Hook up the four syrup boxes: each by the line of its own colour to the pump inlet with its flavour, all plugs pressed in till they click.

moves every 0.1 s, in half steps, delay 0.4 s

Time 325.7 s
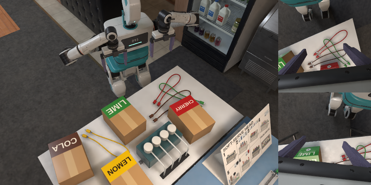C552 R458758504501600499590499544128e393726492 L532745523501600498591500542128e583713566

hold
R500494500 L500496500
R500482500e500482500 L500482500e500482500
R500466500e500466500 L500466500e500464500
R500454500e500456500 L500454500e498456500
R500452500e502456500 L500450500e496456500
R500456500e502458500 L500454500e498458500
R500458500e500460500 L500460500e500460500
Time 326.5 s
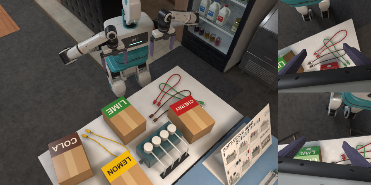C552 R458754504501600499590499544128e393722492 L532741523501600498591500542128e583709566

R500462500e500460500 L500462500e500462500
R500466500e500462500 L500464500e502462500
R500474500e496466500 L500474500e506466500
hold
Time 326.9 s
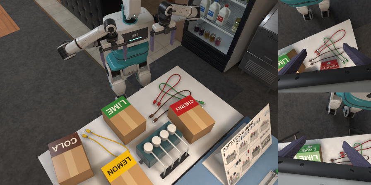C552 R458745504501600499590499544128e394715492 L532732523501600498591500541128e582702566

hold
hold
hold
hold
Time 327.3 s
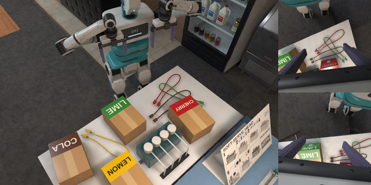C552 R458738504502600499590499544128e393706492 L532725523501600498591500542128e583693566

hold
B500500495
B500500488
B500500480
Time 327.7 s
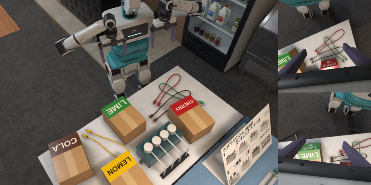C552 R458739504501600499590499544128e393706492 L532725523501600498591500542128e583693566

B500500473
R498500500 B500500465
L498500500 B500500458
B500500452
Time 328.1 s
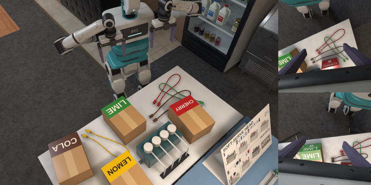C552 R456738504501600499591499542128e392706493 L530725521501600498592500539128e583693564

B500500446
B500500440
B500500435
B500500431
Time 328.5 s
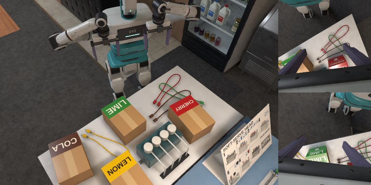C552 R444738507501600499596499529128e378707506 L520725514500600498596500526128e577693548

B500500427
B500500424
R498500502 L498500500 B500500421
B500500419
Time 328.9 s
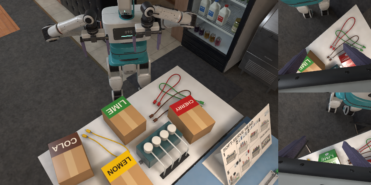C552 R428738515501600498600499509128e362707527 L503725507500600498600500507128e566693529

B500500419
B500500419
B500500419
B500500420
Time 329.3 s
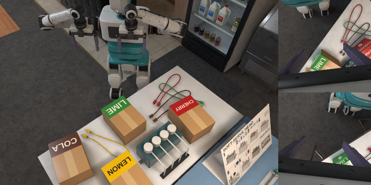C552 R410739529501600498599499485128e349707556 L481725502499600498598500483128e547693508

B500500423
B500500426
B500500429
B500500433
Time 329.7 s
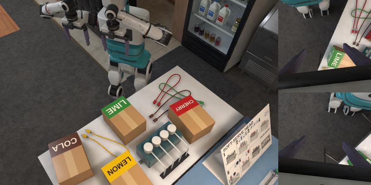C552 R396739547500600498592499461128e344707588 L458725503499600498591500459128e524693493

B500500438
B500500444
R500500498 L502500498 B500500450
B500500456
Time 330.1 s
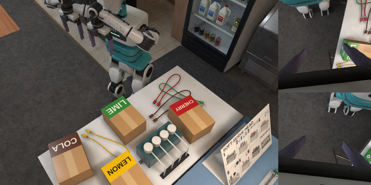C552 R388738563500600498583499444128e345707610 L441725508499600499581500442128e506693486

B500500463
B500500470
B500500478
R502500498 B500500485
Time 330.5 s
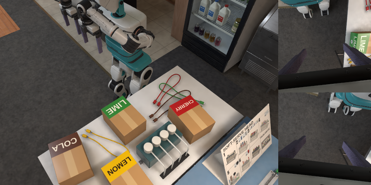C552 R384739579499600498571499429128e351707637 L426725516498600499569500428128e483693481

L502500498 B500500493
B504500498
B514500501
R498500498 B526500500
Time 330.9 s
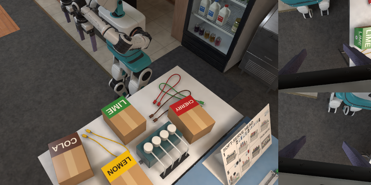C552 R383739586499600498565499424128e354707645 L420725519498600499564500423128e475693481

B538500500
B548500500
B556500500
B560500500
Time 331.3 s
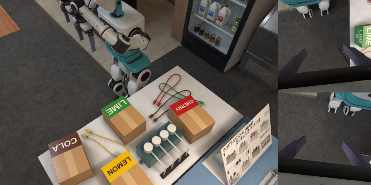C552 R379738582499600498565499424128e350706642 L416725516498600499563500423128e470693477

B562500500
B562500500
B559500500
B553500500
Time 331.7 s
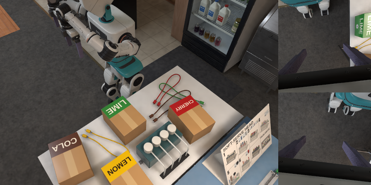C552 R360738567499600498565499424128e332706627 L398725500498600499563500423128e452693462

B545500500
B536500500
B524500500
B512500500
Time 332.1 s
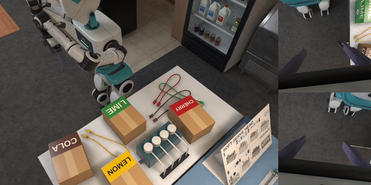C552 R340739549499600498565499424128e312706609 L377725483498600499563500423128e432693445

B503500502
B500500507
B500500513
B502500520
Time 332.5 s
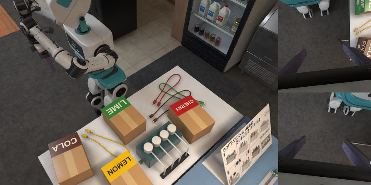C552 R331739542500600499565499424128e303706602 L368726475499600499563500423128e423693437

R498500498 B504500527
R500500498 B505500534
B505500540
B505500546
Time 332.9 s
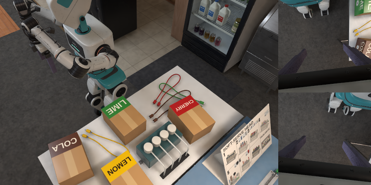C552 R332738539499600498568499427128e301706597 L371725474498600499566500425128e427693437

B505500551
L502500500 B506501556
B507501561
R500500498 B507500566
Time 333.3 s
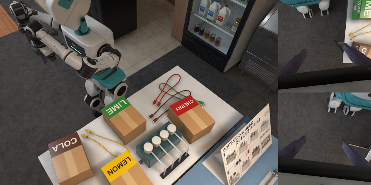C552 R332738526500600498576499436128e294706581 L379725467498600499575500434128e439693437

B507500570
B508501573
B508501576
R502500498 L502500498 B508500578
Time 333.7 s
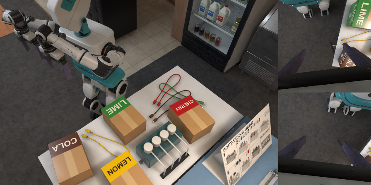C552 R336738510500600498586499449128e290706562 L392725459499600498585500447128e453693439

B508500580
B509501581
B509501582
B509501583
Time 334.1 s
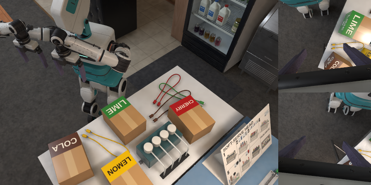C552 R345739488500600498595499470128e289706529 L411725452499600498595500467128e475693446

B508501582
B508500581
B508500580
B509501578
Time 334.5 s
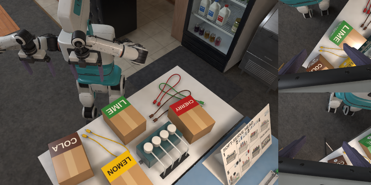C552 R360739468501600498600499495128e296706493 L434725449499600498600500492128e497693460

B508501575
B508500571
B507500568
B507500564
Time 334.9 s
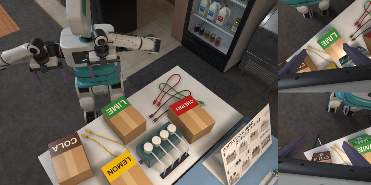C552 R380739453501600499598499520128e311706461 L456725453500600498598500517128e515693479

B506501560
L500500500 B506501555
B505500549
R498500500 B505500543
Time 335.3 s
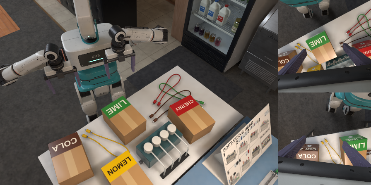C552 R402739442501600499590499543128e337706431 L476725461500600498591500540128e528693503

B504500537
B503500531
L500500500 B502500525
B502500519
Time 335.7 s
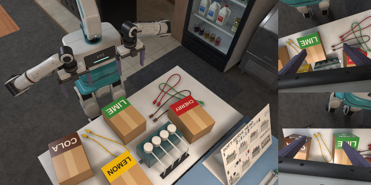C552 R418738439501600499583499556128e355706417 L487725469501600498584500554128e532693518

R498500500 L498500498 B502500512
hold
B507500500
B516500500
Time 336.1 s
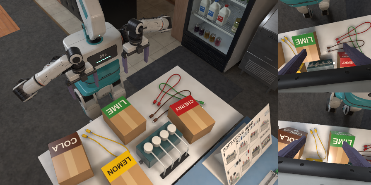C552 R426738438502600499578499563128e365706412 L493725473501600498579500561128e533693526

B519500500
B512500500
hold
hold
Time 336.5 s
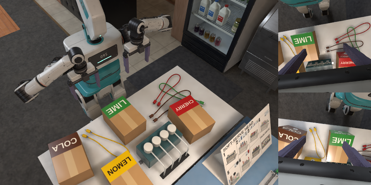C552 R427738437502600499577499563128e366707410 L494725473501600498579500561128e534693526

hold
hold
hold
hold
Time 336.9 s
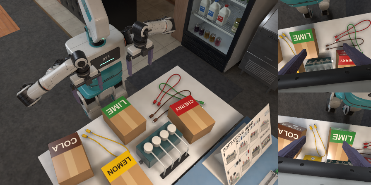C552 R430738433502600499577499563128e370707406 L497725469501600498579500561128e537693522

R498504500500508500460
R498512498498516500460e488494505
R494520496498524502460e479488511
R492524494498532502500e475486513
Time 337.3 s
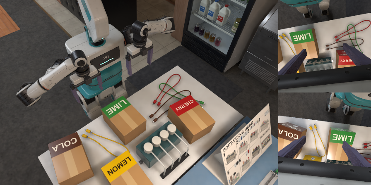C552 R430738433502600499577499563128e370707406 L497725469501600498579500561128e537693522

R492524494498534502460e478488511
R494526494498534502460
R494526494498536502460
R492526494498536502460
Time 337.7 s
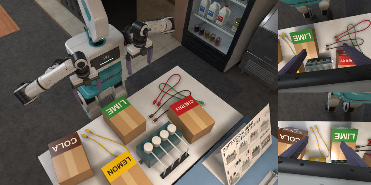C552 R429742432500600497588501548090e366705408 L497725469501600498579500561128e537693522

R492526494498534500460
R492526494498534502460
R494526492498534502480e492500504
R494526494498534502500
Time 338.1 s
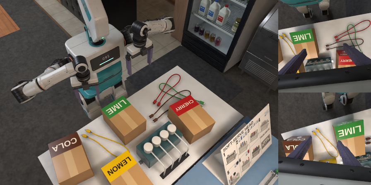C552 R429748431498600496597503523072e363705409 L497725469501600498579500561128e537693522

R492524494496534502500
R492524494496534502500
R494524494498534502500
R492526494498534502500
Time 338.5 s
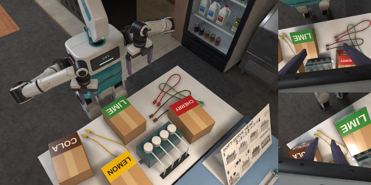C552 R428754430495600495600505496030e361706409 L497725469501600498579500561128e537693522

R492526494498536502500
R492526496498536502500
R492526496498534502500
R492526494498534502500e492502502
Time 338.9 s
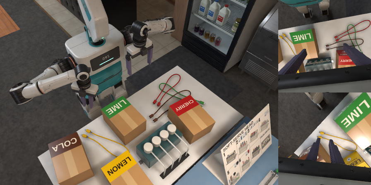C552 R427759428493600495596506473030e360707409 L497725469501600498579500561128e537693522

R492524494498534502500
R492524494496534502500
R494526494496534502500
R494526494498534502500
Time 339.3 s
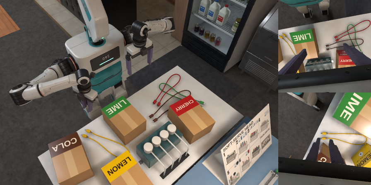C552 R425766427489599496583507445030e359709408 L497725469501600498579500561128e537693522

R492526496498534502500
R492526496498534502500
R494526494496534500500
R494524494496534500500
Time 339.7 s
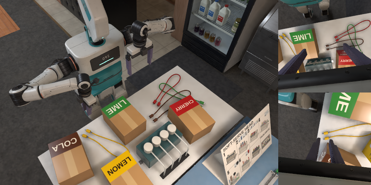C552 R424771425487599497565506425030e358711408 L497725469501600498579500561128e537693522

R492524496498534502500
R492526496498536502500e494504502
R492526494498536502500
R492524494498534502500
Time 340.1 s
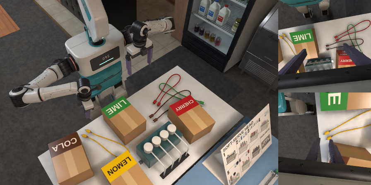C552 R423777423485599498543505410030e356713408 L497725469501600498579500561128e537693522

R494524496498534502500
R494524496496534502500
R494526494496534502500
R492526494498534502500
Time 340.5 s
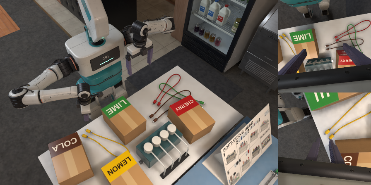C552 R421783421483599501517504402030e355715408 L497725469501600498579500561128e537693522

R494526494498534502500
R494524496498534502500
R494524496498534502500
R494524496496534502500
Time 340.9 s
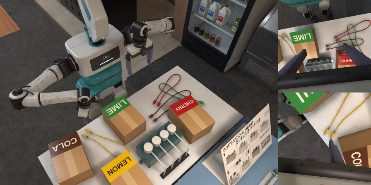C552 R420788420482598503494502400030e355717408 L497725469501600498579500561128e537693522

R494518496498526500500
R496512496498514500500
R498506498498506500500
R500502500500502500500
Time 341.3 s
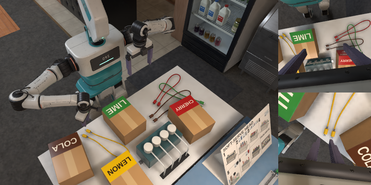C552 R419794418482598507467500405030e353719408 L497725469501600498579500561128e537693522

hold
hold
R500510502
R500524502500498498500
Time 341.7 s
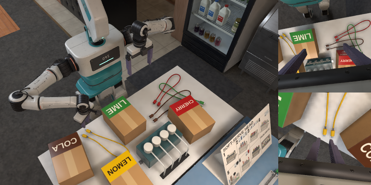C552 R418796417483598507458499409030e352721408 L497725469501600498579500561128e537693522

R500540500498496496500
R500548498
R500552500498498496500
R502552500498496496500
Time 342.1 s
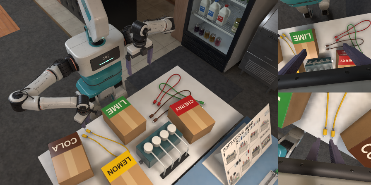C552 R418798418483598508458500409030e352721408 L497725469501600498579500561128e537693522

R502552500498496496500
R502550498498498494500
R500538498498498496500e500506500
R500522500498498498500
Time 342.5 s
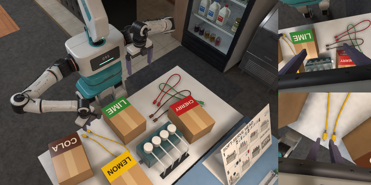C552 R418810418485599506460500408030e352726407 L497725469501600498579500561128e537693522

R500508500
hold
R500502500
hold
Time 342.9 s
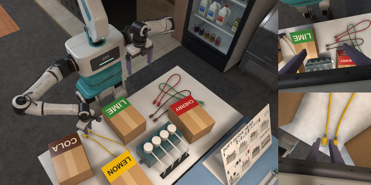C552 R418818417488599505462500408030e352728407 L497725469501600498579500561128e537693522

hold
R500504498
R500508498
R500508498500500498500
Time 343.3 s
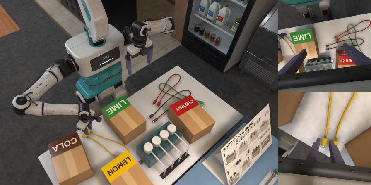C552 R418819417488599504462499407030e352728407 L497725469501600498579500561128e537693522

R502506498
R500504500
R500504500
R500506500
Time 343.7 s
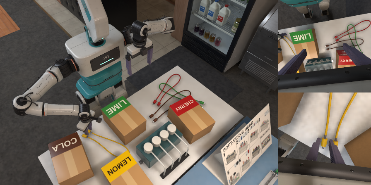C552 R418820417488599504462500408030e352729407 L497725469501600498579500561128e537693522

R500506500
R500504500
R500500500
hold
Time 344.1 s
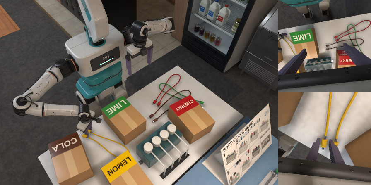C552 R418821417489599504462500408030e352729407 L497725469501600498579500561128e537693522

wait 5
R500498500
hold
hold
hold
R500500500500500500470
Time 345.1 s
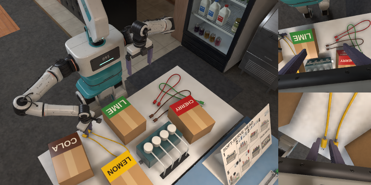C552 R418821417489599504462500408030e352729407 L497725469501600498579500561128e537693522

hold
hold
hold
hold
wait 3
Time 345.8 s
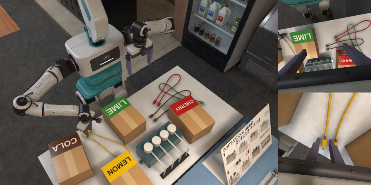C552 R418821417489599504462500408018e352729407 L497725469501600498579500561128e537693522

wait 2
R502480498500498500500
R504458498500494500500
R504440498500488502500
R506430494498484502500
R508436490500478502500
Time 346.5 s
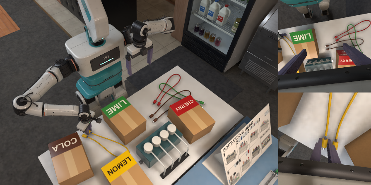C552 R418819417489599504463500407017e352729407 L497725469501600498579500561128e537693522

R509448488500472502500
R509462486500468500500
R509474484500466500500
R511482482500464500500e510486498
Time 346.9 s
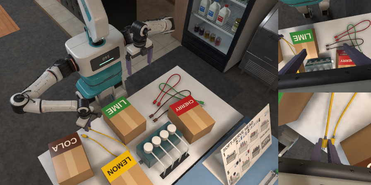C552 R420807416488599502472499404017e351726408 L497725469501600498579500561128e537693522

R511484482500464500500
R511486482500464500500
R511486482500464500500
R511486482500464500500
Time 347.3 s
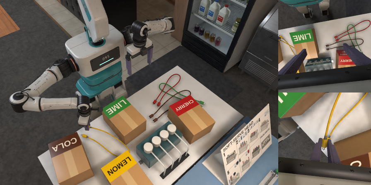C552 R422799413488599499500499400017e353722407 L497725469501600498579500561128e537693522

R511486482500464500500
R511488482500464500500
R511486484500464500500
R511486484500464500500e506490500
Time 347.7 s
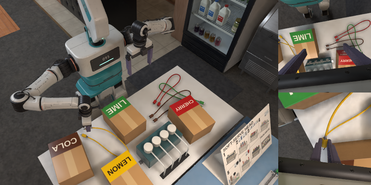C552 R425795410488599496528499404017e355721407 L497725469501600498579500561128e537693522

R511486482500464500500
R513490481500464500500
R515494481500464500500
R517498481500464500500
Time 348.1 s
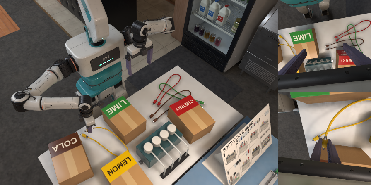C552 R427792407489599493553499415017e356719407 L497725469501600498579500561128e537693522

R519500479500464498500
R521504477500464498500
R523508477500464500500
R525510475500464500500
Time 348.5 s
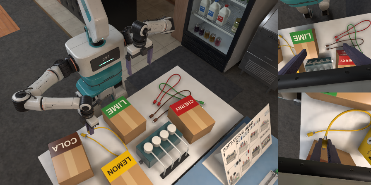C552 R430791403491599490574500433017e358719406 L497725469501600498579500561128e537693522

R527510475500464498500e518496495
R525512475500464498500
R525510475498464500500
R525510477498464500500
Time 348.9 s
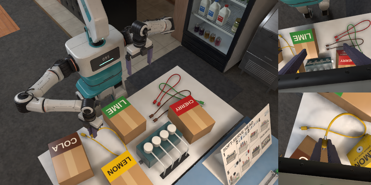C552 R434792398494599489590500456017e362719405 L497725469501600498579500561128e537693522

R525510477500464500500
R523512477500464500500
R525510477500464498500
R525510479500464498500
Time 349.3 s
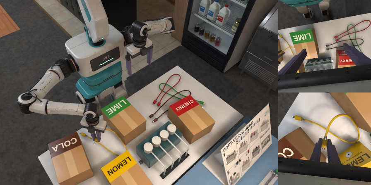C552 R439795393498599487598500483017e366719403 L497725469501600498579500561128e537693522

R525510477500464500500
R525512475500464500500
R525516473500464500500
R527522471498464500500
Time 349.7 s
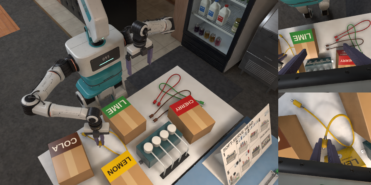C552 R443797388501599488600500507017e369721402 L497725469501600498579500561128e537693522

R529530467498464500500e530508493
R534540461500464498500
R534546459500466498500
R525540467500474500500
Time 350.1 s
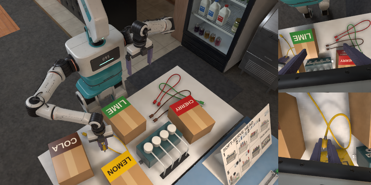C552 R449801382505599488593500538017e375723401 L497725469501600498579500561128e537693522

R517524479498484500500
R508510490
R504502496500498500500
hold
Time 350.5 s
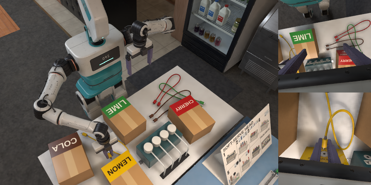C552 R455810373507599491581500559017e383727400 L497725469501600498579500561128e537693522

hold
hold
R502500498
R506502496
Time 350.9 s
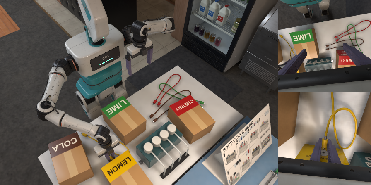C552 R457811372507599491579500562017e384728399 L497725469501600498579500561128e537693522

R508502494
R506502494
R506500494
R506500494
R504500496
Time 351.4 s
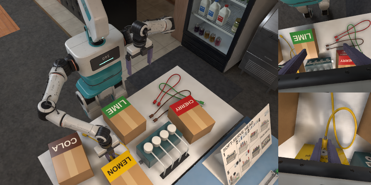C552 R457812371507599491579500562017e386729399 L497725469501600498579500561128e537693522

R502500496
R502498496
R502500496
R502500496
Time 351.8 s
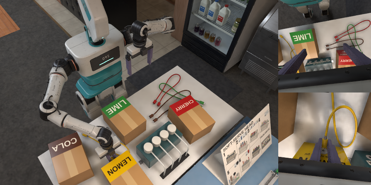C552 R459812370507599491579500562017e387729399 L497725469501600498579500561128e537693522

R502500496
R504500496
R504500496
R504498496
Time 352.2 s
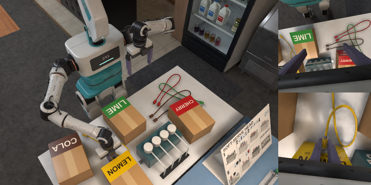C552 R459812369507599491579500562017e388729399 L497725469501600498579500561128e537693522

R506498494
hold
R508498492
R510500490
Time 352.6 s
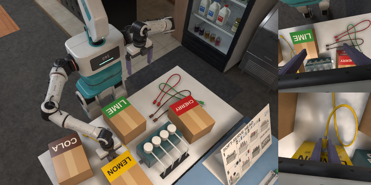C552 R459812369507599491579500562017e389729399 L497725469501600498579500561128e537693522

R502500500500500500500
R502500500498500498500
hold
hold
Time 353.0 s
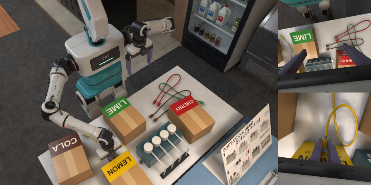C552 R459812369506599492579500562017e390729400 L497725469501600498579500561128e537693522

hold
hold
R502498498498500498500
R502498496
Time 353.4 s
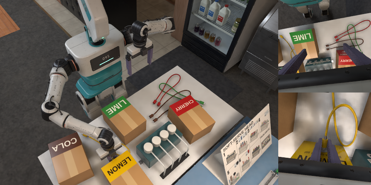C552 R460812369507599491579500562017e389729399 L497725469501600498579500561128e537693522

hold
R504498494
hold
hold
hold
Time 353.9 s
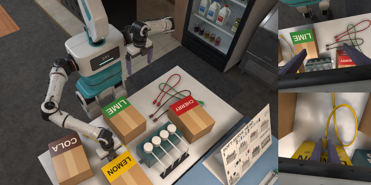C552 R460812369507599491579500562017e389729399 L497725469501600498579500561128e537693522

hold
R502496496
R504498494
R504498494
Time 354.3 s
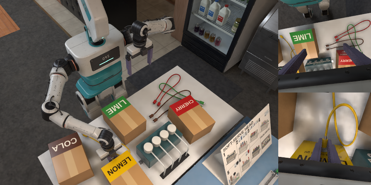C552 R460812368507599491579500562017e389730399 L497725469501600498579500561128e537693522

R504498494
R504500494500500498500
R504500494
R504500494500500500500
R506500492
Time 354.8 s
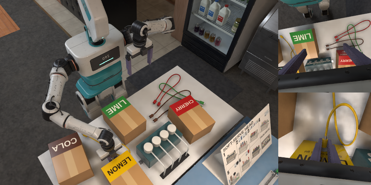C552 R460812368507599491579500562017e390730399 L497725469501600498579500561128e537693522

R506500492
R506500492
R508500490500500498500
hold
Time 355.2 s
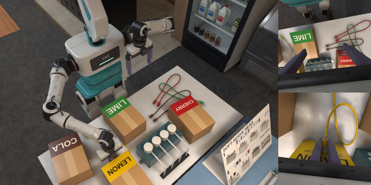C552 R461812368507599492578499562017e391730400 L497725469501600498579500561128e537693522

R508500490500500500500
R509500488
hold
R508502490500500498500
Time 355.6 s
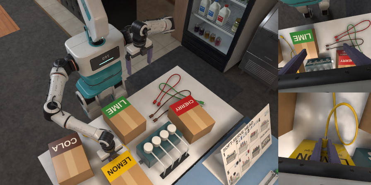C552 R461812367507600493579499562017e392730400 L497725469501600498579500561128e537693522

R506500490500500500500
hold
R506502490500502500500
hold
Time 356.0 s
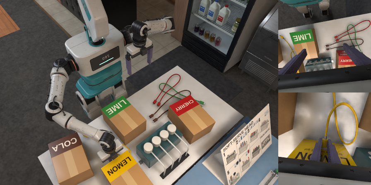C552 R461812367506600494578499562017e394731400 L497725469501600498579500561128e537693522

R509500488
hold
R500502498500500500500
hold
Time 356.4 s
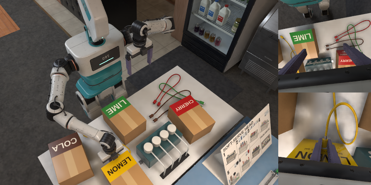C552 R462812367505600496579499562017e395731400 L497725469501600498579500561128e537693522

hold
R502502498
hold
hold
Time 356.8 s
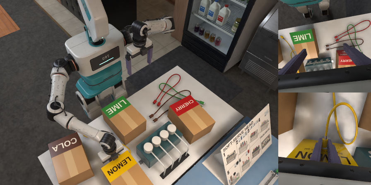C552 R462812367504600496579499562017e395731400 L497725469501600498579500561128e537693522

R500502500
R498502502
R498502504
R496502504
R496502506
hold
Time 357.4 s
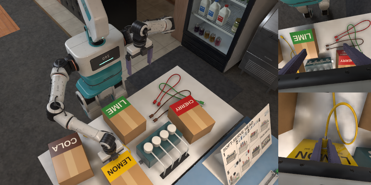C552 R462812367505600495579499562017e395731400 L497725469501600498579500561128e537693522

R494502508
R494502510
R500500500500500500500
R500500502502500502500
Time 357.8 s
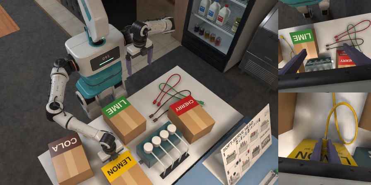C552 R462812367505600495579499561017e394731400 L497725469501600498579500561128e537693522

hold
hold
hold
hold
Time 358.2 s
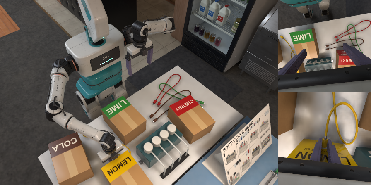C552 R462812367505600495579499562017e394731400 L497725469501600498579500561128e537693522

R498502502502500500514
R498502502502500500511
hold
hold
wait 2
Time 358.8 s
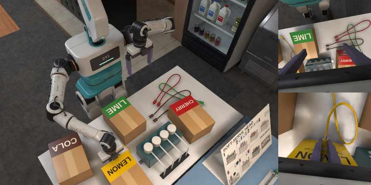C552 R462812367505600496579499561017e394731400 L497725469501600498579500561128e537693522

hold
hold
R500480502498502500500
R498458504496504500500
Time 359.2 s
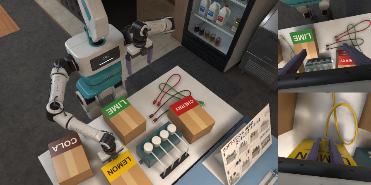C552 R461812367505600496579499561028e394731400 L497725469501600498579500561128e537693522

R496438506496508498500
R492428510496510498500
R487438513496518498500
R483456517498526500500
R477474521500532500500
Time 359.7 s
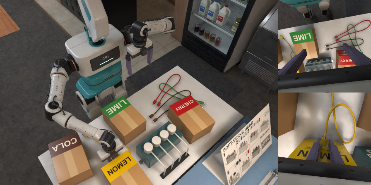C552 R461806368505600494580500560028e391727400 L497725469501600498579500561128e537693522

R475484523500534500500
R473490525500534500500
R471490525500536500500
R471492525500536502500
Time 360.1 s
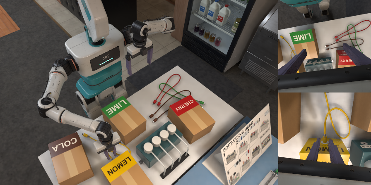C552 R458794371505599490589500546028e385722400 L497725469501600498579500561128e537693522

R473492523500534502500e480486505
R473492523502534500500
R473490525502536500500
R473492525500536500500
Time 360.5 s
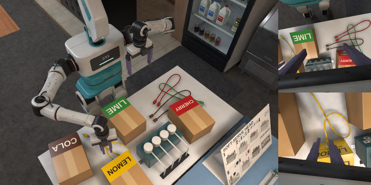C552 R452791376502599489598500520028e379720401 L497725469501600498579500561128e537693522

R473492525500534500500
R473492525500534500500
R473490525500536500500
R473490525500536500500
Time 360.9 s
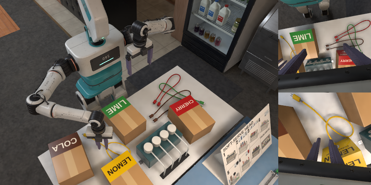C552 R447789382499599488600500493028e374718402 L497725469501600498579500561128e537693522

R473490525500534502500
R473490525500534502500
R473492525500536500500
R473492525502536500500e478492507
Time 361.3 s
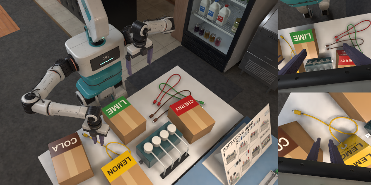C552 R441787387496599488594499466028e368717403 L497725469501600498579500561128e537693522

R473492525502534500500
R475494523500534500500
R475500521500536500500
R475506521500536500500
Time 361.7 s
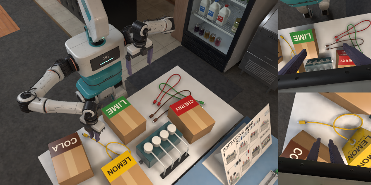C552 R437786391493599489583499445028e365717404 L497725469501600498579500561128e537693522

R477512521498534500500
R479516517498534500500
R479518517498536500500
R479520517498536500500
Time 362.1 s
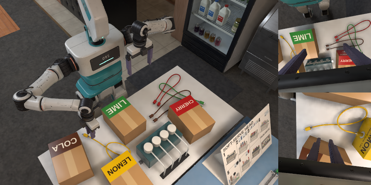C552 R430785397491599492563499422028e359717406 L497725469501600498579500561128e537693522

R479520517500534500500
R479518517500534500500e486502507
R479518517498534500500
R481518517498534500500
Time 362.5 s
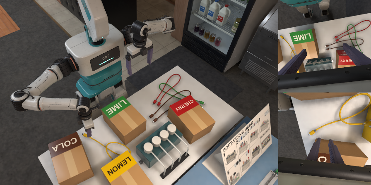C552 R426788400489599492539497408028e355719407 L497725469501600498579500561128e537693522

R479520517498536500500
R479520517498536500500
R479518517498534500500
R479518517498534500500
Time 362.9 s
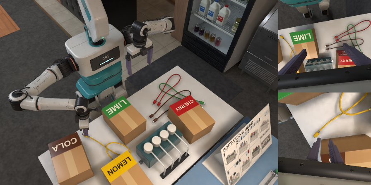C552 R421792403488599494514496401028e351720408 L497725469501600498579500561128e537693522

R481518517498534500500
R485514513500526500500
R490508508500516500500
R496504504
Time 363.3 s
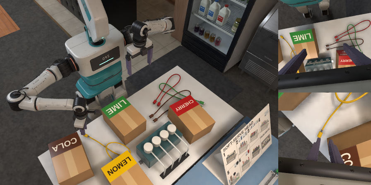C552 R417797407487599496487495401028e347723410 L497725469501600498579500561128e537693522

hold
hold
hold
R502512500
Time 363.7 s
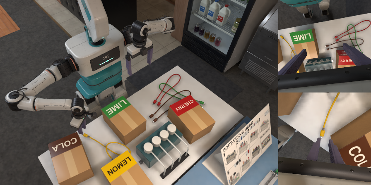C552 R414799409486599498470494405028e345725411 L497725469501600498579500561128e537693522

R502530502500502500500
R502546502500504500500
R504558504500506500500e512506491
R504564504500506498500
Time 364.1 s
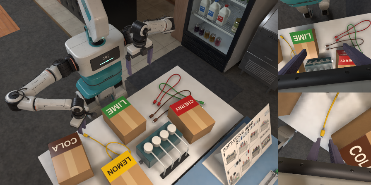C552 R414801409486599498470494405028e345725411 L497725469501600498579500561128e537693522

R506562504500504498500
R504546504
R502526504500502500500
R502510502
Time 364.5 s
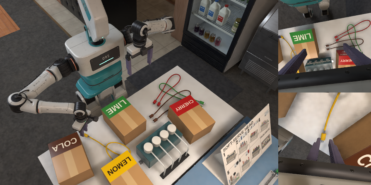C552 R414811409486599499467494406028e347726409 L497725469501600498579500561128e537693522

hold
hold
R500500500
R500502500
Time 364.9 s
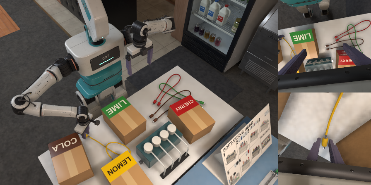C552 R415820410486599499465494407028e350729408 L497725469501600498579500561128e538692522

R500506500
R500506498
R500504498
R500504500
R500504500
R500500500
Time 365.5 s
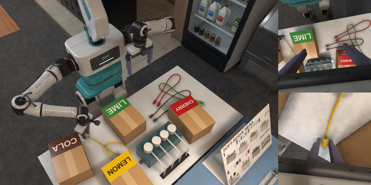C552 R415820410486599499465494407028e350729407 L497725469501600498579500561128e538692522

hold
hold
hold
hold
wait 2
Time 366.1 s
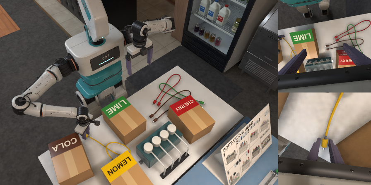C552 R415821410486599499465494407028e350729407 L497725469501600498579500561128e538692522

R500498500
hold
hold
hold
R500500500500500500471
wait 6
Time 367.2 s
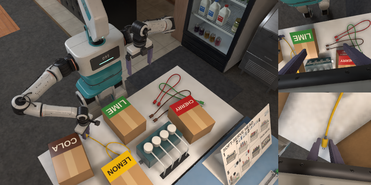C552 R415820410486599499465494407028e350729408 L497725469501600498579500561128e538692522

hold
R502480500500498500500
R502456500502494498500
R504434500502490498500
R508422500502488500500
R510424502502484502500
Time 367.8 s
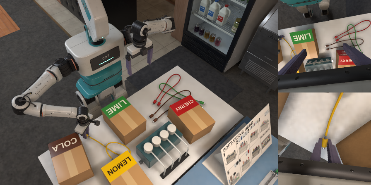C552 R415819410486599499465494406017e350729408 L497725469501600498579500561128e538692522

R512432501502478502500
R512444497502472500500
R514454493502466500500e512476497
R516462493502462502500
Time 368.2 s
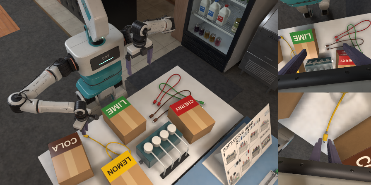C552 R417805410488599499473496404019e348726409 L497725469501600498579500561128e538692522

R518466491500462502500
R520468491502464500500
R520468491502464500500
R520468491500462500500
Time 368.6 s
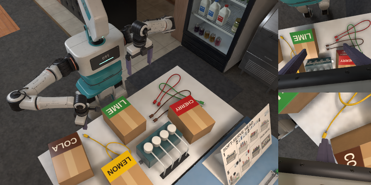C552 R420792410488599497500497400000e350720408 L497725469501600498579500561128e538692522

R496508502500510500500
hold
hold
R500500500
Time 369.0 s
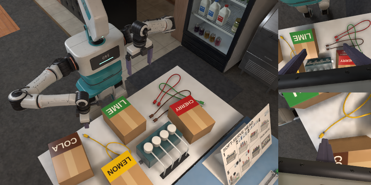C552 R425785408489599494528497404000e354718407 L497725469501600498579500561128e538692522

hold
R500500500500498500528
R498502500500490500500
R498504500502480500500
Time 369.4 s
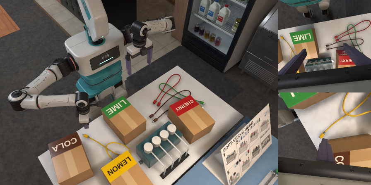C552 R423788409488599496517498401000e353719408 L497725469501600498579500561128e538692522

R498506502502472500500
R498508500502466500500
R496510500502462500500
R496508500502462500500
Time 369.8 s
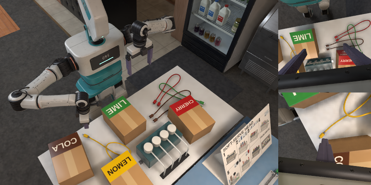C552 R423788409488599495524498403000e352720408 L497725469501600498579500561128e538692522

R496508500504462500500e492500504
R496508500504462500500
R498508500502462500500
R498508502502464500500
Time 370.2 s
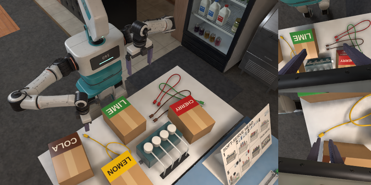C552 R422790410490599494550500414028e351721408 L497725469501600498579500561128e538692522

R496508500502464500500
R496508500502462500500
R496508502504462500500
R496508502504462500500
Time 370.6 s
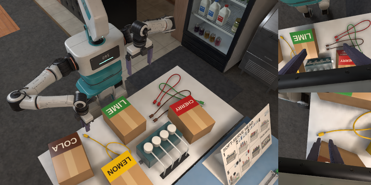C552 R421792410492599493573502432028e350722409 L497725469501600498579500561128e538692522

R498508500502462500500
R498508500502464500500
R498508500502464500500
R496508500502462500500
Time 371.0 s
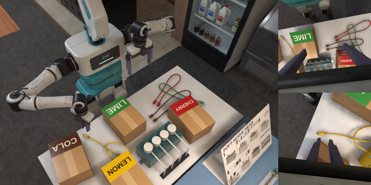C552 R420793411493600493590503456028e348724410 L497725469501600498579500561128e538692522

R496508500504462500500e490498506
R496508502504462500500
R498508502502462500500
R498508502502464500500
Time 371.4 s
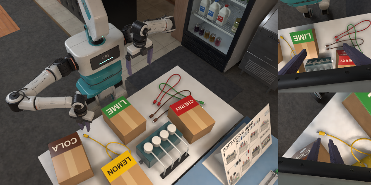C552 R418795411495600493599504484028e346725410 L497725469501600498579500561128e538692522

R496508500502464500500
R496508500502462500500
R496508502504462500500
R496508502504462500500
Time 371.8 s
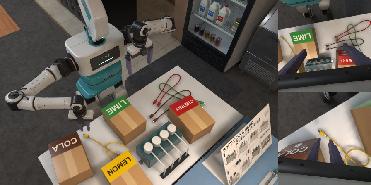C552 R417797411497600494599504509028e345725411 L497725469501600498579500561128e538692522

R496510500502462500500
R496510500502462500500
R496508502502464500500
R496508502502464500500
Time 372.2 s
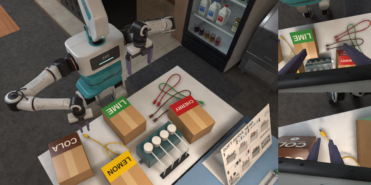C552 R416799411498600496591503541028e343727412 L497725469501600498579500561128e538692522

R498508500502462500500
R498508500502462500500e498496502
R496508500502462500500
R496506502502462500500
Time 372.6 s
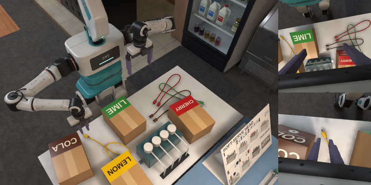C552 R414801411499600498576502565028e342728412 L497725469501600498579500561128e538692522

R496508502504464500500
R496508500502466500500
R498504500502474500500
R498502500502486500500
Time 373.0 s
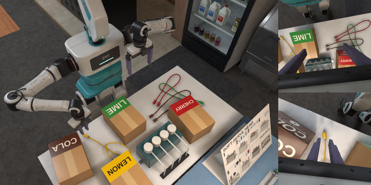C552 R413802411500600499556501583028e342728413 L497725469501600498579500561128e538692522

R498502500500494500500
hold
hold
R500512500
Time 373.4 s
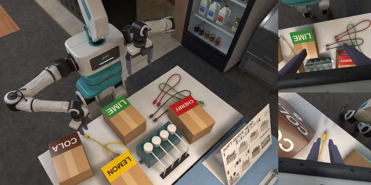C552 R412803411500600501536499593028e341728413 L497725469501600498579500561128e538692522

R500524500500502500500
R500536500
R502546500500502500500
R502550500
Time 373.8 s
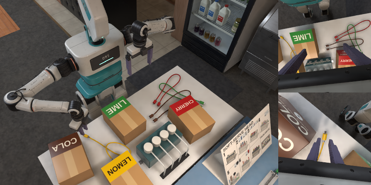C552 R412804411500600501535499594028e341729413 L497725469501600498579500561128e538692522

R500546500500502500500
R500536500500502500500
R500522500
R500510500
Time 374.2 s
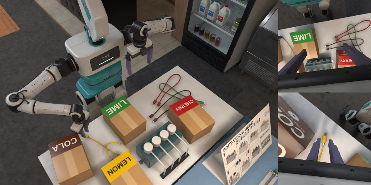C552 R412813411499600501536499593028e342730412 L497725469501600498579500561128e538692522

hold
hold
hold
R500500500
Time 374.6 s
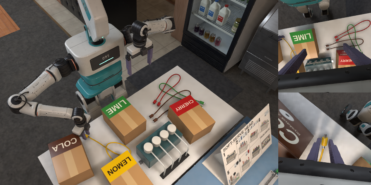C552 R412820411499600501537499593028e344732411 L497725469501600498579500561128e538692522

R500504500
R500506500
R500506500e504494498
R500504500
R500504500
R500506502
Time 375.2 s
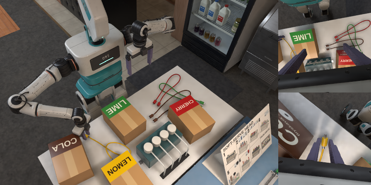C552 R412821411499600501537499593028e344732411 L497725469501600498579500561128e538692522

R500500500
hold
hold
hold
hold
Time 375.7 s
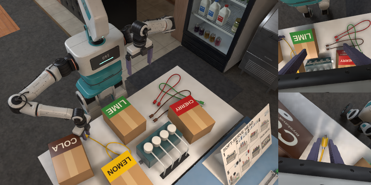C552 R412821411500600501537499593027e344731411 L497725469501600498579500561128e538692522

hold
R500500502
hold
hold
hold
R500500500500500500472
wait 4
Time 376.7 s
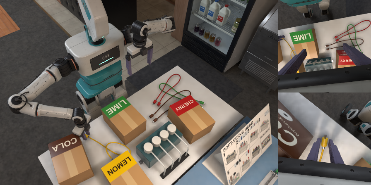C552 R412821411499600501537499593028e344731411 L497725469501600498579500561128e538692522

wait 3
R504486498500502500500
R508470498
R514454501500506500500
R518444501500512500500
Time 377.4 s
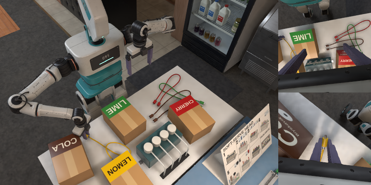C552 R412821411499600501537499593017e344731411 L497725469501600498579500561128e538692522

R520438499500518502500
R520438497500522502500
R520444497500526500500
R520454497500528498500
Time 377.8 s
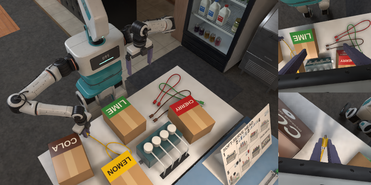C552 R415812411500600501542499591017e345729410 L497725469501600498579500561128e538692522

R522464497500532500500
R524470497500536500500e520480491
R524476497500538500500
R522480495500538498500
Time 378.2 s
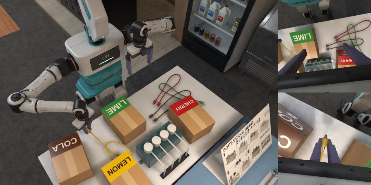C552 R420799411499600501558500581017e348726409 L497725469501600498579500561128e538692522

R522480495498538498500
R524478495498536500500
R524478495498536500500
R522480493500538498500
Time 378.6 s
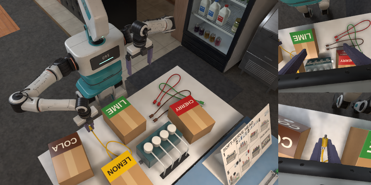C552 R425794411499600502577500564017e352723407 L497725469501600498579500561128e538692522

R522480495500538498500e516482497
R522480495498536500500
R522480495498536500500
R522480495500538498500
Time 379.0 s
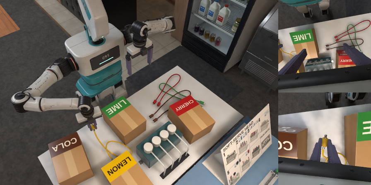C552 R430790410500600501592500540017e356720406 L497725469501600498579500561128e538692522

R522480495498538500500
R524480495498538500500
R528484491500536500500
R531490487500536500500
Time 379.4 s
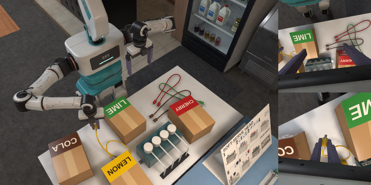C552 R437785409501600501600499508017e361717405 L497725469501600498579500561128e538692522

R535498483498538500500e532486497
R539502482498538498500
R539504480498536498500
R541506480498536500500
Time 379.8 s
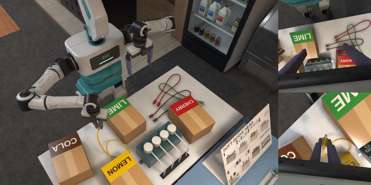C552 R443781407500600501598500480017e367714404 L497725469501600498579500561128e538692522

R541508480498538500500
R541508480498538498500
R539506480500536498500
R541506480500536500500
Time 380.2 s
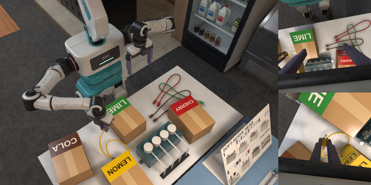C552 R451782403501600500590499456017e373713403 L497725469501600498579500561128e538692522

R541506478498538500500e544492500
R539506478498538500500
R539506480498536498500
R539508480500536498500
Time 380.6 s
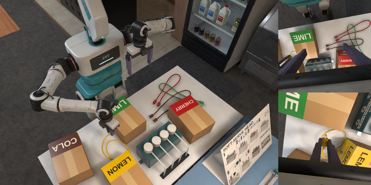C552 R461784399501600501573499432017e382712402 L497725469501600498579500561128e538692522

R541506478500538500500
R541506478500538500500
R541506478498536500500
R537506480498534500500
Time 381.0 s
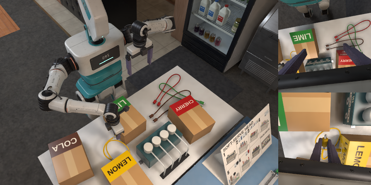C552 R471785393501600500548499412017e394712403 L497725469501600498579500561128e538692522

R529504485498526500500
R518502491498516498500
R508502494498508498500
hold
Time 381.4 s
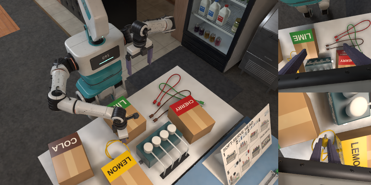C552 R480787388500600500521500402017e404713404 L497725469501600498579500561128e538692522

hold
hold
hold
hold
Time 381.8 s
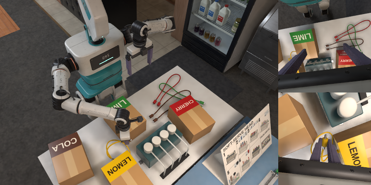C552 R483787386501600499513499401017e406714405 L497725469501600498579500561128e538692522

R504510502e504512502 Le494508500
R508522504500502500500
R510532506500504502500
R514538509500506500500
R516546511500506500500
R516546511500504500500
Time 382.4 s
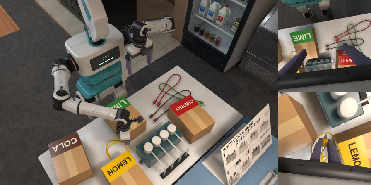C552 R484789387501600499513499401017e407716405 L497725469501600498579500561128e537693522

R516546511500504500500
R516544511500506500500
R518540511500506498500
R519536513500508498500
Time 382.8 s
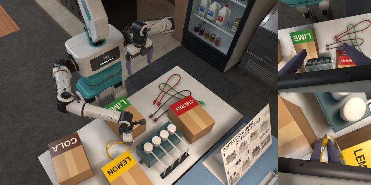C552 R487799389500600500509500400017e411720405 L497725469501600498579500561128e537693522

R525528517500514500500
R529520521500522500500
R533512523498528500500
R533508523498528498500
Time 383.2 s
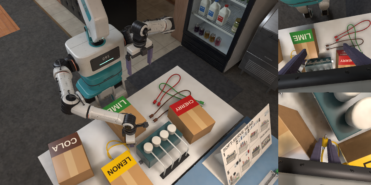C552 R491808391501600500503500400017e415725406 L497725469501600498579500561128e537693522

R533504523500528498500
R533504525500528498500
R531502521500528498500
R527500519500530496500
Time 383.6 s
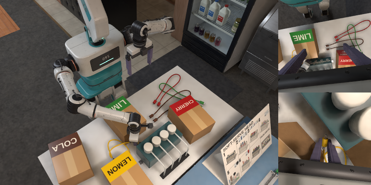C552 R497811396500600499485499401017e421727409 L497725469501600498579500561128e537693522

R523500517500530496500
R521500515500530496500
R521498515502530496500
R521498515502530496500
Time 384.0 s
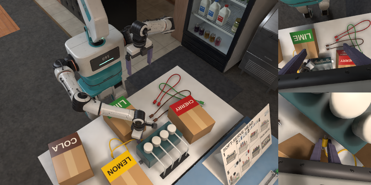C552 R501812399499600498464498407017e427727412 L497725469501600498579500561128e537693522

R521500513500530496500
R521500515500530496500
R519500515500530496500
R519498515500528496500
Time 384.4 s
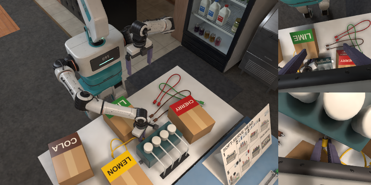C552 R504812400499600498445498416017e429727413 L497725469501600498579500561128e537693522

R515498513502522496500
R512498511502514498500
R506500506502508498500
hold
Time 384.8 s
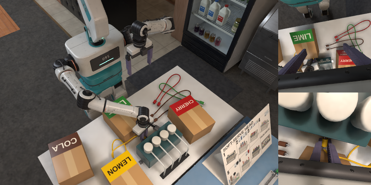C552 R506812402500600497429498430017e432727415 L497725469501600498579500561128e537693522

hold
hold
hold
hold
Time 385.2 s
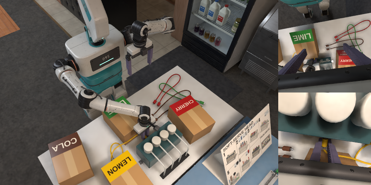C552 R508812403501600497425499434017e432727416 L497725469501600498579500561128e537693522

R504498504
R506496504
R506496504
R506498502
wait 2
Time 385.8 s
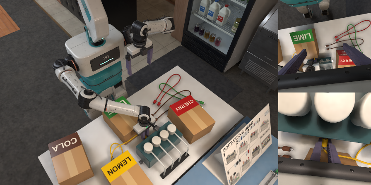C552 R508812403501600497425499434017e433727416 L497725469501600498579500561128e537693522

hold
hold
R500498502
R502498498
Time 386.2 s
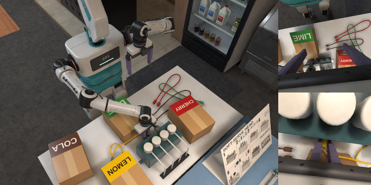C552 R509812403501600497425499434017e434728417 L497725469501600498579500561128e537693522

R506498496
R508500496
R508500494
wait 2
R506498494498502498500
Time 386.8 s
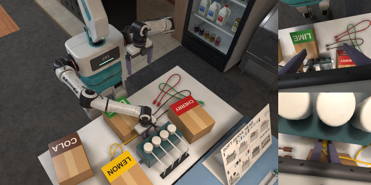C552 R509812402500600498425499434017e434728417 L497725469501600498579500561128e537693522

R504498494
hold
R504496492498502500500
hold
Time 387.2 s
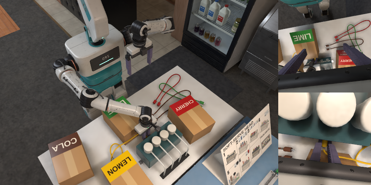C552 R509812402500600498425499434017e435728417 L497725469501600498579500561128e537693522

R504498492
hold
hold
hold
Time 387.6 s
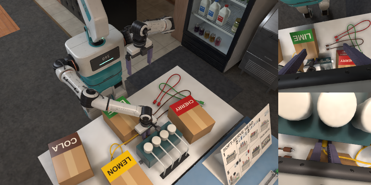C552 R509812402499600497425498434017e435728418 L497725469501600498579500561128e537693522

R506496492
hold
R504494492
hold
R504492492
R502492490
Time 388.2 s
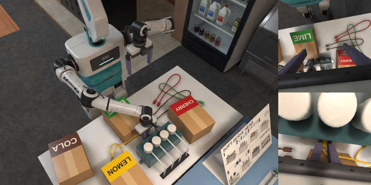C552 R509812402499600497425497434017e435729418 L497725469501600498579500561128e537693522

hold
R503494488
R503496488
R502498490
hold
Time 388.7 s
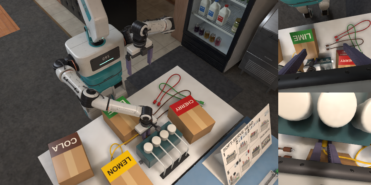C552 R509812402499600498425498434017e435728418 L497725469501600498579500561128e537693522

R502500490
R504502490
R506504492
hold
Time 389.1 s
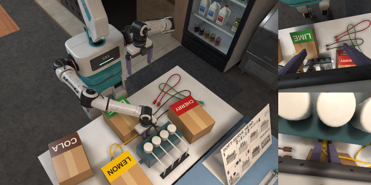C552 R509812402499600497425498434017e435728418 L497725469501600498579500561128e537693522

R506502494
R508500496
R508496496
R508494496
R510492498
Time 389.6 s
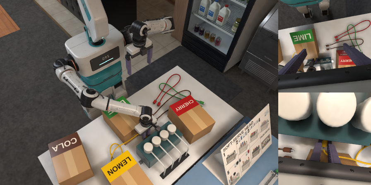C552 R509812402499600497425497434017e435729418 L497725469501600498579500561128e537693522

R510490498
R510488498
R510486498
R508486494
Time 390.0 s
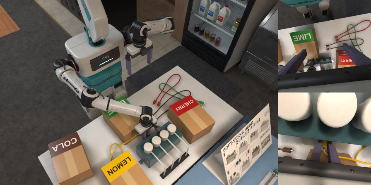C552 R509812402498600497425497434017e436729418 L497725469501600498579500561128e537693522

R504490492
R502494490
R501494488
R499496486
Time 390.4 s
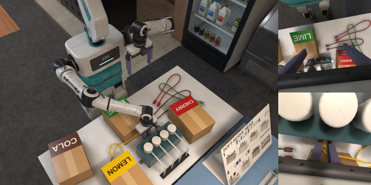C552 R509811403499600497425497434017e436728418 L497725469501600498579500561128e537693522

R497500484498502498500
R497500484
R497502484
R495504482
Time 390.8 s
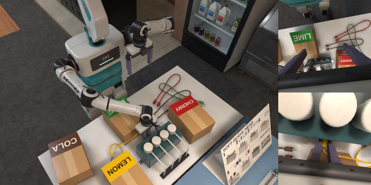C552 R509811403499600498425498434017e435728418 L497725469501600498579500561128e537693522

R495506482
R495508484
R495510482
R495510484
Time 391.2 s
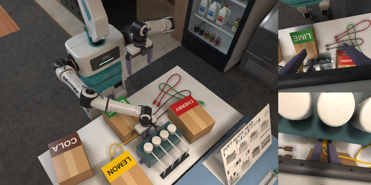C552 R509811402500600498425499434017e434728417 L497725469501600498579500561128e537693522

R499508486
R501508488
hold
R500508490
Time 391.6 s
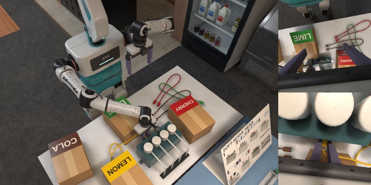C552 R508812402500600498425499434017e434728417 L497725469501600498579500561128e537693522

R502506492
R496500490500502500500
R498498492
R498498490500502498500
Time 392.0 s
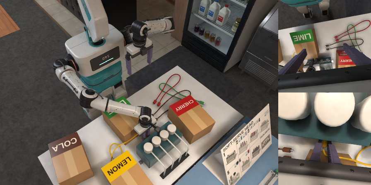C552 R509813402500600498425499434017e434729417 L497725469501600498579500561128e537693522

R500498490500502498500
R502498490
R505498488500502500500
R505500488502500500500
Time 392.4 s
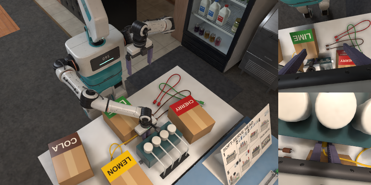C552 R509813402501600498425499434017e434729417 L497725469501600498579500561128e537693522

R505500488
R507500488
R507500486500502498500
R507500486502502498500
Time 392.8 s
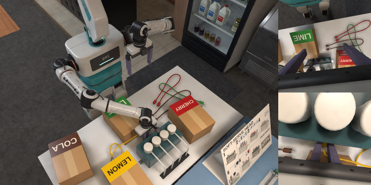C552 R510813401501600500425500434017e435730418 L497725469501600498579500561128e537693522

R507500486
R507500486500502500500
R509500486500502500500
R509500486500502500500
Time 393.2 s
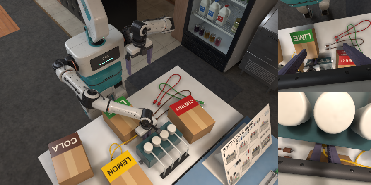C552 R510813401500600502426501433017e436732419 L497725469501600498579500561128e537693522

R509500486500502498500
R509500486502502498500
R507500484
R505500488500502500500
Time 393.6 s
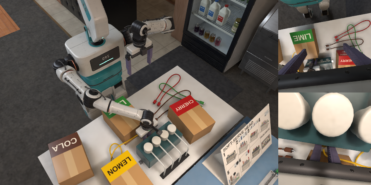C552 R510813401498600504425502434017e439733421 L497725469501600498579500561128e537693522

R505500488502502500500
R505500488502502500500
R507500486
hold
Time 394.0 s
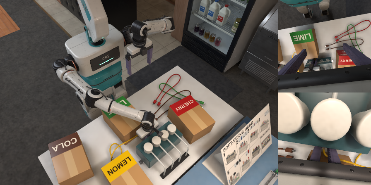C552 R511813400498600507425503434017e440734422 L497725469501600498579500561128e537693522

R502504498
hold
hold
hold
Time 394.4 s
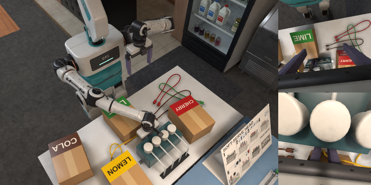C552 R511813400497600508424503435017e441735423 L497725469501600498579500561128e537693522

hold
R502502498
R500502500
hold
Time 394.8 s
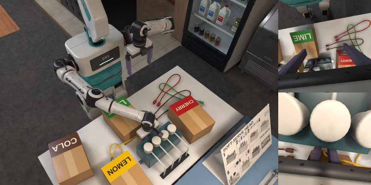C552 R511813400498600507424503435017e441735422 L497725469501600498579500561128e537693522

R498502502
R498502504
R496502506
hold
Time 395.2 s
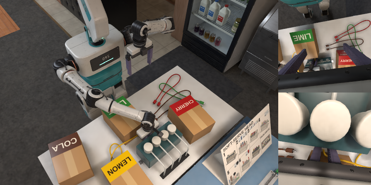C552 R511813400498600507425503434017e440734422 L497725469501600498579500561128e537693522

R494502508
R494502510
R500500500500500500500
R500500502502500502500
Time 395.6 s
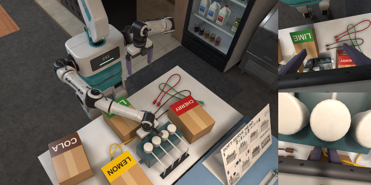C552 R511813400498600507425503434017e439734421 L497725469501600498579500561128e537693522

hold
hold
hold
hold
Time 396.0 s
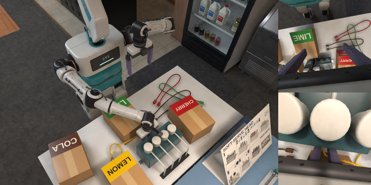C552 R511813400498600507425503434017e440734422 L497725469501600498579500561128e537693522

R498502502502502500514
R498502502502502502511
hold
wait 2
R500500500500500500500
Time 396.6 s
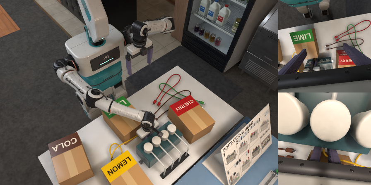C552 R511813400498600508425503434017e440734422 L497725469501600498579500561128e537693522

hold
hold
hold
hold
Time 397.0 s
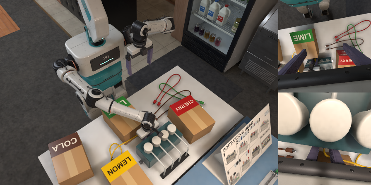C552 R511813400497600508424503435028e440735422 L497725469501600498579500561128e537693522

R498482500496500500500 L500500500500500500460
R494460502492500500500 L500500500500500500460
R490438504492494498500 L500500500500500500460
R488424505492488498500
R484416505496480500500 L500500500500500500460
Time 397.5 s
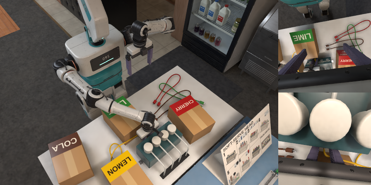C552 R511813400497600508424503435028e440734422 L497725469501600498579500561128e537693522

R482416507500474502500 L500502500500502500460
R476426505500472502500 L506516502500508500460e507500512
R468438503500470500500 L512534505498514500478e513502525
R456454498502468502500 L520554505498524500500e521508535
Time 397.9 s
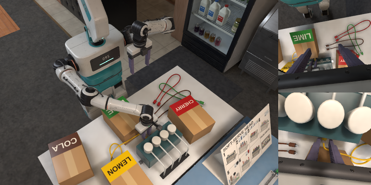C552 R509798401499600501429500430028e433721417 L497725469501600498579500561078e537693522

R446468496502468502500 L524570505498532500500e524512539
R440480493502468502500 L528574507498536500500e528520537
R434486493502468502500 L528574509496536500500
R432486491500466502500 L526574509496534500500
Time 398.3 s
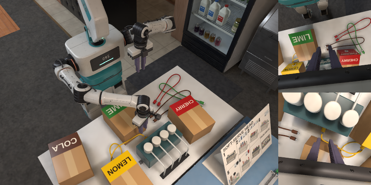C552 R504784402498600500444499417028e428714415 L499729469501600498582501557025e539693525

R434486491500466504500 L526576507498534500500
R434486491502468504500 L526576507498536500500e525544523
R434486491502468502500 L528576509498536500500
R432486491502466502500 L528574509496534500500
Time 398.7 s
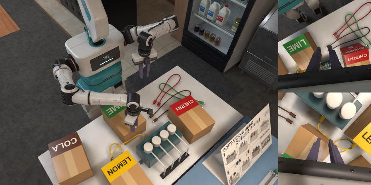C552 R489778401498600500469499405028e411710408 L505747471500600495595502530025e547701534

R434486491500466504500 L528574509496534500500
R436488491500468504500 L528576509498536498500
R434488491502468502500e442496497 L528576511498536498500
R434486491502468502500 L526576509496534500500
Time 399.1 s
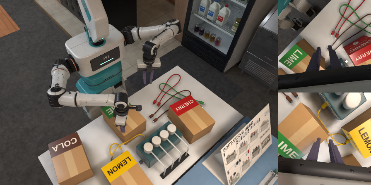C552 R475775400496600499495499400028e397709405 L512764473498600494600502503025e552712539

R434486493500466504500 L526576509496534500500
R434486491500466504500 L528576509498534500500
R434486491500468502500 L524572507498534500500
R434486491502468502500 L518554505498526500500
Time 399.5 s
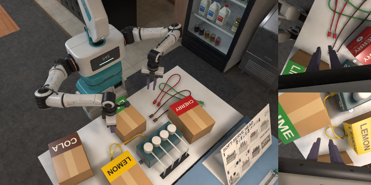C552 R460772398496600498520499402028e383709404 L518781476497600492597501476025e555722545

R436486491502468502500 L510532504498516498500
R452490494500476502500 L504514502
R472496497500486502500 L502504500
R488498497500494502500
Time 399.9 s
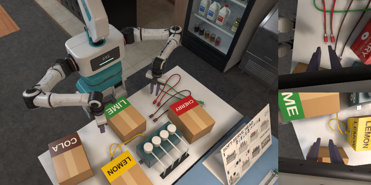C552 R445769396495600496545499411028e370711405 L524798477494599492588501452025e557731550

hold
R500500500
hold
L500502500
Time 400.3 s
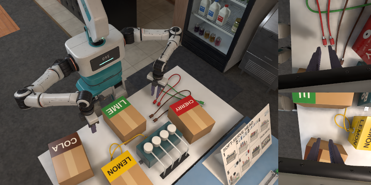C552 R436767395495600495559499419028e363713406 L525801478495599491585500448025e557731550

L500512500
L500526500
L498544500500498502500
L498556500
L500560500498498500500
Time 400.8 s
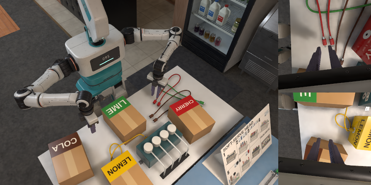C552 R436767395495600495559499419028e364712406 L525801478495599491585500448025e557732550

L502556500498498500500
L502542502500498500500
L500526500500498500500
L500512500
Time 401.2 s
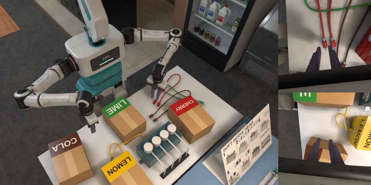C552 R436767395495600495559499419028e364712406 L525811478494599491586501449025e557737550

L500504500
hold
hold
L500500500
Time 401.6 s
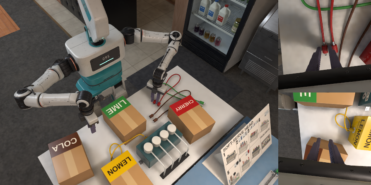C552 R436767395495600495559499419028e364712406 L525819478494599491587501450025e557740550

L500504500
L500506500
L500506500
L500504500
L500504500
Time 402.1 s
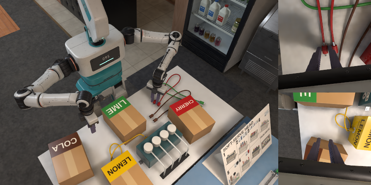C552 R436767395495600495559499419028e364712406 L525820478494599490587500450025e557740550

L500504500
L500500500
hold
hold
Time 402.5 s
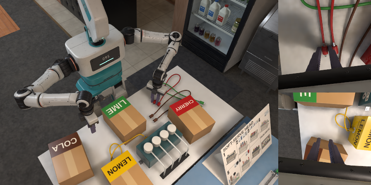C552 R436767395495600495559499419028e364712406 L525821478494599491587500450025e557740550

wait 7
L500500502500500500475
hold
L500500500
hold
hold
hold
hold
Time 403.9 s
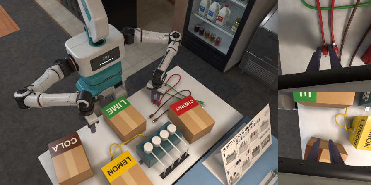C552 R436767395495600495559499419028e364712406 L525821478494599490587500450019e557740550

hold
L494486494
L489470487
L481456479500498498500
L475446473
L469444469500498500500
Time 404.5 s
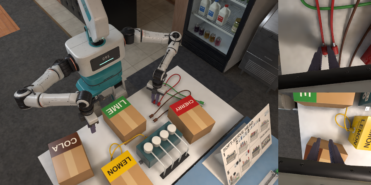C552 R436767395495600495559499419028e364712406 L525821478494599491587501450018e557740550

L466446464500496500500
L462450462500496500500
L462450462500496500500
L462452460500496500500e486472449
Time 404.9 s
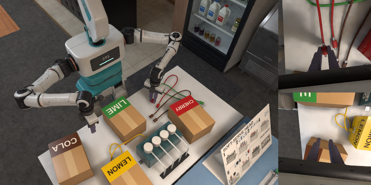C552 R436767395495600495559499419028e364712406 L519809472495599490587500451018e556736542

L462452460500496500500
L462452460500496500500
L464452460500496500500
L468450461500496502500
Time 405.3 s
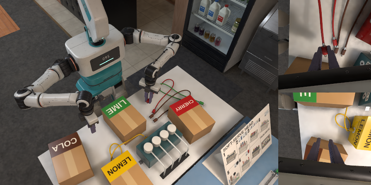C552 R436767395494600495559499419028e364713406 L511798463495599490589500454018e554731531

L472446461498494502500
L478446461498490500500
L482442459500488498500
L486442459500488500500e470462463
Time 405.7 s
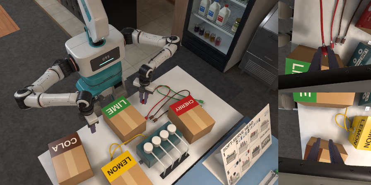C552 R436767395495600495559499419028e364713406 L503787454495599490590500457018e549725519

L488442459500488500500
L488442459500490500500
L486442459500490500500
L486440459500488500500
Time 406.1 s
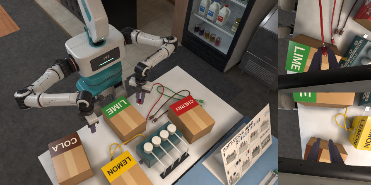C552 R436767395495600495559499419028e364712406 L498774445496599489594500465018e543718511

L488440459498488498500
L492450462498488498500
L495460466500488500500
L505480470500484500500
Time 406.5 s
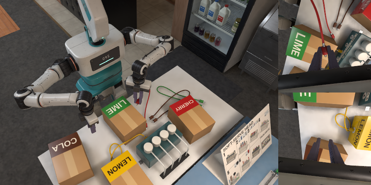C552 R436767395494600495559499419028e364712406 L495761436497599490596500473018e535712503

L513500479498478500500e486492493
L523524487498472500500
L530540493500470500500
L536552498500468500500
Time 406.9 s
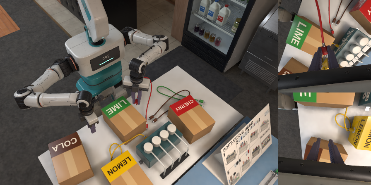C552 R436767395495600495559499419028e364712406 L494752429498599489598500481018e528708499

L538560500500468500500
L538562500500468500500
L538564500500468500500e520524509
L536564498500468500500
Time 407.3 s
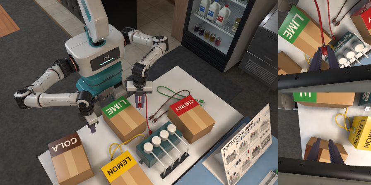C552 R436767395495600495559499419028e364713406 L500760427501599488600500506018e530710499

L532562495500468500500
L528564493500470500500
L524566489500474500500
L519566485500478500500
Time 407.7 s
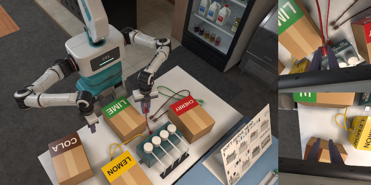C552 R436767395495600495559499419028e364713406 L508775426504599489595500530018e534716501

L513566481500478500500e491528484
L509568480500478500500
L507568480498480498500
L507568478498486498500
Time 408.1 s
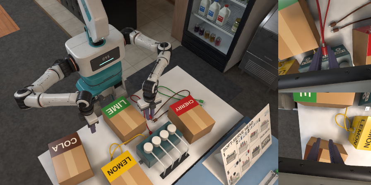C552 R436767395495600495559499419028e364713406 L514789424505599490587500549018e535724500

L505564478498490498500
L503550484
L500530490
L502512496498500500500
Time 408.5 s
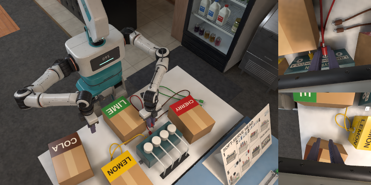C552 R436767395495600495559499419028e364712406 L515805419508599491579500562018e532731495

L500504498
hold
hold
L506498506
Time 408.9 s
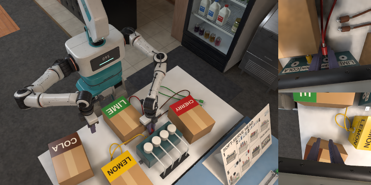C552 R436767395495600495559499419028e364712406 L516812417508599490577500563018e530736494

L511498513500502500500e514492511
L519498519
L523498523502504502500
L527496525502504502500
L527498525502504500500
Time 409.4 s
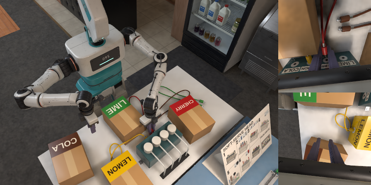C552 R436767395495600495559499419028e364712406 L516812417508599490577500563018e530736494

L525498525502504500500
L525498525
L519498519502502500500
L511498513
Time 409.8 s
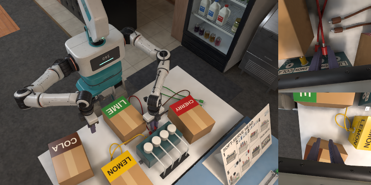C552 R436767395495600495559499419028e364712406 L522812423507599490579500561018e537735500

hold
hold
L500500500
hold
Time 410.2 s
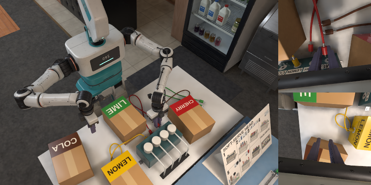C552 R436767395495600495559499419028e364712406 L526811427507599491580500559018e540734504

L500500502
L501498512e508492510
L501498524500502502500
L502496540
L504496552500502502500
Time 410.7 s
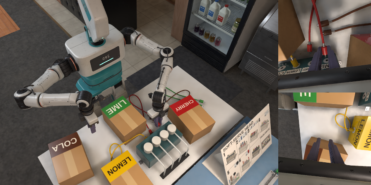C552 R436767395495600495559499419028e364712406 L527811428507599491580499559018e540734504

L506494556500504500500
L504494556
L508496552502504502500e522488545
L516498551
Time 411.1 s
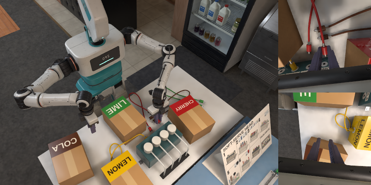C552 R436767395495600495559499419028e364712406 L527811436507599490581500558018e545733512

L526500547502504500500
L534502542502504500500
L538504540502504500500
L540504538500506500500
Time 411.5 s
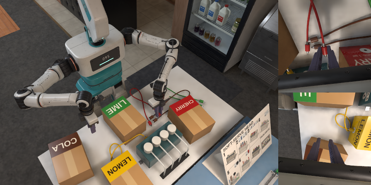C552 R436767395495600496559500419028e364713406 L529810448506599490583501556018e551731523

L542504536
L545504532500504500500
L547506530e507498534
L549508528
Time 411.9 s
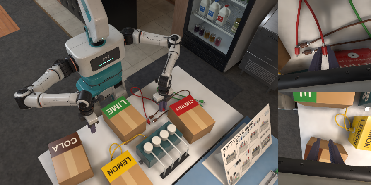C552 R436767395495600495559499419028e364713406 L538810457506599490585501553018e554732533

L551506526500500498500
L549506522498500498500
L537504518
L524502511
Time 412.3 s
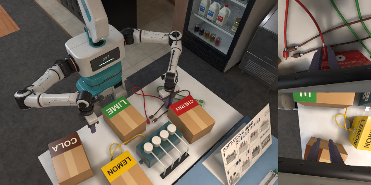C552 R436767395495600495559499419028e364713406 L548812464505599490586501552018e556732542

L512502505
hold
hold
hold
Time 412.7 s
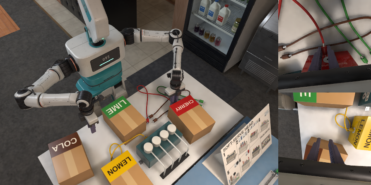C552 R436767395495600495559499419028e364713406 L556813468506599489586501552018e557733547

hold
hold
hold
hold
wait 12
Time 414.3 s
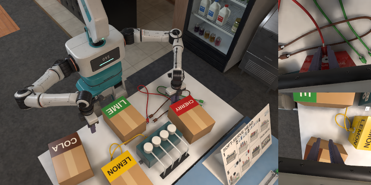C552 R436767395495600495559499419028e364713406 L557813468506599489586500552018e557733547

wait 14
L500498500
L502496496
L504496494
L504498494
L504498494
L504498494
L502500494
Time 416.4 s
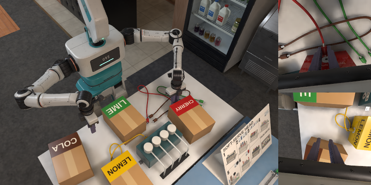C552 R436767395495600495559499419028e364713406 L557812468506599489586500552018e557733547

L502500496
L502500498
hold
hold
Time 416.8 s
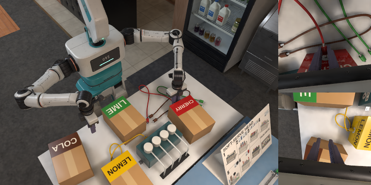C552 R436767395495600495559499419028e364713406 L558812466506599489586500552018e556733546

hold
hold
hold
L502500498
L502500496
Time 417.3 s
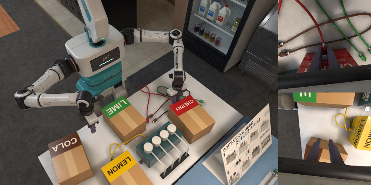C552 R436767395495600495559499419028e364713406 L558812466506599489586500552018e556733545

L502500494
L504498492
L504498492
hold
L502498494
hold
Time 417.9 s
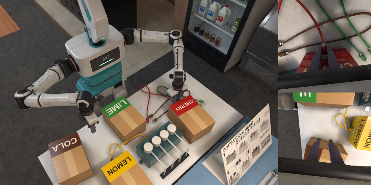C552 R436767395495600495559499419028e364713406 L559812465506599489585500552018e556733544

L504498492
hold
hold
hold
L502500494
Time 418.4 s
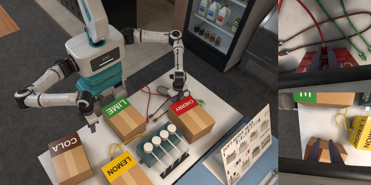C552 R436767395495600495559499419028e364713406 L559812465506599490585500552018e556733543

L504500492
L504498490500500500500
hold
L506500490
L507500488498500500500
L507498488500500500500
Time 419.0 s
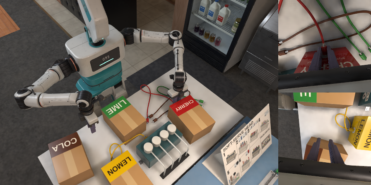C552 R436767396495600495559499419028e364713406 L559812464506599490585500552018e556733542

L507498488
L509500486498500500500
L509500486498500500500
L509498488500500500500
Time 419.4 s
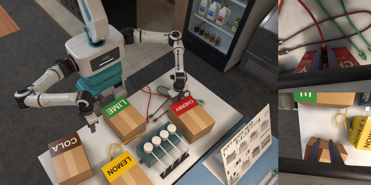C552 R436767396495600495559499419028e364713406 L559812464505600491585501552018e556733541

L507498488
L507498488500500500500
L507498488
L507500488500500500500
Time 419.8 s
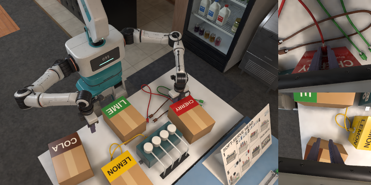C552 R436767396495600495559499419028e364713406 L560812463504600493585501552018e556733540

hold
L509498486498500500500
L502502498500500500500
hold
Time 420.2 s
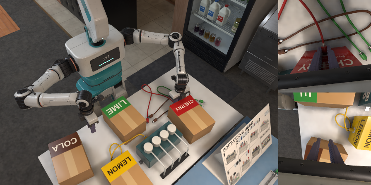C552 R436767396495600495559499419028e364713406 L560812463503600495585500552018e555733538

hold
hold
hold
hold
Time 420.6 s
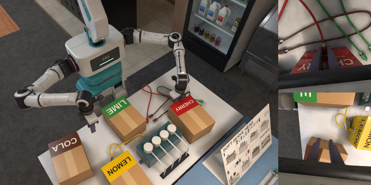C552 R436767395495600495559499419028e364713406 L560812463502600496585500553018e555734538

L500502498
L500502500
L498502502
L498502504
hold
L496500506
L496500508
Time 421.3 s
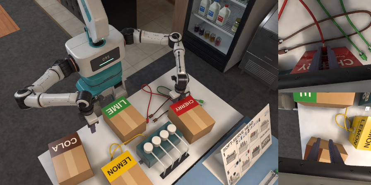C552 R436767395495600495559499419028e364713406 L560812463503600495585500553018e556734538

L494500508
L500498502500500500500
L500500502502500500500
hold
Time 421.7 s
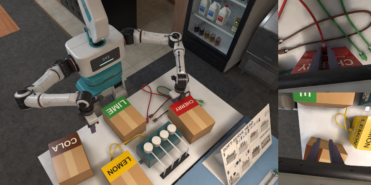C552 R436767395495600495559500419028e364713406 L560812463503600494585500553018e556734539

hold
hold
hold
L498500502502500502515
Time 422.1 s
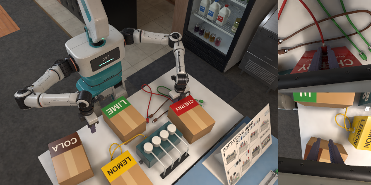C552 R436767395495600495559499419028e364713406 L560812463503600495585500553018e556734539

L498500502502500502508
hold
hold
L500500500
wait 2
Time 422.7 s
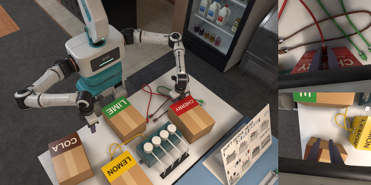C552 R436767395495600495559499419028e364713406 L560812463502600495585501553029e556734539

hold
L498484504
L496466506498502498500
L486452505494504496500
L474450505494508496500
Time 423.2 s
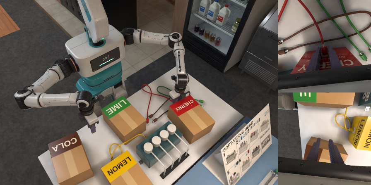C552 R436767395495600495559499419028e364713406 L560812464502600496585501553026e555734538

L456460496496516498500
L441474485498522500500
L431484479500526500500
L429490477500526500500e493488470
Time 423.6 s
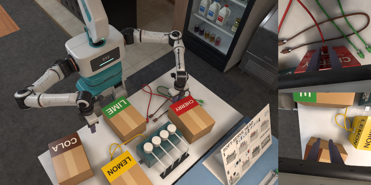C552 R436767395495600495559499419028e364713406 L557804465504600493586500551026e556730543

L431498469500526500500
L434506461500526500500
L436512457500526502500
L438512455498526502500
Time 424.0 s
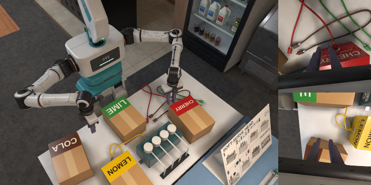C552 R436767395495600495559499419028e364713406 L544798461504599490594500535026e555728538

L438512455500526500500e480500445
L438514455500526500500
L436514455500524500500
L440514457498524500500
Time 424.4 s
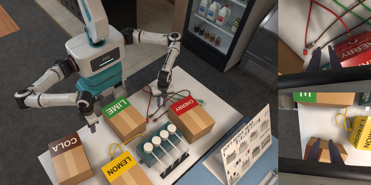C552 R436767395495600495559499419028e364713406 L532800454502599490598500518026e553728530

L455510468498518500500
L471506481500512502500
L486502491
hold
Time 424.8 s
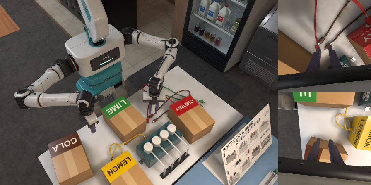C552 R436767395495600495559499419028e364713406 L518803444500600490600500499026e548729517

L500500500498500500500
hold
hold
L500510500500498500500
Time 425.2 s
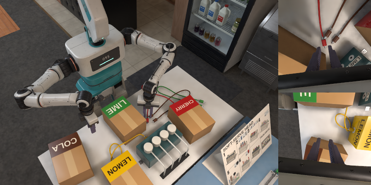C552 R436767395495600495559499419028e364713406 L511804439498599490599500488026e544731510

L500522500
L500536502500496500500e498512496
L500544502
L498548502500496500500
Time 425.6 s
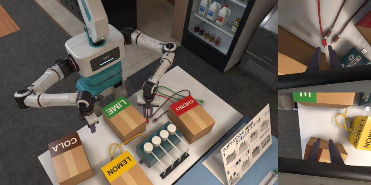C552 R436767395495600495559499419028e364713406 L511804439498599489599500488026e545731511

L498548502500494500500
L498536502
L498522502
L500510502
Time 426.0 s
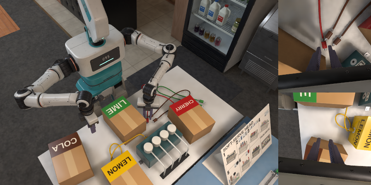C552 R436767395495600495559499419028e364713406 L511813439499599489600500491026e544735510

hold
hold
hold
L500502500
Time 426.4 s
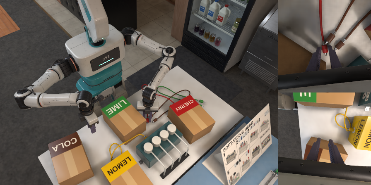C552 R436767395495600495559499419028e364713406 L510820440499599490600500493026e544738510

L500504500
L500506500
hold
L500504500
L500506500
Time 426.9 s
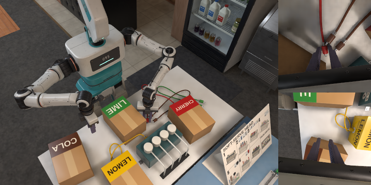C552 R436767395495600495559499419028e364713406 L511820440499599490600500493026e544739510

L500506500
L500500500
hold
hold
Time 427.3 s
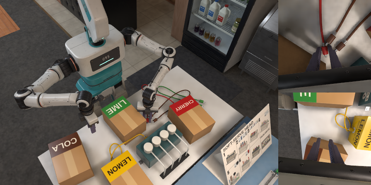C552 R436767395495600495559499419028e364713406 L511821440499599489600500493026e544739510

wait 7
L500500500500498498474
hold
L500500500500500500500
L500500500
hold
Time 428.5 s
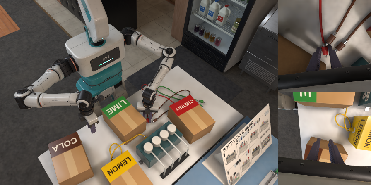C552 R436767395495600495559499419028e364713406 L511821440500599489600500494026e544739510

hold
L500492498
L500482498
L500472496500498500500
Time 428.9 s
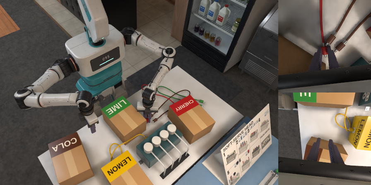C552 R436767395495600495559499419028e364713406 L511821440500599489600500494018e544739510

L500468492500496502500
L503472486500490502500
L505480482502484500500
L507486476502478500500
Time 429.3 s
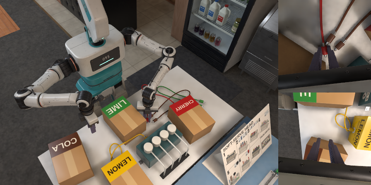C552 R436767395495600495559499419028e364713406 L511817439500599489600500495018e544738510

L509490472502474500500
L511492470502474500500
L511492470500474500500
L511492470500474500500
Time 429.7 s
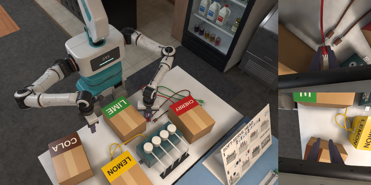C552 R436767395495600495559499419028e364713406 L511813436500600490600501504018e543736508

L511494470502474500500
L509496470502472500500
L507500470502472500500
L505504472500474500500e477498475
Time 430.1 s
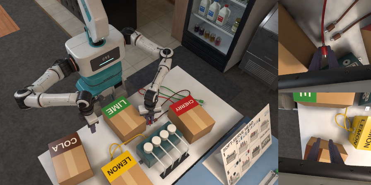C552 R436767395495600495559499419028e364713406 L514811429501600492597501526018e539736502

L505508474500474500500
L505510470500474500500
L505512472502474500500
L505508480500480500500
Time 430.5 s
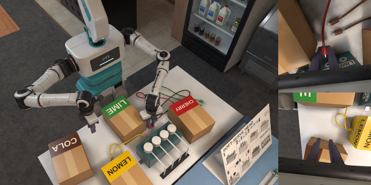C552 R436767395495600495559499419028e364713406 L515811423502600494589501546018e533736497

L503504488500488500500
hold
hold
hold
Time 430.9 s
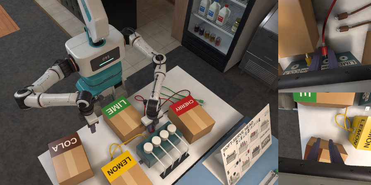C552 R436767395495600495559499419028e364713406 L516813417503600495579500561018e527738492

hold
hold
L500500500500498500500
hold
hold
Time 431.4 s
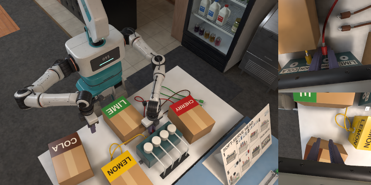C552 R436767395495600495559499419028e364713406 L516813416503600495578500563018e527738491

hold
hold
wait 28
L504500498
L506500494
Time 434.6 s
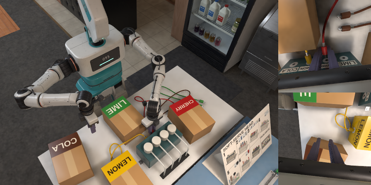C552 R436767395495600495559499419028e364713406 L516813416503600495577500563018e527738491

L506500494
L506500494
L504500494
L504500494
L504498494
L502498496
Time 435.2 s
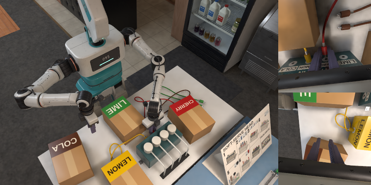C552 R436767395495600495559499419028e364713406 L518813415503600496577500563018e526738490

hold
hold
hold
hold
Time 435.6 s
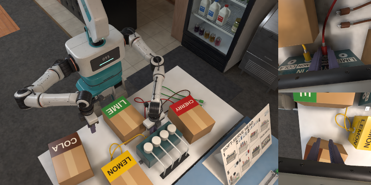C552 R436767395495600495559499419028e364713406 L519813414503600496577500563018e525738489

hold
L502500498
L502500496
L504502496
hold
L502502496
hold
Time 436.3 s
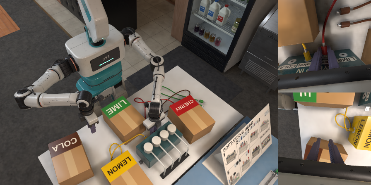C552 R436767395495600495559499419028e364713406 L519813414503600495578501563018e524738489

L504502496
hold
hold
L502502494
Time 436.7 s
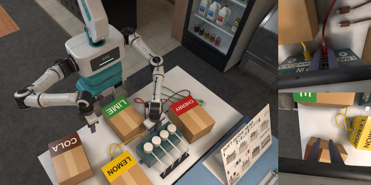C552 R436767395495600495559499419028e364713406 L519813413503600496577500563018e524739489

L504504496
L504502496
L504500496
L504500496
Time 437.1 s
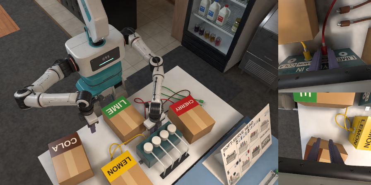C552 R436767396495600495559499419028e364713406 L519813413503600496577500563018e523739488

L504500496
L506500494
hold
L506500494
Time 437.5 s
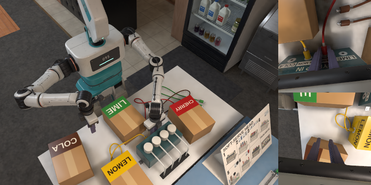C552 R436767395495600495559499419028e364713406 L520813413503600496578500563018e523739488

L508500492500500500500
L508500490
L508500490
L508500490498498500500
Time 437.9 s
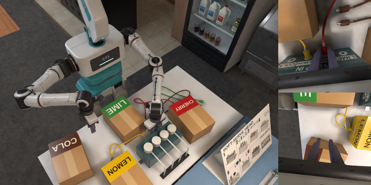C552 R436767396495600495559499419028e364713406 L520813413503600496578500563018e522739488

L510500490
L510500490500500500500
L510500490500500500500
L513500489
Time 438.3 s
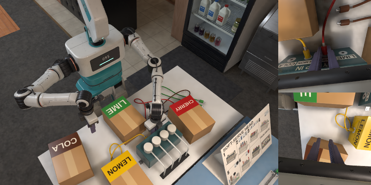C552 R436767396495600495559499419028e364713406 L520813413502600497578500563018e520739487

L513500489498498500500
L510500490500498500500
L510500492500498500500
hold
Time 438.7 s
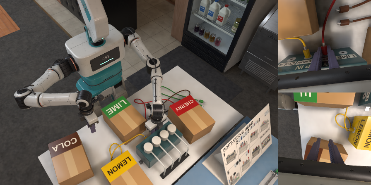C552 R436767396495600495559499419028e364713406 L520812412500600499578501563018e518740485

hold
L502502498500500500500
hold
hold
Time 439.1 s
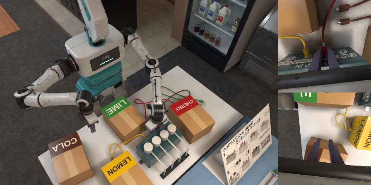C552 R436767396495600495559499419028e364713406 L520812412499600499577501563018e517740485

hold
hold
hold
L500502498
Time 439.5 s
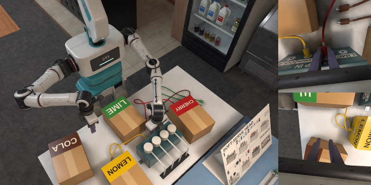C552 R436767395495600495559499419028e364713406 L520812412499600499577501563018e518740485

L500502500
L498502502
hold
L496502504
L494502506
hold
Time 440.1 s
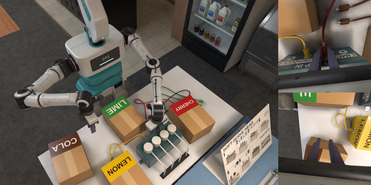C552 R436767395495600495559499419028e364713406 L520812412499600499577501563018e519740485

L492502508
L492502510
L500500500502500500500
L500500500
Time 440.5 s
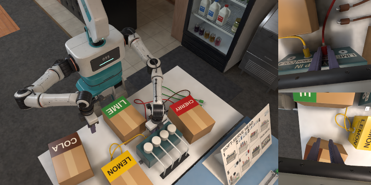C552 R436767395495600495559500419028e364713406 L520813412500600498577501563018e520739486

hold
hold
L500500500500500502500
hold
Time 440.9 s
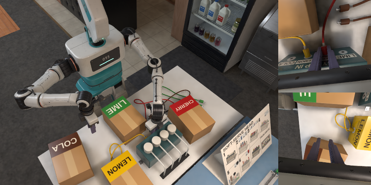C552 R436767395495600495559499419028e364713406 L520812412500600499577501563018e519740486

L500502500502500502515
L500504500502500500510
hold
hold
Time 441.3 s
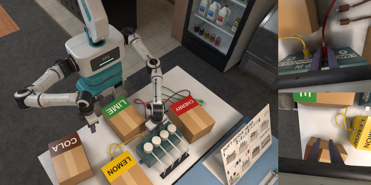C552 R436767395495600495559499419028e364713406 L520812412499600498577501563018e519740486

hold
hold
hold
hold
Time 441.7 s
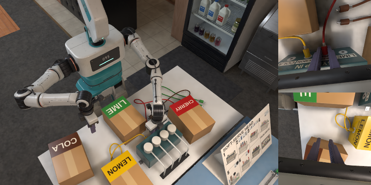C552 R436767395495600495559499419028e364713406 L520813412499600499577501563033e518740485

L498480504498500498500
L496460508494500496500
L499438516492500494500
L503426524492498494500
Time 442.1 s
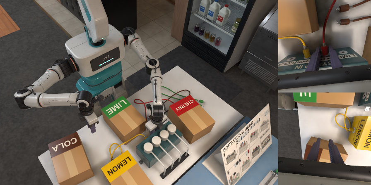C552 R436767395495600495559499419028e364713406 L520813412499600499577501563028e518740485

L513422531494496496500
L522424537498496498500e538454538
L530428541500496498500
L534434544500494498500
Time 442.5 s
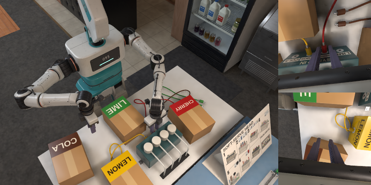C552 R436767395495600495559499419028e364713406 L520803415504600495577501563028e525735490

L546448544500492500500
L558464543500490500500
L568482543500488500500
L576494543500486500500e530494545
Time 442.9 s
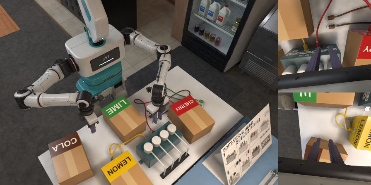C552 R436767395495600495559499419028e364713406 L526785424507599492575500566028e536724501

L580500544500486500500
L580498544502486500500
L578500545502484500500
L578502543500484500500
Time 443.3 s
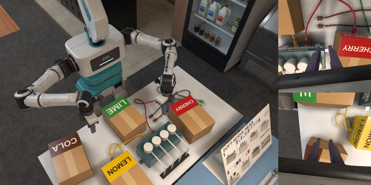C552 R436767395495600495559499419028e364713406 L541780434508599492568501573028e544722512

L578500543500486500500e516498537
L578498543500486500500
L578498541500486500500
L580500542500486500500
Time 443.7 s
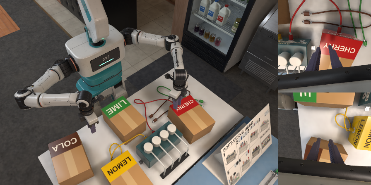C552 R436767395495600495559499419028e364713406 L558780444508599493559501580028e549723521

L580500542502484498500
L578502543502484498500
L572508541500486498500e505500514
L566518539500486498500
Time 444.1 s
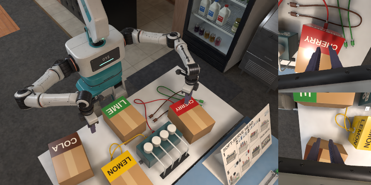C552 R436767395495600495559499419028e364713406 L575779453508599494551501586028e552723527

L557536530
L545558524500498500500
L535572522
L529576519
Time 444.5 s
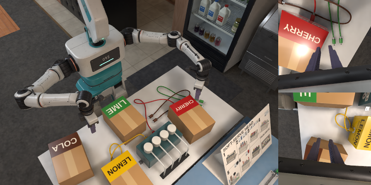C552 R436767395495600495559499419028e364713406 L592781462509599496540500592028e553724530

L521560513
L512538507
L504516502
hold
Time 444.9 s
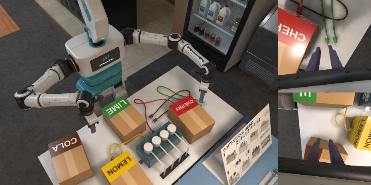C552 R436767395495600495559499419028e364713406 L600796467509600496539500592028e554732531

hold
L500512500
L500528500
L498544502500502500500e502512502
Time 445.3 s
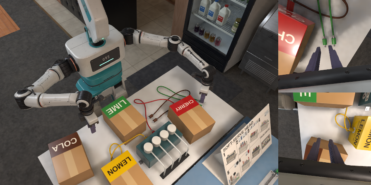C552 R436767395495600495559499419028e364713406 L601801468509599496539500592028e554734531

L498552502
L498558502500504498500
L500558502
L500542502500502500500
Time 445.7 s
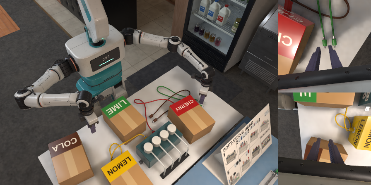C552 R436767395495600495559499419028e364713406 L601807469509599496540500592028e554736532

L498526500
hold
L500504500
hold
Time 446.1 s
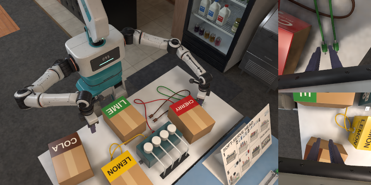C552 R436767395495600495559499419028e364713406 L601818469510599496542500591028e554740532

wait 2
L500502500
L500504500
L500506500
L500506500
L500500500
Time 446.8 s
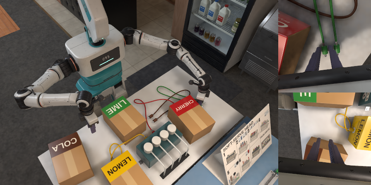C552 R436767395495600495559499419028e364713406 L601820469510599496542500591028e554742531

hold
hold
hold
hold
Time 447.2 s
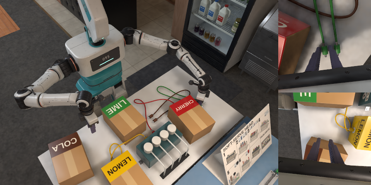C552 R436767395495600495559499419028e364713406 L601821469510599495542500591028e554742531

hold
hold
hold
hold
L500498500500502500472
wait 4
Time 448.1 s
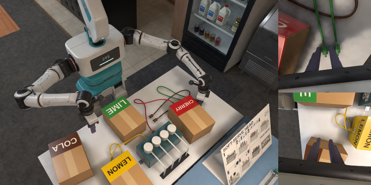C552 R436767395495600495559499419028e364713406 L601821469510599496543500591028e554742531

hold
hold
hold
L510496494498500496500
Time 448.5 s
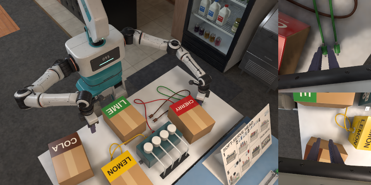C552 R436767395495600495559499419028e364713406 L601820469510599495543500590018e554742531

L523488487494500490500
L533480479493502484500
L543474476491502480500
L545470476489502479500
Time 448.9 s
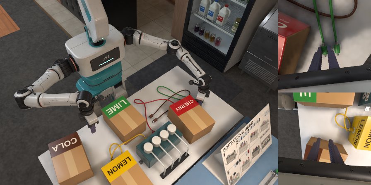C552 R436767395495600495559499419028e364713406 L602820469511599495543500590018e554742531

L543468476489502481500
L541464478491502482500
L539462478493504482500
L537460478493504484500
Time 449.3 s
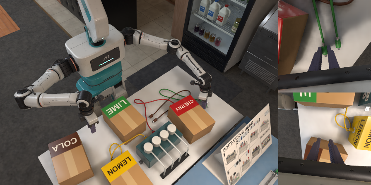C552 R436767395495600495559499419028e364713406 L610815464524596488544500590018e554741532

L537460480491502484500
L537458482491502484500
L535456481493502484500
Re500500500 L527454485493502486500e500480498
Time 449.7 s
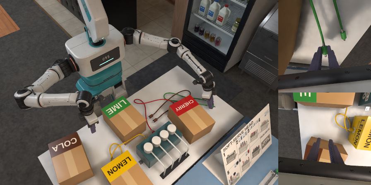C552 R436767395495600495559499419028e364713406 L619807459536592482546500589018e554738531

L521452489494502490500
L516450497496502494500
L512448501498502496500
L508448502
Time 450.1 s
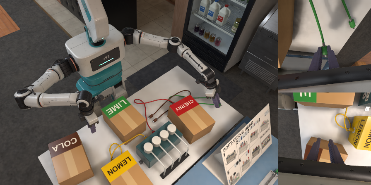C552 R436767395495600495559499419028e364713406 L626798455546585476547499588018e554735531

L506446502498500498500
L504444502498500496500
L506444502498502496500
L506446502
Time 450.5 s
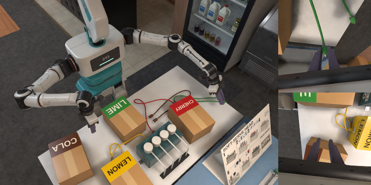C552 R436767395495600495559499419028e364713406 L629788455549583474548499588018e554732532

L506448502498500498500
L504448502
L506446502498502496500e496472498
L506446502
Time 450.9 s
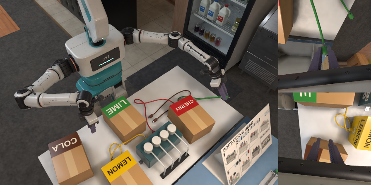C552 R436767395495600495559499419028e364713406 L630774456550582472549499587018e554727533

L506448502
L504460502500500498500
L502476502
L502490500
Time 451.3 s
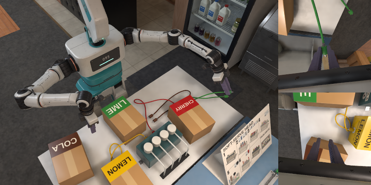C552 R436767395495600495559499419028e364713406 L632762456552580471550499587018e553721532

hold
hold
hold
hold
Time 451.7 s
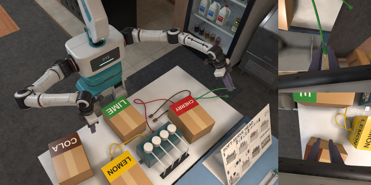C552 R436767395495600495559499419028e364713406 L632756457553580471550499587018e552719531

hold
R516502511500498500500
R535504522500496500500
R559506535500494502500
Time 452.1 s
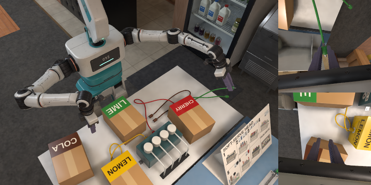C552 R436767395495600495559499419028e364713406 L632756456553580471550499587018e552719531

R574508543500494502500 L500500500498502500500
R580510548498494500500e574478495
R578508549498492500500
R576508547500492500500
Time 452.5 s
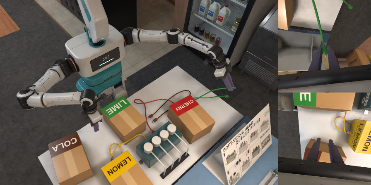C552 R443768400494600495561500421028e371712405 L632756456553580471550499587018e552719531

R576510547500492500500
R578508547500492498500
R580508548500492498500
R578508547498492500500e583492524
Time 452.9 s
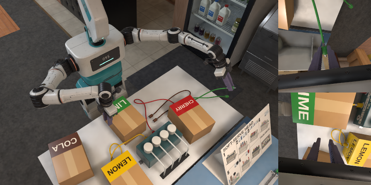C552 R461770411493600494565500424028e388708404 L632756457553579470550500586018e552719532

R578510549498492500500
R578510549500494500500
R576510547500494500500
R574518545498492500500
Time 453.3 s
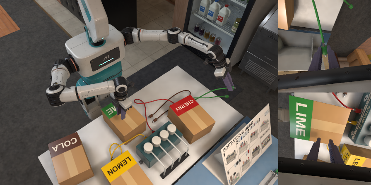C552 R478772422493599493570500428028e407707408 L632756456553579470551500586018e552719532

R568530543498492498500
R562546539
R559558533500498498500
R555564534500498498500
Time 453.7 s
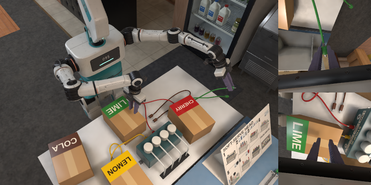C552 R495774433492599492573500432028e425708416 L632756456553579470551500586018e552719532

R553566534500496498500
R553568534
R551564530500498498500
R539548524
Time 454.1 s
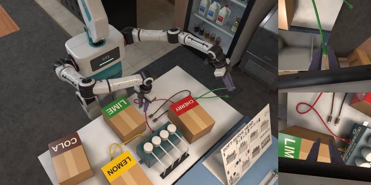C552 R508786441493599492575500434028e438715424 L632756456553579470551500586018e552719532

R523530515
R512514505
hold
hold
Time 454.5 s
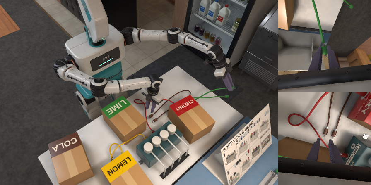C552 R518800448493599492576500435028e448724433 L632756456553579470551500586018e552719532

hold
R498510500500502500500
R498524502500504500500
R498542502500508500500
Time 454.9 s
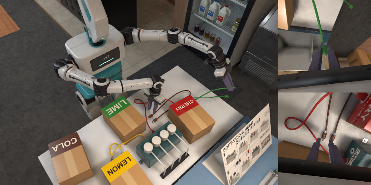C552 R520802449494599492576500435028e449726434 L632756456553579470551500586018e552719532

R500552502500512500500
R498556500498512500500
R498556500498510500500
R498542500500508500500
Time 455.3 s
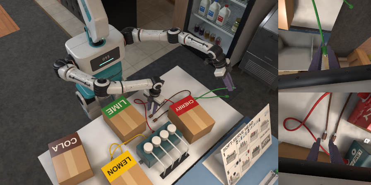C552 R519807449493599492574500433028e450728434 L632756456553579470551500586018e552719532

R500524500500506498500
R498510498
hold
R500500500
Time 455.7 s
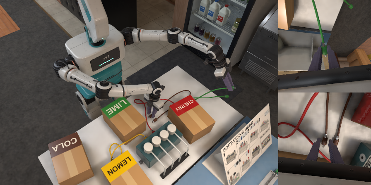C552 R519818449492599492569499428028e450733435 L632756456553579470551500586018e552719532

hold
hold
hold
R500502500
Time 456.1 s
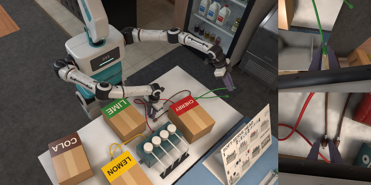C552 R519820449493599492568499426028e450735435 L632756456553579470551500586018e552719532

R500504500
R500506500
R502504500
R502504500
R500504500
R500504500
R498504500
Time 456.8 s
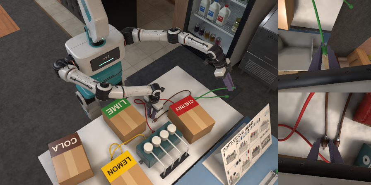C552 R519820449493599492568499426028e450736435 L632756456553579470551500586018e552719532

R498506500
R500500500
hold
hold
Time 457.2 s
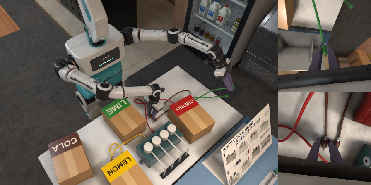C552 R519821449493599492568499426028e450736435 L632756456553579470551500586018e552719532

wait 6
R500500498500500500471
hold
R498500500
hold
R500500500
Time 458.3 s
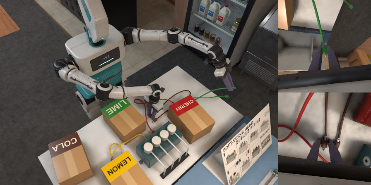C552 R519821449493599492568499426028e451736435 L632756456553579470551500586018e552719532

hold
hold
hold
hold
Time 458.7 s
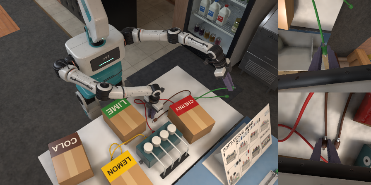C552 R519821449493599492568499426017e450736435 L632756456553579470551500586018e552719532

Re500514500
Re498524496
R500496500
R500482500500500502500
R500466500500498502500e500490500
R500450500498496502500
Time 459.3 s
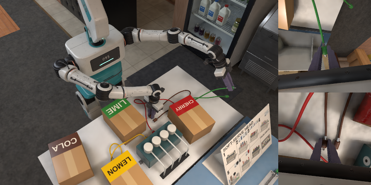C552 R519821449493599492568499426017e450738435 L632756456553579470551500586018e552719532

R498440498498494502500
R500436500498494504500
R500438500498494504500
R500438500498494504500
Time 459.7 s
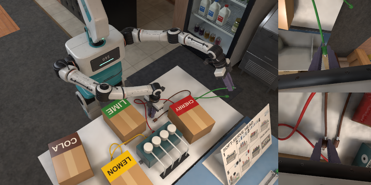C552 R519816449492599492568499427017e450736434 L632756456553579469551500586018e552719532

R498438500498494502500
R496438500498494502500
R496438500498490504500
R496438502496486506500
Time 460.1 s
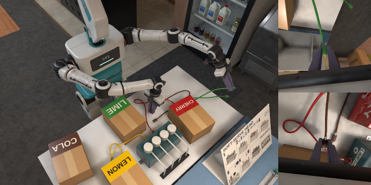C552 R519804449491599490571499430017e450731435 L632756456553579470551500586018e552719532

R494440504494484506500
R492442504494484504500
R494464502496490502500e498486504
R498488500
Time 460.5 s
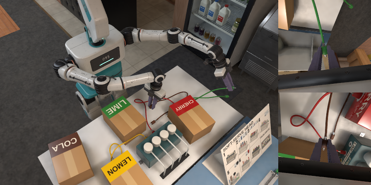C552 R518788449489598487576500435017e451722438 L632756456553579470551500586018e552719532

R500500500
hold
hold
hold
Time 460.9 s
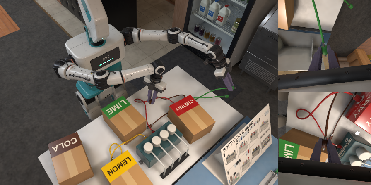C552 R517779450488597481582499442017e451718440 L632756457553579470551500586018e552719532

hold
hold
hold
hold
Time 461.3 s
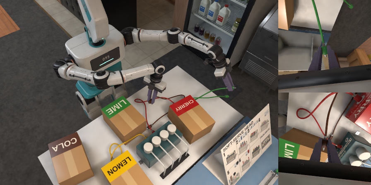C552 R517779449488597481582499442017e451718440 L632756456553579470551500586018e552719532

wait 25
R492494496498498502500
R484486489494496504500
R475480481490496508500
R467476477488496509500
R463472474487496511500e488464499
R463472472487496511500e486456503
R465470474488494509500e486458503
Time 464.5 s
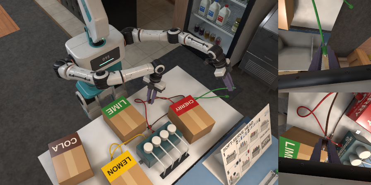C552 R514777448486596478583499444017e450716439 L632756456553579469551500586018e552719532

R469468479488492509500
R473462481490492508500e486462503
R475460481490492506500e482456505
R475460481492492506500
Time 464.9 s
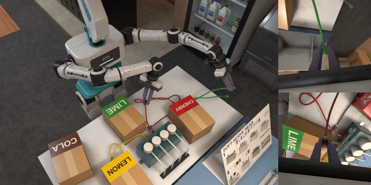C552 R507772442480592467585500447017e446708439 L632756457553579469551500586018e552719532

R477462481492490506500e480464507
R479462481492490506500e478458511
R477460481492492506500
R477460483492492506500e478462509
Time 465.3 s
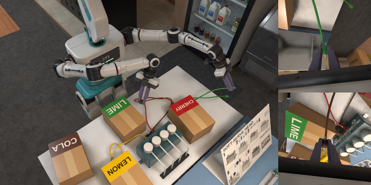C552 R501763437478588458588499452017e442699439 L632756456553579470551500586018e552719532

R479462483492490506500e475460515
R483470487494492504500
R490482492496496502500
R496492496
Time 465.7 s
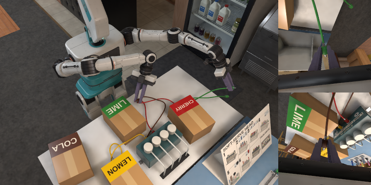C552 R496756434477585452591500458017e439693440 L632756457553579469551500586018e552719532

hold
hold
hold
hold
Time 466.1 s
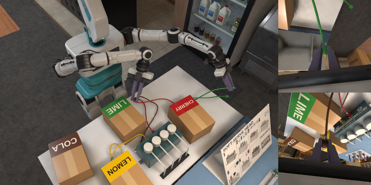C552 R492750431478581446593501463017e435687442 L632756456553579470551500586018e552719532

hold
R500488500498496500500e494488510
R498474500496490500500
R498460502496486500500e479468521
R498450500494484502500
R498444500494482502500
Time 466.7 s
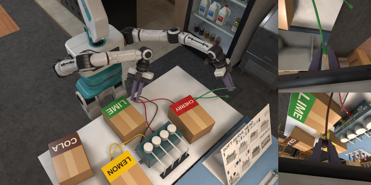C552 R492749431478581446593501463017e434686443 L632756456553579470551500586018e552719532

R498444500494480502500
R498444500494480502500e471468519
R498444502494482502500e469464529
R498444502494482502500
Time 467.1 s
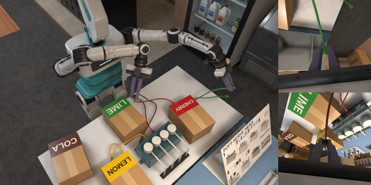C552 R492740431484579440597500474017e429680446 L632756456553579470551500586018e552719532

R500446500494480500500
R500446500494480500500
R498444502494482502500
R498444502494482502500
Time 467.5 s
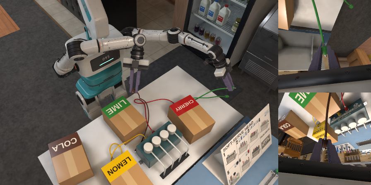C552 R491728431493575435599500488017e423673450 L632756456553579470551500586018e552719532

R498444502496480500500
R498444502496480498500e466484505
R496446502496480498500
R496446504496480500500
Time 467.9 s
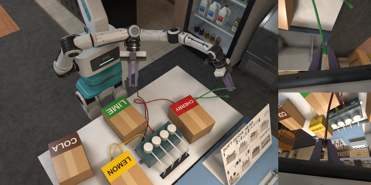C552 R490716431502572431600500503017e417670451 L632756456553579470551500586018e552719532

R498446504496480500500
R498446502496480500500
R498448504496482500500
R498460504498486500500
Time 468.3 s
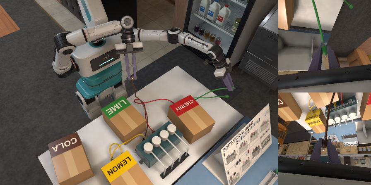C552 R489703432514570430598500519017e410667451 L632756456553579470551500586018e552719532

R498476502498490500500
R500490500
hold
hold
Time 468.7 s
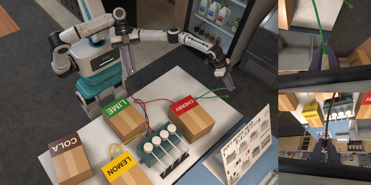C552 R489693432523568431595500532017e407665451 L632756456553579470551500586018e552719532

hold
hold
hold
hold
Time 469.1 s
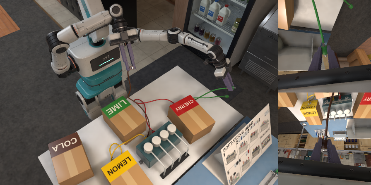C552 R489690432526567431593500536017e405665451 L632756456553579470551500586018e552719532

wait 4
R498488500500498500500
R496476498500496500500
R492464498500494500500
R490456496498492500500
R488452495498490500500
R488452497498490498500
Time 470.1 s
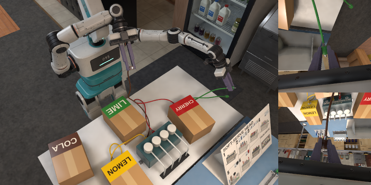C552 R488688432527567431593500537017e405665451 L632756456553579470551500586018e552719532

R486456495498490498500e482494507
R482462491498492500500
R474470489498494500500
R467476485498494500500
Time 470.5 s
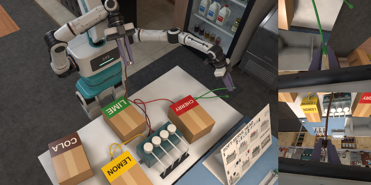C552 R486679431532567433590500543017e402664451 L632756456553579470551500586018e552719532

R461482480498494500500
R459484480498494498500
R461484480498494498500
R461484480500494500500
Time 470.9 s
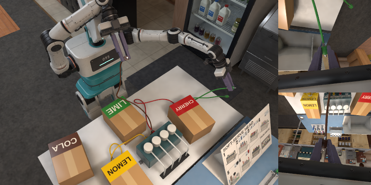C552 R482671429536565434588500548017e396664450 L632756457553579469551500586018e552719532

R459484480500494500500
R461486480498494500500
R471490485
R482492491
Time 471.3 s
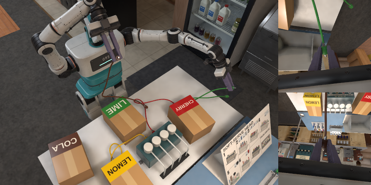C552 R473667425540564434585500552017e387665446 L632756456553579469551500586018e552719532

hold
hold
hold
R498500500500498500500
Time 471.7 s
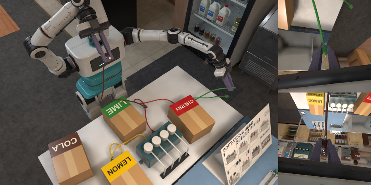C552 R466665421543563435583500555017e382666443 L632756456553579470551500586018e552719532

hold
hold
hold
hold
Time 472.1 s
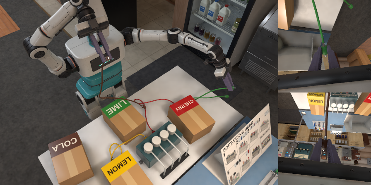C552 R465664420543563435583500555017e381666443 L632756456553579470551500586018e552719532

hold
hold
hold
hold
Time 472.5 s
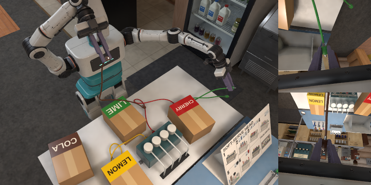C552 R465664420543563436583500556017e381666443 L632756456553579470551500586018e552719532

hold
hold
hold
hold
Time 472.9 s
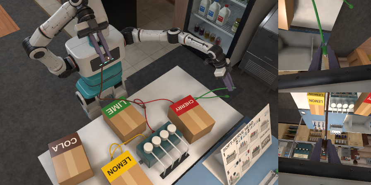C552 R465665420543563436583500556017e381666443 L632756456553579470551500586018e552719532

hold
hold
hold
R494500492
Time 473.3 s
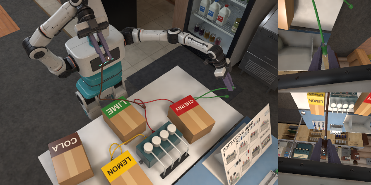C552 R465665420543563436583500556017e381666443 L632756456553579470551500586018e552719532

R485502481
R475504471502498500500
R471504465502496500500e471512483
R470504463502496502500
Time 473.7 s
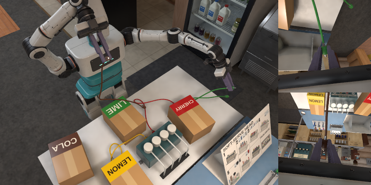C552 R465664420543563436583500556017e381666443 L632756456553579470551500586018e552719532

R468506463
R468506463500498502500
R470504463
R468504463502498500500
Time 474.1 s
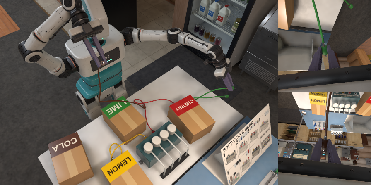C552 R458665412544564437582500558017e375669438 L632756456553579469551500586018e552719532

R468504463502496502500
R468504463
R470504463500498500500
R477504473
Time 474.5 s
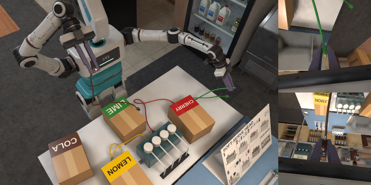C552 R452667404545565438581500559017e369673434 L632756456553579469551500586018e552719532

R487502483
R494500494500500502500
hold
hold
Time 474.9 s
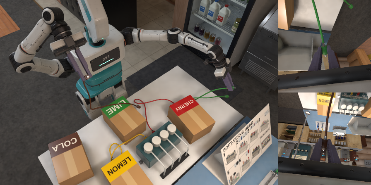C552 R445668396546565440579500561017e365677430 L632756456553579470551500586018e552719532

hold
hold
hold
hold
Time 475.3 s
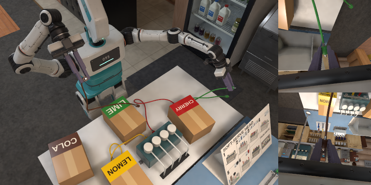C552 R445668395546565440579501561017e365677430 L632756456553579470551500586018e552719532

hold
hold
hold
hold
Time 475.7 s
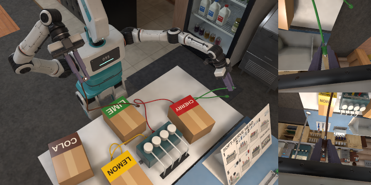C552 R445668395546565440579501561017e365677430 L632756456553579470551500586018e552719532

hold
hold
hold
hold
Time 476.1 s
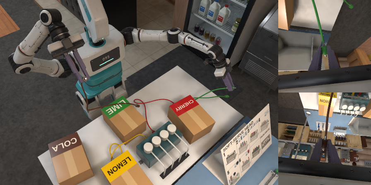C552 R445668395546565440579501561017e365677430 L632756456553579470551500586018e552719532

hold
hold
R490500492
R481500481502502500500
R469500471502506500500e486504499
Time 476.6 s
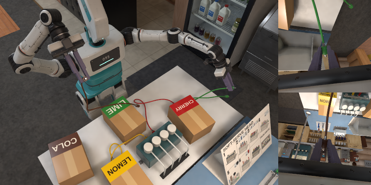C552 R445668395546565440579501561017e365677430 L632756456553579470551500586018e552719532

R464500464500508500500
R460500464500508500500
R460500464502508502500
R460500462502508502500
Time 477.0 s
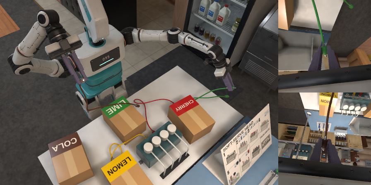C552 R441668392545566439581500559017e363678430 L632756456553579469551500586018e552719532

R462500462500508500500
R460502462500508500500
R458500462500508502500
R460500462500508502500
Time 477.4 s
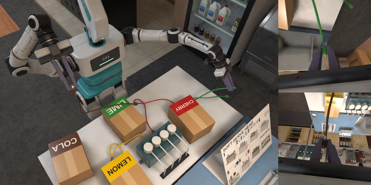C552 R432668383541567437584500554017e360680428 L632756456553579470551500586018e552719532

R460498462500508500500
R460500462502508500500e492502502
R460500462502508500500
R460498464500508500500
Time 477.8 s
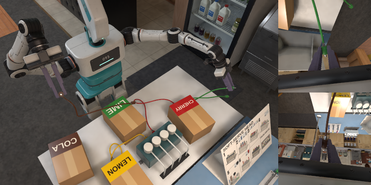C552 R424668376537567435587500550017e358682428 L632756456553579469551500586018e552719532

R460500462500508502500
R460500462500508502500
R460500462500508502500
R460500462500508500500
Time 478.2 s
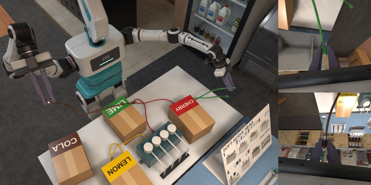C552 R416668367534567434589499545017e357683427 L632756456553579469551500586018e552719532

R464500464500508500500
R471500475500506500500
R483500485500504500500
R490498494
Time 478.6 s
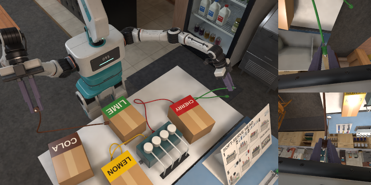C552 R407668359529568433592500540017e357683427 L632756456553579470551500586018e552719532

hold
R500500500
hold
hold
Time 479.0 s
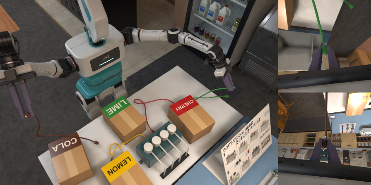C552 R401668354527568432593500536017e357684426 L632756456553579470551500586018e552719532

hold
hold
hold
hold
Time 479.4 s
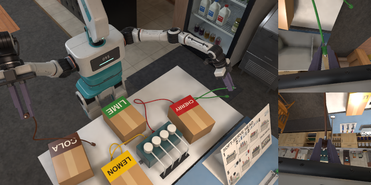C552 R401668354527568432593500536017e357684426 L632756456553579470551500586018e552719532

hold
hold
R510500506502500500500
R521502513502502500500
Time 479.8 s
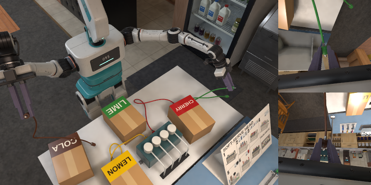C552 R401668354527568432593500536017e357684426 L632756456553579470551500586018e552719532

R533504519502504502500
R541506524502506502500
R543506526504506502500
R541508526504506500500
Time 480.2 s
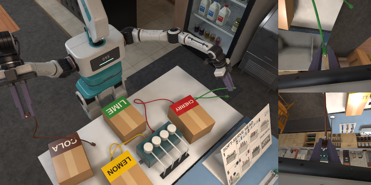C552 R404668355526569432594499535017e358683426 L632756456553579470551500586018e552719532

R541510526502506500500e512490507
R535514524502504502500
R527522521504506502500
R519532519506506500500
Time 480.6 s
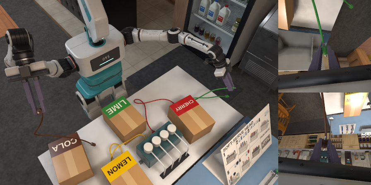C552 R413669361522570432595500531017e361681426 L632756456553579470551500586018e552719532

R509540516506506500500
R501546516506506500500
R497548514508506500500
R493548514508506502500
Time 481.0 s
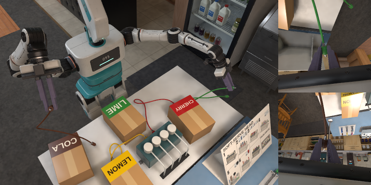C552 R419674365518572433597501526017e362681427 L632756457553579470551500586018e552719532

R487548515508504502500
R485548517508502500500
R483546519508502500500
R483546519508502502500
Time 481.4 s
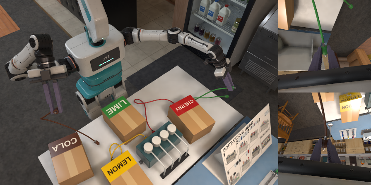C552 R419685369514575435598500522017e358685424 L632756456553579470551500586018e552719532

R483546519508500502500e472522499
R483546517508500500500
R483546517508500500500
R483550515508502502500
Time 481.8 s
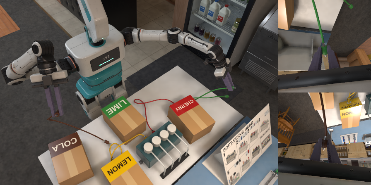C552 R415695373512578438598500520017e353691422 L632756456553579469551500586018e552719532

R485550513510500502500
R487550513512500503500
R487552513512500503500
R487552511510500502500
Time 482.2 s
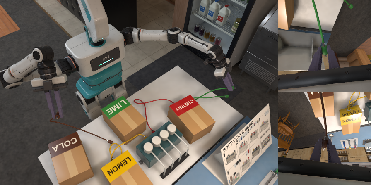C552 R412706376511581442598500519017e347696422 L632756456553579470551500586018e552719532

R488550509510498500500
R488550509510498500500e480524501
R488550509510500502500
R490550510510500502500
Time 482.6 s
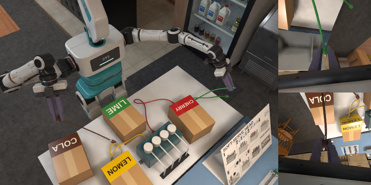C552 R409717379510585449598501520017e343703420 L632756456553579470551500586018e552719532

R490552510512498503500
R488552509512498501500
R487550511510500500500
R489548512508500502500
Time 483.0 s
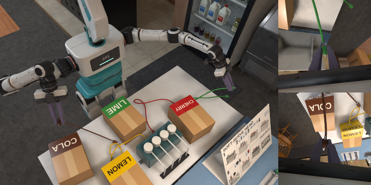C552 R406727381509588454598500520017e340707420 L632756456553579469551500586018e552719532

R492536508508500502500
R494522504
hold
R500502500
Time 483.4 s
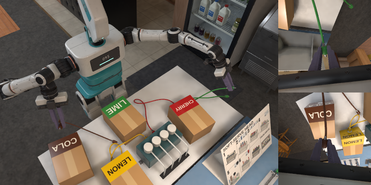C552 R404739383508592462598500521017e336715420 L632756456553579470551500586018e552719532

hold
hold
hold
hold
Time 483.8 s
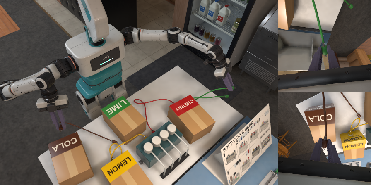C552 R403742384508593464598500521017e335717420 L632756456553579470551500586018e552719532

hold
R496508504502498500500
R492520506504498500500
R488532509506496502500
R485540511506496502500
R485544511506496502500
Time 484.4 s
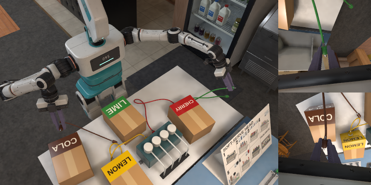C552 R403742384508593464598500521017e335717420 L632756456553579470551500586018e552719532

R485544511508494502500
R485544513508494500500
R485544513506496500500
R483542511506496502500
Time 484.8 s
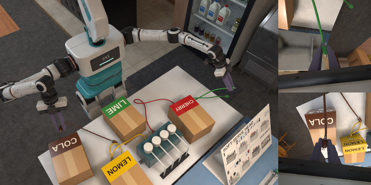C552 R401749386508594467597500524017e333722421 L632756456553579469551500586018e552719532

R483542511506494502500
R485544513506494502500
R483544513506496502500
R483542511508496502500
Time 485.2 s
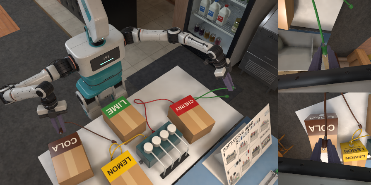C552 R397760388508596472596500528017e328730424 L632756456553579469551500586018e552719532

R485542513508494502500e489532516
R483542515506494502500
R481540515504494500500
R479538519506494502500
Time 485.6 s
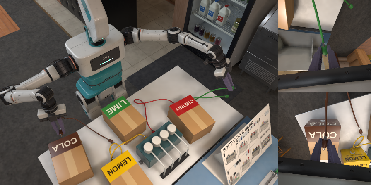C552 R393769391508597477595500531017e325737428 L632756456553579469551500586018e552719532

R477536521506494502500
R477536521504494502500e483524531
R477536523504492502500
R477534523506492502500e483514533
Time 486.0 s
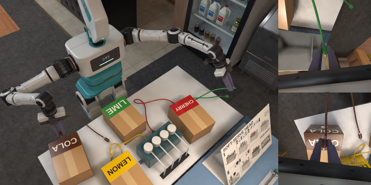C552 R389779394508598481593499536017e322744432 L632756456553579470551500586018e552719532

R477534521506494502500e483506533
R483536517504494502500
R491540514502494502500e487496525
R500544510502496502500
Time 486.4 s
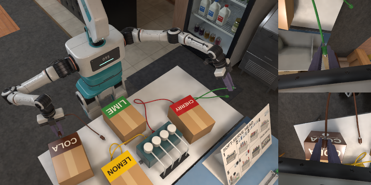C552 R384787399507599485591500541017e319749439 L632756456553579469551500586018e552719532

R504544508502496500500
R508546506502496500500
R508546504
R506544498500498500500
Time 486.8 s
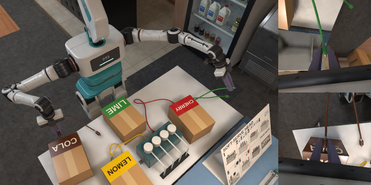C552 R381794402506599488590500545017e316749444 L632756456553579469551500586018e552719532

R504542496
R504532496e500502498
R502520496
hold
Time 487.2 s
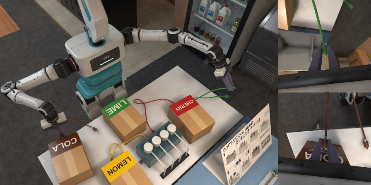C552 R382804404506599489588500547017e315748445 L632756456553579470551500586018e552719532

hold
R500500500
hold
hold
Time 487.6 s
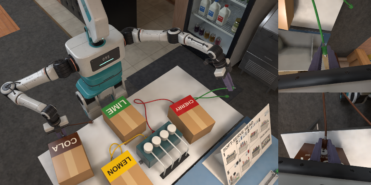C552 R383812403506599489588500547017e315748445 L632756456553579470551500586018e552719532

hold
hold
hold
hold
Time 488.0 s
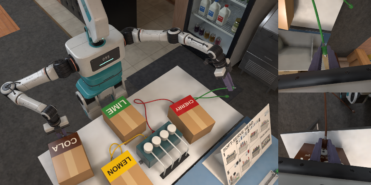C552 R383812403506599489588500547017e315748445 L632756456553579470551500586018e552719532

R500498500502500500500
hold
R500500500
hold
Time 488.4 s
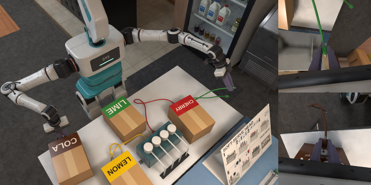C552 R383812403506599489588500547017e315748445 L632756456553579470551500586018e552719532

hold
hold
hold
hold
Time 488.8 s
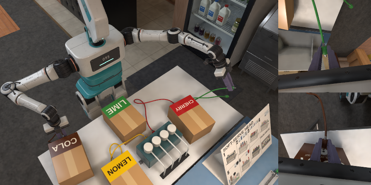C552 R383812403506599489588500547017e315748445 L632756456553579470551500586018e552719532

hold
hold
hold
hold
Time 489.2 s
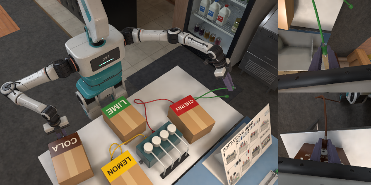C552 R383812403506599489588500547017e315748445 L632756456553579470551500586018e552719532

hold
hold
hold
hold
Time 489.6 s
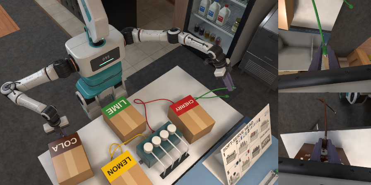C552 R383812403506599489588500547017e315748445 L632756456553579470551500586018e552719532

hold
hold
hold
hold
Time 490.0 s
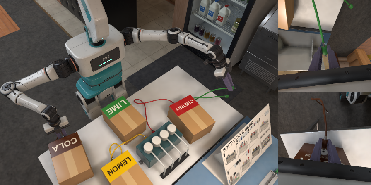C552 R383812403506599489588500547017e315748445 L632756456553579470551500586018e552719532

hold
hold
hold
hold
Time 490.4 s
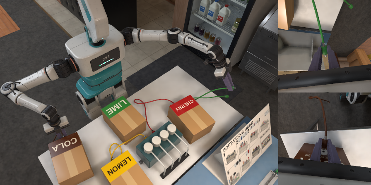C552 R383812403506599489588500547017e315748445 L632756456553579470551500586018e552719532

hold
hold
hold
hold
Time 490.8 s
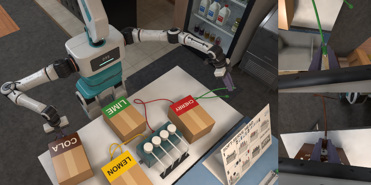C552 R383812403506599489588500547017e315748445 L632756456553579470551500586018e552719532

hold
hold
hold
hold
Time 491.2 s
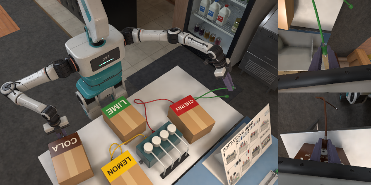C552 R383812403506599489588500547017e315748445 L632756456553579470551500586018e552719532

hold
hold
hold
hold
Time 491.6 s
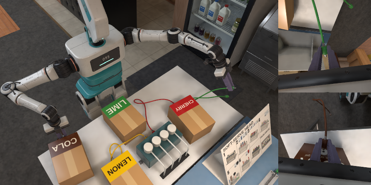C552 R383812403506599489588500547017e315748445 L632756456553579470551500586018e552719532

hold
hold
hold
hold
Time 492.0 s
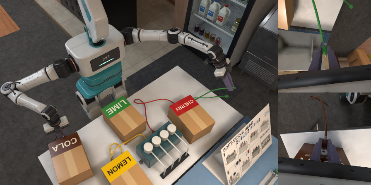C552 R383812403506599489588500547017e315748445 L632756456553579470551500586018e552719532

hold
hold
hold
hold
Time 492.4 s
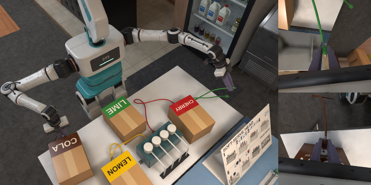C552 R383812403506599489588500547017e315748445 L632756456553579470551500586018e552719532

hold
hold
hold
hold
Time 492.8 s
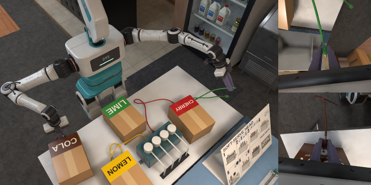C552 R383812403506599489588500547017e315748445 L632756456553579470551500586018e552719532

hold
hold
hold
hold
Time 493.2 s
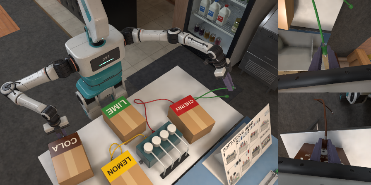C552 R383812403506599489588500547017e315748445 L632756456553579470551500586018e552719532

hold
hold
hold
hold
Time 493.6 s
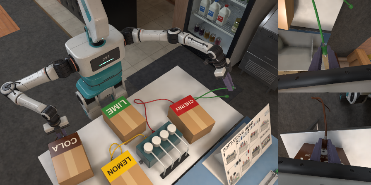C552 R383812403506599489588500547017e315748445 L632756456553579470551500586018e552719532

L492488504
L484474509500502500500
L473460515
L465452517500502500500
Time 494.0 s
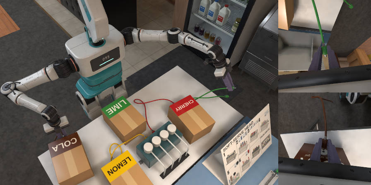C552 R383812403506599489588500547017e315748445 L632756456553579470551500586018e552719532

L461448518500504498500
L461448518
L461450520500504500500
L459452518500504500500
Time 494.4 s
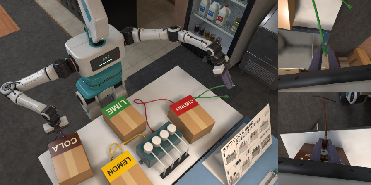C552 R383812403506599489588499547017e315748445 L629751458553579469551500586018e553717536

L457454518498504500500e497480532
L455456516500506500500
L451460518500508500500
L445464514500512502500
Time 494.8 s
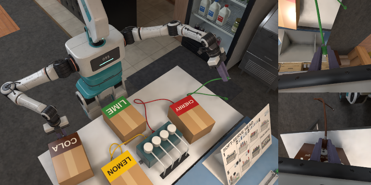C552 R383812403506599489588499547017e315748445 L619738463553578467554499584018e553713546

L443466514500512502500
L443468514502512500500
L441468513502514500500
L441468513500514502500
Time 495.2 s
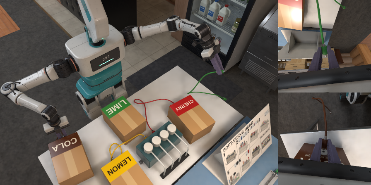C552 R383812403506599489588500547017e315748445 L609729466552577463558499581018e552710553

L441468513500512502500
L441468513502512502500
L441468513502512502500e493484516
L443470514500514500500
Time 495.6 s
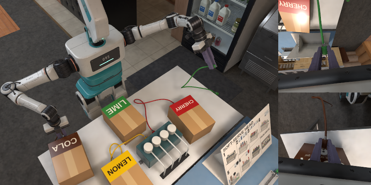C552 R383812403506599489588499547017e315748445 L596721469548577459566499575018e552709558

L443470514500514500500
L442470509500512502500
L440474505502512502500
L440478501502514502500
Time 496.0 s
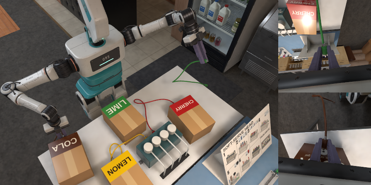C552 R383812403506599489588499547017e315747445 L584715472544578455572499569018e551706561

L438484493502514502500
L442492487504512502500
L464496490
hold
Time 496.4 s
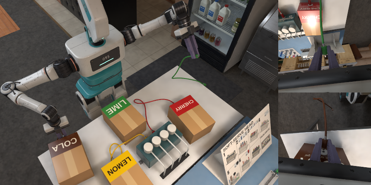C552 R383812403506599489588500547017e315747445 L570708474539578450580499561018e549704562

hold
hold
hold
hold
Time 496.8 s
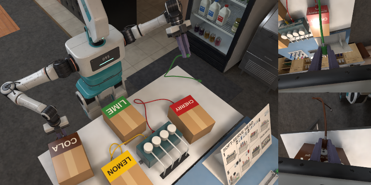C552 R383812403506599489588500547017e315747445 L560706472535579449583499555018e549702560

hold
hold
L472502489502506500500e494490498
L443502478502512500500
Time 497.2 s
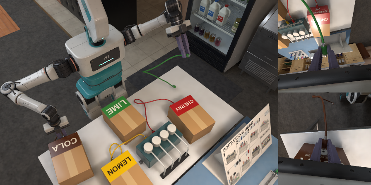C552 R383812403506599489588500547017e315747445 L560706473535579449583499555018e549702560

L431500475502514500500
L433502475504514502500
L435502475504512502500
L435502475502512502500
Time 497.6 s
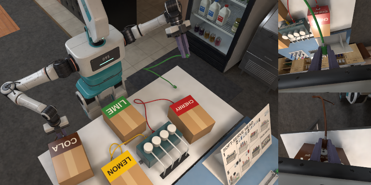C552 R383812403506599489588500547017e315747445 L558707472534579449584499554018e548701560

L435502475502514502500
L433502477504514502500e489482476
L435500477504512502500
L435500477502512502500
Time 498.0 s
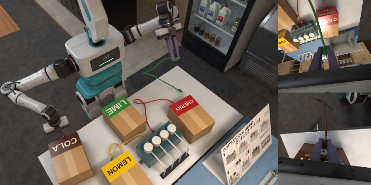C552 R383812403506599489588500547017e315748445 L544707466528580448589498545018e547698555

L437502477502514502500
L439504477504514502500
L441506477504512502500
L445512480502512502500e489490478
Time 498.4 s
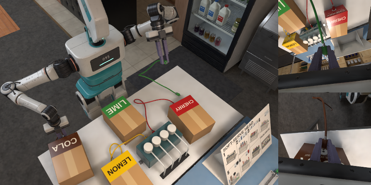C552 R383812403506599489588500547017e315747445 L527707460522582447594498535018e544693547

L455524486504510502500
L466534493506508502500
L476548497506506502500
L482558499506504502500
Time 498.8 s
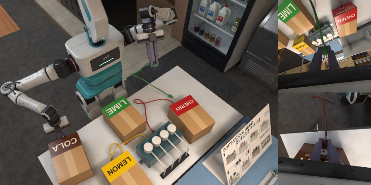C552 R383812403506599489588500547017e315747445 L514708455515583447597499526018e541691540

L488564503506502502500
L490566504508502502500e512518499
L490566504508502502500
L490562504508502502500
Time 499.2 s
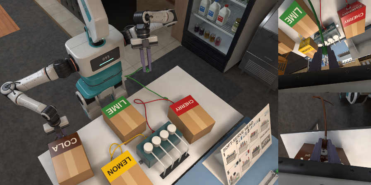C552 R383812403506599489588499547017e315747445 L507717453512585449598499521018e542693537

L494546504
L496528502
L496512502502502500500
hold
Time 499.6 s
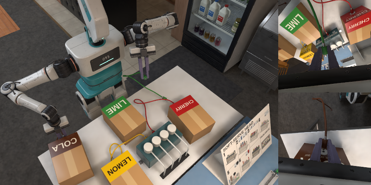C552 R383812403506599489588499547017e315747445 L505732454510588454598499519018e545697536

L500500500
hold
hold
hold
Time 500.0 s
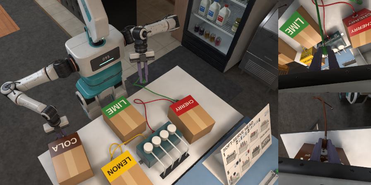C552 R383812403506599489588500547017e315747445 L504737454509589455598500518018e546699536

hold
hold
hold
hold
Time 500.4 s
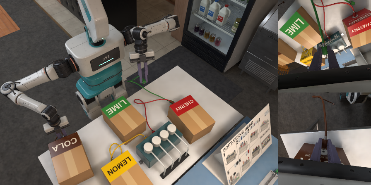C552 R383812403506599489588500547017e315747445 L504737454509589455598500518018e546699536

hold
hold
hold
hold
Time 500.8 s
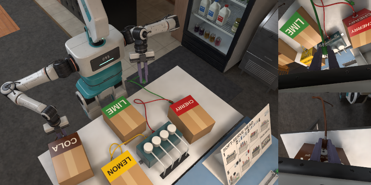C552 R383812403506599489588500547017e315747445 L504737454509589455598499518018e546699536

hold
hold
hold
hold
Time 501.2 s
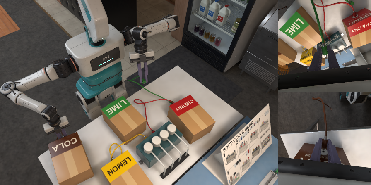C552 R383812403506599489588500547017e315747445 L504737454509589455598499518018e546699536

hold
hold
hold
hold
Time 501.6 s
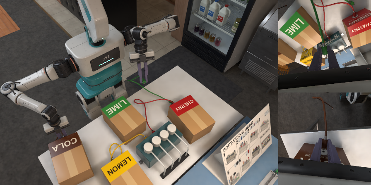C552 R383812403506599489588500547017e315747445 L504737454509589455598499518018e546699536

hold
hold
hold
hold
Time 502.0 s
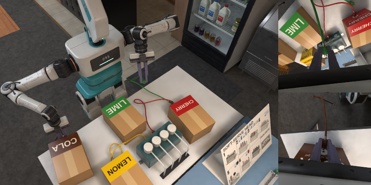C552 R383812403506599489588500547017e315747445 L504737454509589455598499518018e546699536

hold
hold
hold
hold
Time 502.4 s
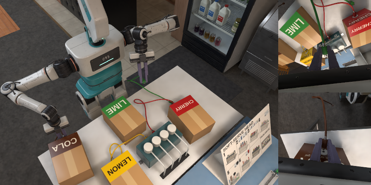C552 R383812403506599489588500547017e315747445 L504737454509589455598499518018e546699536

hold
hold
hold
hold
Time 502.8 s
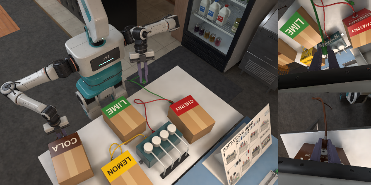C552 R383812403506599489588500547017e315747445 L504737454509589455598499518018e546699536

hold
hold
hold
hold
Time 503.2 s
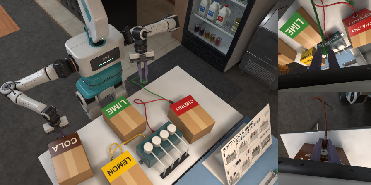C552 R383812403506599489588500547017e315747445 L504737454509589455598499518018e546699536

hold
hold
hold
hold
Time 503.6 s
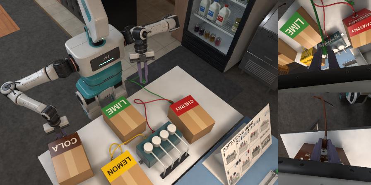C552 R383812403506599489588500547017e315747445 L504737454509589455598499518018e546699536

hold
hold
hold
hold
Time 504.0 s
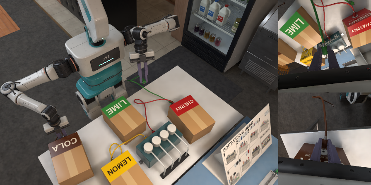C552 R383812403506599489588500547017e315747445 L504737454509589455598499518018e546699536

hold
hold
hold
hold
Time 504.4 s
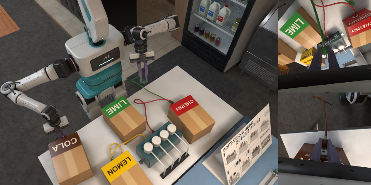C552 R383812403506599489588500547017e315747445 L504737454509589455598499518018e546699536

L506514492502496500500
L513530485504492500500
L519548477506490502500
L523560471506486502500
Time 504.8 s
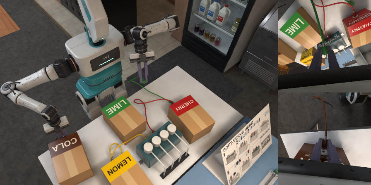C552 R383812403506599489588500547017e315747445 L504737454509589455598499518018e546699536

L525566467508486502500e499518474
L525564467508486502500
L525564469506486502500
L525566469508486502500
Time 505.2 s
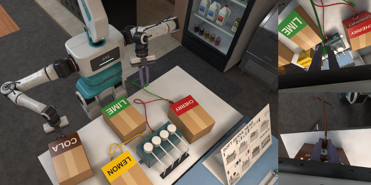C552 R383812403506599489588500547017e315747445 L506744451510590458597500523018e546701533

L527566471508484502500
L527566471508484504500
L525566473510484504500e495524470
L525566473510484504500
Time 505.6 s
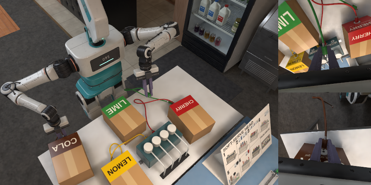C552 R383812403506599489588500547017e315748445 L512758444512593465594500533018e546706526

L525566473508484504500
L523568475508486504500
L521568477508486504500
L521570481510486506500
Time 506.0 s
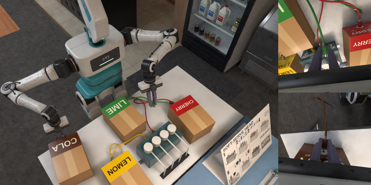C552 R383812403506599489588500547017e315748445 L518773437513596474589500545018e545712519

L519570483508486506500e489532474
L517572483506488506500
L517572485506490504500
L515570487504494502500
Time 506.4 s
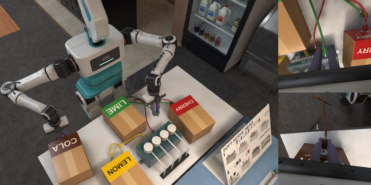C552 R383812403506599489588500547017e315747445 L523790431512598483583500556018e543722510

L509552488502496502500
L506532492500498500500
L504514496
hold
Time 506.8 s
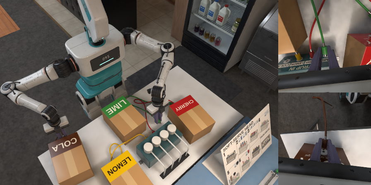C552 R383812403506599489588500547017e315747445 L527806427508599490578500563018e540731504

hold
hold
L500498498
L502500494
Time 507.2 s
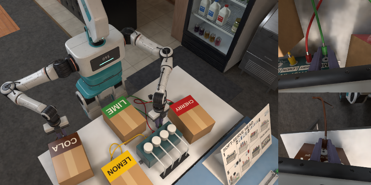C552 R383812403506599489588500547017e315747445 L528812426508599490577500564018e539734503

L502500490
L504500492
L504500492
L504500494
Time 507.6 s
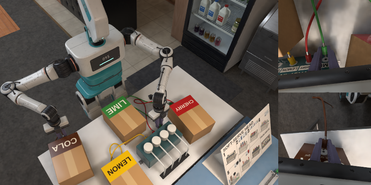C552 R383812403506599489588500547017e315747445 L528812426508599490577500564018e539734503

L504500494
L504500494
hold
hold
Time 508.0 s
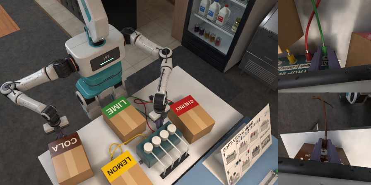C552 R383812403506599489588500547017e315747445 L529813424508599490577500564018e538734502

L502500496
L504500496
L504500496
R500500500 L502502496
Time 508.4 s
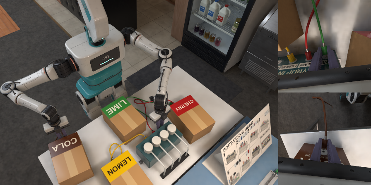C552 R383812403506599489588500547017e315747445 L530812424508599491577500564018e537734501

L502502496
L502502494
hold
hold
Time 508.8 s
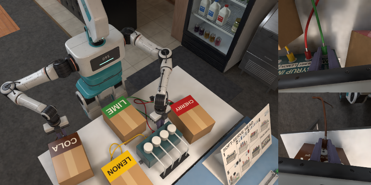C552 R383812403506599489588500547017e315747445 L530812423508599490577500564018e537734501

L502502494
L504500494
hold
L506500494
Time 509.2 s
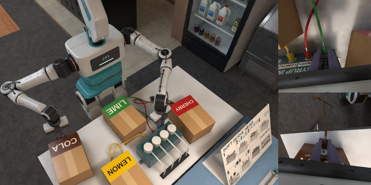C552 R383812403506599489588500547017e315747445 L530812423508599491577500564018e537734501

L506500494500500498500
L506500494
L506500494
L508500492
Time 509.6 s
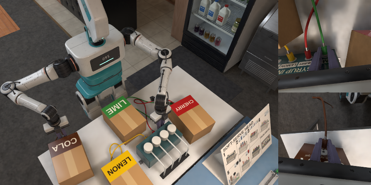C552 R383812403506599489588500547017e315747445 L531812423508599491577500564018e537734501

L508500490
L510500490
L510500490498500500500
L510500490
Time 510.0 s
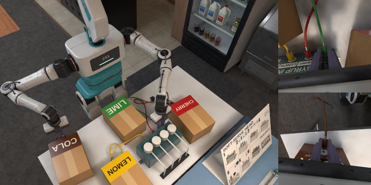C552 R383812403506599489588500547017e315747445 L531812423508599492577499564018e536735500

L510500490500500500500
L510500490
L511500488
L511500488498500500500
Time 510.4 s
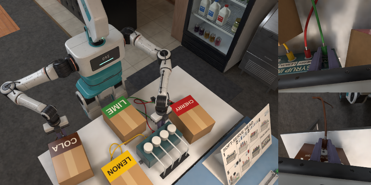C552 R383812403506599489588499547017e315747445 L531812422507599493577499564018e536735499

L513500489500500500500
L510500490500500500500
L508500492
L508500490500500500500
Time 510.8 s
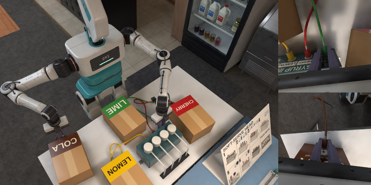C552 R383812403506599489588500547017e315747445 L531812422506600494577499564018e534735498

L510500490
L510502490498498500500
L510502490498498500500
L512502491500500500500
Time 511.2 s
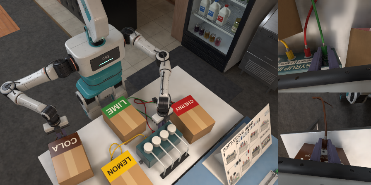C552 R383812403506599489588500547017e315747445 L532812422505600496577499563018e534736497

L502502498
hold
hold
hold
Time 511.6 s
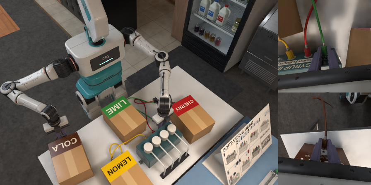C552 R383812403506599489588500547017e315747445 L532812421503600498577499563018e532736495

hold
hold
L500502500
L498502500
L498502502
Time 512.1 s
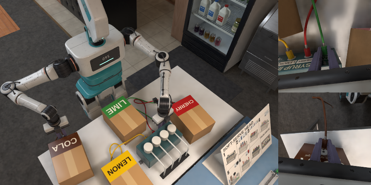C552 R383812403506599489588500547017e315747445 L532812421504600497577499563018e533736496

L496502504
L496502506
L494502506
L494502508
hold
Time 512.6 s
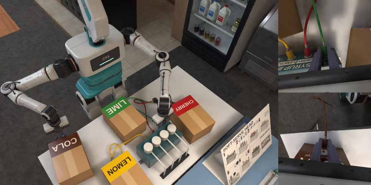C552 R383812403506599489588500547017e315747445 L532812421504600496577499563018e533736497

L500500502
L500500502502500502500
hold
hold
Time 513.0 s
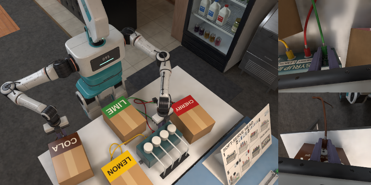C552 R383812402506599489588500547017e315747445 L532812421505600496577499563018e534736497

hold
hold
L498502502502500500515
L498502502502500500510
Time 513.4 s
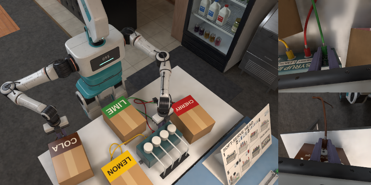C552 R383812403506599489588500547017e315747445 L532812421504600496577500563018e533736497

hold
hold
hold
hold
hold
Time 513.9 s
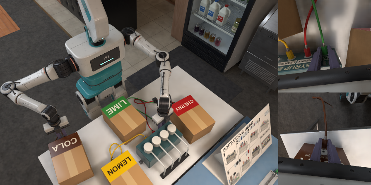C552 R383812403506599489588500547017e315747445 L532812422504600497577499563031e533736496

hold
L500482502
L498460504
L494438506500498500500
L490426510498494500500
L487420515496490498500
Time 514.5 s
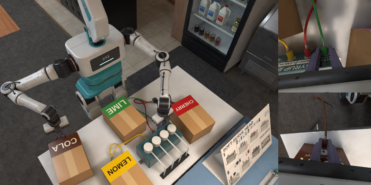C552 R383812403506599489588500547017e315747445 L532812422504600497577499563028e533736496

L485420519494486496500e517450527
L483428523496482496500
L479440525496478498500
L477454527498474500500
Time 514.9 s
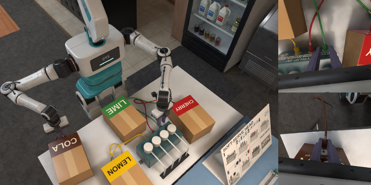C552 R383812403506599489588499547017e315747445 L530797423504600496575500566028e535730499

L475468531500468500500
L469474533502466500500
L468474535502466502500
L471474533500466502500
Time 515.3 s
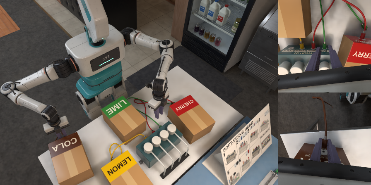C552 R383812403506599489588499547017e315748445 L525782428508599492565500576028e538720504

L471476533500466500500e501476512
L469476533502466500500
L467476533502466502500
L469476533500468502500
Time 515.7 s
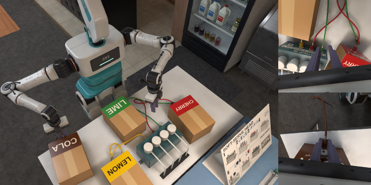C552 R383812403506599489588499547017e315748445 L518776436510599495540501592028e540715509

L469476533500468500500
L469474533502466500500
L469476533502468502500
L477482523500476500500e496480508
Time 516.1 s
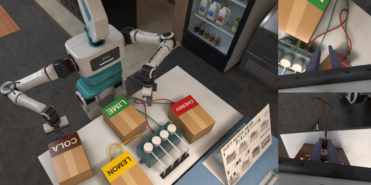C552 R383812403506599489588499547017e315747445 L512771442510599498518501598028e540711510

L485490515500484500500
hold
hold
L500500500
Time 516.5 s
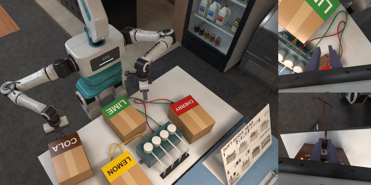C552 R383812403506599489588500547017e315747445 L505765449511599500492501600028e539706513

hold
B500500499
B500500491
B500500476
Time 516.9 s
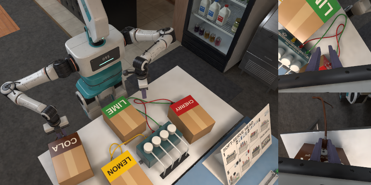C552 R383812403506599489588500547017e315747445 L503765450511599501489500599028e539705513

R498500500 B500500460
L498500498 B500500447
R498500502 B500500438
R498500502 B500500433
B500500434
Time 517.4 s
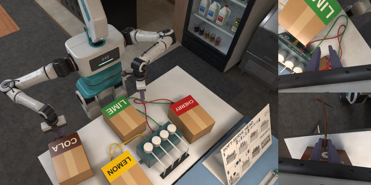C552 R375812406505599489591500541017e310747452 L498765445510599500496500600028e538705505

B500500441
B500500451
B500500465
B500500481
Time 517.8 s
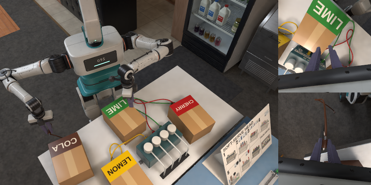C552 R352812418503599488597499522017e298748477 L481765431510599498516500599028e532705483

R502500498 L502500500
hold
L502500500
hold
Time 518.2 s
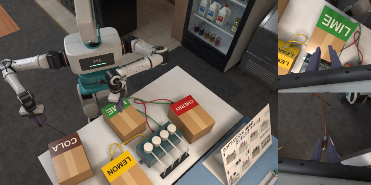C552 R340812427502599488599499511017e294748492 L470765426510599497527500596028e526705471

R500498500
hold
hold
hold
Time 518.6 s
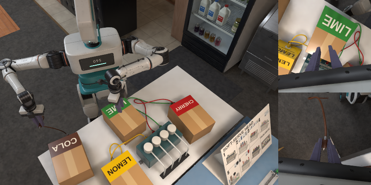C552 R340812427502599488599500511017e294747491 L470765426510599497527500596028e527705471

hold
hold
hold
hold
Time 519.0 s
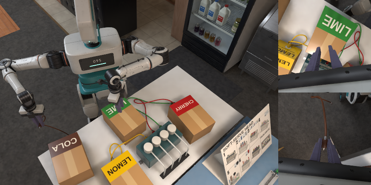C552 R340812427502599488599500511017e294747491 L470765426510599497527500596028e527705471

hold
hold
hold
hold
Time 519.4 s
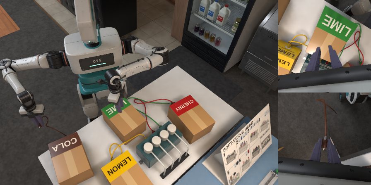C552 R340812427502599488599500511017e294747491 L470765426510599497527500596028e527705471

hold
hold
hold
hold
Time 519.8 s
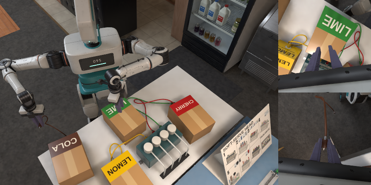C552 R340812427502599488599500511017e294747491 L470765426510599497527500596028e527705471

R504482496498500500500
R510462490496498500500
R517442485496498500500
R521428481494496500500
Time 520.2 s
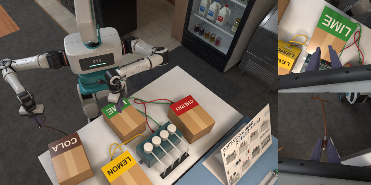C552 R340812427502599488599500511017e294747491 L470765426510599497527500596028e527705471

R523422479492496498500
R523418479492498498500e504490464
R523418477492498500500
R523420477492496500500
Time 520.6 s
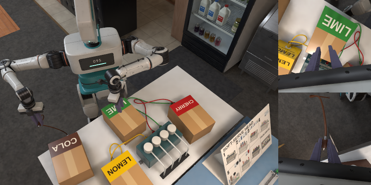C552 R344800424502599483599500513017e294746487 L470765426510599497527500596028e527705471

R523422479494496498500
R521420479492496498500
R521420481492496500500
R521420481492498500500
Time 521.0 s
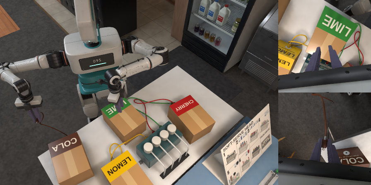C552 R349782419504597477599500515017e295742479 L470765426510599497527500596028e527705471

R521420481492498500500
R521420483490496498500
R519418485488496497500
R519416487488498497500
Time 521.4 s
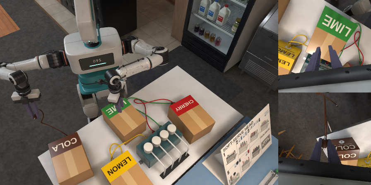C552 R354764414506595471598500518017e297734470 L470765426510599497527500596028e527705471

R519416489488498497500
R520418491488496497500e515458483
R519418489486496497500
R519418489486498497500
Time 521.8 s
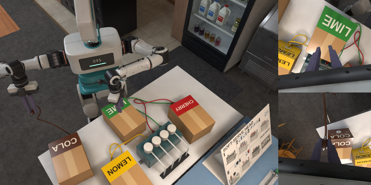C552 R358746411508593463598500520017e300726463 L470765426510599497527500596028e527705471

R519418489488498497500
R519416489486498497500
R520416491486498497500
R522416491486498497500e524450493
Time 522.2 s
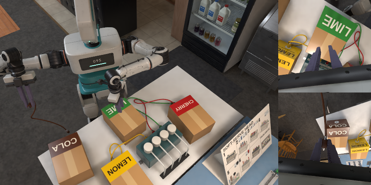C552 R362728409511588454597499522017e304717459 L470765426510599497527500596028e527705471

R524416489488498497500
R526418489488498497500
R528420489488498497500
R528420489486498497500
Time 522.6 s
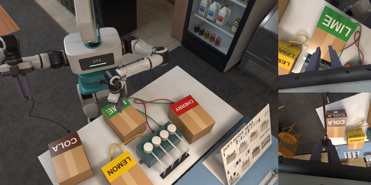C552 R367709407514583446597500524017e309706457 L470764426510599497527500596028e527705471

R528418489486498497500e536452502
R531416487488498497500
R531416487488498497500
R528422489486498497500
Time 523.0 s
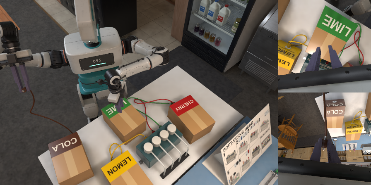C552 R373691404516578439597500526017e317696454 L470765426510599497527500596028e527705471

R520442493490498498500
R512464495494500498500
R506484496
R502496498498500500500
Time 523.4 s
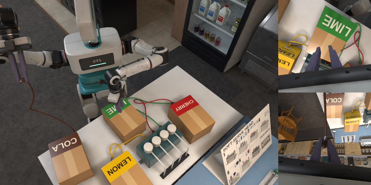C552 R379673402519572433596500528017e326685455 L470765426510599497527500596028e527705471

hold
hold
hold
hold
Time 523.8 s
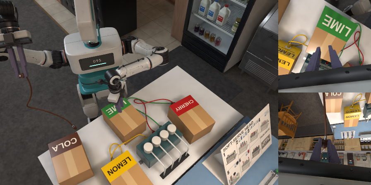C552 R381668401520570431596500528017e329683455 L470765426510599497527500596028e527705471

hold
hold
hold
hold
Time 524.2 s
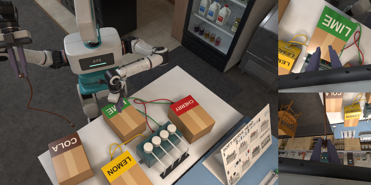C552 R381668401520569431596500528017e329683455 L470765426510599497527500596028e527705471

hold
hold
hold
hold
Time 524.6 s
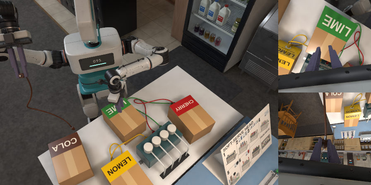C552 R381668401520570431596500528017e329683455 L470765426510599497527500596028e527705471

hold
hold
hold
hold
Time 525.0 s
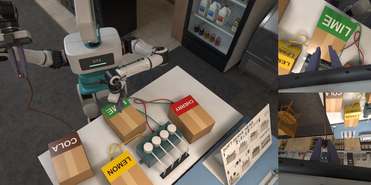C552 R381669401520570431596500528017e329683455 L470765426510599497527500596028e527705471

hold
hold
hold
hold
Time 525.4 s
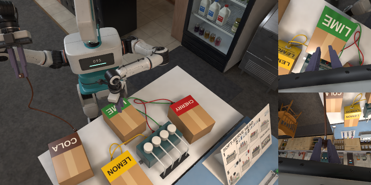C552 R381668401520570431596500528017e329683455 L470765426510599497527500596028e527705471

hold
hold
hold
hold
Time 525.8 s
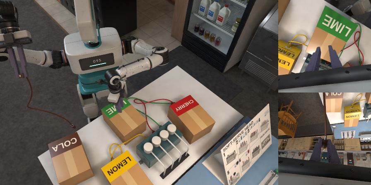C552 R381668401520570431596500528017e329683455 L470765426510599497527500596028e527705471

hold
hold
hold
hold
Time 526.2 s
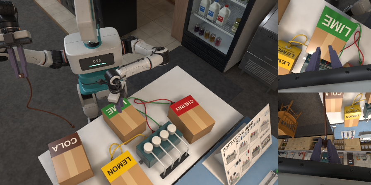C552 R381668401520570431596500528017e329683455 L470765426510599497527500596028e527705471

hold
hold
hold
hold
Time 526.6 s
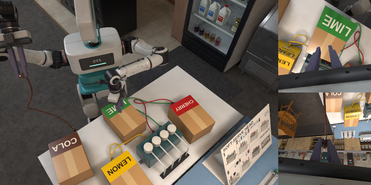C552 R381668401520570431596500528017e329683455 L470765426510599497527500596028e527705471

hold
hold
hold
hold
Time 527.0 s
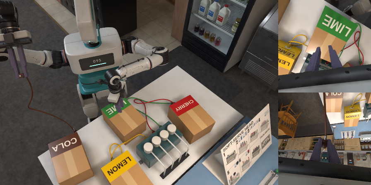C552 R381668401520570431596500528017e329683455 L470765426510599497527500596028e527705471

hold
hold
hold
hold
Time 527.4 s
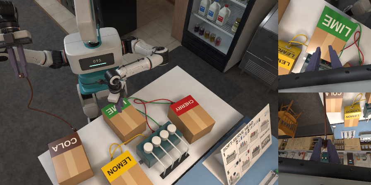C552 R381668401520570431596500528017e329683455 L470765426510599497527500596028e527705471

hold
hold
hold
R504500492
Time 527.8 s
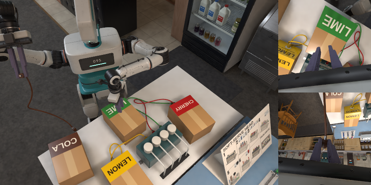C552 R381668401520570431596500528017e329683455 L470765426510599497527500596028e527705471

R513500485
R519502473
R523502467
R526500465
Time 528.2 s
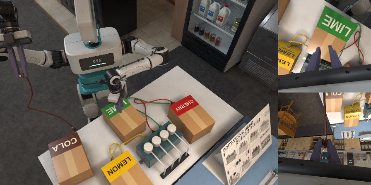C552 R381668401520569431596500528017e329683455 L470765426510599497527500596028e527705471

R526500465
R526500463500500500500e522492493
R524502463
R526500465
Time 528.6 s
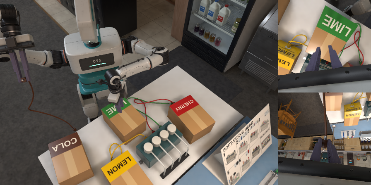C552 R386669394520570431596500528017e334681452 L470765426510599497527500596028e527705471

R526500465
R526500463500500500500
R526500463
R526502463
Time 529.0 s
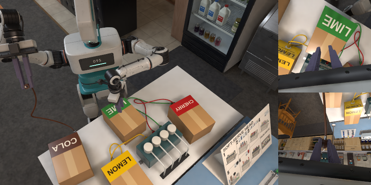C552 R392669386520570432596500528017e339680450 L470765426510599497527500596028e527705471

R526502463
R526500463500500500500
R523500467
R519500475
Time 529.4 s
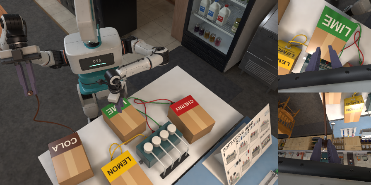C552 R398669378520570432596500528017e346679447 L470765426510599497527500596028e527705471

R511498484
R504498494
hold
hold
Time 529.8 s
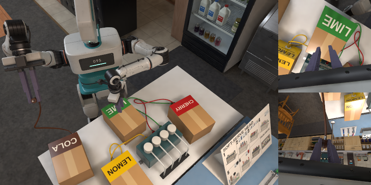C552 R402670371520571432596500528017e353678445 L470765426510599497527500596028e527705471

R500500500
hold
hold
hold
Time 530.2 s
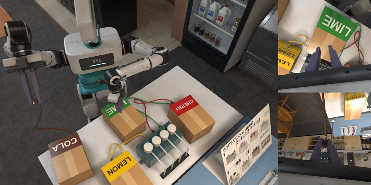C552 R403669370520570432596500528017e355678445 L470765426510599497527500596028e527705471

hold
hold
hold
hold
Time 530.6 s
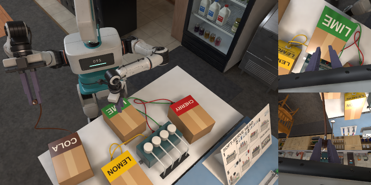C552 R403669369520570432596500528017e355678445 L470765426510599497527500596028e527705471

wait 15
L486502499502502502500
L468504499502506506500
L450508500502510508500
L440510499504510510500
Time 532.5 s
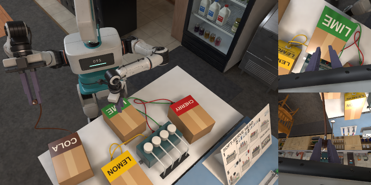C552 R403669369520570432596500528017e355678445 L470765426510599497527500596028e527705471

L434512499505512512500
L432512499505512512500
L434510499503512512500
L436508499503512512500
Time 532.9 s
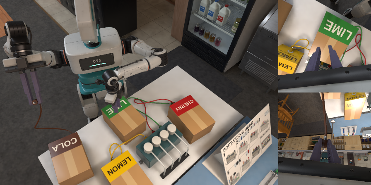C552 R403669369520570432596500528017e355678445 L462766426505600498532500595028e522707467

L452506500504508510500
L470506499502504506500
L486502499500502504500
hold
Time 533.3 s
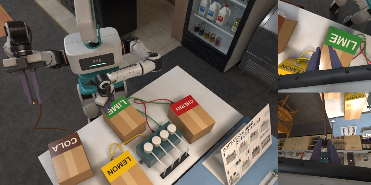C552 R403670369520570432596500528017e355678445 L447768425496600502540500591028e515711462

hold
hold
R502496504
R504490508
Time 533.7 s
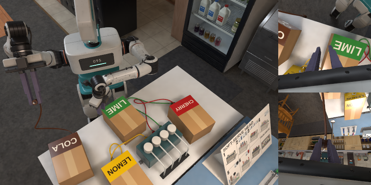C552 R403670369520570432596500528017e355678445 L442769425493600503543500590028e513712461

R505482514
R507478518498500500500
R507476518
R507476518
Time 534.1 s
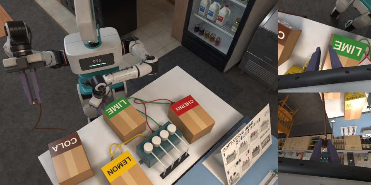C552 R404669370520570432596500528017e356677445 L442769425492600503543501590028e513712461

R507476518498500500500
R507476518
R507476518498498500500
R507476518
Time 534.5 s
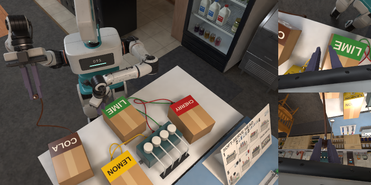C552 R405664374520570431596500528017e359674448 L442769425492600503543501590028e513712461

R505476518498500498500
R507476518
R507478518498500500500
R507478518
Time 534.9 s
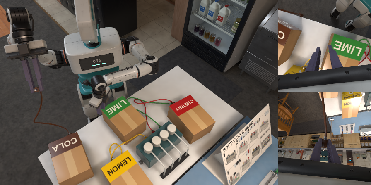C552 R407659378521569430596501529017e362672451 L442769425492600503543501590028e513712461

R505482514
R504490508
R500496502
hold
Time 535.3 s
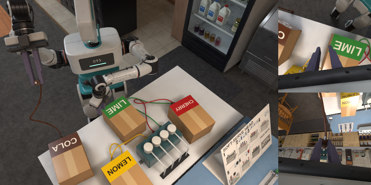C552 R408654382521568429596500529017e365669454 L442769425492600503543501590028e513712461

hold
hold
hold
hold
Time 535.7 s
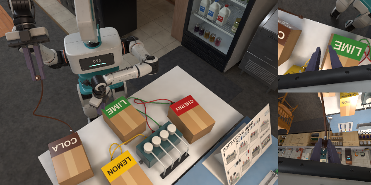C552 R409652383521568429596500529017e367669455 L442769425492600503543501590028e513712461

hold
hold
hold
hold
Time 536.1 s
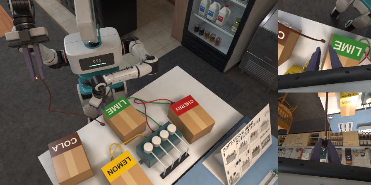C552 R409652383521567429596500529017e367669455 L442769425492600503543501590028e513712461

hold
hold
hold
hold
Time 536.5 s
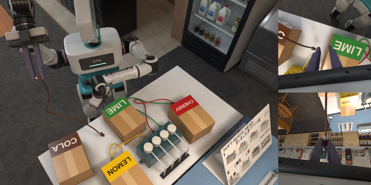C552 R409652383521567429596500529017e367669455 L442769425492600503543501590028e513712461

hold
hold
hold
hold
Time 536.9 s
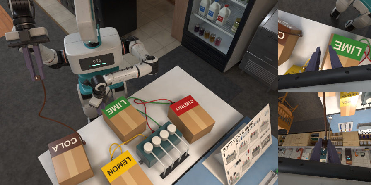C552 R409652383521567429596500529017e367669455 L442769425492600503543501590028e513712461

hold
hold
hold
hold
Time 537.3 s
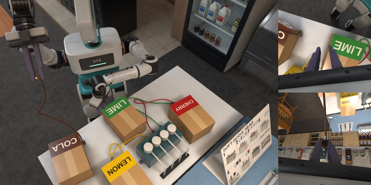C552 R409652383521567429596500529017e367669455 L442769425492600503543501590028e513712461

hold
hold
hold
hold
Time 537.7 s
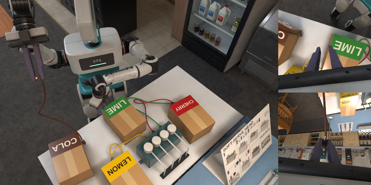C552 R409652383521567429596500529017e367669455 L442769425492600503543501590028e513712461

hold
hold
hold
hold
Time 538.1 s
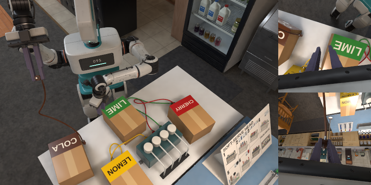C552 R409652383521567429596500529017e367669455 L442769425492600503543501590028e513712461

hold
hold
hold
hold
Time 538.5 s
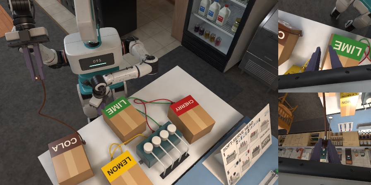C552 R409652383521567429596500529017e367669455 L442769425492600503543501590028e513712461

hold
hold
hold
hold
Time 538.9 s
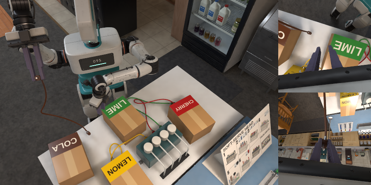C552 R409652383521567429596500529017e367669455 L442769425492600503543501590028e513712461

hold
hold
hold
hold
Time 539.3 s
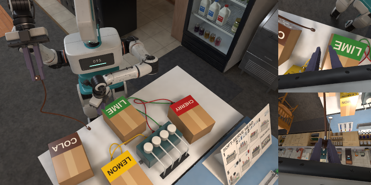C552 R409652383521567429596500529017e367669455 L442769425492600503543501590028e513712461

hold
hold
hold
hold
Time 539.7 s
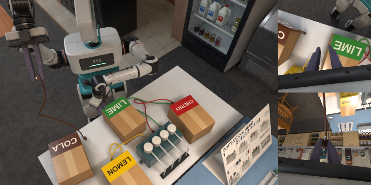C552 R409652383521567429596500529017e367669455 L442769425492600503543501590028e513712461

hold
hold
hold
hold
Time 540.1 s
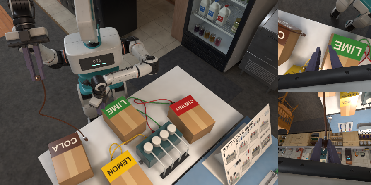C552 R409652383521567429596500529017e367669455 L442769425492600503543501590028e513712461

hold
hold
hold
hold
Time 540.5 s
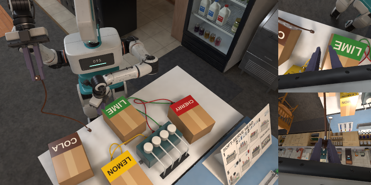C552 R409652383521567429596500529017e367669455 L442769425492600503543501590028e513712461

hold
hold
hold
hold
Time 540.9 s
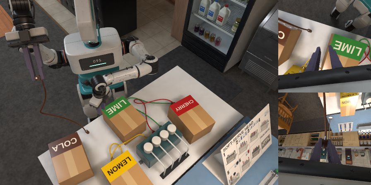C552 R409652383521567429596500529017e367669455 L442769425492600503543501590028e513712461

hold
hold
hold
hold
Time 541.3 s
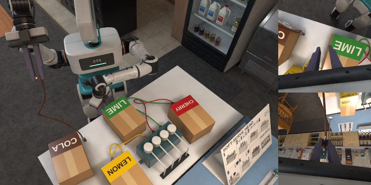C552 R409652383521567429596500529017e367669455 L442769425492600503543501590028e513712461

hold
hold
hold
hold
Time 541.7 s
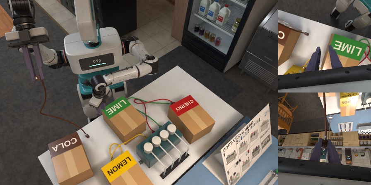C552 R409652383521567429596500529017e367669455 L442769425492600503543501590028e513712461

hold
hold
hold
hold
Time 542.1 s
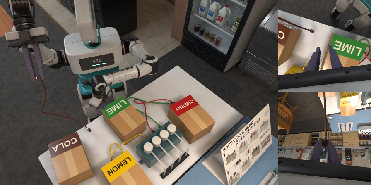C552 R409652383521567429596500529017e367669455 L442769425492600503543501590028e513712461

hold
hold
hold
hold
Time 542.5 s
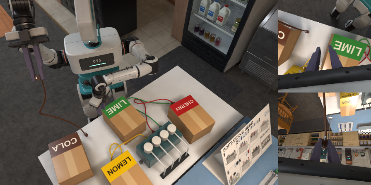C552 R409652383521567429596500529017e367669455 L442769425492600503543501590028e513712461

hold
hold
hold
hold
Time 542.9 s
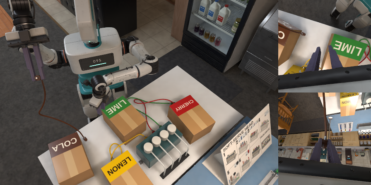C552 R409652383521567429596500529017e367669455 L442769425492600503543501590028e513712461

hold
hold
hold
hold
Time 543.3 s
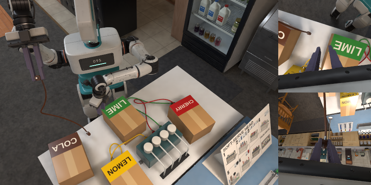C552 R409652383521567429596500529017e367669455 L442769425492600503543501590028e513712461

hold
hold
hold
hold
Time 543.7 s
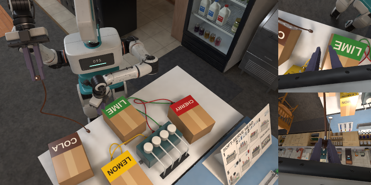C552 R409652383521567429596500529017e367669455 L442769425492600503543501590028e513712461

hold
hold
hold
hold
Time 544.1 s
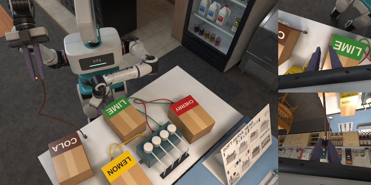C552 R409652383521567429596500529017e367669455 L442769425492600503543501590028e513712461

hold
hold
hold
hold
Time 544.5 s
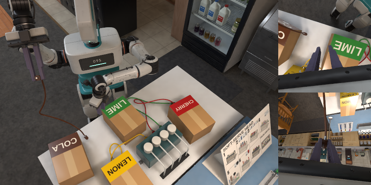C552 R409652383521567429596500529017e367669455 L442769425492600503543501590028e513712461

hold
hold
hold
hold
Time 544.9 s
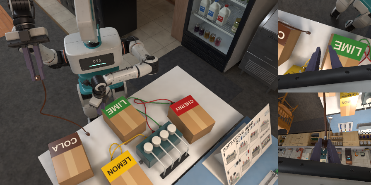C552 R409652383521567429596500529017e367669455 L442769425492600503543501590028e513712461

hold
hold
hold
hold
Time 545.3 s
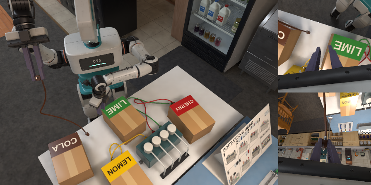C552 R409652383521567429596500529017e367669455 L442769425492600503543501590028e513712461

hold
hold
hold
hold
hold
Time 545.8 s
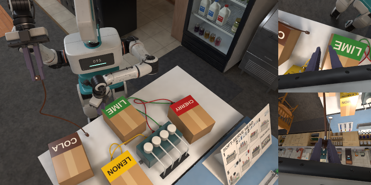C552 R409652383521567429596500529017e367669455 L442769425492600503543501590028e513712461

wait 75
R498510496
R496524492
R495540484502500500500
R493550480504500500500
R491552480504500500500
R491552480504500500500
R491554482504500500500
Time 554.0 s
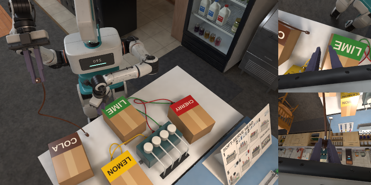C552 R408657381521568429596501528017e361671452 L442769425492600503543501590028e513712461

R491556484506500502500
R489554487506504502500
R488554491506508500500
R486556495508508500500
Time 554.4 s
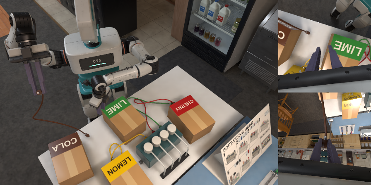C552 R406669377520569431596500528017e352677446 L442769425492600503543501590028e513712461

R482556501508508502500e472518497
R482556505508506502500 Le498492502
R484552509508502500500
R483552513510502500500
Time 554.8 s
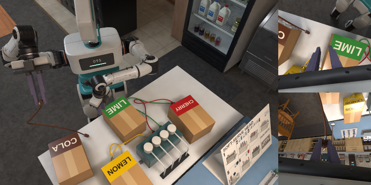C552 R403681374516572433597500524017e346683443 L442769425492600503543501590028e513712461

R481552515510502502500
R481552517508502502500
R481552519508500502500
R481554517510500500500
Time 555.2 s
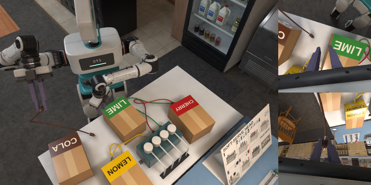C552 R400691376514575436598500521017e341686442 L442769425492600503543501590028e513711461

R483554515512500501500
R485554513512500503500
R487556511510500502500
R487558511510500502500e480520503
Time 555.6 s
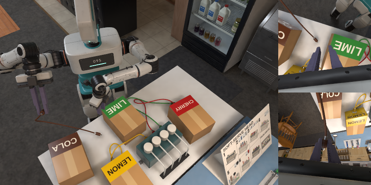C552 R395705380512580441598500520017e332693442 L442769425492600503543501590028e513711461

R487556511512498503500
R488554509512498503500
R488556509512500503500 L500500500
R488558509512500503500
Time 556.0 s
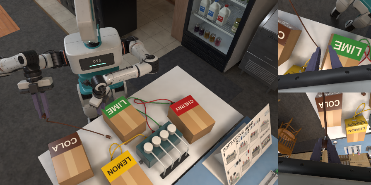C552 R392717383511584447598500520017e327698442 L442769425492600503543501590028e513711461

R488554509510498500500
R492540508508498500500
R494524506506500500500
R498510502
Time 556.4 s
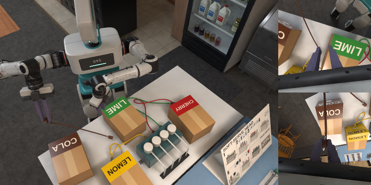C552 R389729385509589455598500521017e324703441 L442769425492600503543501590028e513711461

hold
hold
hold
hold
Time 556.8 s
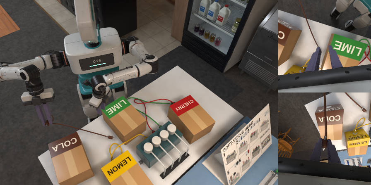C552 R388736386510590458598499521017e322706441 L442769425492600503543501590028e513711461

hold
hold
L503512486500498496503
L507524472500494492500
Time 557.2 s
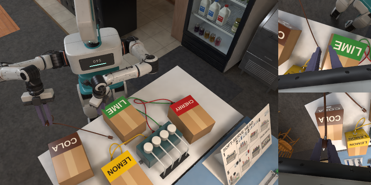C552 R388736386510590458598499521017e322706441 L442769425492600503543501590028e513711461

L512538456498490490500
L514546445497488488495
L516554445499486486500
L518558453499486486500
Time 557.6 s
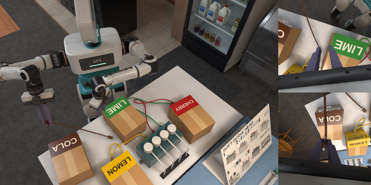C552 R388735386510590458598499521017e322706441 L443771422495600503541499591031e511712460

L517564467499490488505
R500500502 L517568481498492490500e486524491
L516572491498494492500
L516572499498496494500
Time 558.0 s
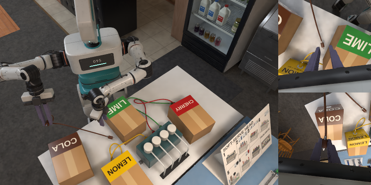C552 R388736386509590458598500521017e322706441 L446783411505600503531496595026e503717456

L512556503500496496500
L508534500
L502514498
L500504500
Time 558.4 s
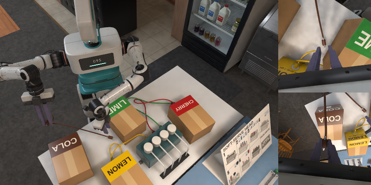C552 R388735386510590458598499521017e322706441 L449797408511599503527494596026e501722455

hold
hold
L500510500
L500522500
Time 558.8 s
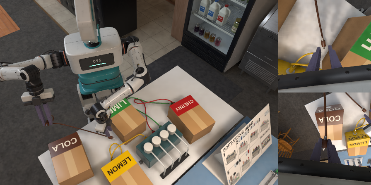C552 R388736386510590458598499521017e322706441 L451804408512599503525494597026e501726454

L500536500
L500546500500502500500
L502550500e494518498
Re500496502 L500546498
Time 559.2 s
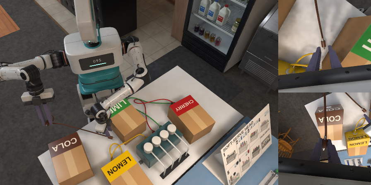C552 R388736386510590458598499521017e322706441 L451806408512599503525494597026e501728454

L500534498
L502522500
L502512500
hold
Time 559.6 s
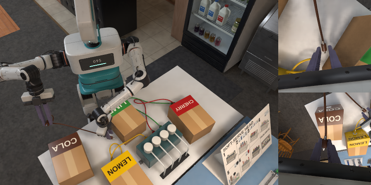C552 R388736386509590458598499521017e322706442 L451816408512599503526493596026e500732454

L500500500
hold
hold
L500502500
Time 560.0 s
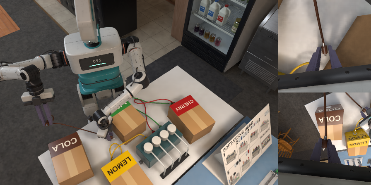C552 R388736386510590458598499521017e322706442 L451820408512599503526494596026e500734454

L500506500
L500506500
L498506500
hold
L500504500
L500500500
hold
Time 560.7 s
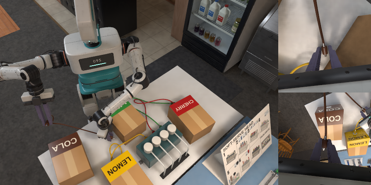C552 R388736386510590458598499521017e322706442 L451821408512599503526494596026e500734453

hold
hold
hold
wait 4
L500500500500500500474
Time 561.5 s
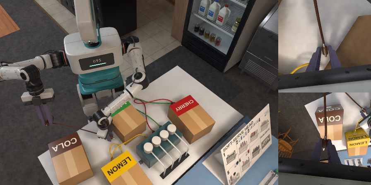C552 R388736386510590458598499521017e322706442 L451821408512599503526494596026e500735453

hold
hold
hold
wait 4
R500514504502498500500 L500484500
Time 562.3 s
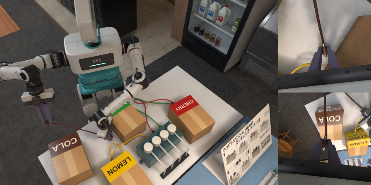C552 R388736386510590458598499521017e322706442 L451821408512599503526494596018e500735453

R500532508506496502500 L498466498
R497548514510496502500 L496450496500502500500
R497560516512494503500 L498438494
R497566518512492503500 L505434486498498500500
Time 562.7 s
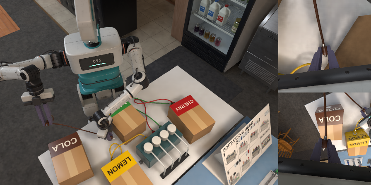C552 R388736386510590458598499521017e321706442 L451820408512599503526494596018e500734454

R497566518512492503500 L511440478496494500500
R497566518512494503500 L517446469494490502500
R495564520512494505500 L526452461494488502500e502474504
R495564520512492505500e492514504 L534464457496486502500
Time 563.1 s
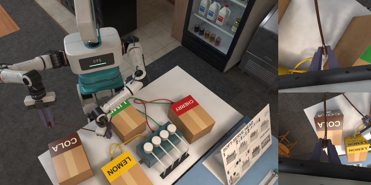C552 R387747389509593465597500525017e319711441 L451808407512599503527494596018e500728454

R495562522512492503500 L540474458496486500500
R493560526510492502500 L548488458496484500500
R489562530510490502500 L554498458498484500500
R487560531508490502500 L558502460500484500500
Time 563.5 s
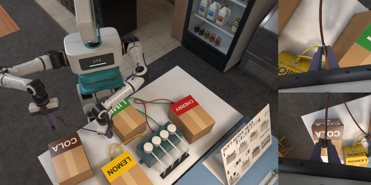C552 R386762393508596474595500530017e317716441 L455797399511599499519498598018e501723455

R487558531508490504500 L556502462498484500500
R487560529510490504500 L541502470498488498500
R491560524508490502500 L527500481498492498500
R493562514506492502500 L512500491
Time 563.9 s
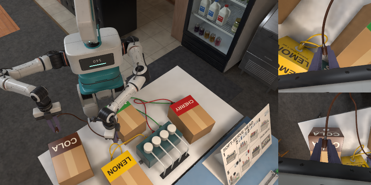C552 R384775399508598482593499537017e314721443 L467795390510599500508499600018e501725454

R498564504504494500500e498512498
R502564498502496500500
R502566496500496500500
R504566494
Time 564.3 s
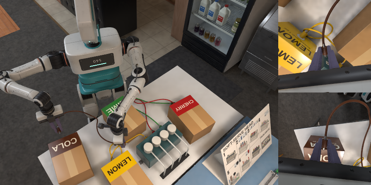C552 R382789405506599488590500544017e312725444 L475795384511599500499500600018e499726454

R504562494500498500500
R502546494
R502528496
R502512500
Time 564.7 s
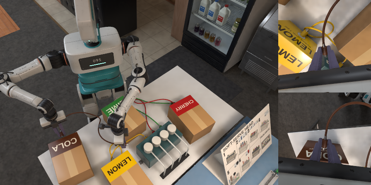C552 R382802404506599490589499546017e313728443 L475795384511599500500501600018e499726454

hold
R500500500
hold
hold
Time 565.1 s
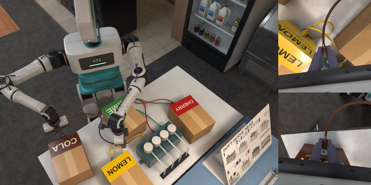C552 R382812403506599490588499547017e315731441 L475795384511599500500500600018e499726454

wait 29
R502500498
R504498496
R506498494
R504498494
R504500494
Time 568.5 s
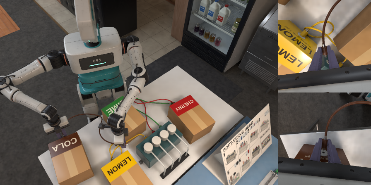C552 R383812403506599490588499547017e315731441 L475795384511599500500500600018e499726454

R504500494
R502500494
R502500494
hold
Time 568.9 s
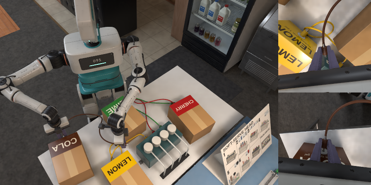C552 R384812402506599490588499547017e316731439 L475795384511599500500500600018e499726454

hold
hold
hold
hold
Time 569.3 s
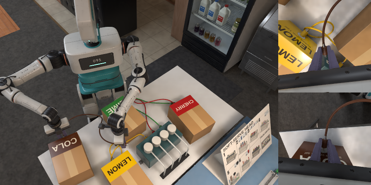C552 R384812400506599490588499547017e317731439 L475795384511599500500500600018e499726454

R500500498
R502500496
R504500494
R504500492
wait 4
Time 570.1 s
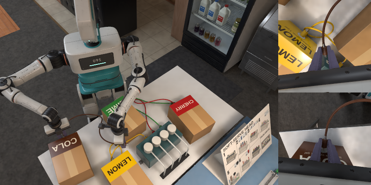C552 R384812400506599490588499547017e317731438 L475795384511599500500501600018e499726454

hold
R506498492
hold
R504496492
R502496490
hold
R502498490
hold
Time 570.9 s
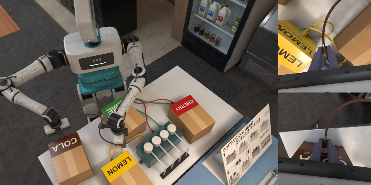C552 R384812400506599491588499547017e317731438 L475795384511599500500501600018e499726454

R502500490
R502500490496500500500
R502502490
R504498492
hold
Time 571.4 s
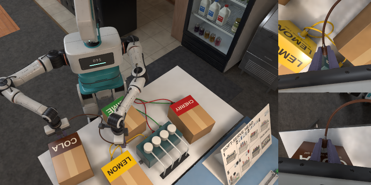C552 R384812400506599491588499547017e317731438 L475795384511599499500501600018e499726454

R502496494
R504496492500500498500
hold
R506498490
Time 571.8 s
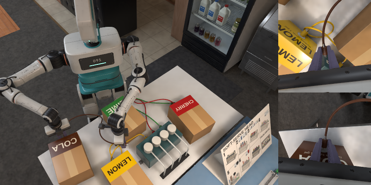C552 R385813400506599490588500547017e318731438 L475795384511599500500500600018e499726454

R506498490500498500500
R506498490
R507498488500500500500 L500502498502500502500
R507500488
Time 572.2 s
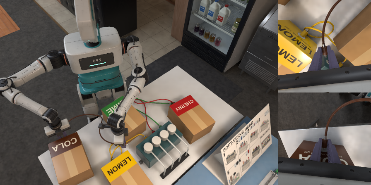C552 R385813399506599491588499547017e318731437 L475795384511599500500500600018e499726454

R507500486498500500500
R507498486
R507498486500500500500
hold
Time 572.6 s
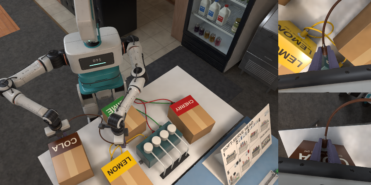C552 R385813399505600493588499547017e319731436 L475795384511599500500500600018e499726454

R509498484
R509498484498500500500
R507498486500500500500
R507500488
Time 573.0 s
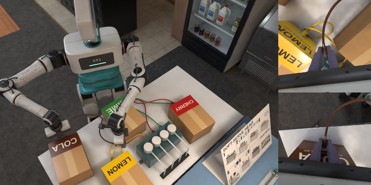C552 R385812399504600495588499547017e321730435 L475795384511599500500500600018e498726454

R507500488500500500500
R507498486
hold
R507500484498498498500
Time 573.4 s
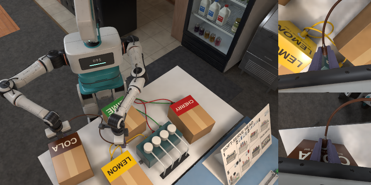C552 R386812398503600496588499547017e322730434 L475795384511599500500500600018e499726454

R500500498500500500500
hold
hold
hold
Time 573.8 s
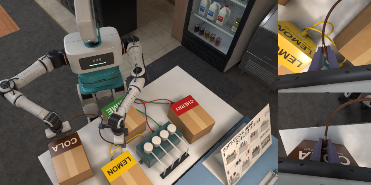C552 R386812398502600498588499547017e323730433 L475795384511599500500500600018e498726454

hold
hold
hold
hold
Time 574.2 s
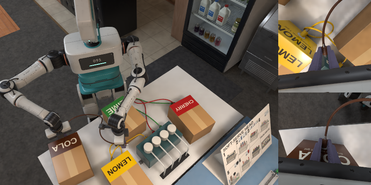C552 R386812398502600498588499547017e323730433 L475795384511599500500500600018e499726454

hold
R500502500
hold
R498502502
R498500504
R498500506
R498500508
R496500508
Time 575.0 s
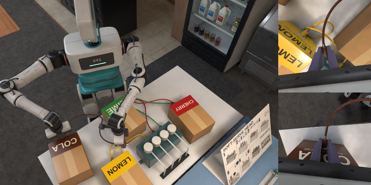C552 R386812398502600497588499547017e322730434 L475795384511599500500500600018e499726454

R496500510
R500498502500500500500
R500500502
hold
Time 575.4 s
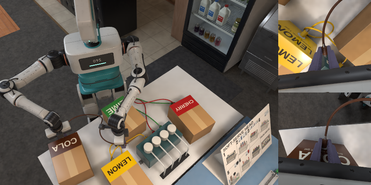C552 R386812398502600497588499547017e322730434 L475795384511599500500500600018e499726454

hold
hold
hold
hold
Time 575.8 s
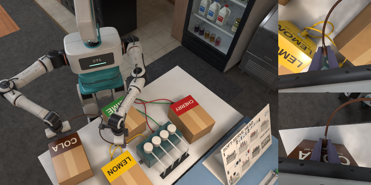C552 R386812398503600496588499547017e322731434 L475795384511599500500500600018e498726454

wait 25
R500500502502500500515
R500500502502500502510
hold
hold
hold
hold
hold
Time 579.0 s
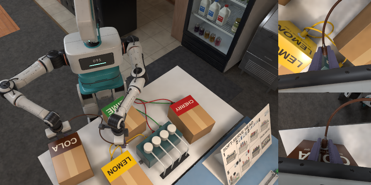C552 R386812398502600497588500547032e322730434 L475795384511599500500500600018e498726454

R500500500
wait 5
R498488502 L510508502
R496472504 L522518505
R496456506 L534528509500500500500
R496446508 L540536512500502500500
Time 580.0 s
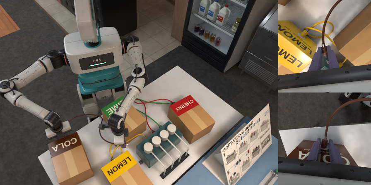C552 R386812398502600497588500547027e322730434 L475795384511599500500500600018e499726454

R494442510500502500500 L539540518500506500500
R487444513498504498500 L537540522500508498500
R483446515496504498500 L527530517500506498500
R481448515494506498500 L516518511500504500500
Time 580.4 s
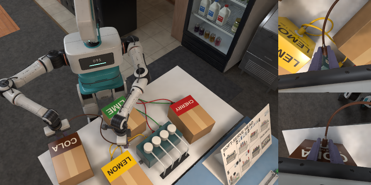C552 R385805399502600497588500547027e320728436 L480800386511599500500500600018e506728455

R479448515494506498500 L506508504
R479448515496506498500
R478450511496508496500 L500500500500500500500
R472454509496510498500
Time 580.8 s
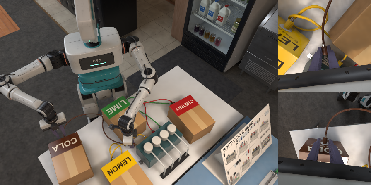C552 R382793402503600494590500544027e315725441 L487807390512599499505500600018e514731458

R462458504496510500500
R456462500496510500500
R454464500498512500500
R456464500498512500500
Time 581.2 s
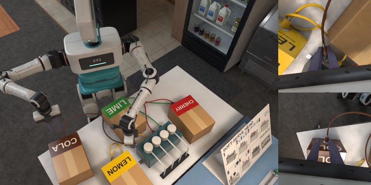C552 R377781405506599490592499539027e310725447 L487808390512599499506500600018e514731458

R468474499498508500500
R480486499500504500500
R490492500500502500500
hold
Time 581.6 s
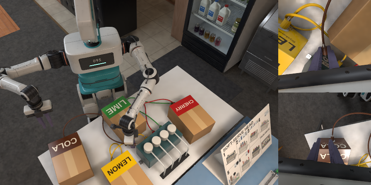C552 R368773405505599487595499531027e305725453 L487808390512599499506500600018e514731458

R500500500
hold
hold
hold
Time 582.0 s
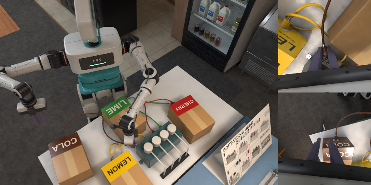C552 R364770405505599486596499528027e304726455 L487808390512599499506500600018e514731458

L502500500500504500500
L504502502500508498500
L504504504500514498500
L506504504498520498500
L508504504498522498500e514490507
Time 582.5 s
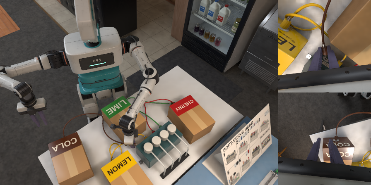C552 R364770405505599486596499528027e304726455 L488808390512599499507500600018e514731458

Re500494502 L508506504500522498500
L508506506500522498500
L508506506500524498500
L510508506500526498500
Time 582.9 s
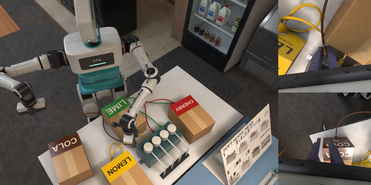C552 R364770405505599486596499528027e304726455 L489809391513599497521501598018e517730459

L512508507500526496500
L512506509500526496500
L514506509498528496500
L514506509498528496500
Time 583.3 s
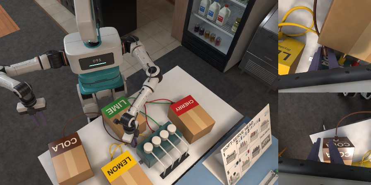C552 R364770405505599486596499528027e304725455 L490810392513599494538501592018e519730460

L514508509500528494500
L516508509500530494500
L514508511500530494500
L514506511500528494500
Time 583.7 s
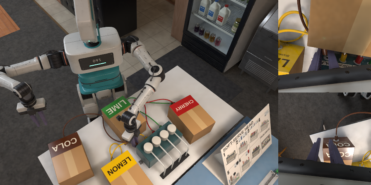C552 R364770405505599486596499528027e304725455 L491811393513599489556502583018e523730462

L514506511500524496500
L508506508500518498500
L506504506500510498500
hold
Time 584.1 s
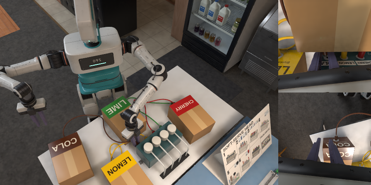C552 R364770405505599486596499528027e304725455 L493812395514598485572501570018e527730464

L504504506502504498500
hold
hold
hold
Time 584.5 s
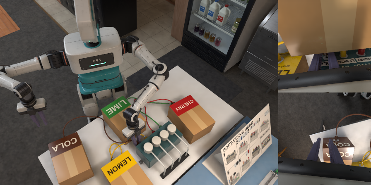C552 R364770405505599486596499528027e304725455 L494812395513598483577501564018e528730465

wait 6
L502502504
L504502504
L506504502
hold
L504502500
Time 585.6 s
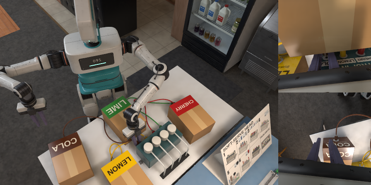C552 R364770405505599486596499528027e304725455 L494813395513598483577500564018e528730465

L504502498
L504502500
hold
hold
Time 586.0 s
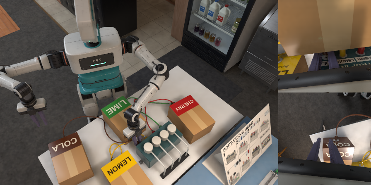C552 R364770405505599486596499528027e304725455 L495813395513598483577500564018e528730465

L504502502
L506502500
L506502496
L506502494
L506502494
hold
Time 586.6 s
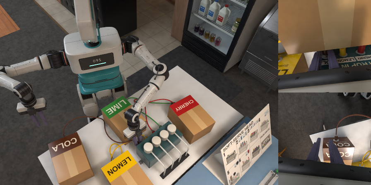C552 R364770405505599486596499528027e304725455 L496813394513598484577500564018e528730465

L504502496
L506502496
hold
L506502494
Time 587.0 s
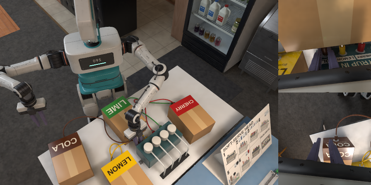C552 R364770405505599486596499528027e304725455 L496813394513598484577500564018e528731465

hold
L506504496
hold
L508500494
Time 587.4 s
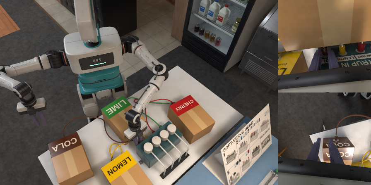C552 R364770405505599486596499528027e304725455 L497813393513598485577500564018e528731465

L508500494500502498500
L508500494500502496500
hold
hold
L508500492500502498500
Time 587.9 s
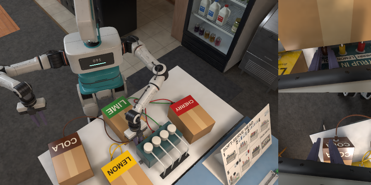C552 R364770405505599486596499528027e304725455 L497812393513598485577500564018e527731465

hold
L510500492500500498500
L510500490500500498500
L510500490500502498500
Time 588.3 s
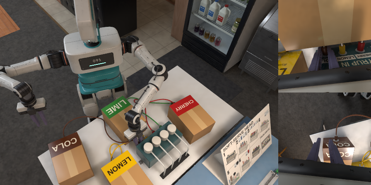C552 R364770405505599486596499528027e304725455 L497812393514598486577498564018e526731464

L510500490500502498500
L513500489
L513500489500500500500
L510500490502500500500
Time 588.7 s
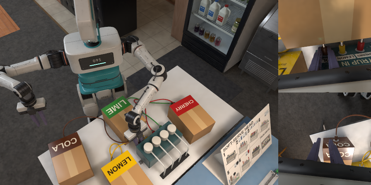C552 R364770405505599486596499528027e304725455 L497812393514598488577497564018e525731463

L510502490
L510502490500502498500
L513502489500502500500
L513502489500502500500
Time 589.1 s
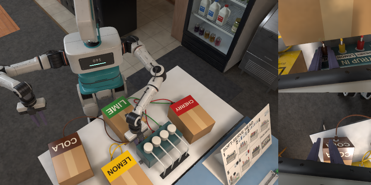C552 R364770405505599486596499528027e304725455 L497812393513599490577497564018e525732463

L513502487500502498500
L513502487500502498500
L502502498498500500500
hold
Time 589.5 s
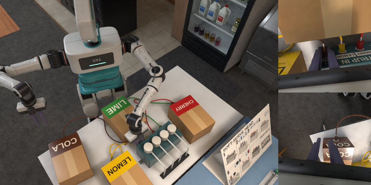C552 R364770405505599486596499528027e304725455 L497812392512599493577495564018e523732462

hold
L502502498
hold
hold
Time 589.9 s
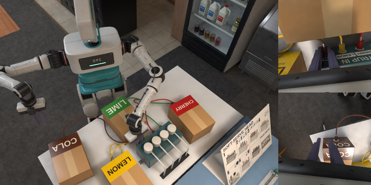C552 R364770405505599486596499528027e304725455 L497812392512599493577495564018e523732462

L500502500
L498502502
L498502504
L496502506
hold
L494502508
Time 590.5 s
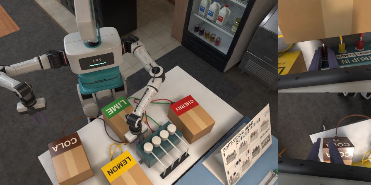C552 R364770405505599486596499528027e304725455 L497812392512599493577495564018e523732462

hold
L492502510
L500500502502500502500
hold
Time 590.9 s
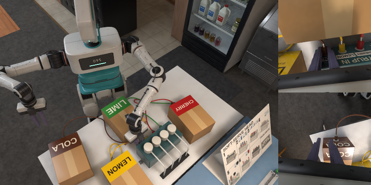C552 R364770405505599486596499528027e304725455 L497812392513599492577496564018e524732462

hold
hold
hold
hold
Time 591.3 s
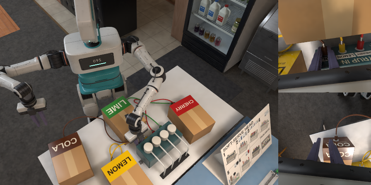C552 R364770405505599486596499528027e304725455 L497812392512599492576496565018e524732462

hold
L500502502502504500514
L500502502502504500510
hold
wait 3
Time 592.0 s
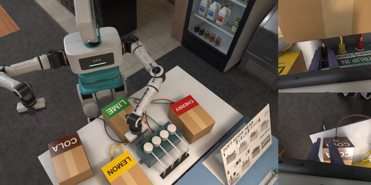C552 R364770405505599486596499528027e304725455 L497812392512599492577496564018e523732462

hold
hold
L498486500
L498470500
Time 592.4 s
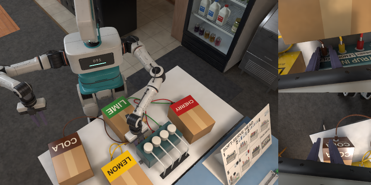C552 R364770405505599486596499528027e304725455 L497812393512599493577495563028e523732462

L500454502
L500444502
L498440504500498500500
L496438506500496502500
L498438510500492504500
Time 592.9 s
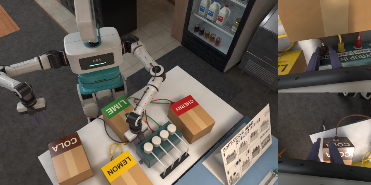C552 R364770405505599486596499528027e304725455 L497806393512599493577496563028e524730463

L499440512502488506500e506466510
L497440512502488506500
L495442512500488506500
L498456508500492504500
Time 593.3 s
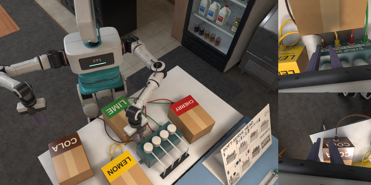C552 R364770405505599486596499528027e304725455 L497793394511599492575497566028e526724464

L500474506502496502500
hold
L500498500500498500500
hold
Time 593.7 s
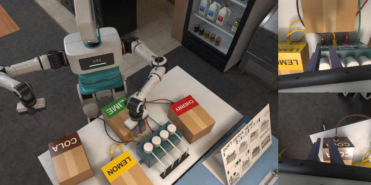C552 R364770405505599486596499528027e304725455 L496781396507600493570500572028e527718466

hold
L500500500 B499500501
B491500509
B476500523
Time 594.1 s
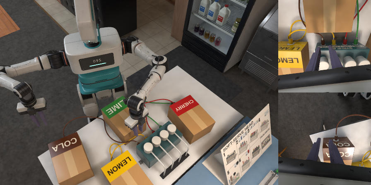C552 R364770405505599486596499528027e304725455 L496779397507600494569500573028e527717466

B461499537
R502496506 L502496508 B451498545
B449498547
B455498542
B468499531
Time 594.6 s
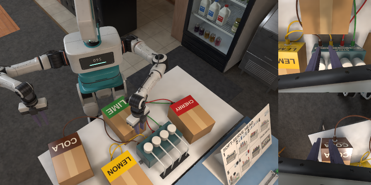C552 R368770408506599486595499532027e306725456 L500780406507600495565499576028e527717482

B484499516
R498502496 L498502494
hold
hold
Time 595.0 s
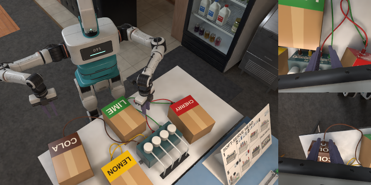C552 R376769422507599487589499545027e309725460 L508779438508600495554500584028e525717514

hold
hold
hold
L499508512500498500487
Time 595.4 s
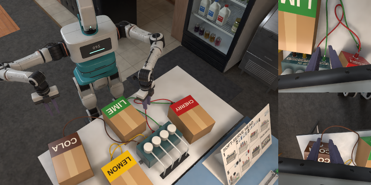C552 R377770423508599487589499546027e309725460 L508779441508600495553500585028e525717515

L499516530500494502500
L500524546500490502500
L499530558502486502500
L499534564502486502500
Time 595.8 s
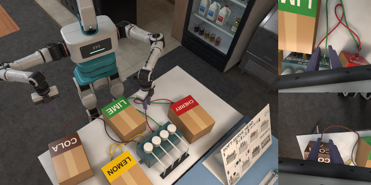C552 R377770423508599487589499546027e309725460 L508779441508600495553500585028e525717516

L497534564502486502500
L497534564502486504500e532508543
L499536562502486504500
L499540560502488502500
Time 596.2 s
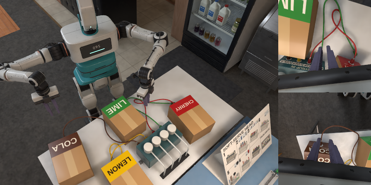C552 R377770423508599487589499546027e309725460 L508785452507600496545500589015e534720525

L500544554502488502500
L502548550502488502500
L504550544502490502500
L505540532500494500500
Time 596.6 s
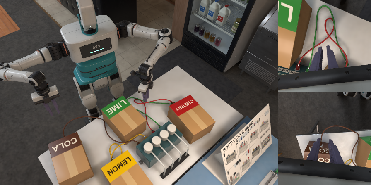C552 R377770423508599487589499546027e309725460 L507793466506600497536501593015e540722535

L503524520500496500500
L500510510
L500504502
hold
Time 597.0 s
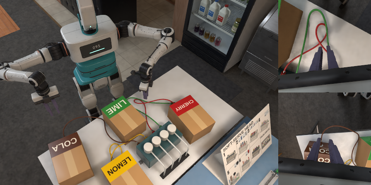C552 R377770423508599487589499546027e309725460 L508803476505600498528501596015e544727542

hold
hold
hold
hold
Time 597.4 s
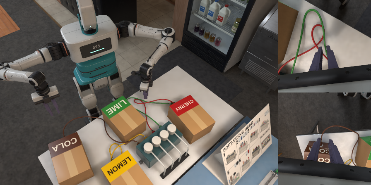C552 R377770423508599487589499546027e309725460 L508806478505600498527501596015e544728543

L500500498
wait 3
L502508500
L502520500500500498500
L504532502e498506496
L502540502
L502542502500498498500
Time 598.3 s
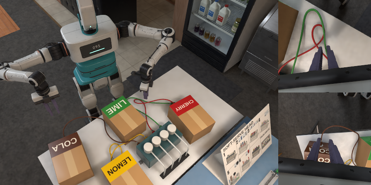C552 R377770423508599487589499546027e309725460 L508806478505600498527501596015e544728543

L502542502
L502532502
L502520500
hold
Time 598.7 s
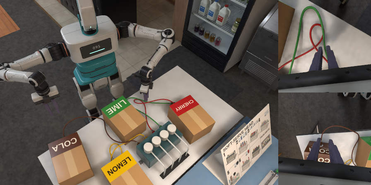C552 R377770423508599487589499546027e309726460 L508813478506600498527500596015e544731541

hold
hold
L500502500
L500504500
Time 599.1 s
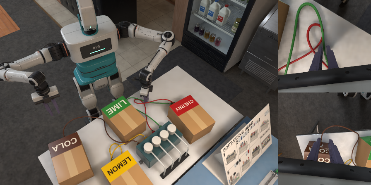C552 R377770423508599487589499546027e309726460 L509820478507600499526500597015e544733541

L500506500
hold
L500504500
L500504500
L500504500
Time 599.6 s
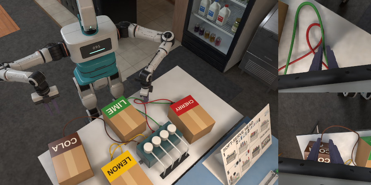C552 R377770423508599487589499546027e309726460 L509820478507600498526500596015e544733541

L500504500
L500506500
L500500500
hold
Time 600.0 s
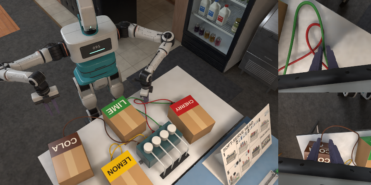C552 R377770423508599487589499546027e309726460 L509821478507600498526500596015e544734541

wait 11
L498500500500500498492
hold
L500500500
hold
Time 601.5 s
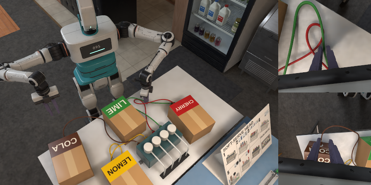C552 R377770423508599487589499546027e309726460 L509821478507600498526500596015e544734541

hold
hold
L500500500500500500497
hold
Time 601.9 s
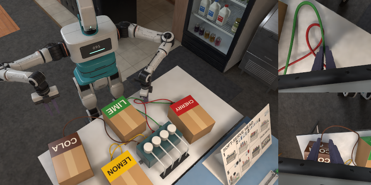C552 R377770423508599487589499546027e309726460 L508821478508600498526499596007e544734540

hold
L504496510
L507490520498502502500
L511484532
L512482541500502500500
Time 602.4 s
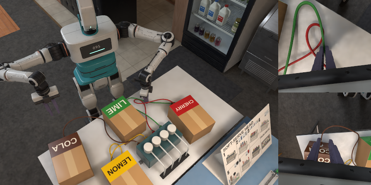C552 R377770423508599487589499546027e309726460 L509821478508600498526500596006e544734540

L512480543500504500500
L512476541
L514474541502504502500
L514474539
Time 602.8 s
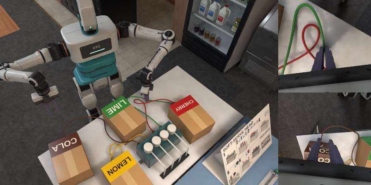C552 R377770423508599487589499546027e309726460 L510819482507600497527501596006e546733546

L512474539502504500500
L514474539502504500500
L516476541502504502500
L516476541502504502500
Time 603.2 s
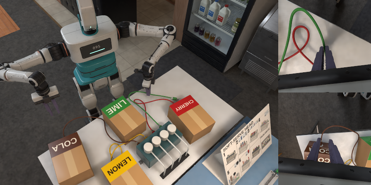C552 R377770423508599487589499546027e309726460 L513813493506600497530501595006e549731559

L514480543500504500500
L516486543500504500500
L516490545502506500500
L516494545502506500500
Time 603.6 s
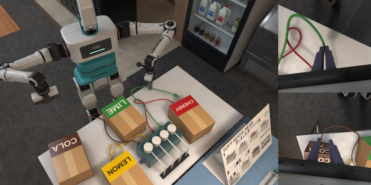C552 R377770423508599487589499546027e309726460 L516808500505600497532501595006e549730567

L516498543502504500500
L516504541502504500500
L514516537502504498500
L513528533502504498500
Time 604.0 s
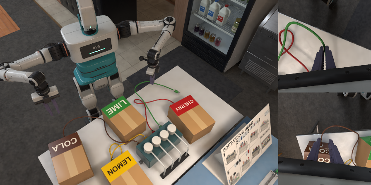C552 R377770423508599487589499546027e309726460 L520805511505600497536501593006e548732583

L511536526
L509538522500502500500
L507530518
L505518512500502500500
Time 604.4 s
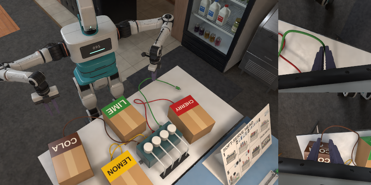C552 R377770423508599487589499546027e309726460 L523807520505600498539500592006e546734592

L504508506
hold
hold
hold
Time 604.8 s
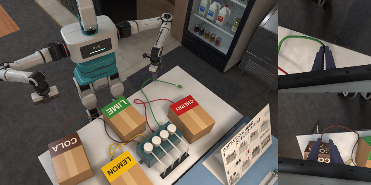C552 R377770423508599487589499546027e309726460 L525814524505600498540500592006e545735596

L492500490500496500500
L485500477500490500500
L477498467500486500500
L470498459500482500500e514488443
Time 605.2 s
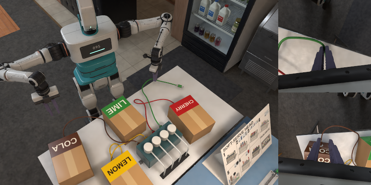C552 R377770423508599487589499546027e309726460 L525815524505600498540500592006e545736597

L466498454500478500500
L468498453500478500500
L470500453500480500500e507490432
L470504453500480500500
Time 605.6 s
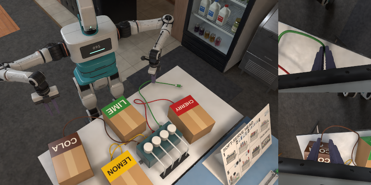C552 R377769423508599487589499546027e309725460 L521814517505600498530500595006e548734586

L474506451500480500500
L474510449498480502500
L476516451498480500500
L480520457500482500500
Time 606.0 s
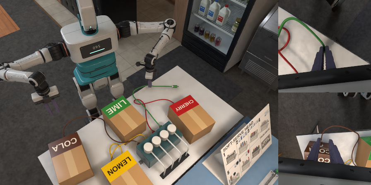C552 R377770423508599487589499546027e309726460 L514815506506600500513499599006e549732570

L487518469500488500500
L493514484
L496508494
L500502498498500500500
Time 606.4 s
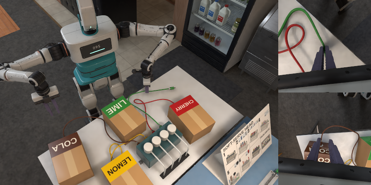C552 R377770423508599487589499546027e309726460 L509818496506600501498499600006e548733556

hold
L500500500498500500500
hold
hold
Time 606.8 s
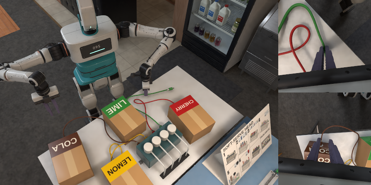C552 R377770423508599487589499546027e309726460 L508820493506600501496500600006e548734553

hold
hold
hold
hold
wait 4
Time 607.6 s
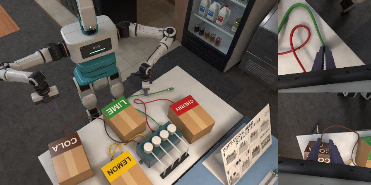C552 R377770423508599487589499546027e309726460 L508820493506600500496500600006e548734554

L500500500500500500520
hold
hold
hold
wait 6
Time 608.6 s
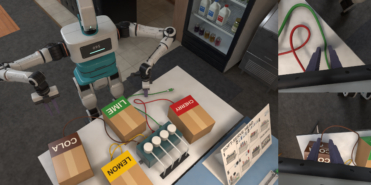C552 R377770423508599487589499546027e309726460 L508820493506600500496500600026e548734554

hold
hold
L504484500
L508468500e502480510
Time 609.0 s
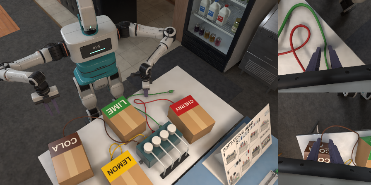C552 R377770423508599487589499546027e309726460 L508820493506600500496500600026e548734554

L516456501
L526450501
L542460506500498500500
L556474508500498498500
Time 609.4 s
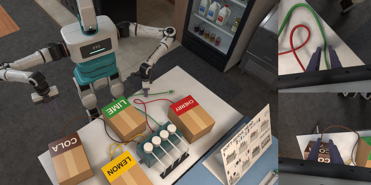C552 R377770423508599487589499546027e309726460 L509818493506600500496501600026e548732555

L566484511502498498500
L570488513502498498500
L571490513500498496500
L572490511500498496500e501494530
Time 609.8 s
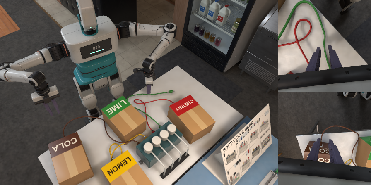C552 R377770423508599487589499546027e309726460 L514809494506600499496501600026e549730560

L572490511500498496500
L572490511500498496500
L572490511502498496500
L568490509
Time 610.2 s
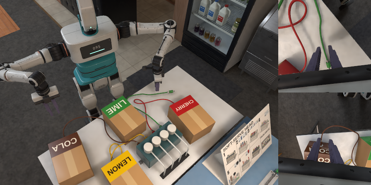C552 R377770423508599487589499546027e309726460 L531806497508600500494500600026e549729570

L552494506500498498500
L532496505
L514498503
hold
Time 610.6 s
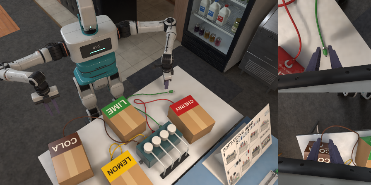C552 R377770423508599487589499546027e309725460 L547803500509600501493500600026e549730574

hold
L500500500
L500502500
L500512500500498498500
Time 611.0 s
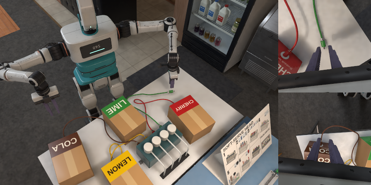C552 R377770423508599487589499546027e309725460 L553803501510599501492500600026e549730575

L500524498
L502538496500496500500
L502548494500494500500
L502554494
Re500502500 L500552494498496498500e501506488
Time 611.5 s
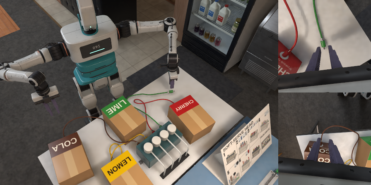C552 R377770423508599487589499546027e309725460 L553805500511599501491500600026e549731575

L500538496
L500520498500498500500
L500510500
L500504500
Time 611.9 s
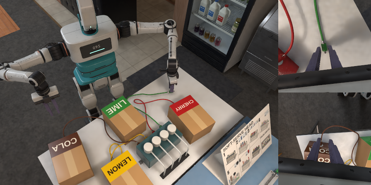C552 R377770423508599487589499546027e309725460 L553815499511599502488499599026e549733572

hold
hold
L500502500
L500504500
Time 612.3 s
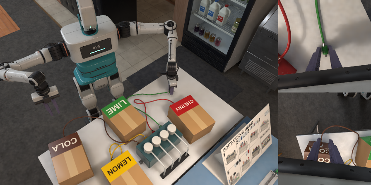C552 R377770423508599487589499546027e309726460 L554820499511599502487500599026e549733571

L500506500
L500506500
L500506500
hold
L500500500
hold
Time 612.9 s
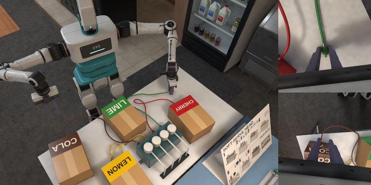C552 R377770423508599487589499546027e309726460 L553821499511599502487500599026e549734571

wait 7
L500500500500500500474
hold
hold
hold
hold
hold
hold
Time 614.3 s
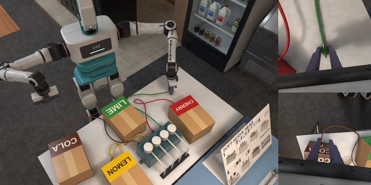C552 R377770423508599487589499546027e309726460 L553821499511599502487500599024e549734571

hold
L494486500500502500500
L486472497500504498500
L474456497500504496500
L464446496500506496500
L458448496500510498500
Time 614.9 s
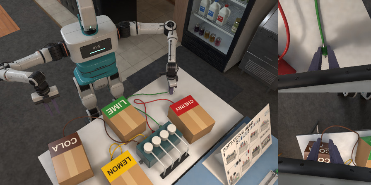C552 R377770423508599487589499546027e309726460 L553820499511599502487500599018e549734571

L450458496502512500500
L442466493500514500500
L436474493500516498500
L434478491500518498500e499484478
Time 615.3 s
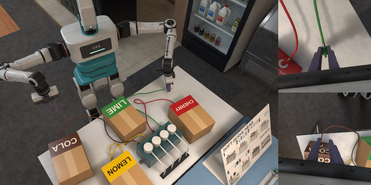C552 R377770423508599487589499546027e309726460 L546809498514599501492501600018e549731572

L432480491500518500500
L432480491500518500500
L432482491500518500500
L432480491500518500500
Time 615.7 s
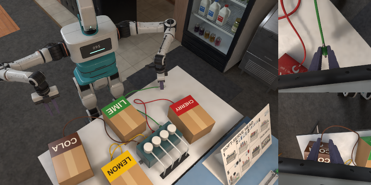C552 R377769423508599487589499546027e309725460 L532803497516599499505501600018e549728568

L432480491502518500500
L430482489500518500500e488480451
L432486487500518500500
L433490485500518502500
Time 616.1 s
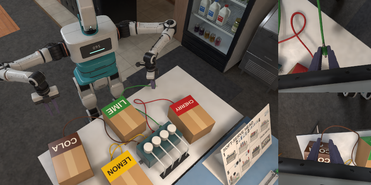C552 R377770423508599487589499546027e309725460 L519799495517599497517501599018e549726563

L433494483500518502500
L431500483500518502500
L429504481500518502500
L429504479500520502500e469490437
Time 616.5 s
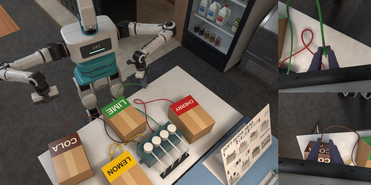C552 R377770423508599487589499546027e309725460 L502795492517598494532500595018e546722549

L429502479500520502500
L429504481500518502500
L431506481500518502500
L435506477500518502500
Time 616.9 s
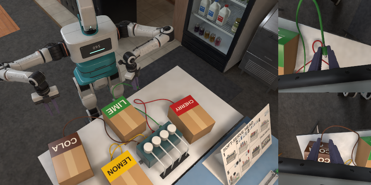C552 R377769423508599487589499546027e309725460 L487796488515599493546500589018e540720535

L437508473500518502500
L439514467500518502500e456504452
L444520462500516502500
L446522460500514504500
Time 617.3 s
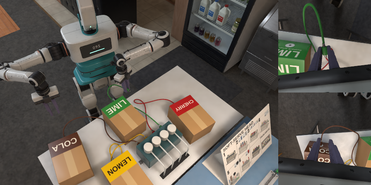C552 R377770423508599487589499546027e309725460 L472797484513599491558499582018e532720522

L446522458500514504500
L448524458502516504500
L452528460502516502500
L462536460500512502500
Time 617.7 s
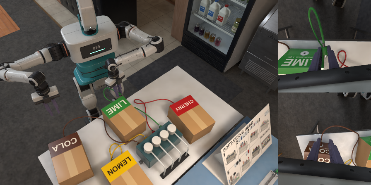C552 R377770423508599487589499546027e309726460 L461800477511599491567499574018e524721513

L470542463500510504500
L483534471
L495522484500502502500e490510494
L498512492
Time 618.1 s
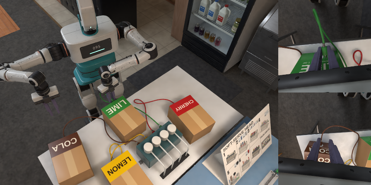C552 R377770423508599487589499546027e309726460 L449807467508599492575499566018e512728503

hold
hold
hold
hold
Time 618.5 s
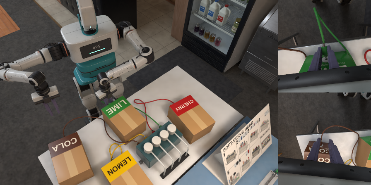C552 R377769423508599487589499546027e309725460 L447812462506600492577500563018e509731501

L504500498
L506500498
L506500496
L506500494
L504500494
L504500496
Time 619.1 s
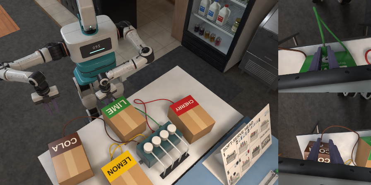C552 R377770423508599487589499546027e309725460 L447812462506599492577500563018e509731501

L504500496
L504500496
hold
L500502498
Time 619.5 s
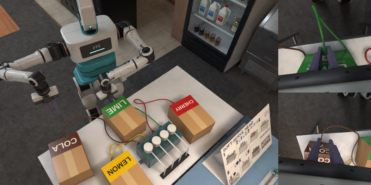C552 R377770423508599487589499546027e309725460 L448812461506600492577500563018e510731502

hold
hold
hold
hold
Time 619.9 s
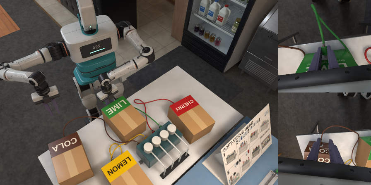C552 R377770423508599487589499546027e309725460 L449812461506600492577500563018e510731502

L502500498
L504500494
L506498492
L506498492
hold
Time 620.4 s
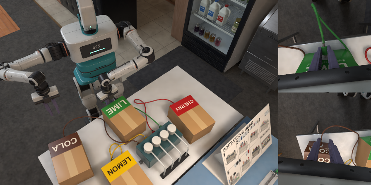C552 R377770423508599487589499546027e309725460 L449812461506599492577500563018e510732502

hold
hold
L504500494
hold
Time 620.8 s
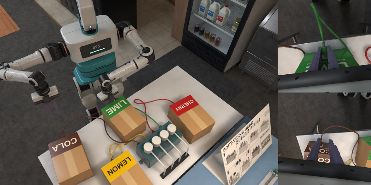C552 R377770423508599487589499546027e309725460 L449813460506600493577500563018e510732502

L506498494
hold
L506498492
L508498492
hold
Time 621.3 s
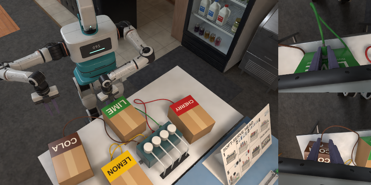C552 R377770423508599487589499546027e309725460 L450813460506600493578500563018e510732502

L508500490
L508500490498500500500
L509500488
L511500488498500500500
L511500486500500500500
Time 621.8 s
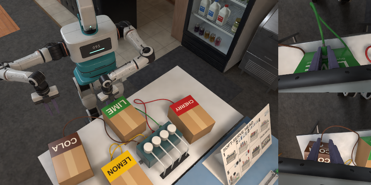C552 R377770423508599487589499546027e309725460 L450812459505600493578500563018e510732502

hold
L511500486498498500500
L511502486498498500500
L513502487500498500500
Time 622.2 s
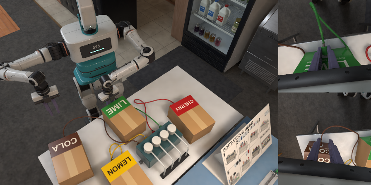C552 R377769423508599487589499546027e309725460 L450812459504600494578501562018e511733502

L511502488
L511502488500500500500
L511502488500500500500
hold
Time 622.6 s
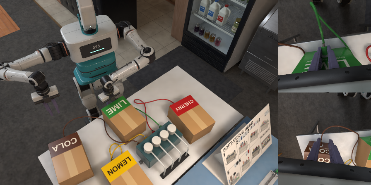C552 R377769423508599487589499546027e309725460 L450812459502600496578501563018e511733502

L513500487500498500500
L500502498500500500500
hold
hold
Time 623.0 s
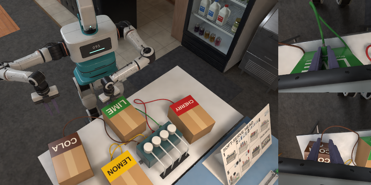C552 R377769423508599487589499546027e309725460 L451812458501600498578501563018e511733502

L502502498
hold
hold
L500502500
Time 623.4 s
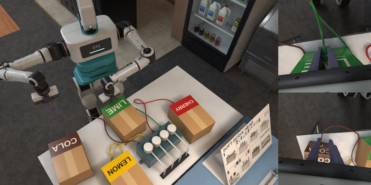C552 R377770423508599487589499546027e309725460 L451812458501600498578500563018e511733502

hold
L498502502
L496500504
hold
L494500506
L494500508
hold
L492500510
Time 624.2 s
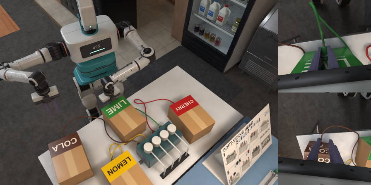C552 R377770423508599487589499546027e309725460 L451812458501600497578501563018e511733502

hold
L500500500500500500500
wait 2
L498500502
hold
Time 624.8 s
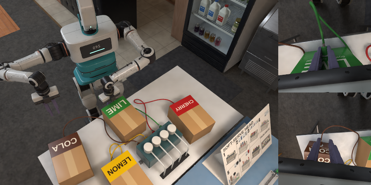C552 R377770423508599487589499546027e309725460 L451812458502600497578501563018e511733502

hold
L498500502502500502514
L498500502502500502512
hold
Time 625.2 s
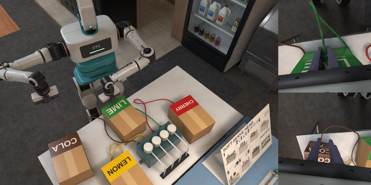C552 R377770423508599487589499546027e309725460 L451812458502600497578501563018e511733502

hold
hold
hold
L500486500
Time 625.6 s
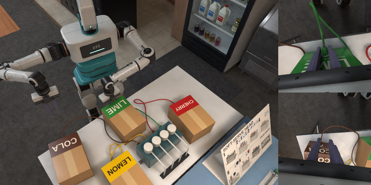C552 R377770423508599487589499546027e309725460 L450812459501600498578501563030e511734502

L498468502
L496448506
L495436512
L497434518498500498500
L501434524496500494500
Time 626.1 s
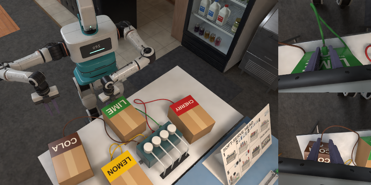C552 R377770423508599487589499546027e309725460 L450809459501600497578501563030e511732503

L503434528494500494500
L503438530494498494500e505452514
L509442530494498494500
L515444533496500494500
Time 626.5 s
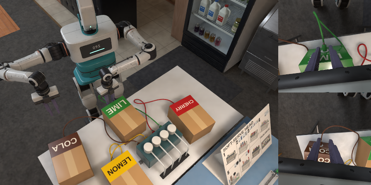C552 R377770423508599487589499546027e309725460 L449796462502600496578501563030e512727504

L526452537496500496500
L538460540
L542464540500500498500
L544466542500500498500
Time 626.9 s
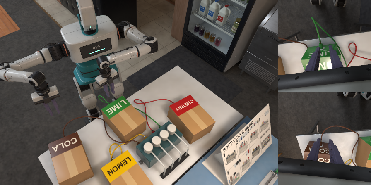C552 R377770423508599487589499546027e309726460 L451781470508599490577500563030e515715508

L546466544
L544468542500500498500
L533476531
L519484519500500498500
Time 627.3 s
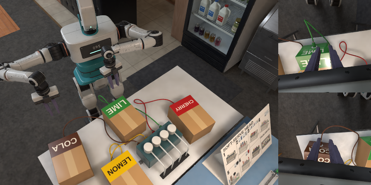C552 R377770423508599487589499546027e309726460 L460773479509599488577500563030e524711517

L510494508
hold
hold
hold
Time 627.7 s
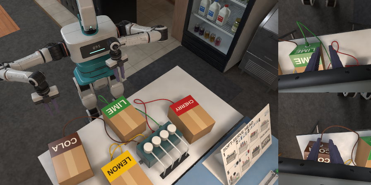C552 R377770423508599487589499546027e309726460 L467767486510599488577500563030e530709525

hold
hold
hold
hold
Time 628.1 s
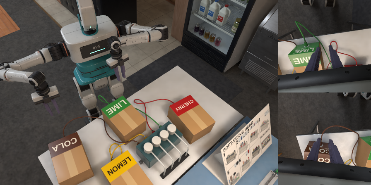C552 R377770423508599487589499546027e309726460 L468767486510599488577500563030e530709525

hold
hold
hold
hold
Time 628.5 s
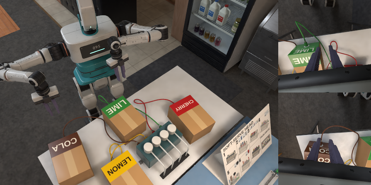C552 R377770423508599487589499546027e309726460 L468767486510599488577500563030e530709525

hold
hold
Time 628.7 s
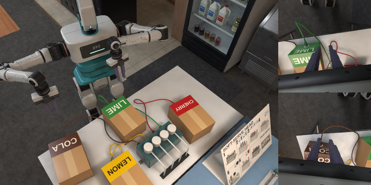C552 R377770423508599487589499546027e309726460 L468767486510599488577500563030e530709525

hold
hold
hold
hold
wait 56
done
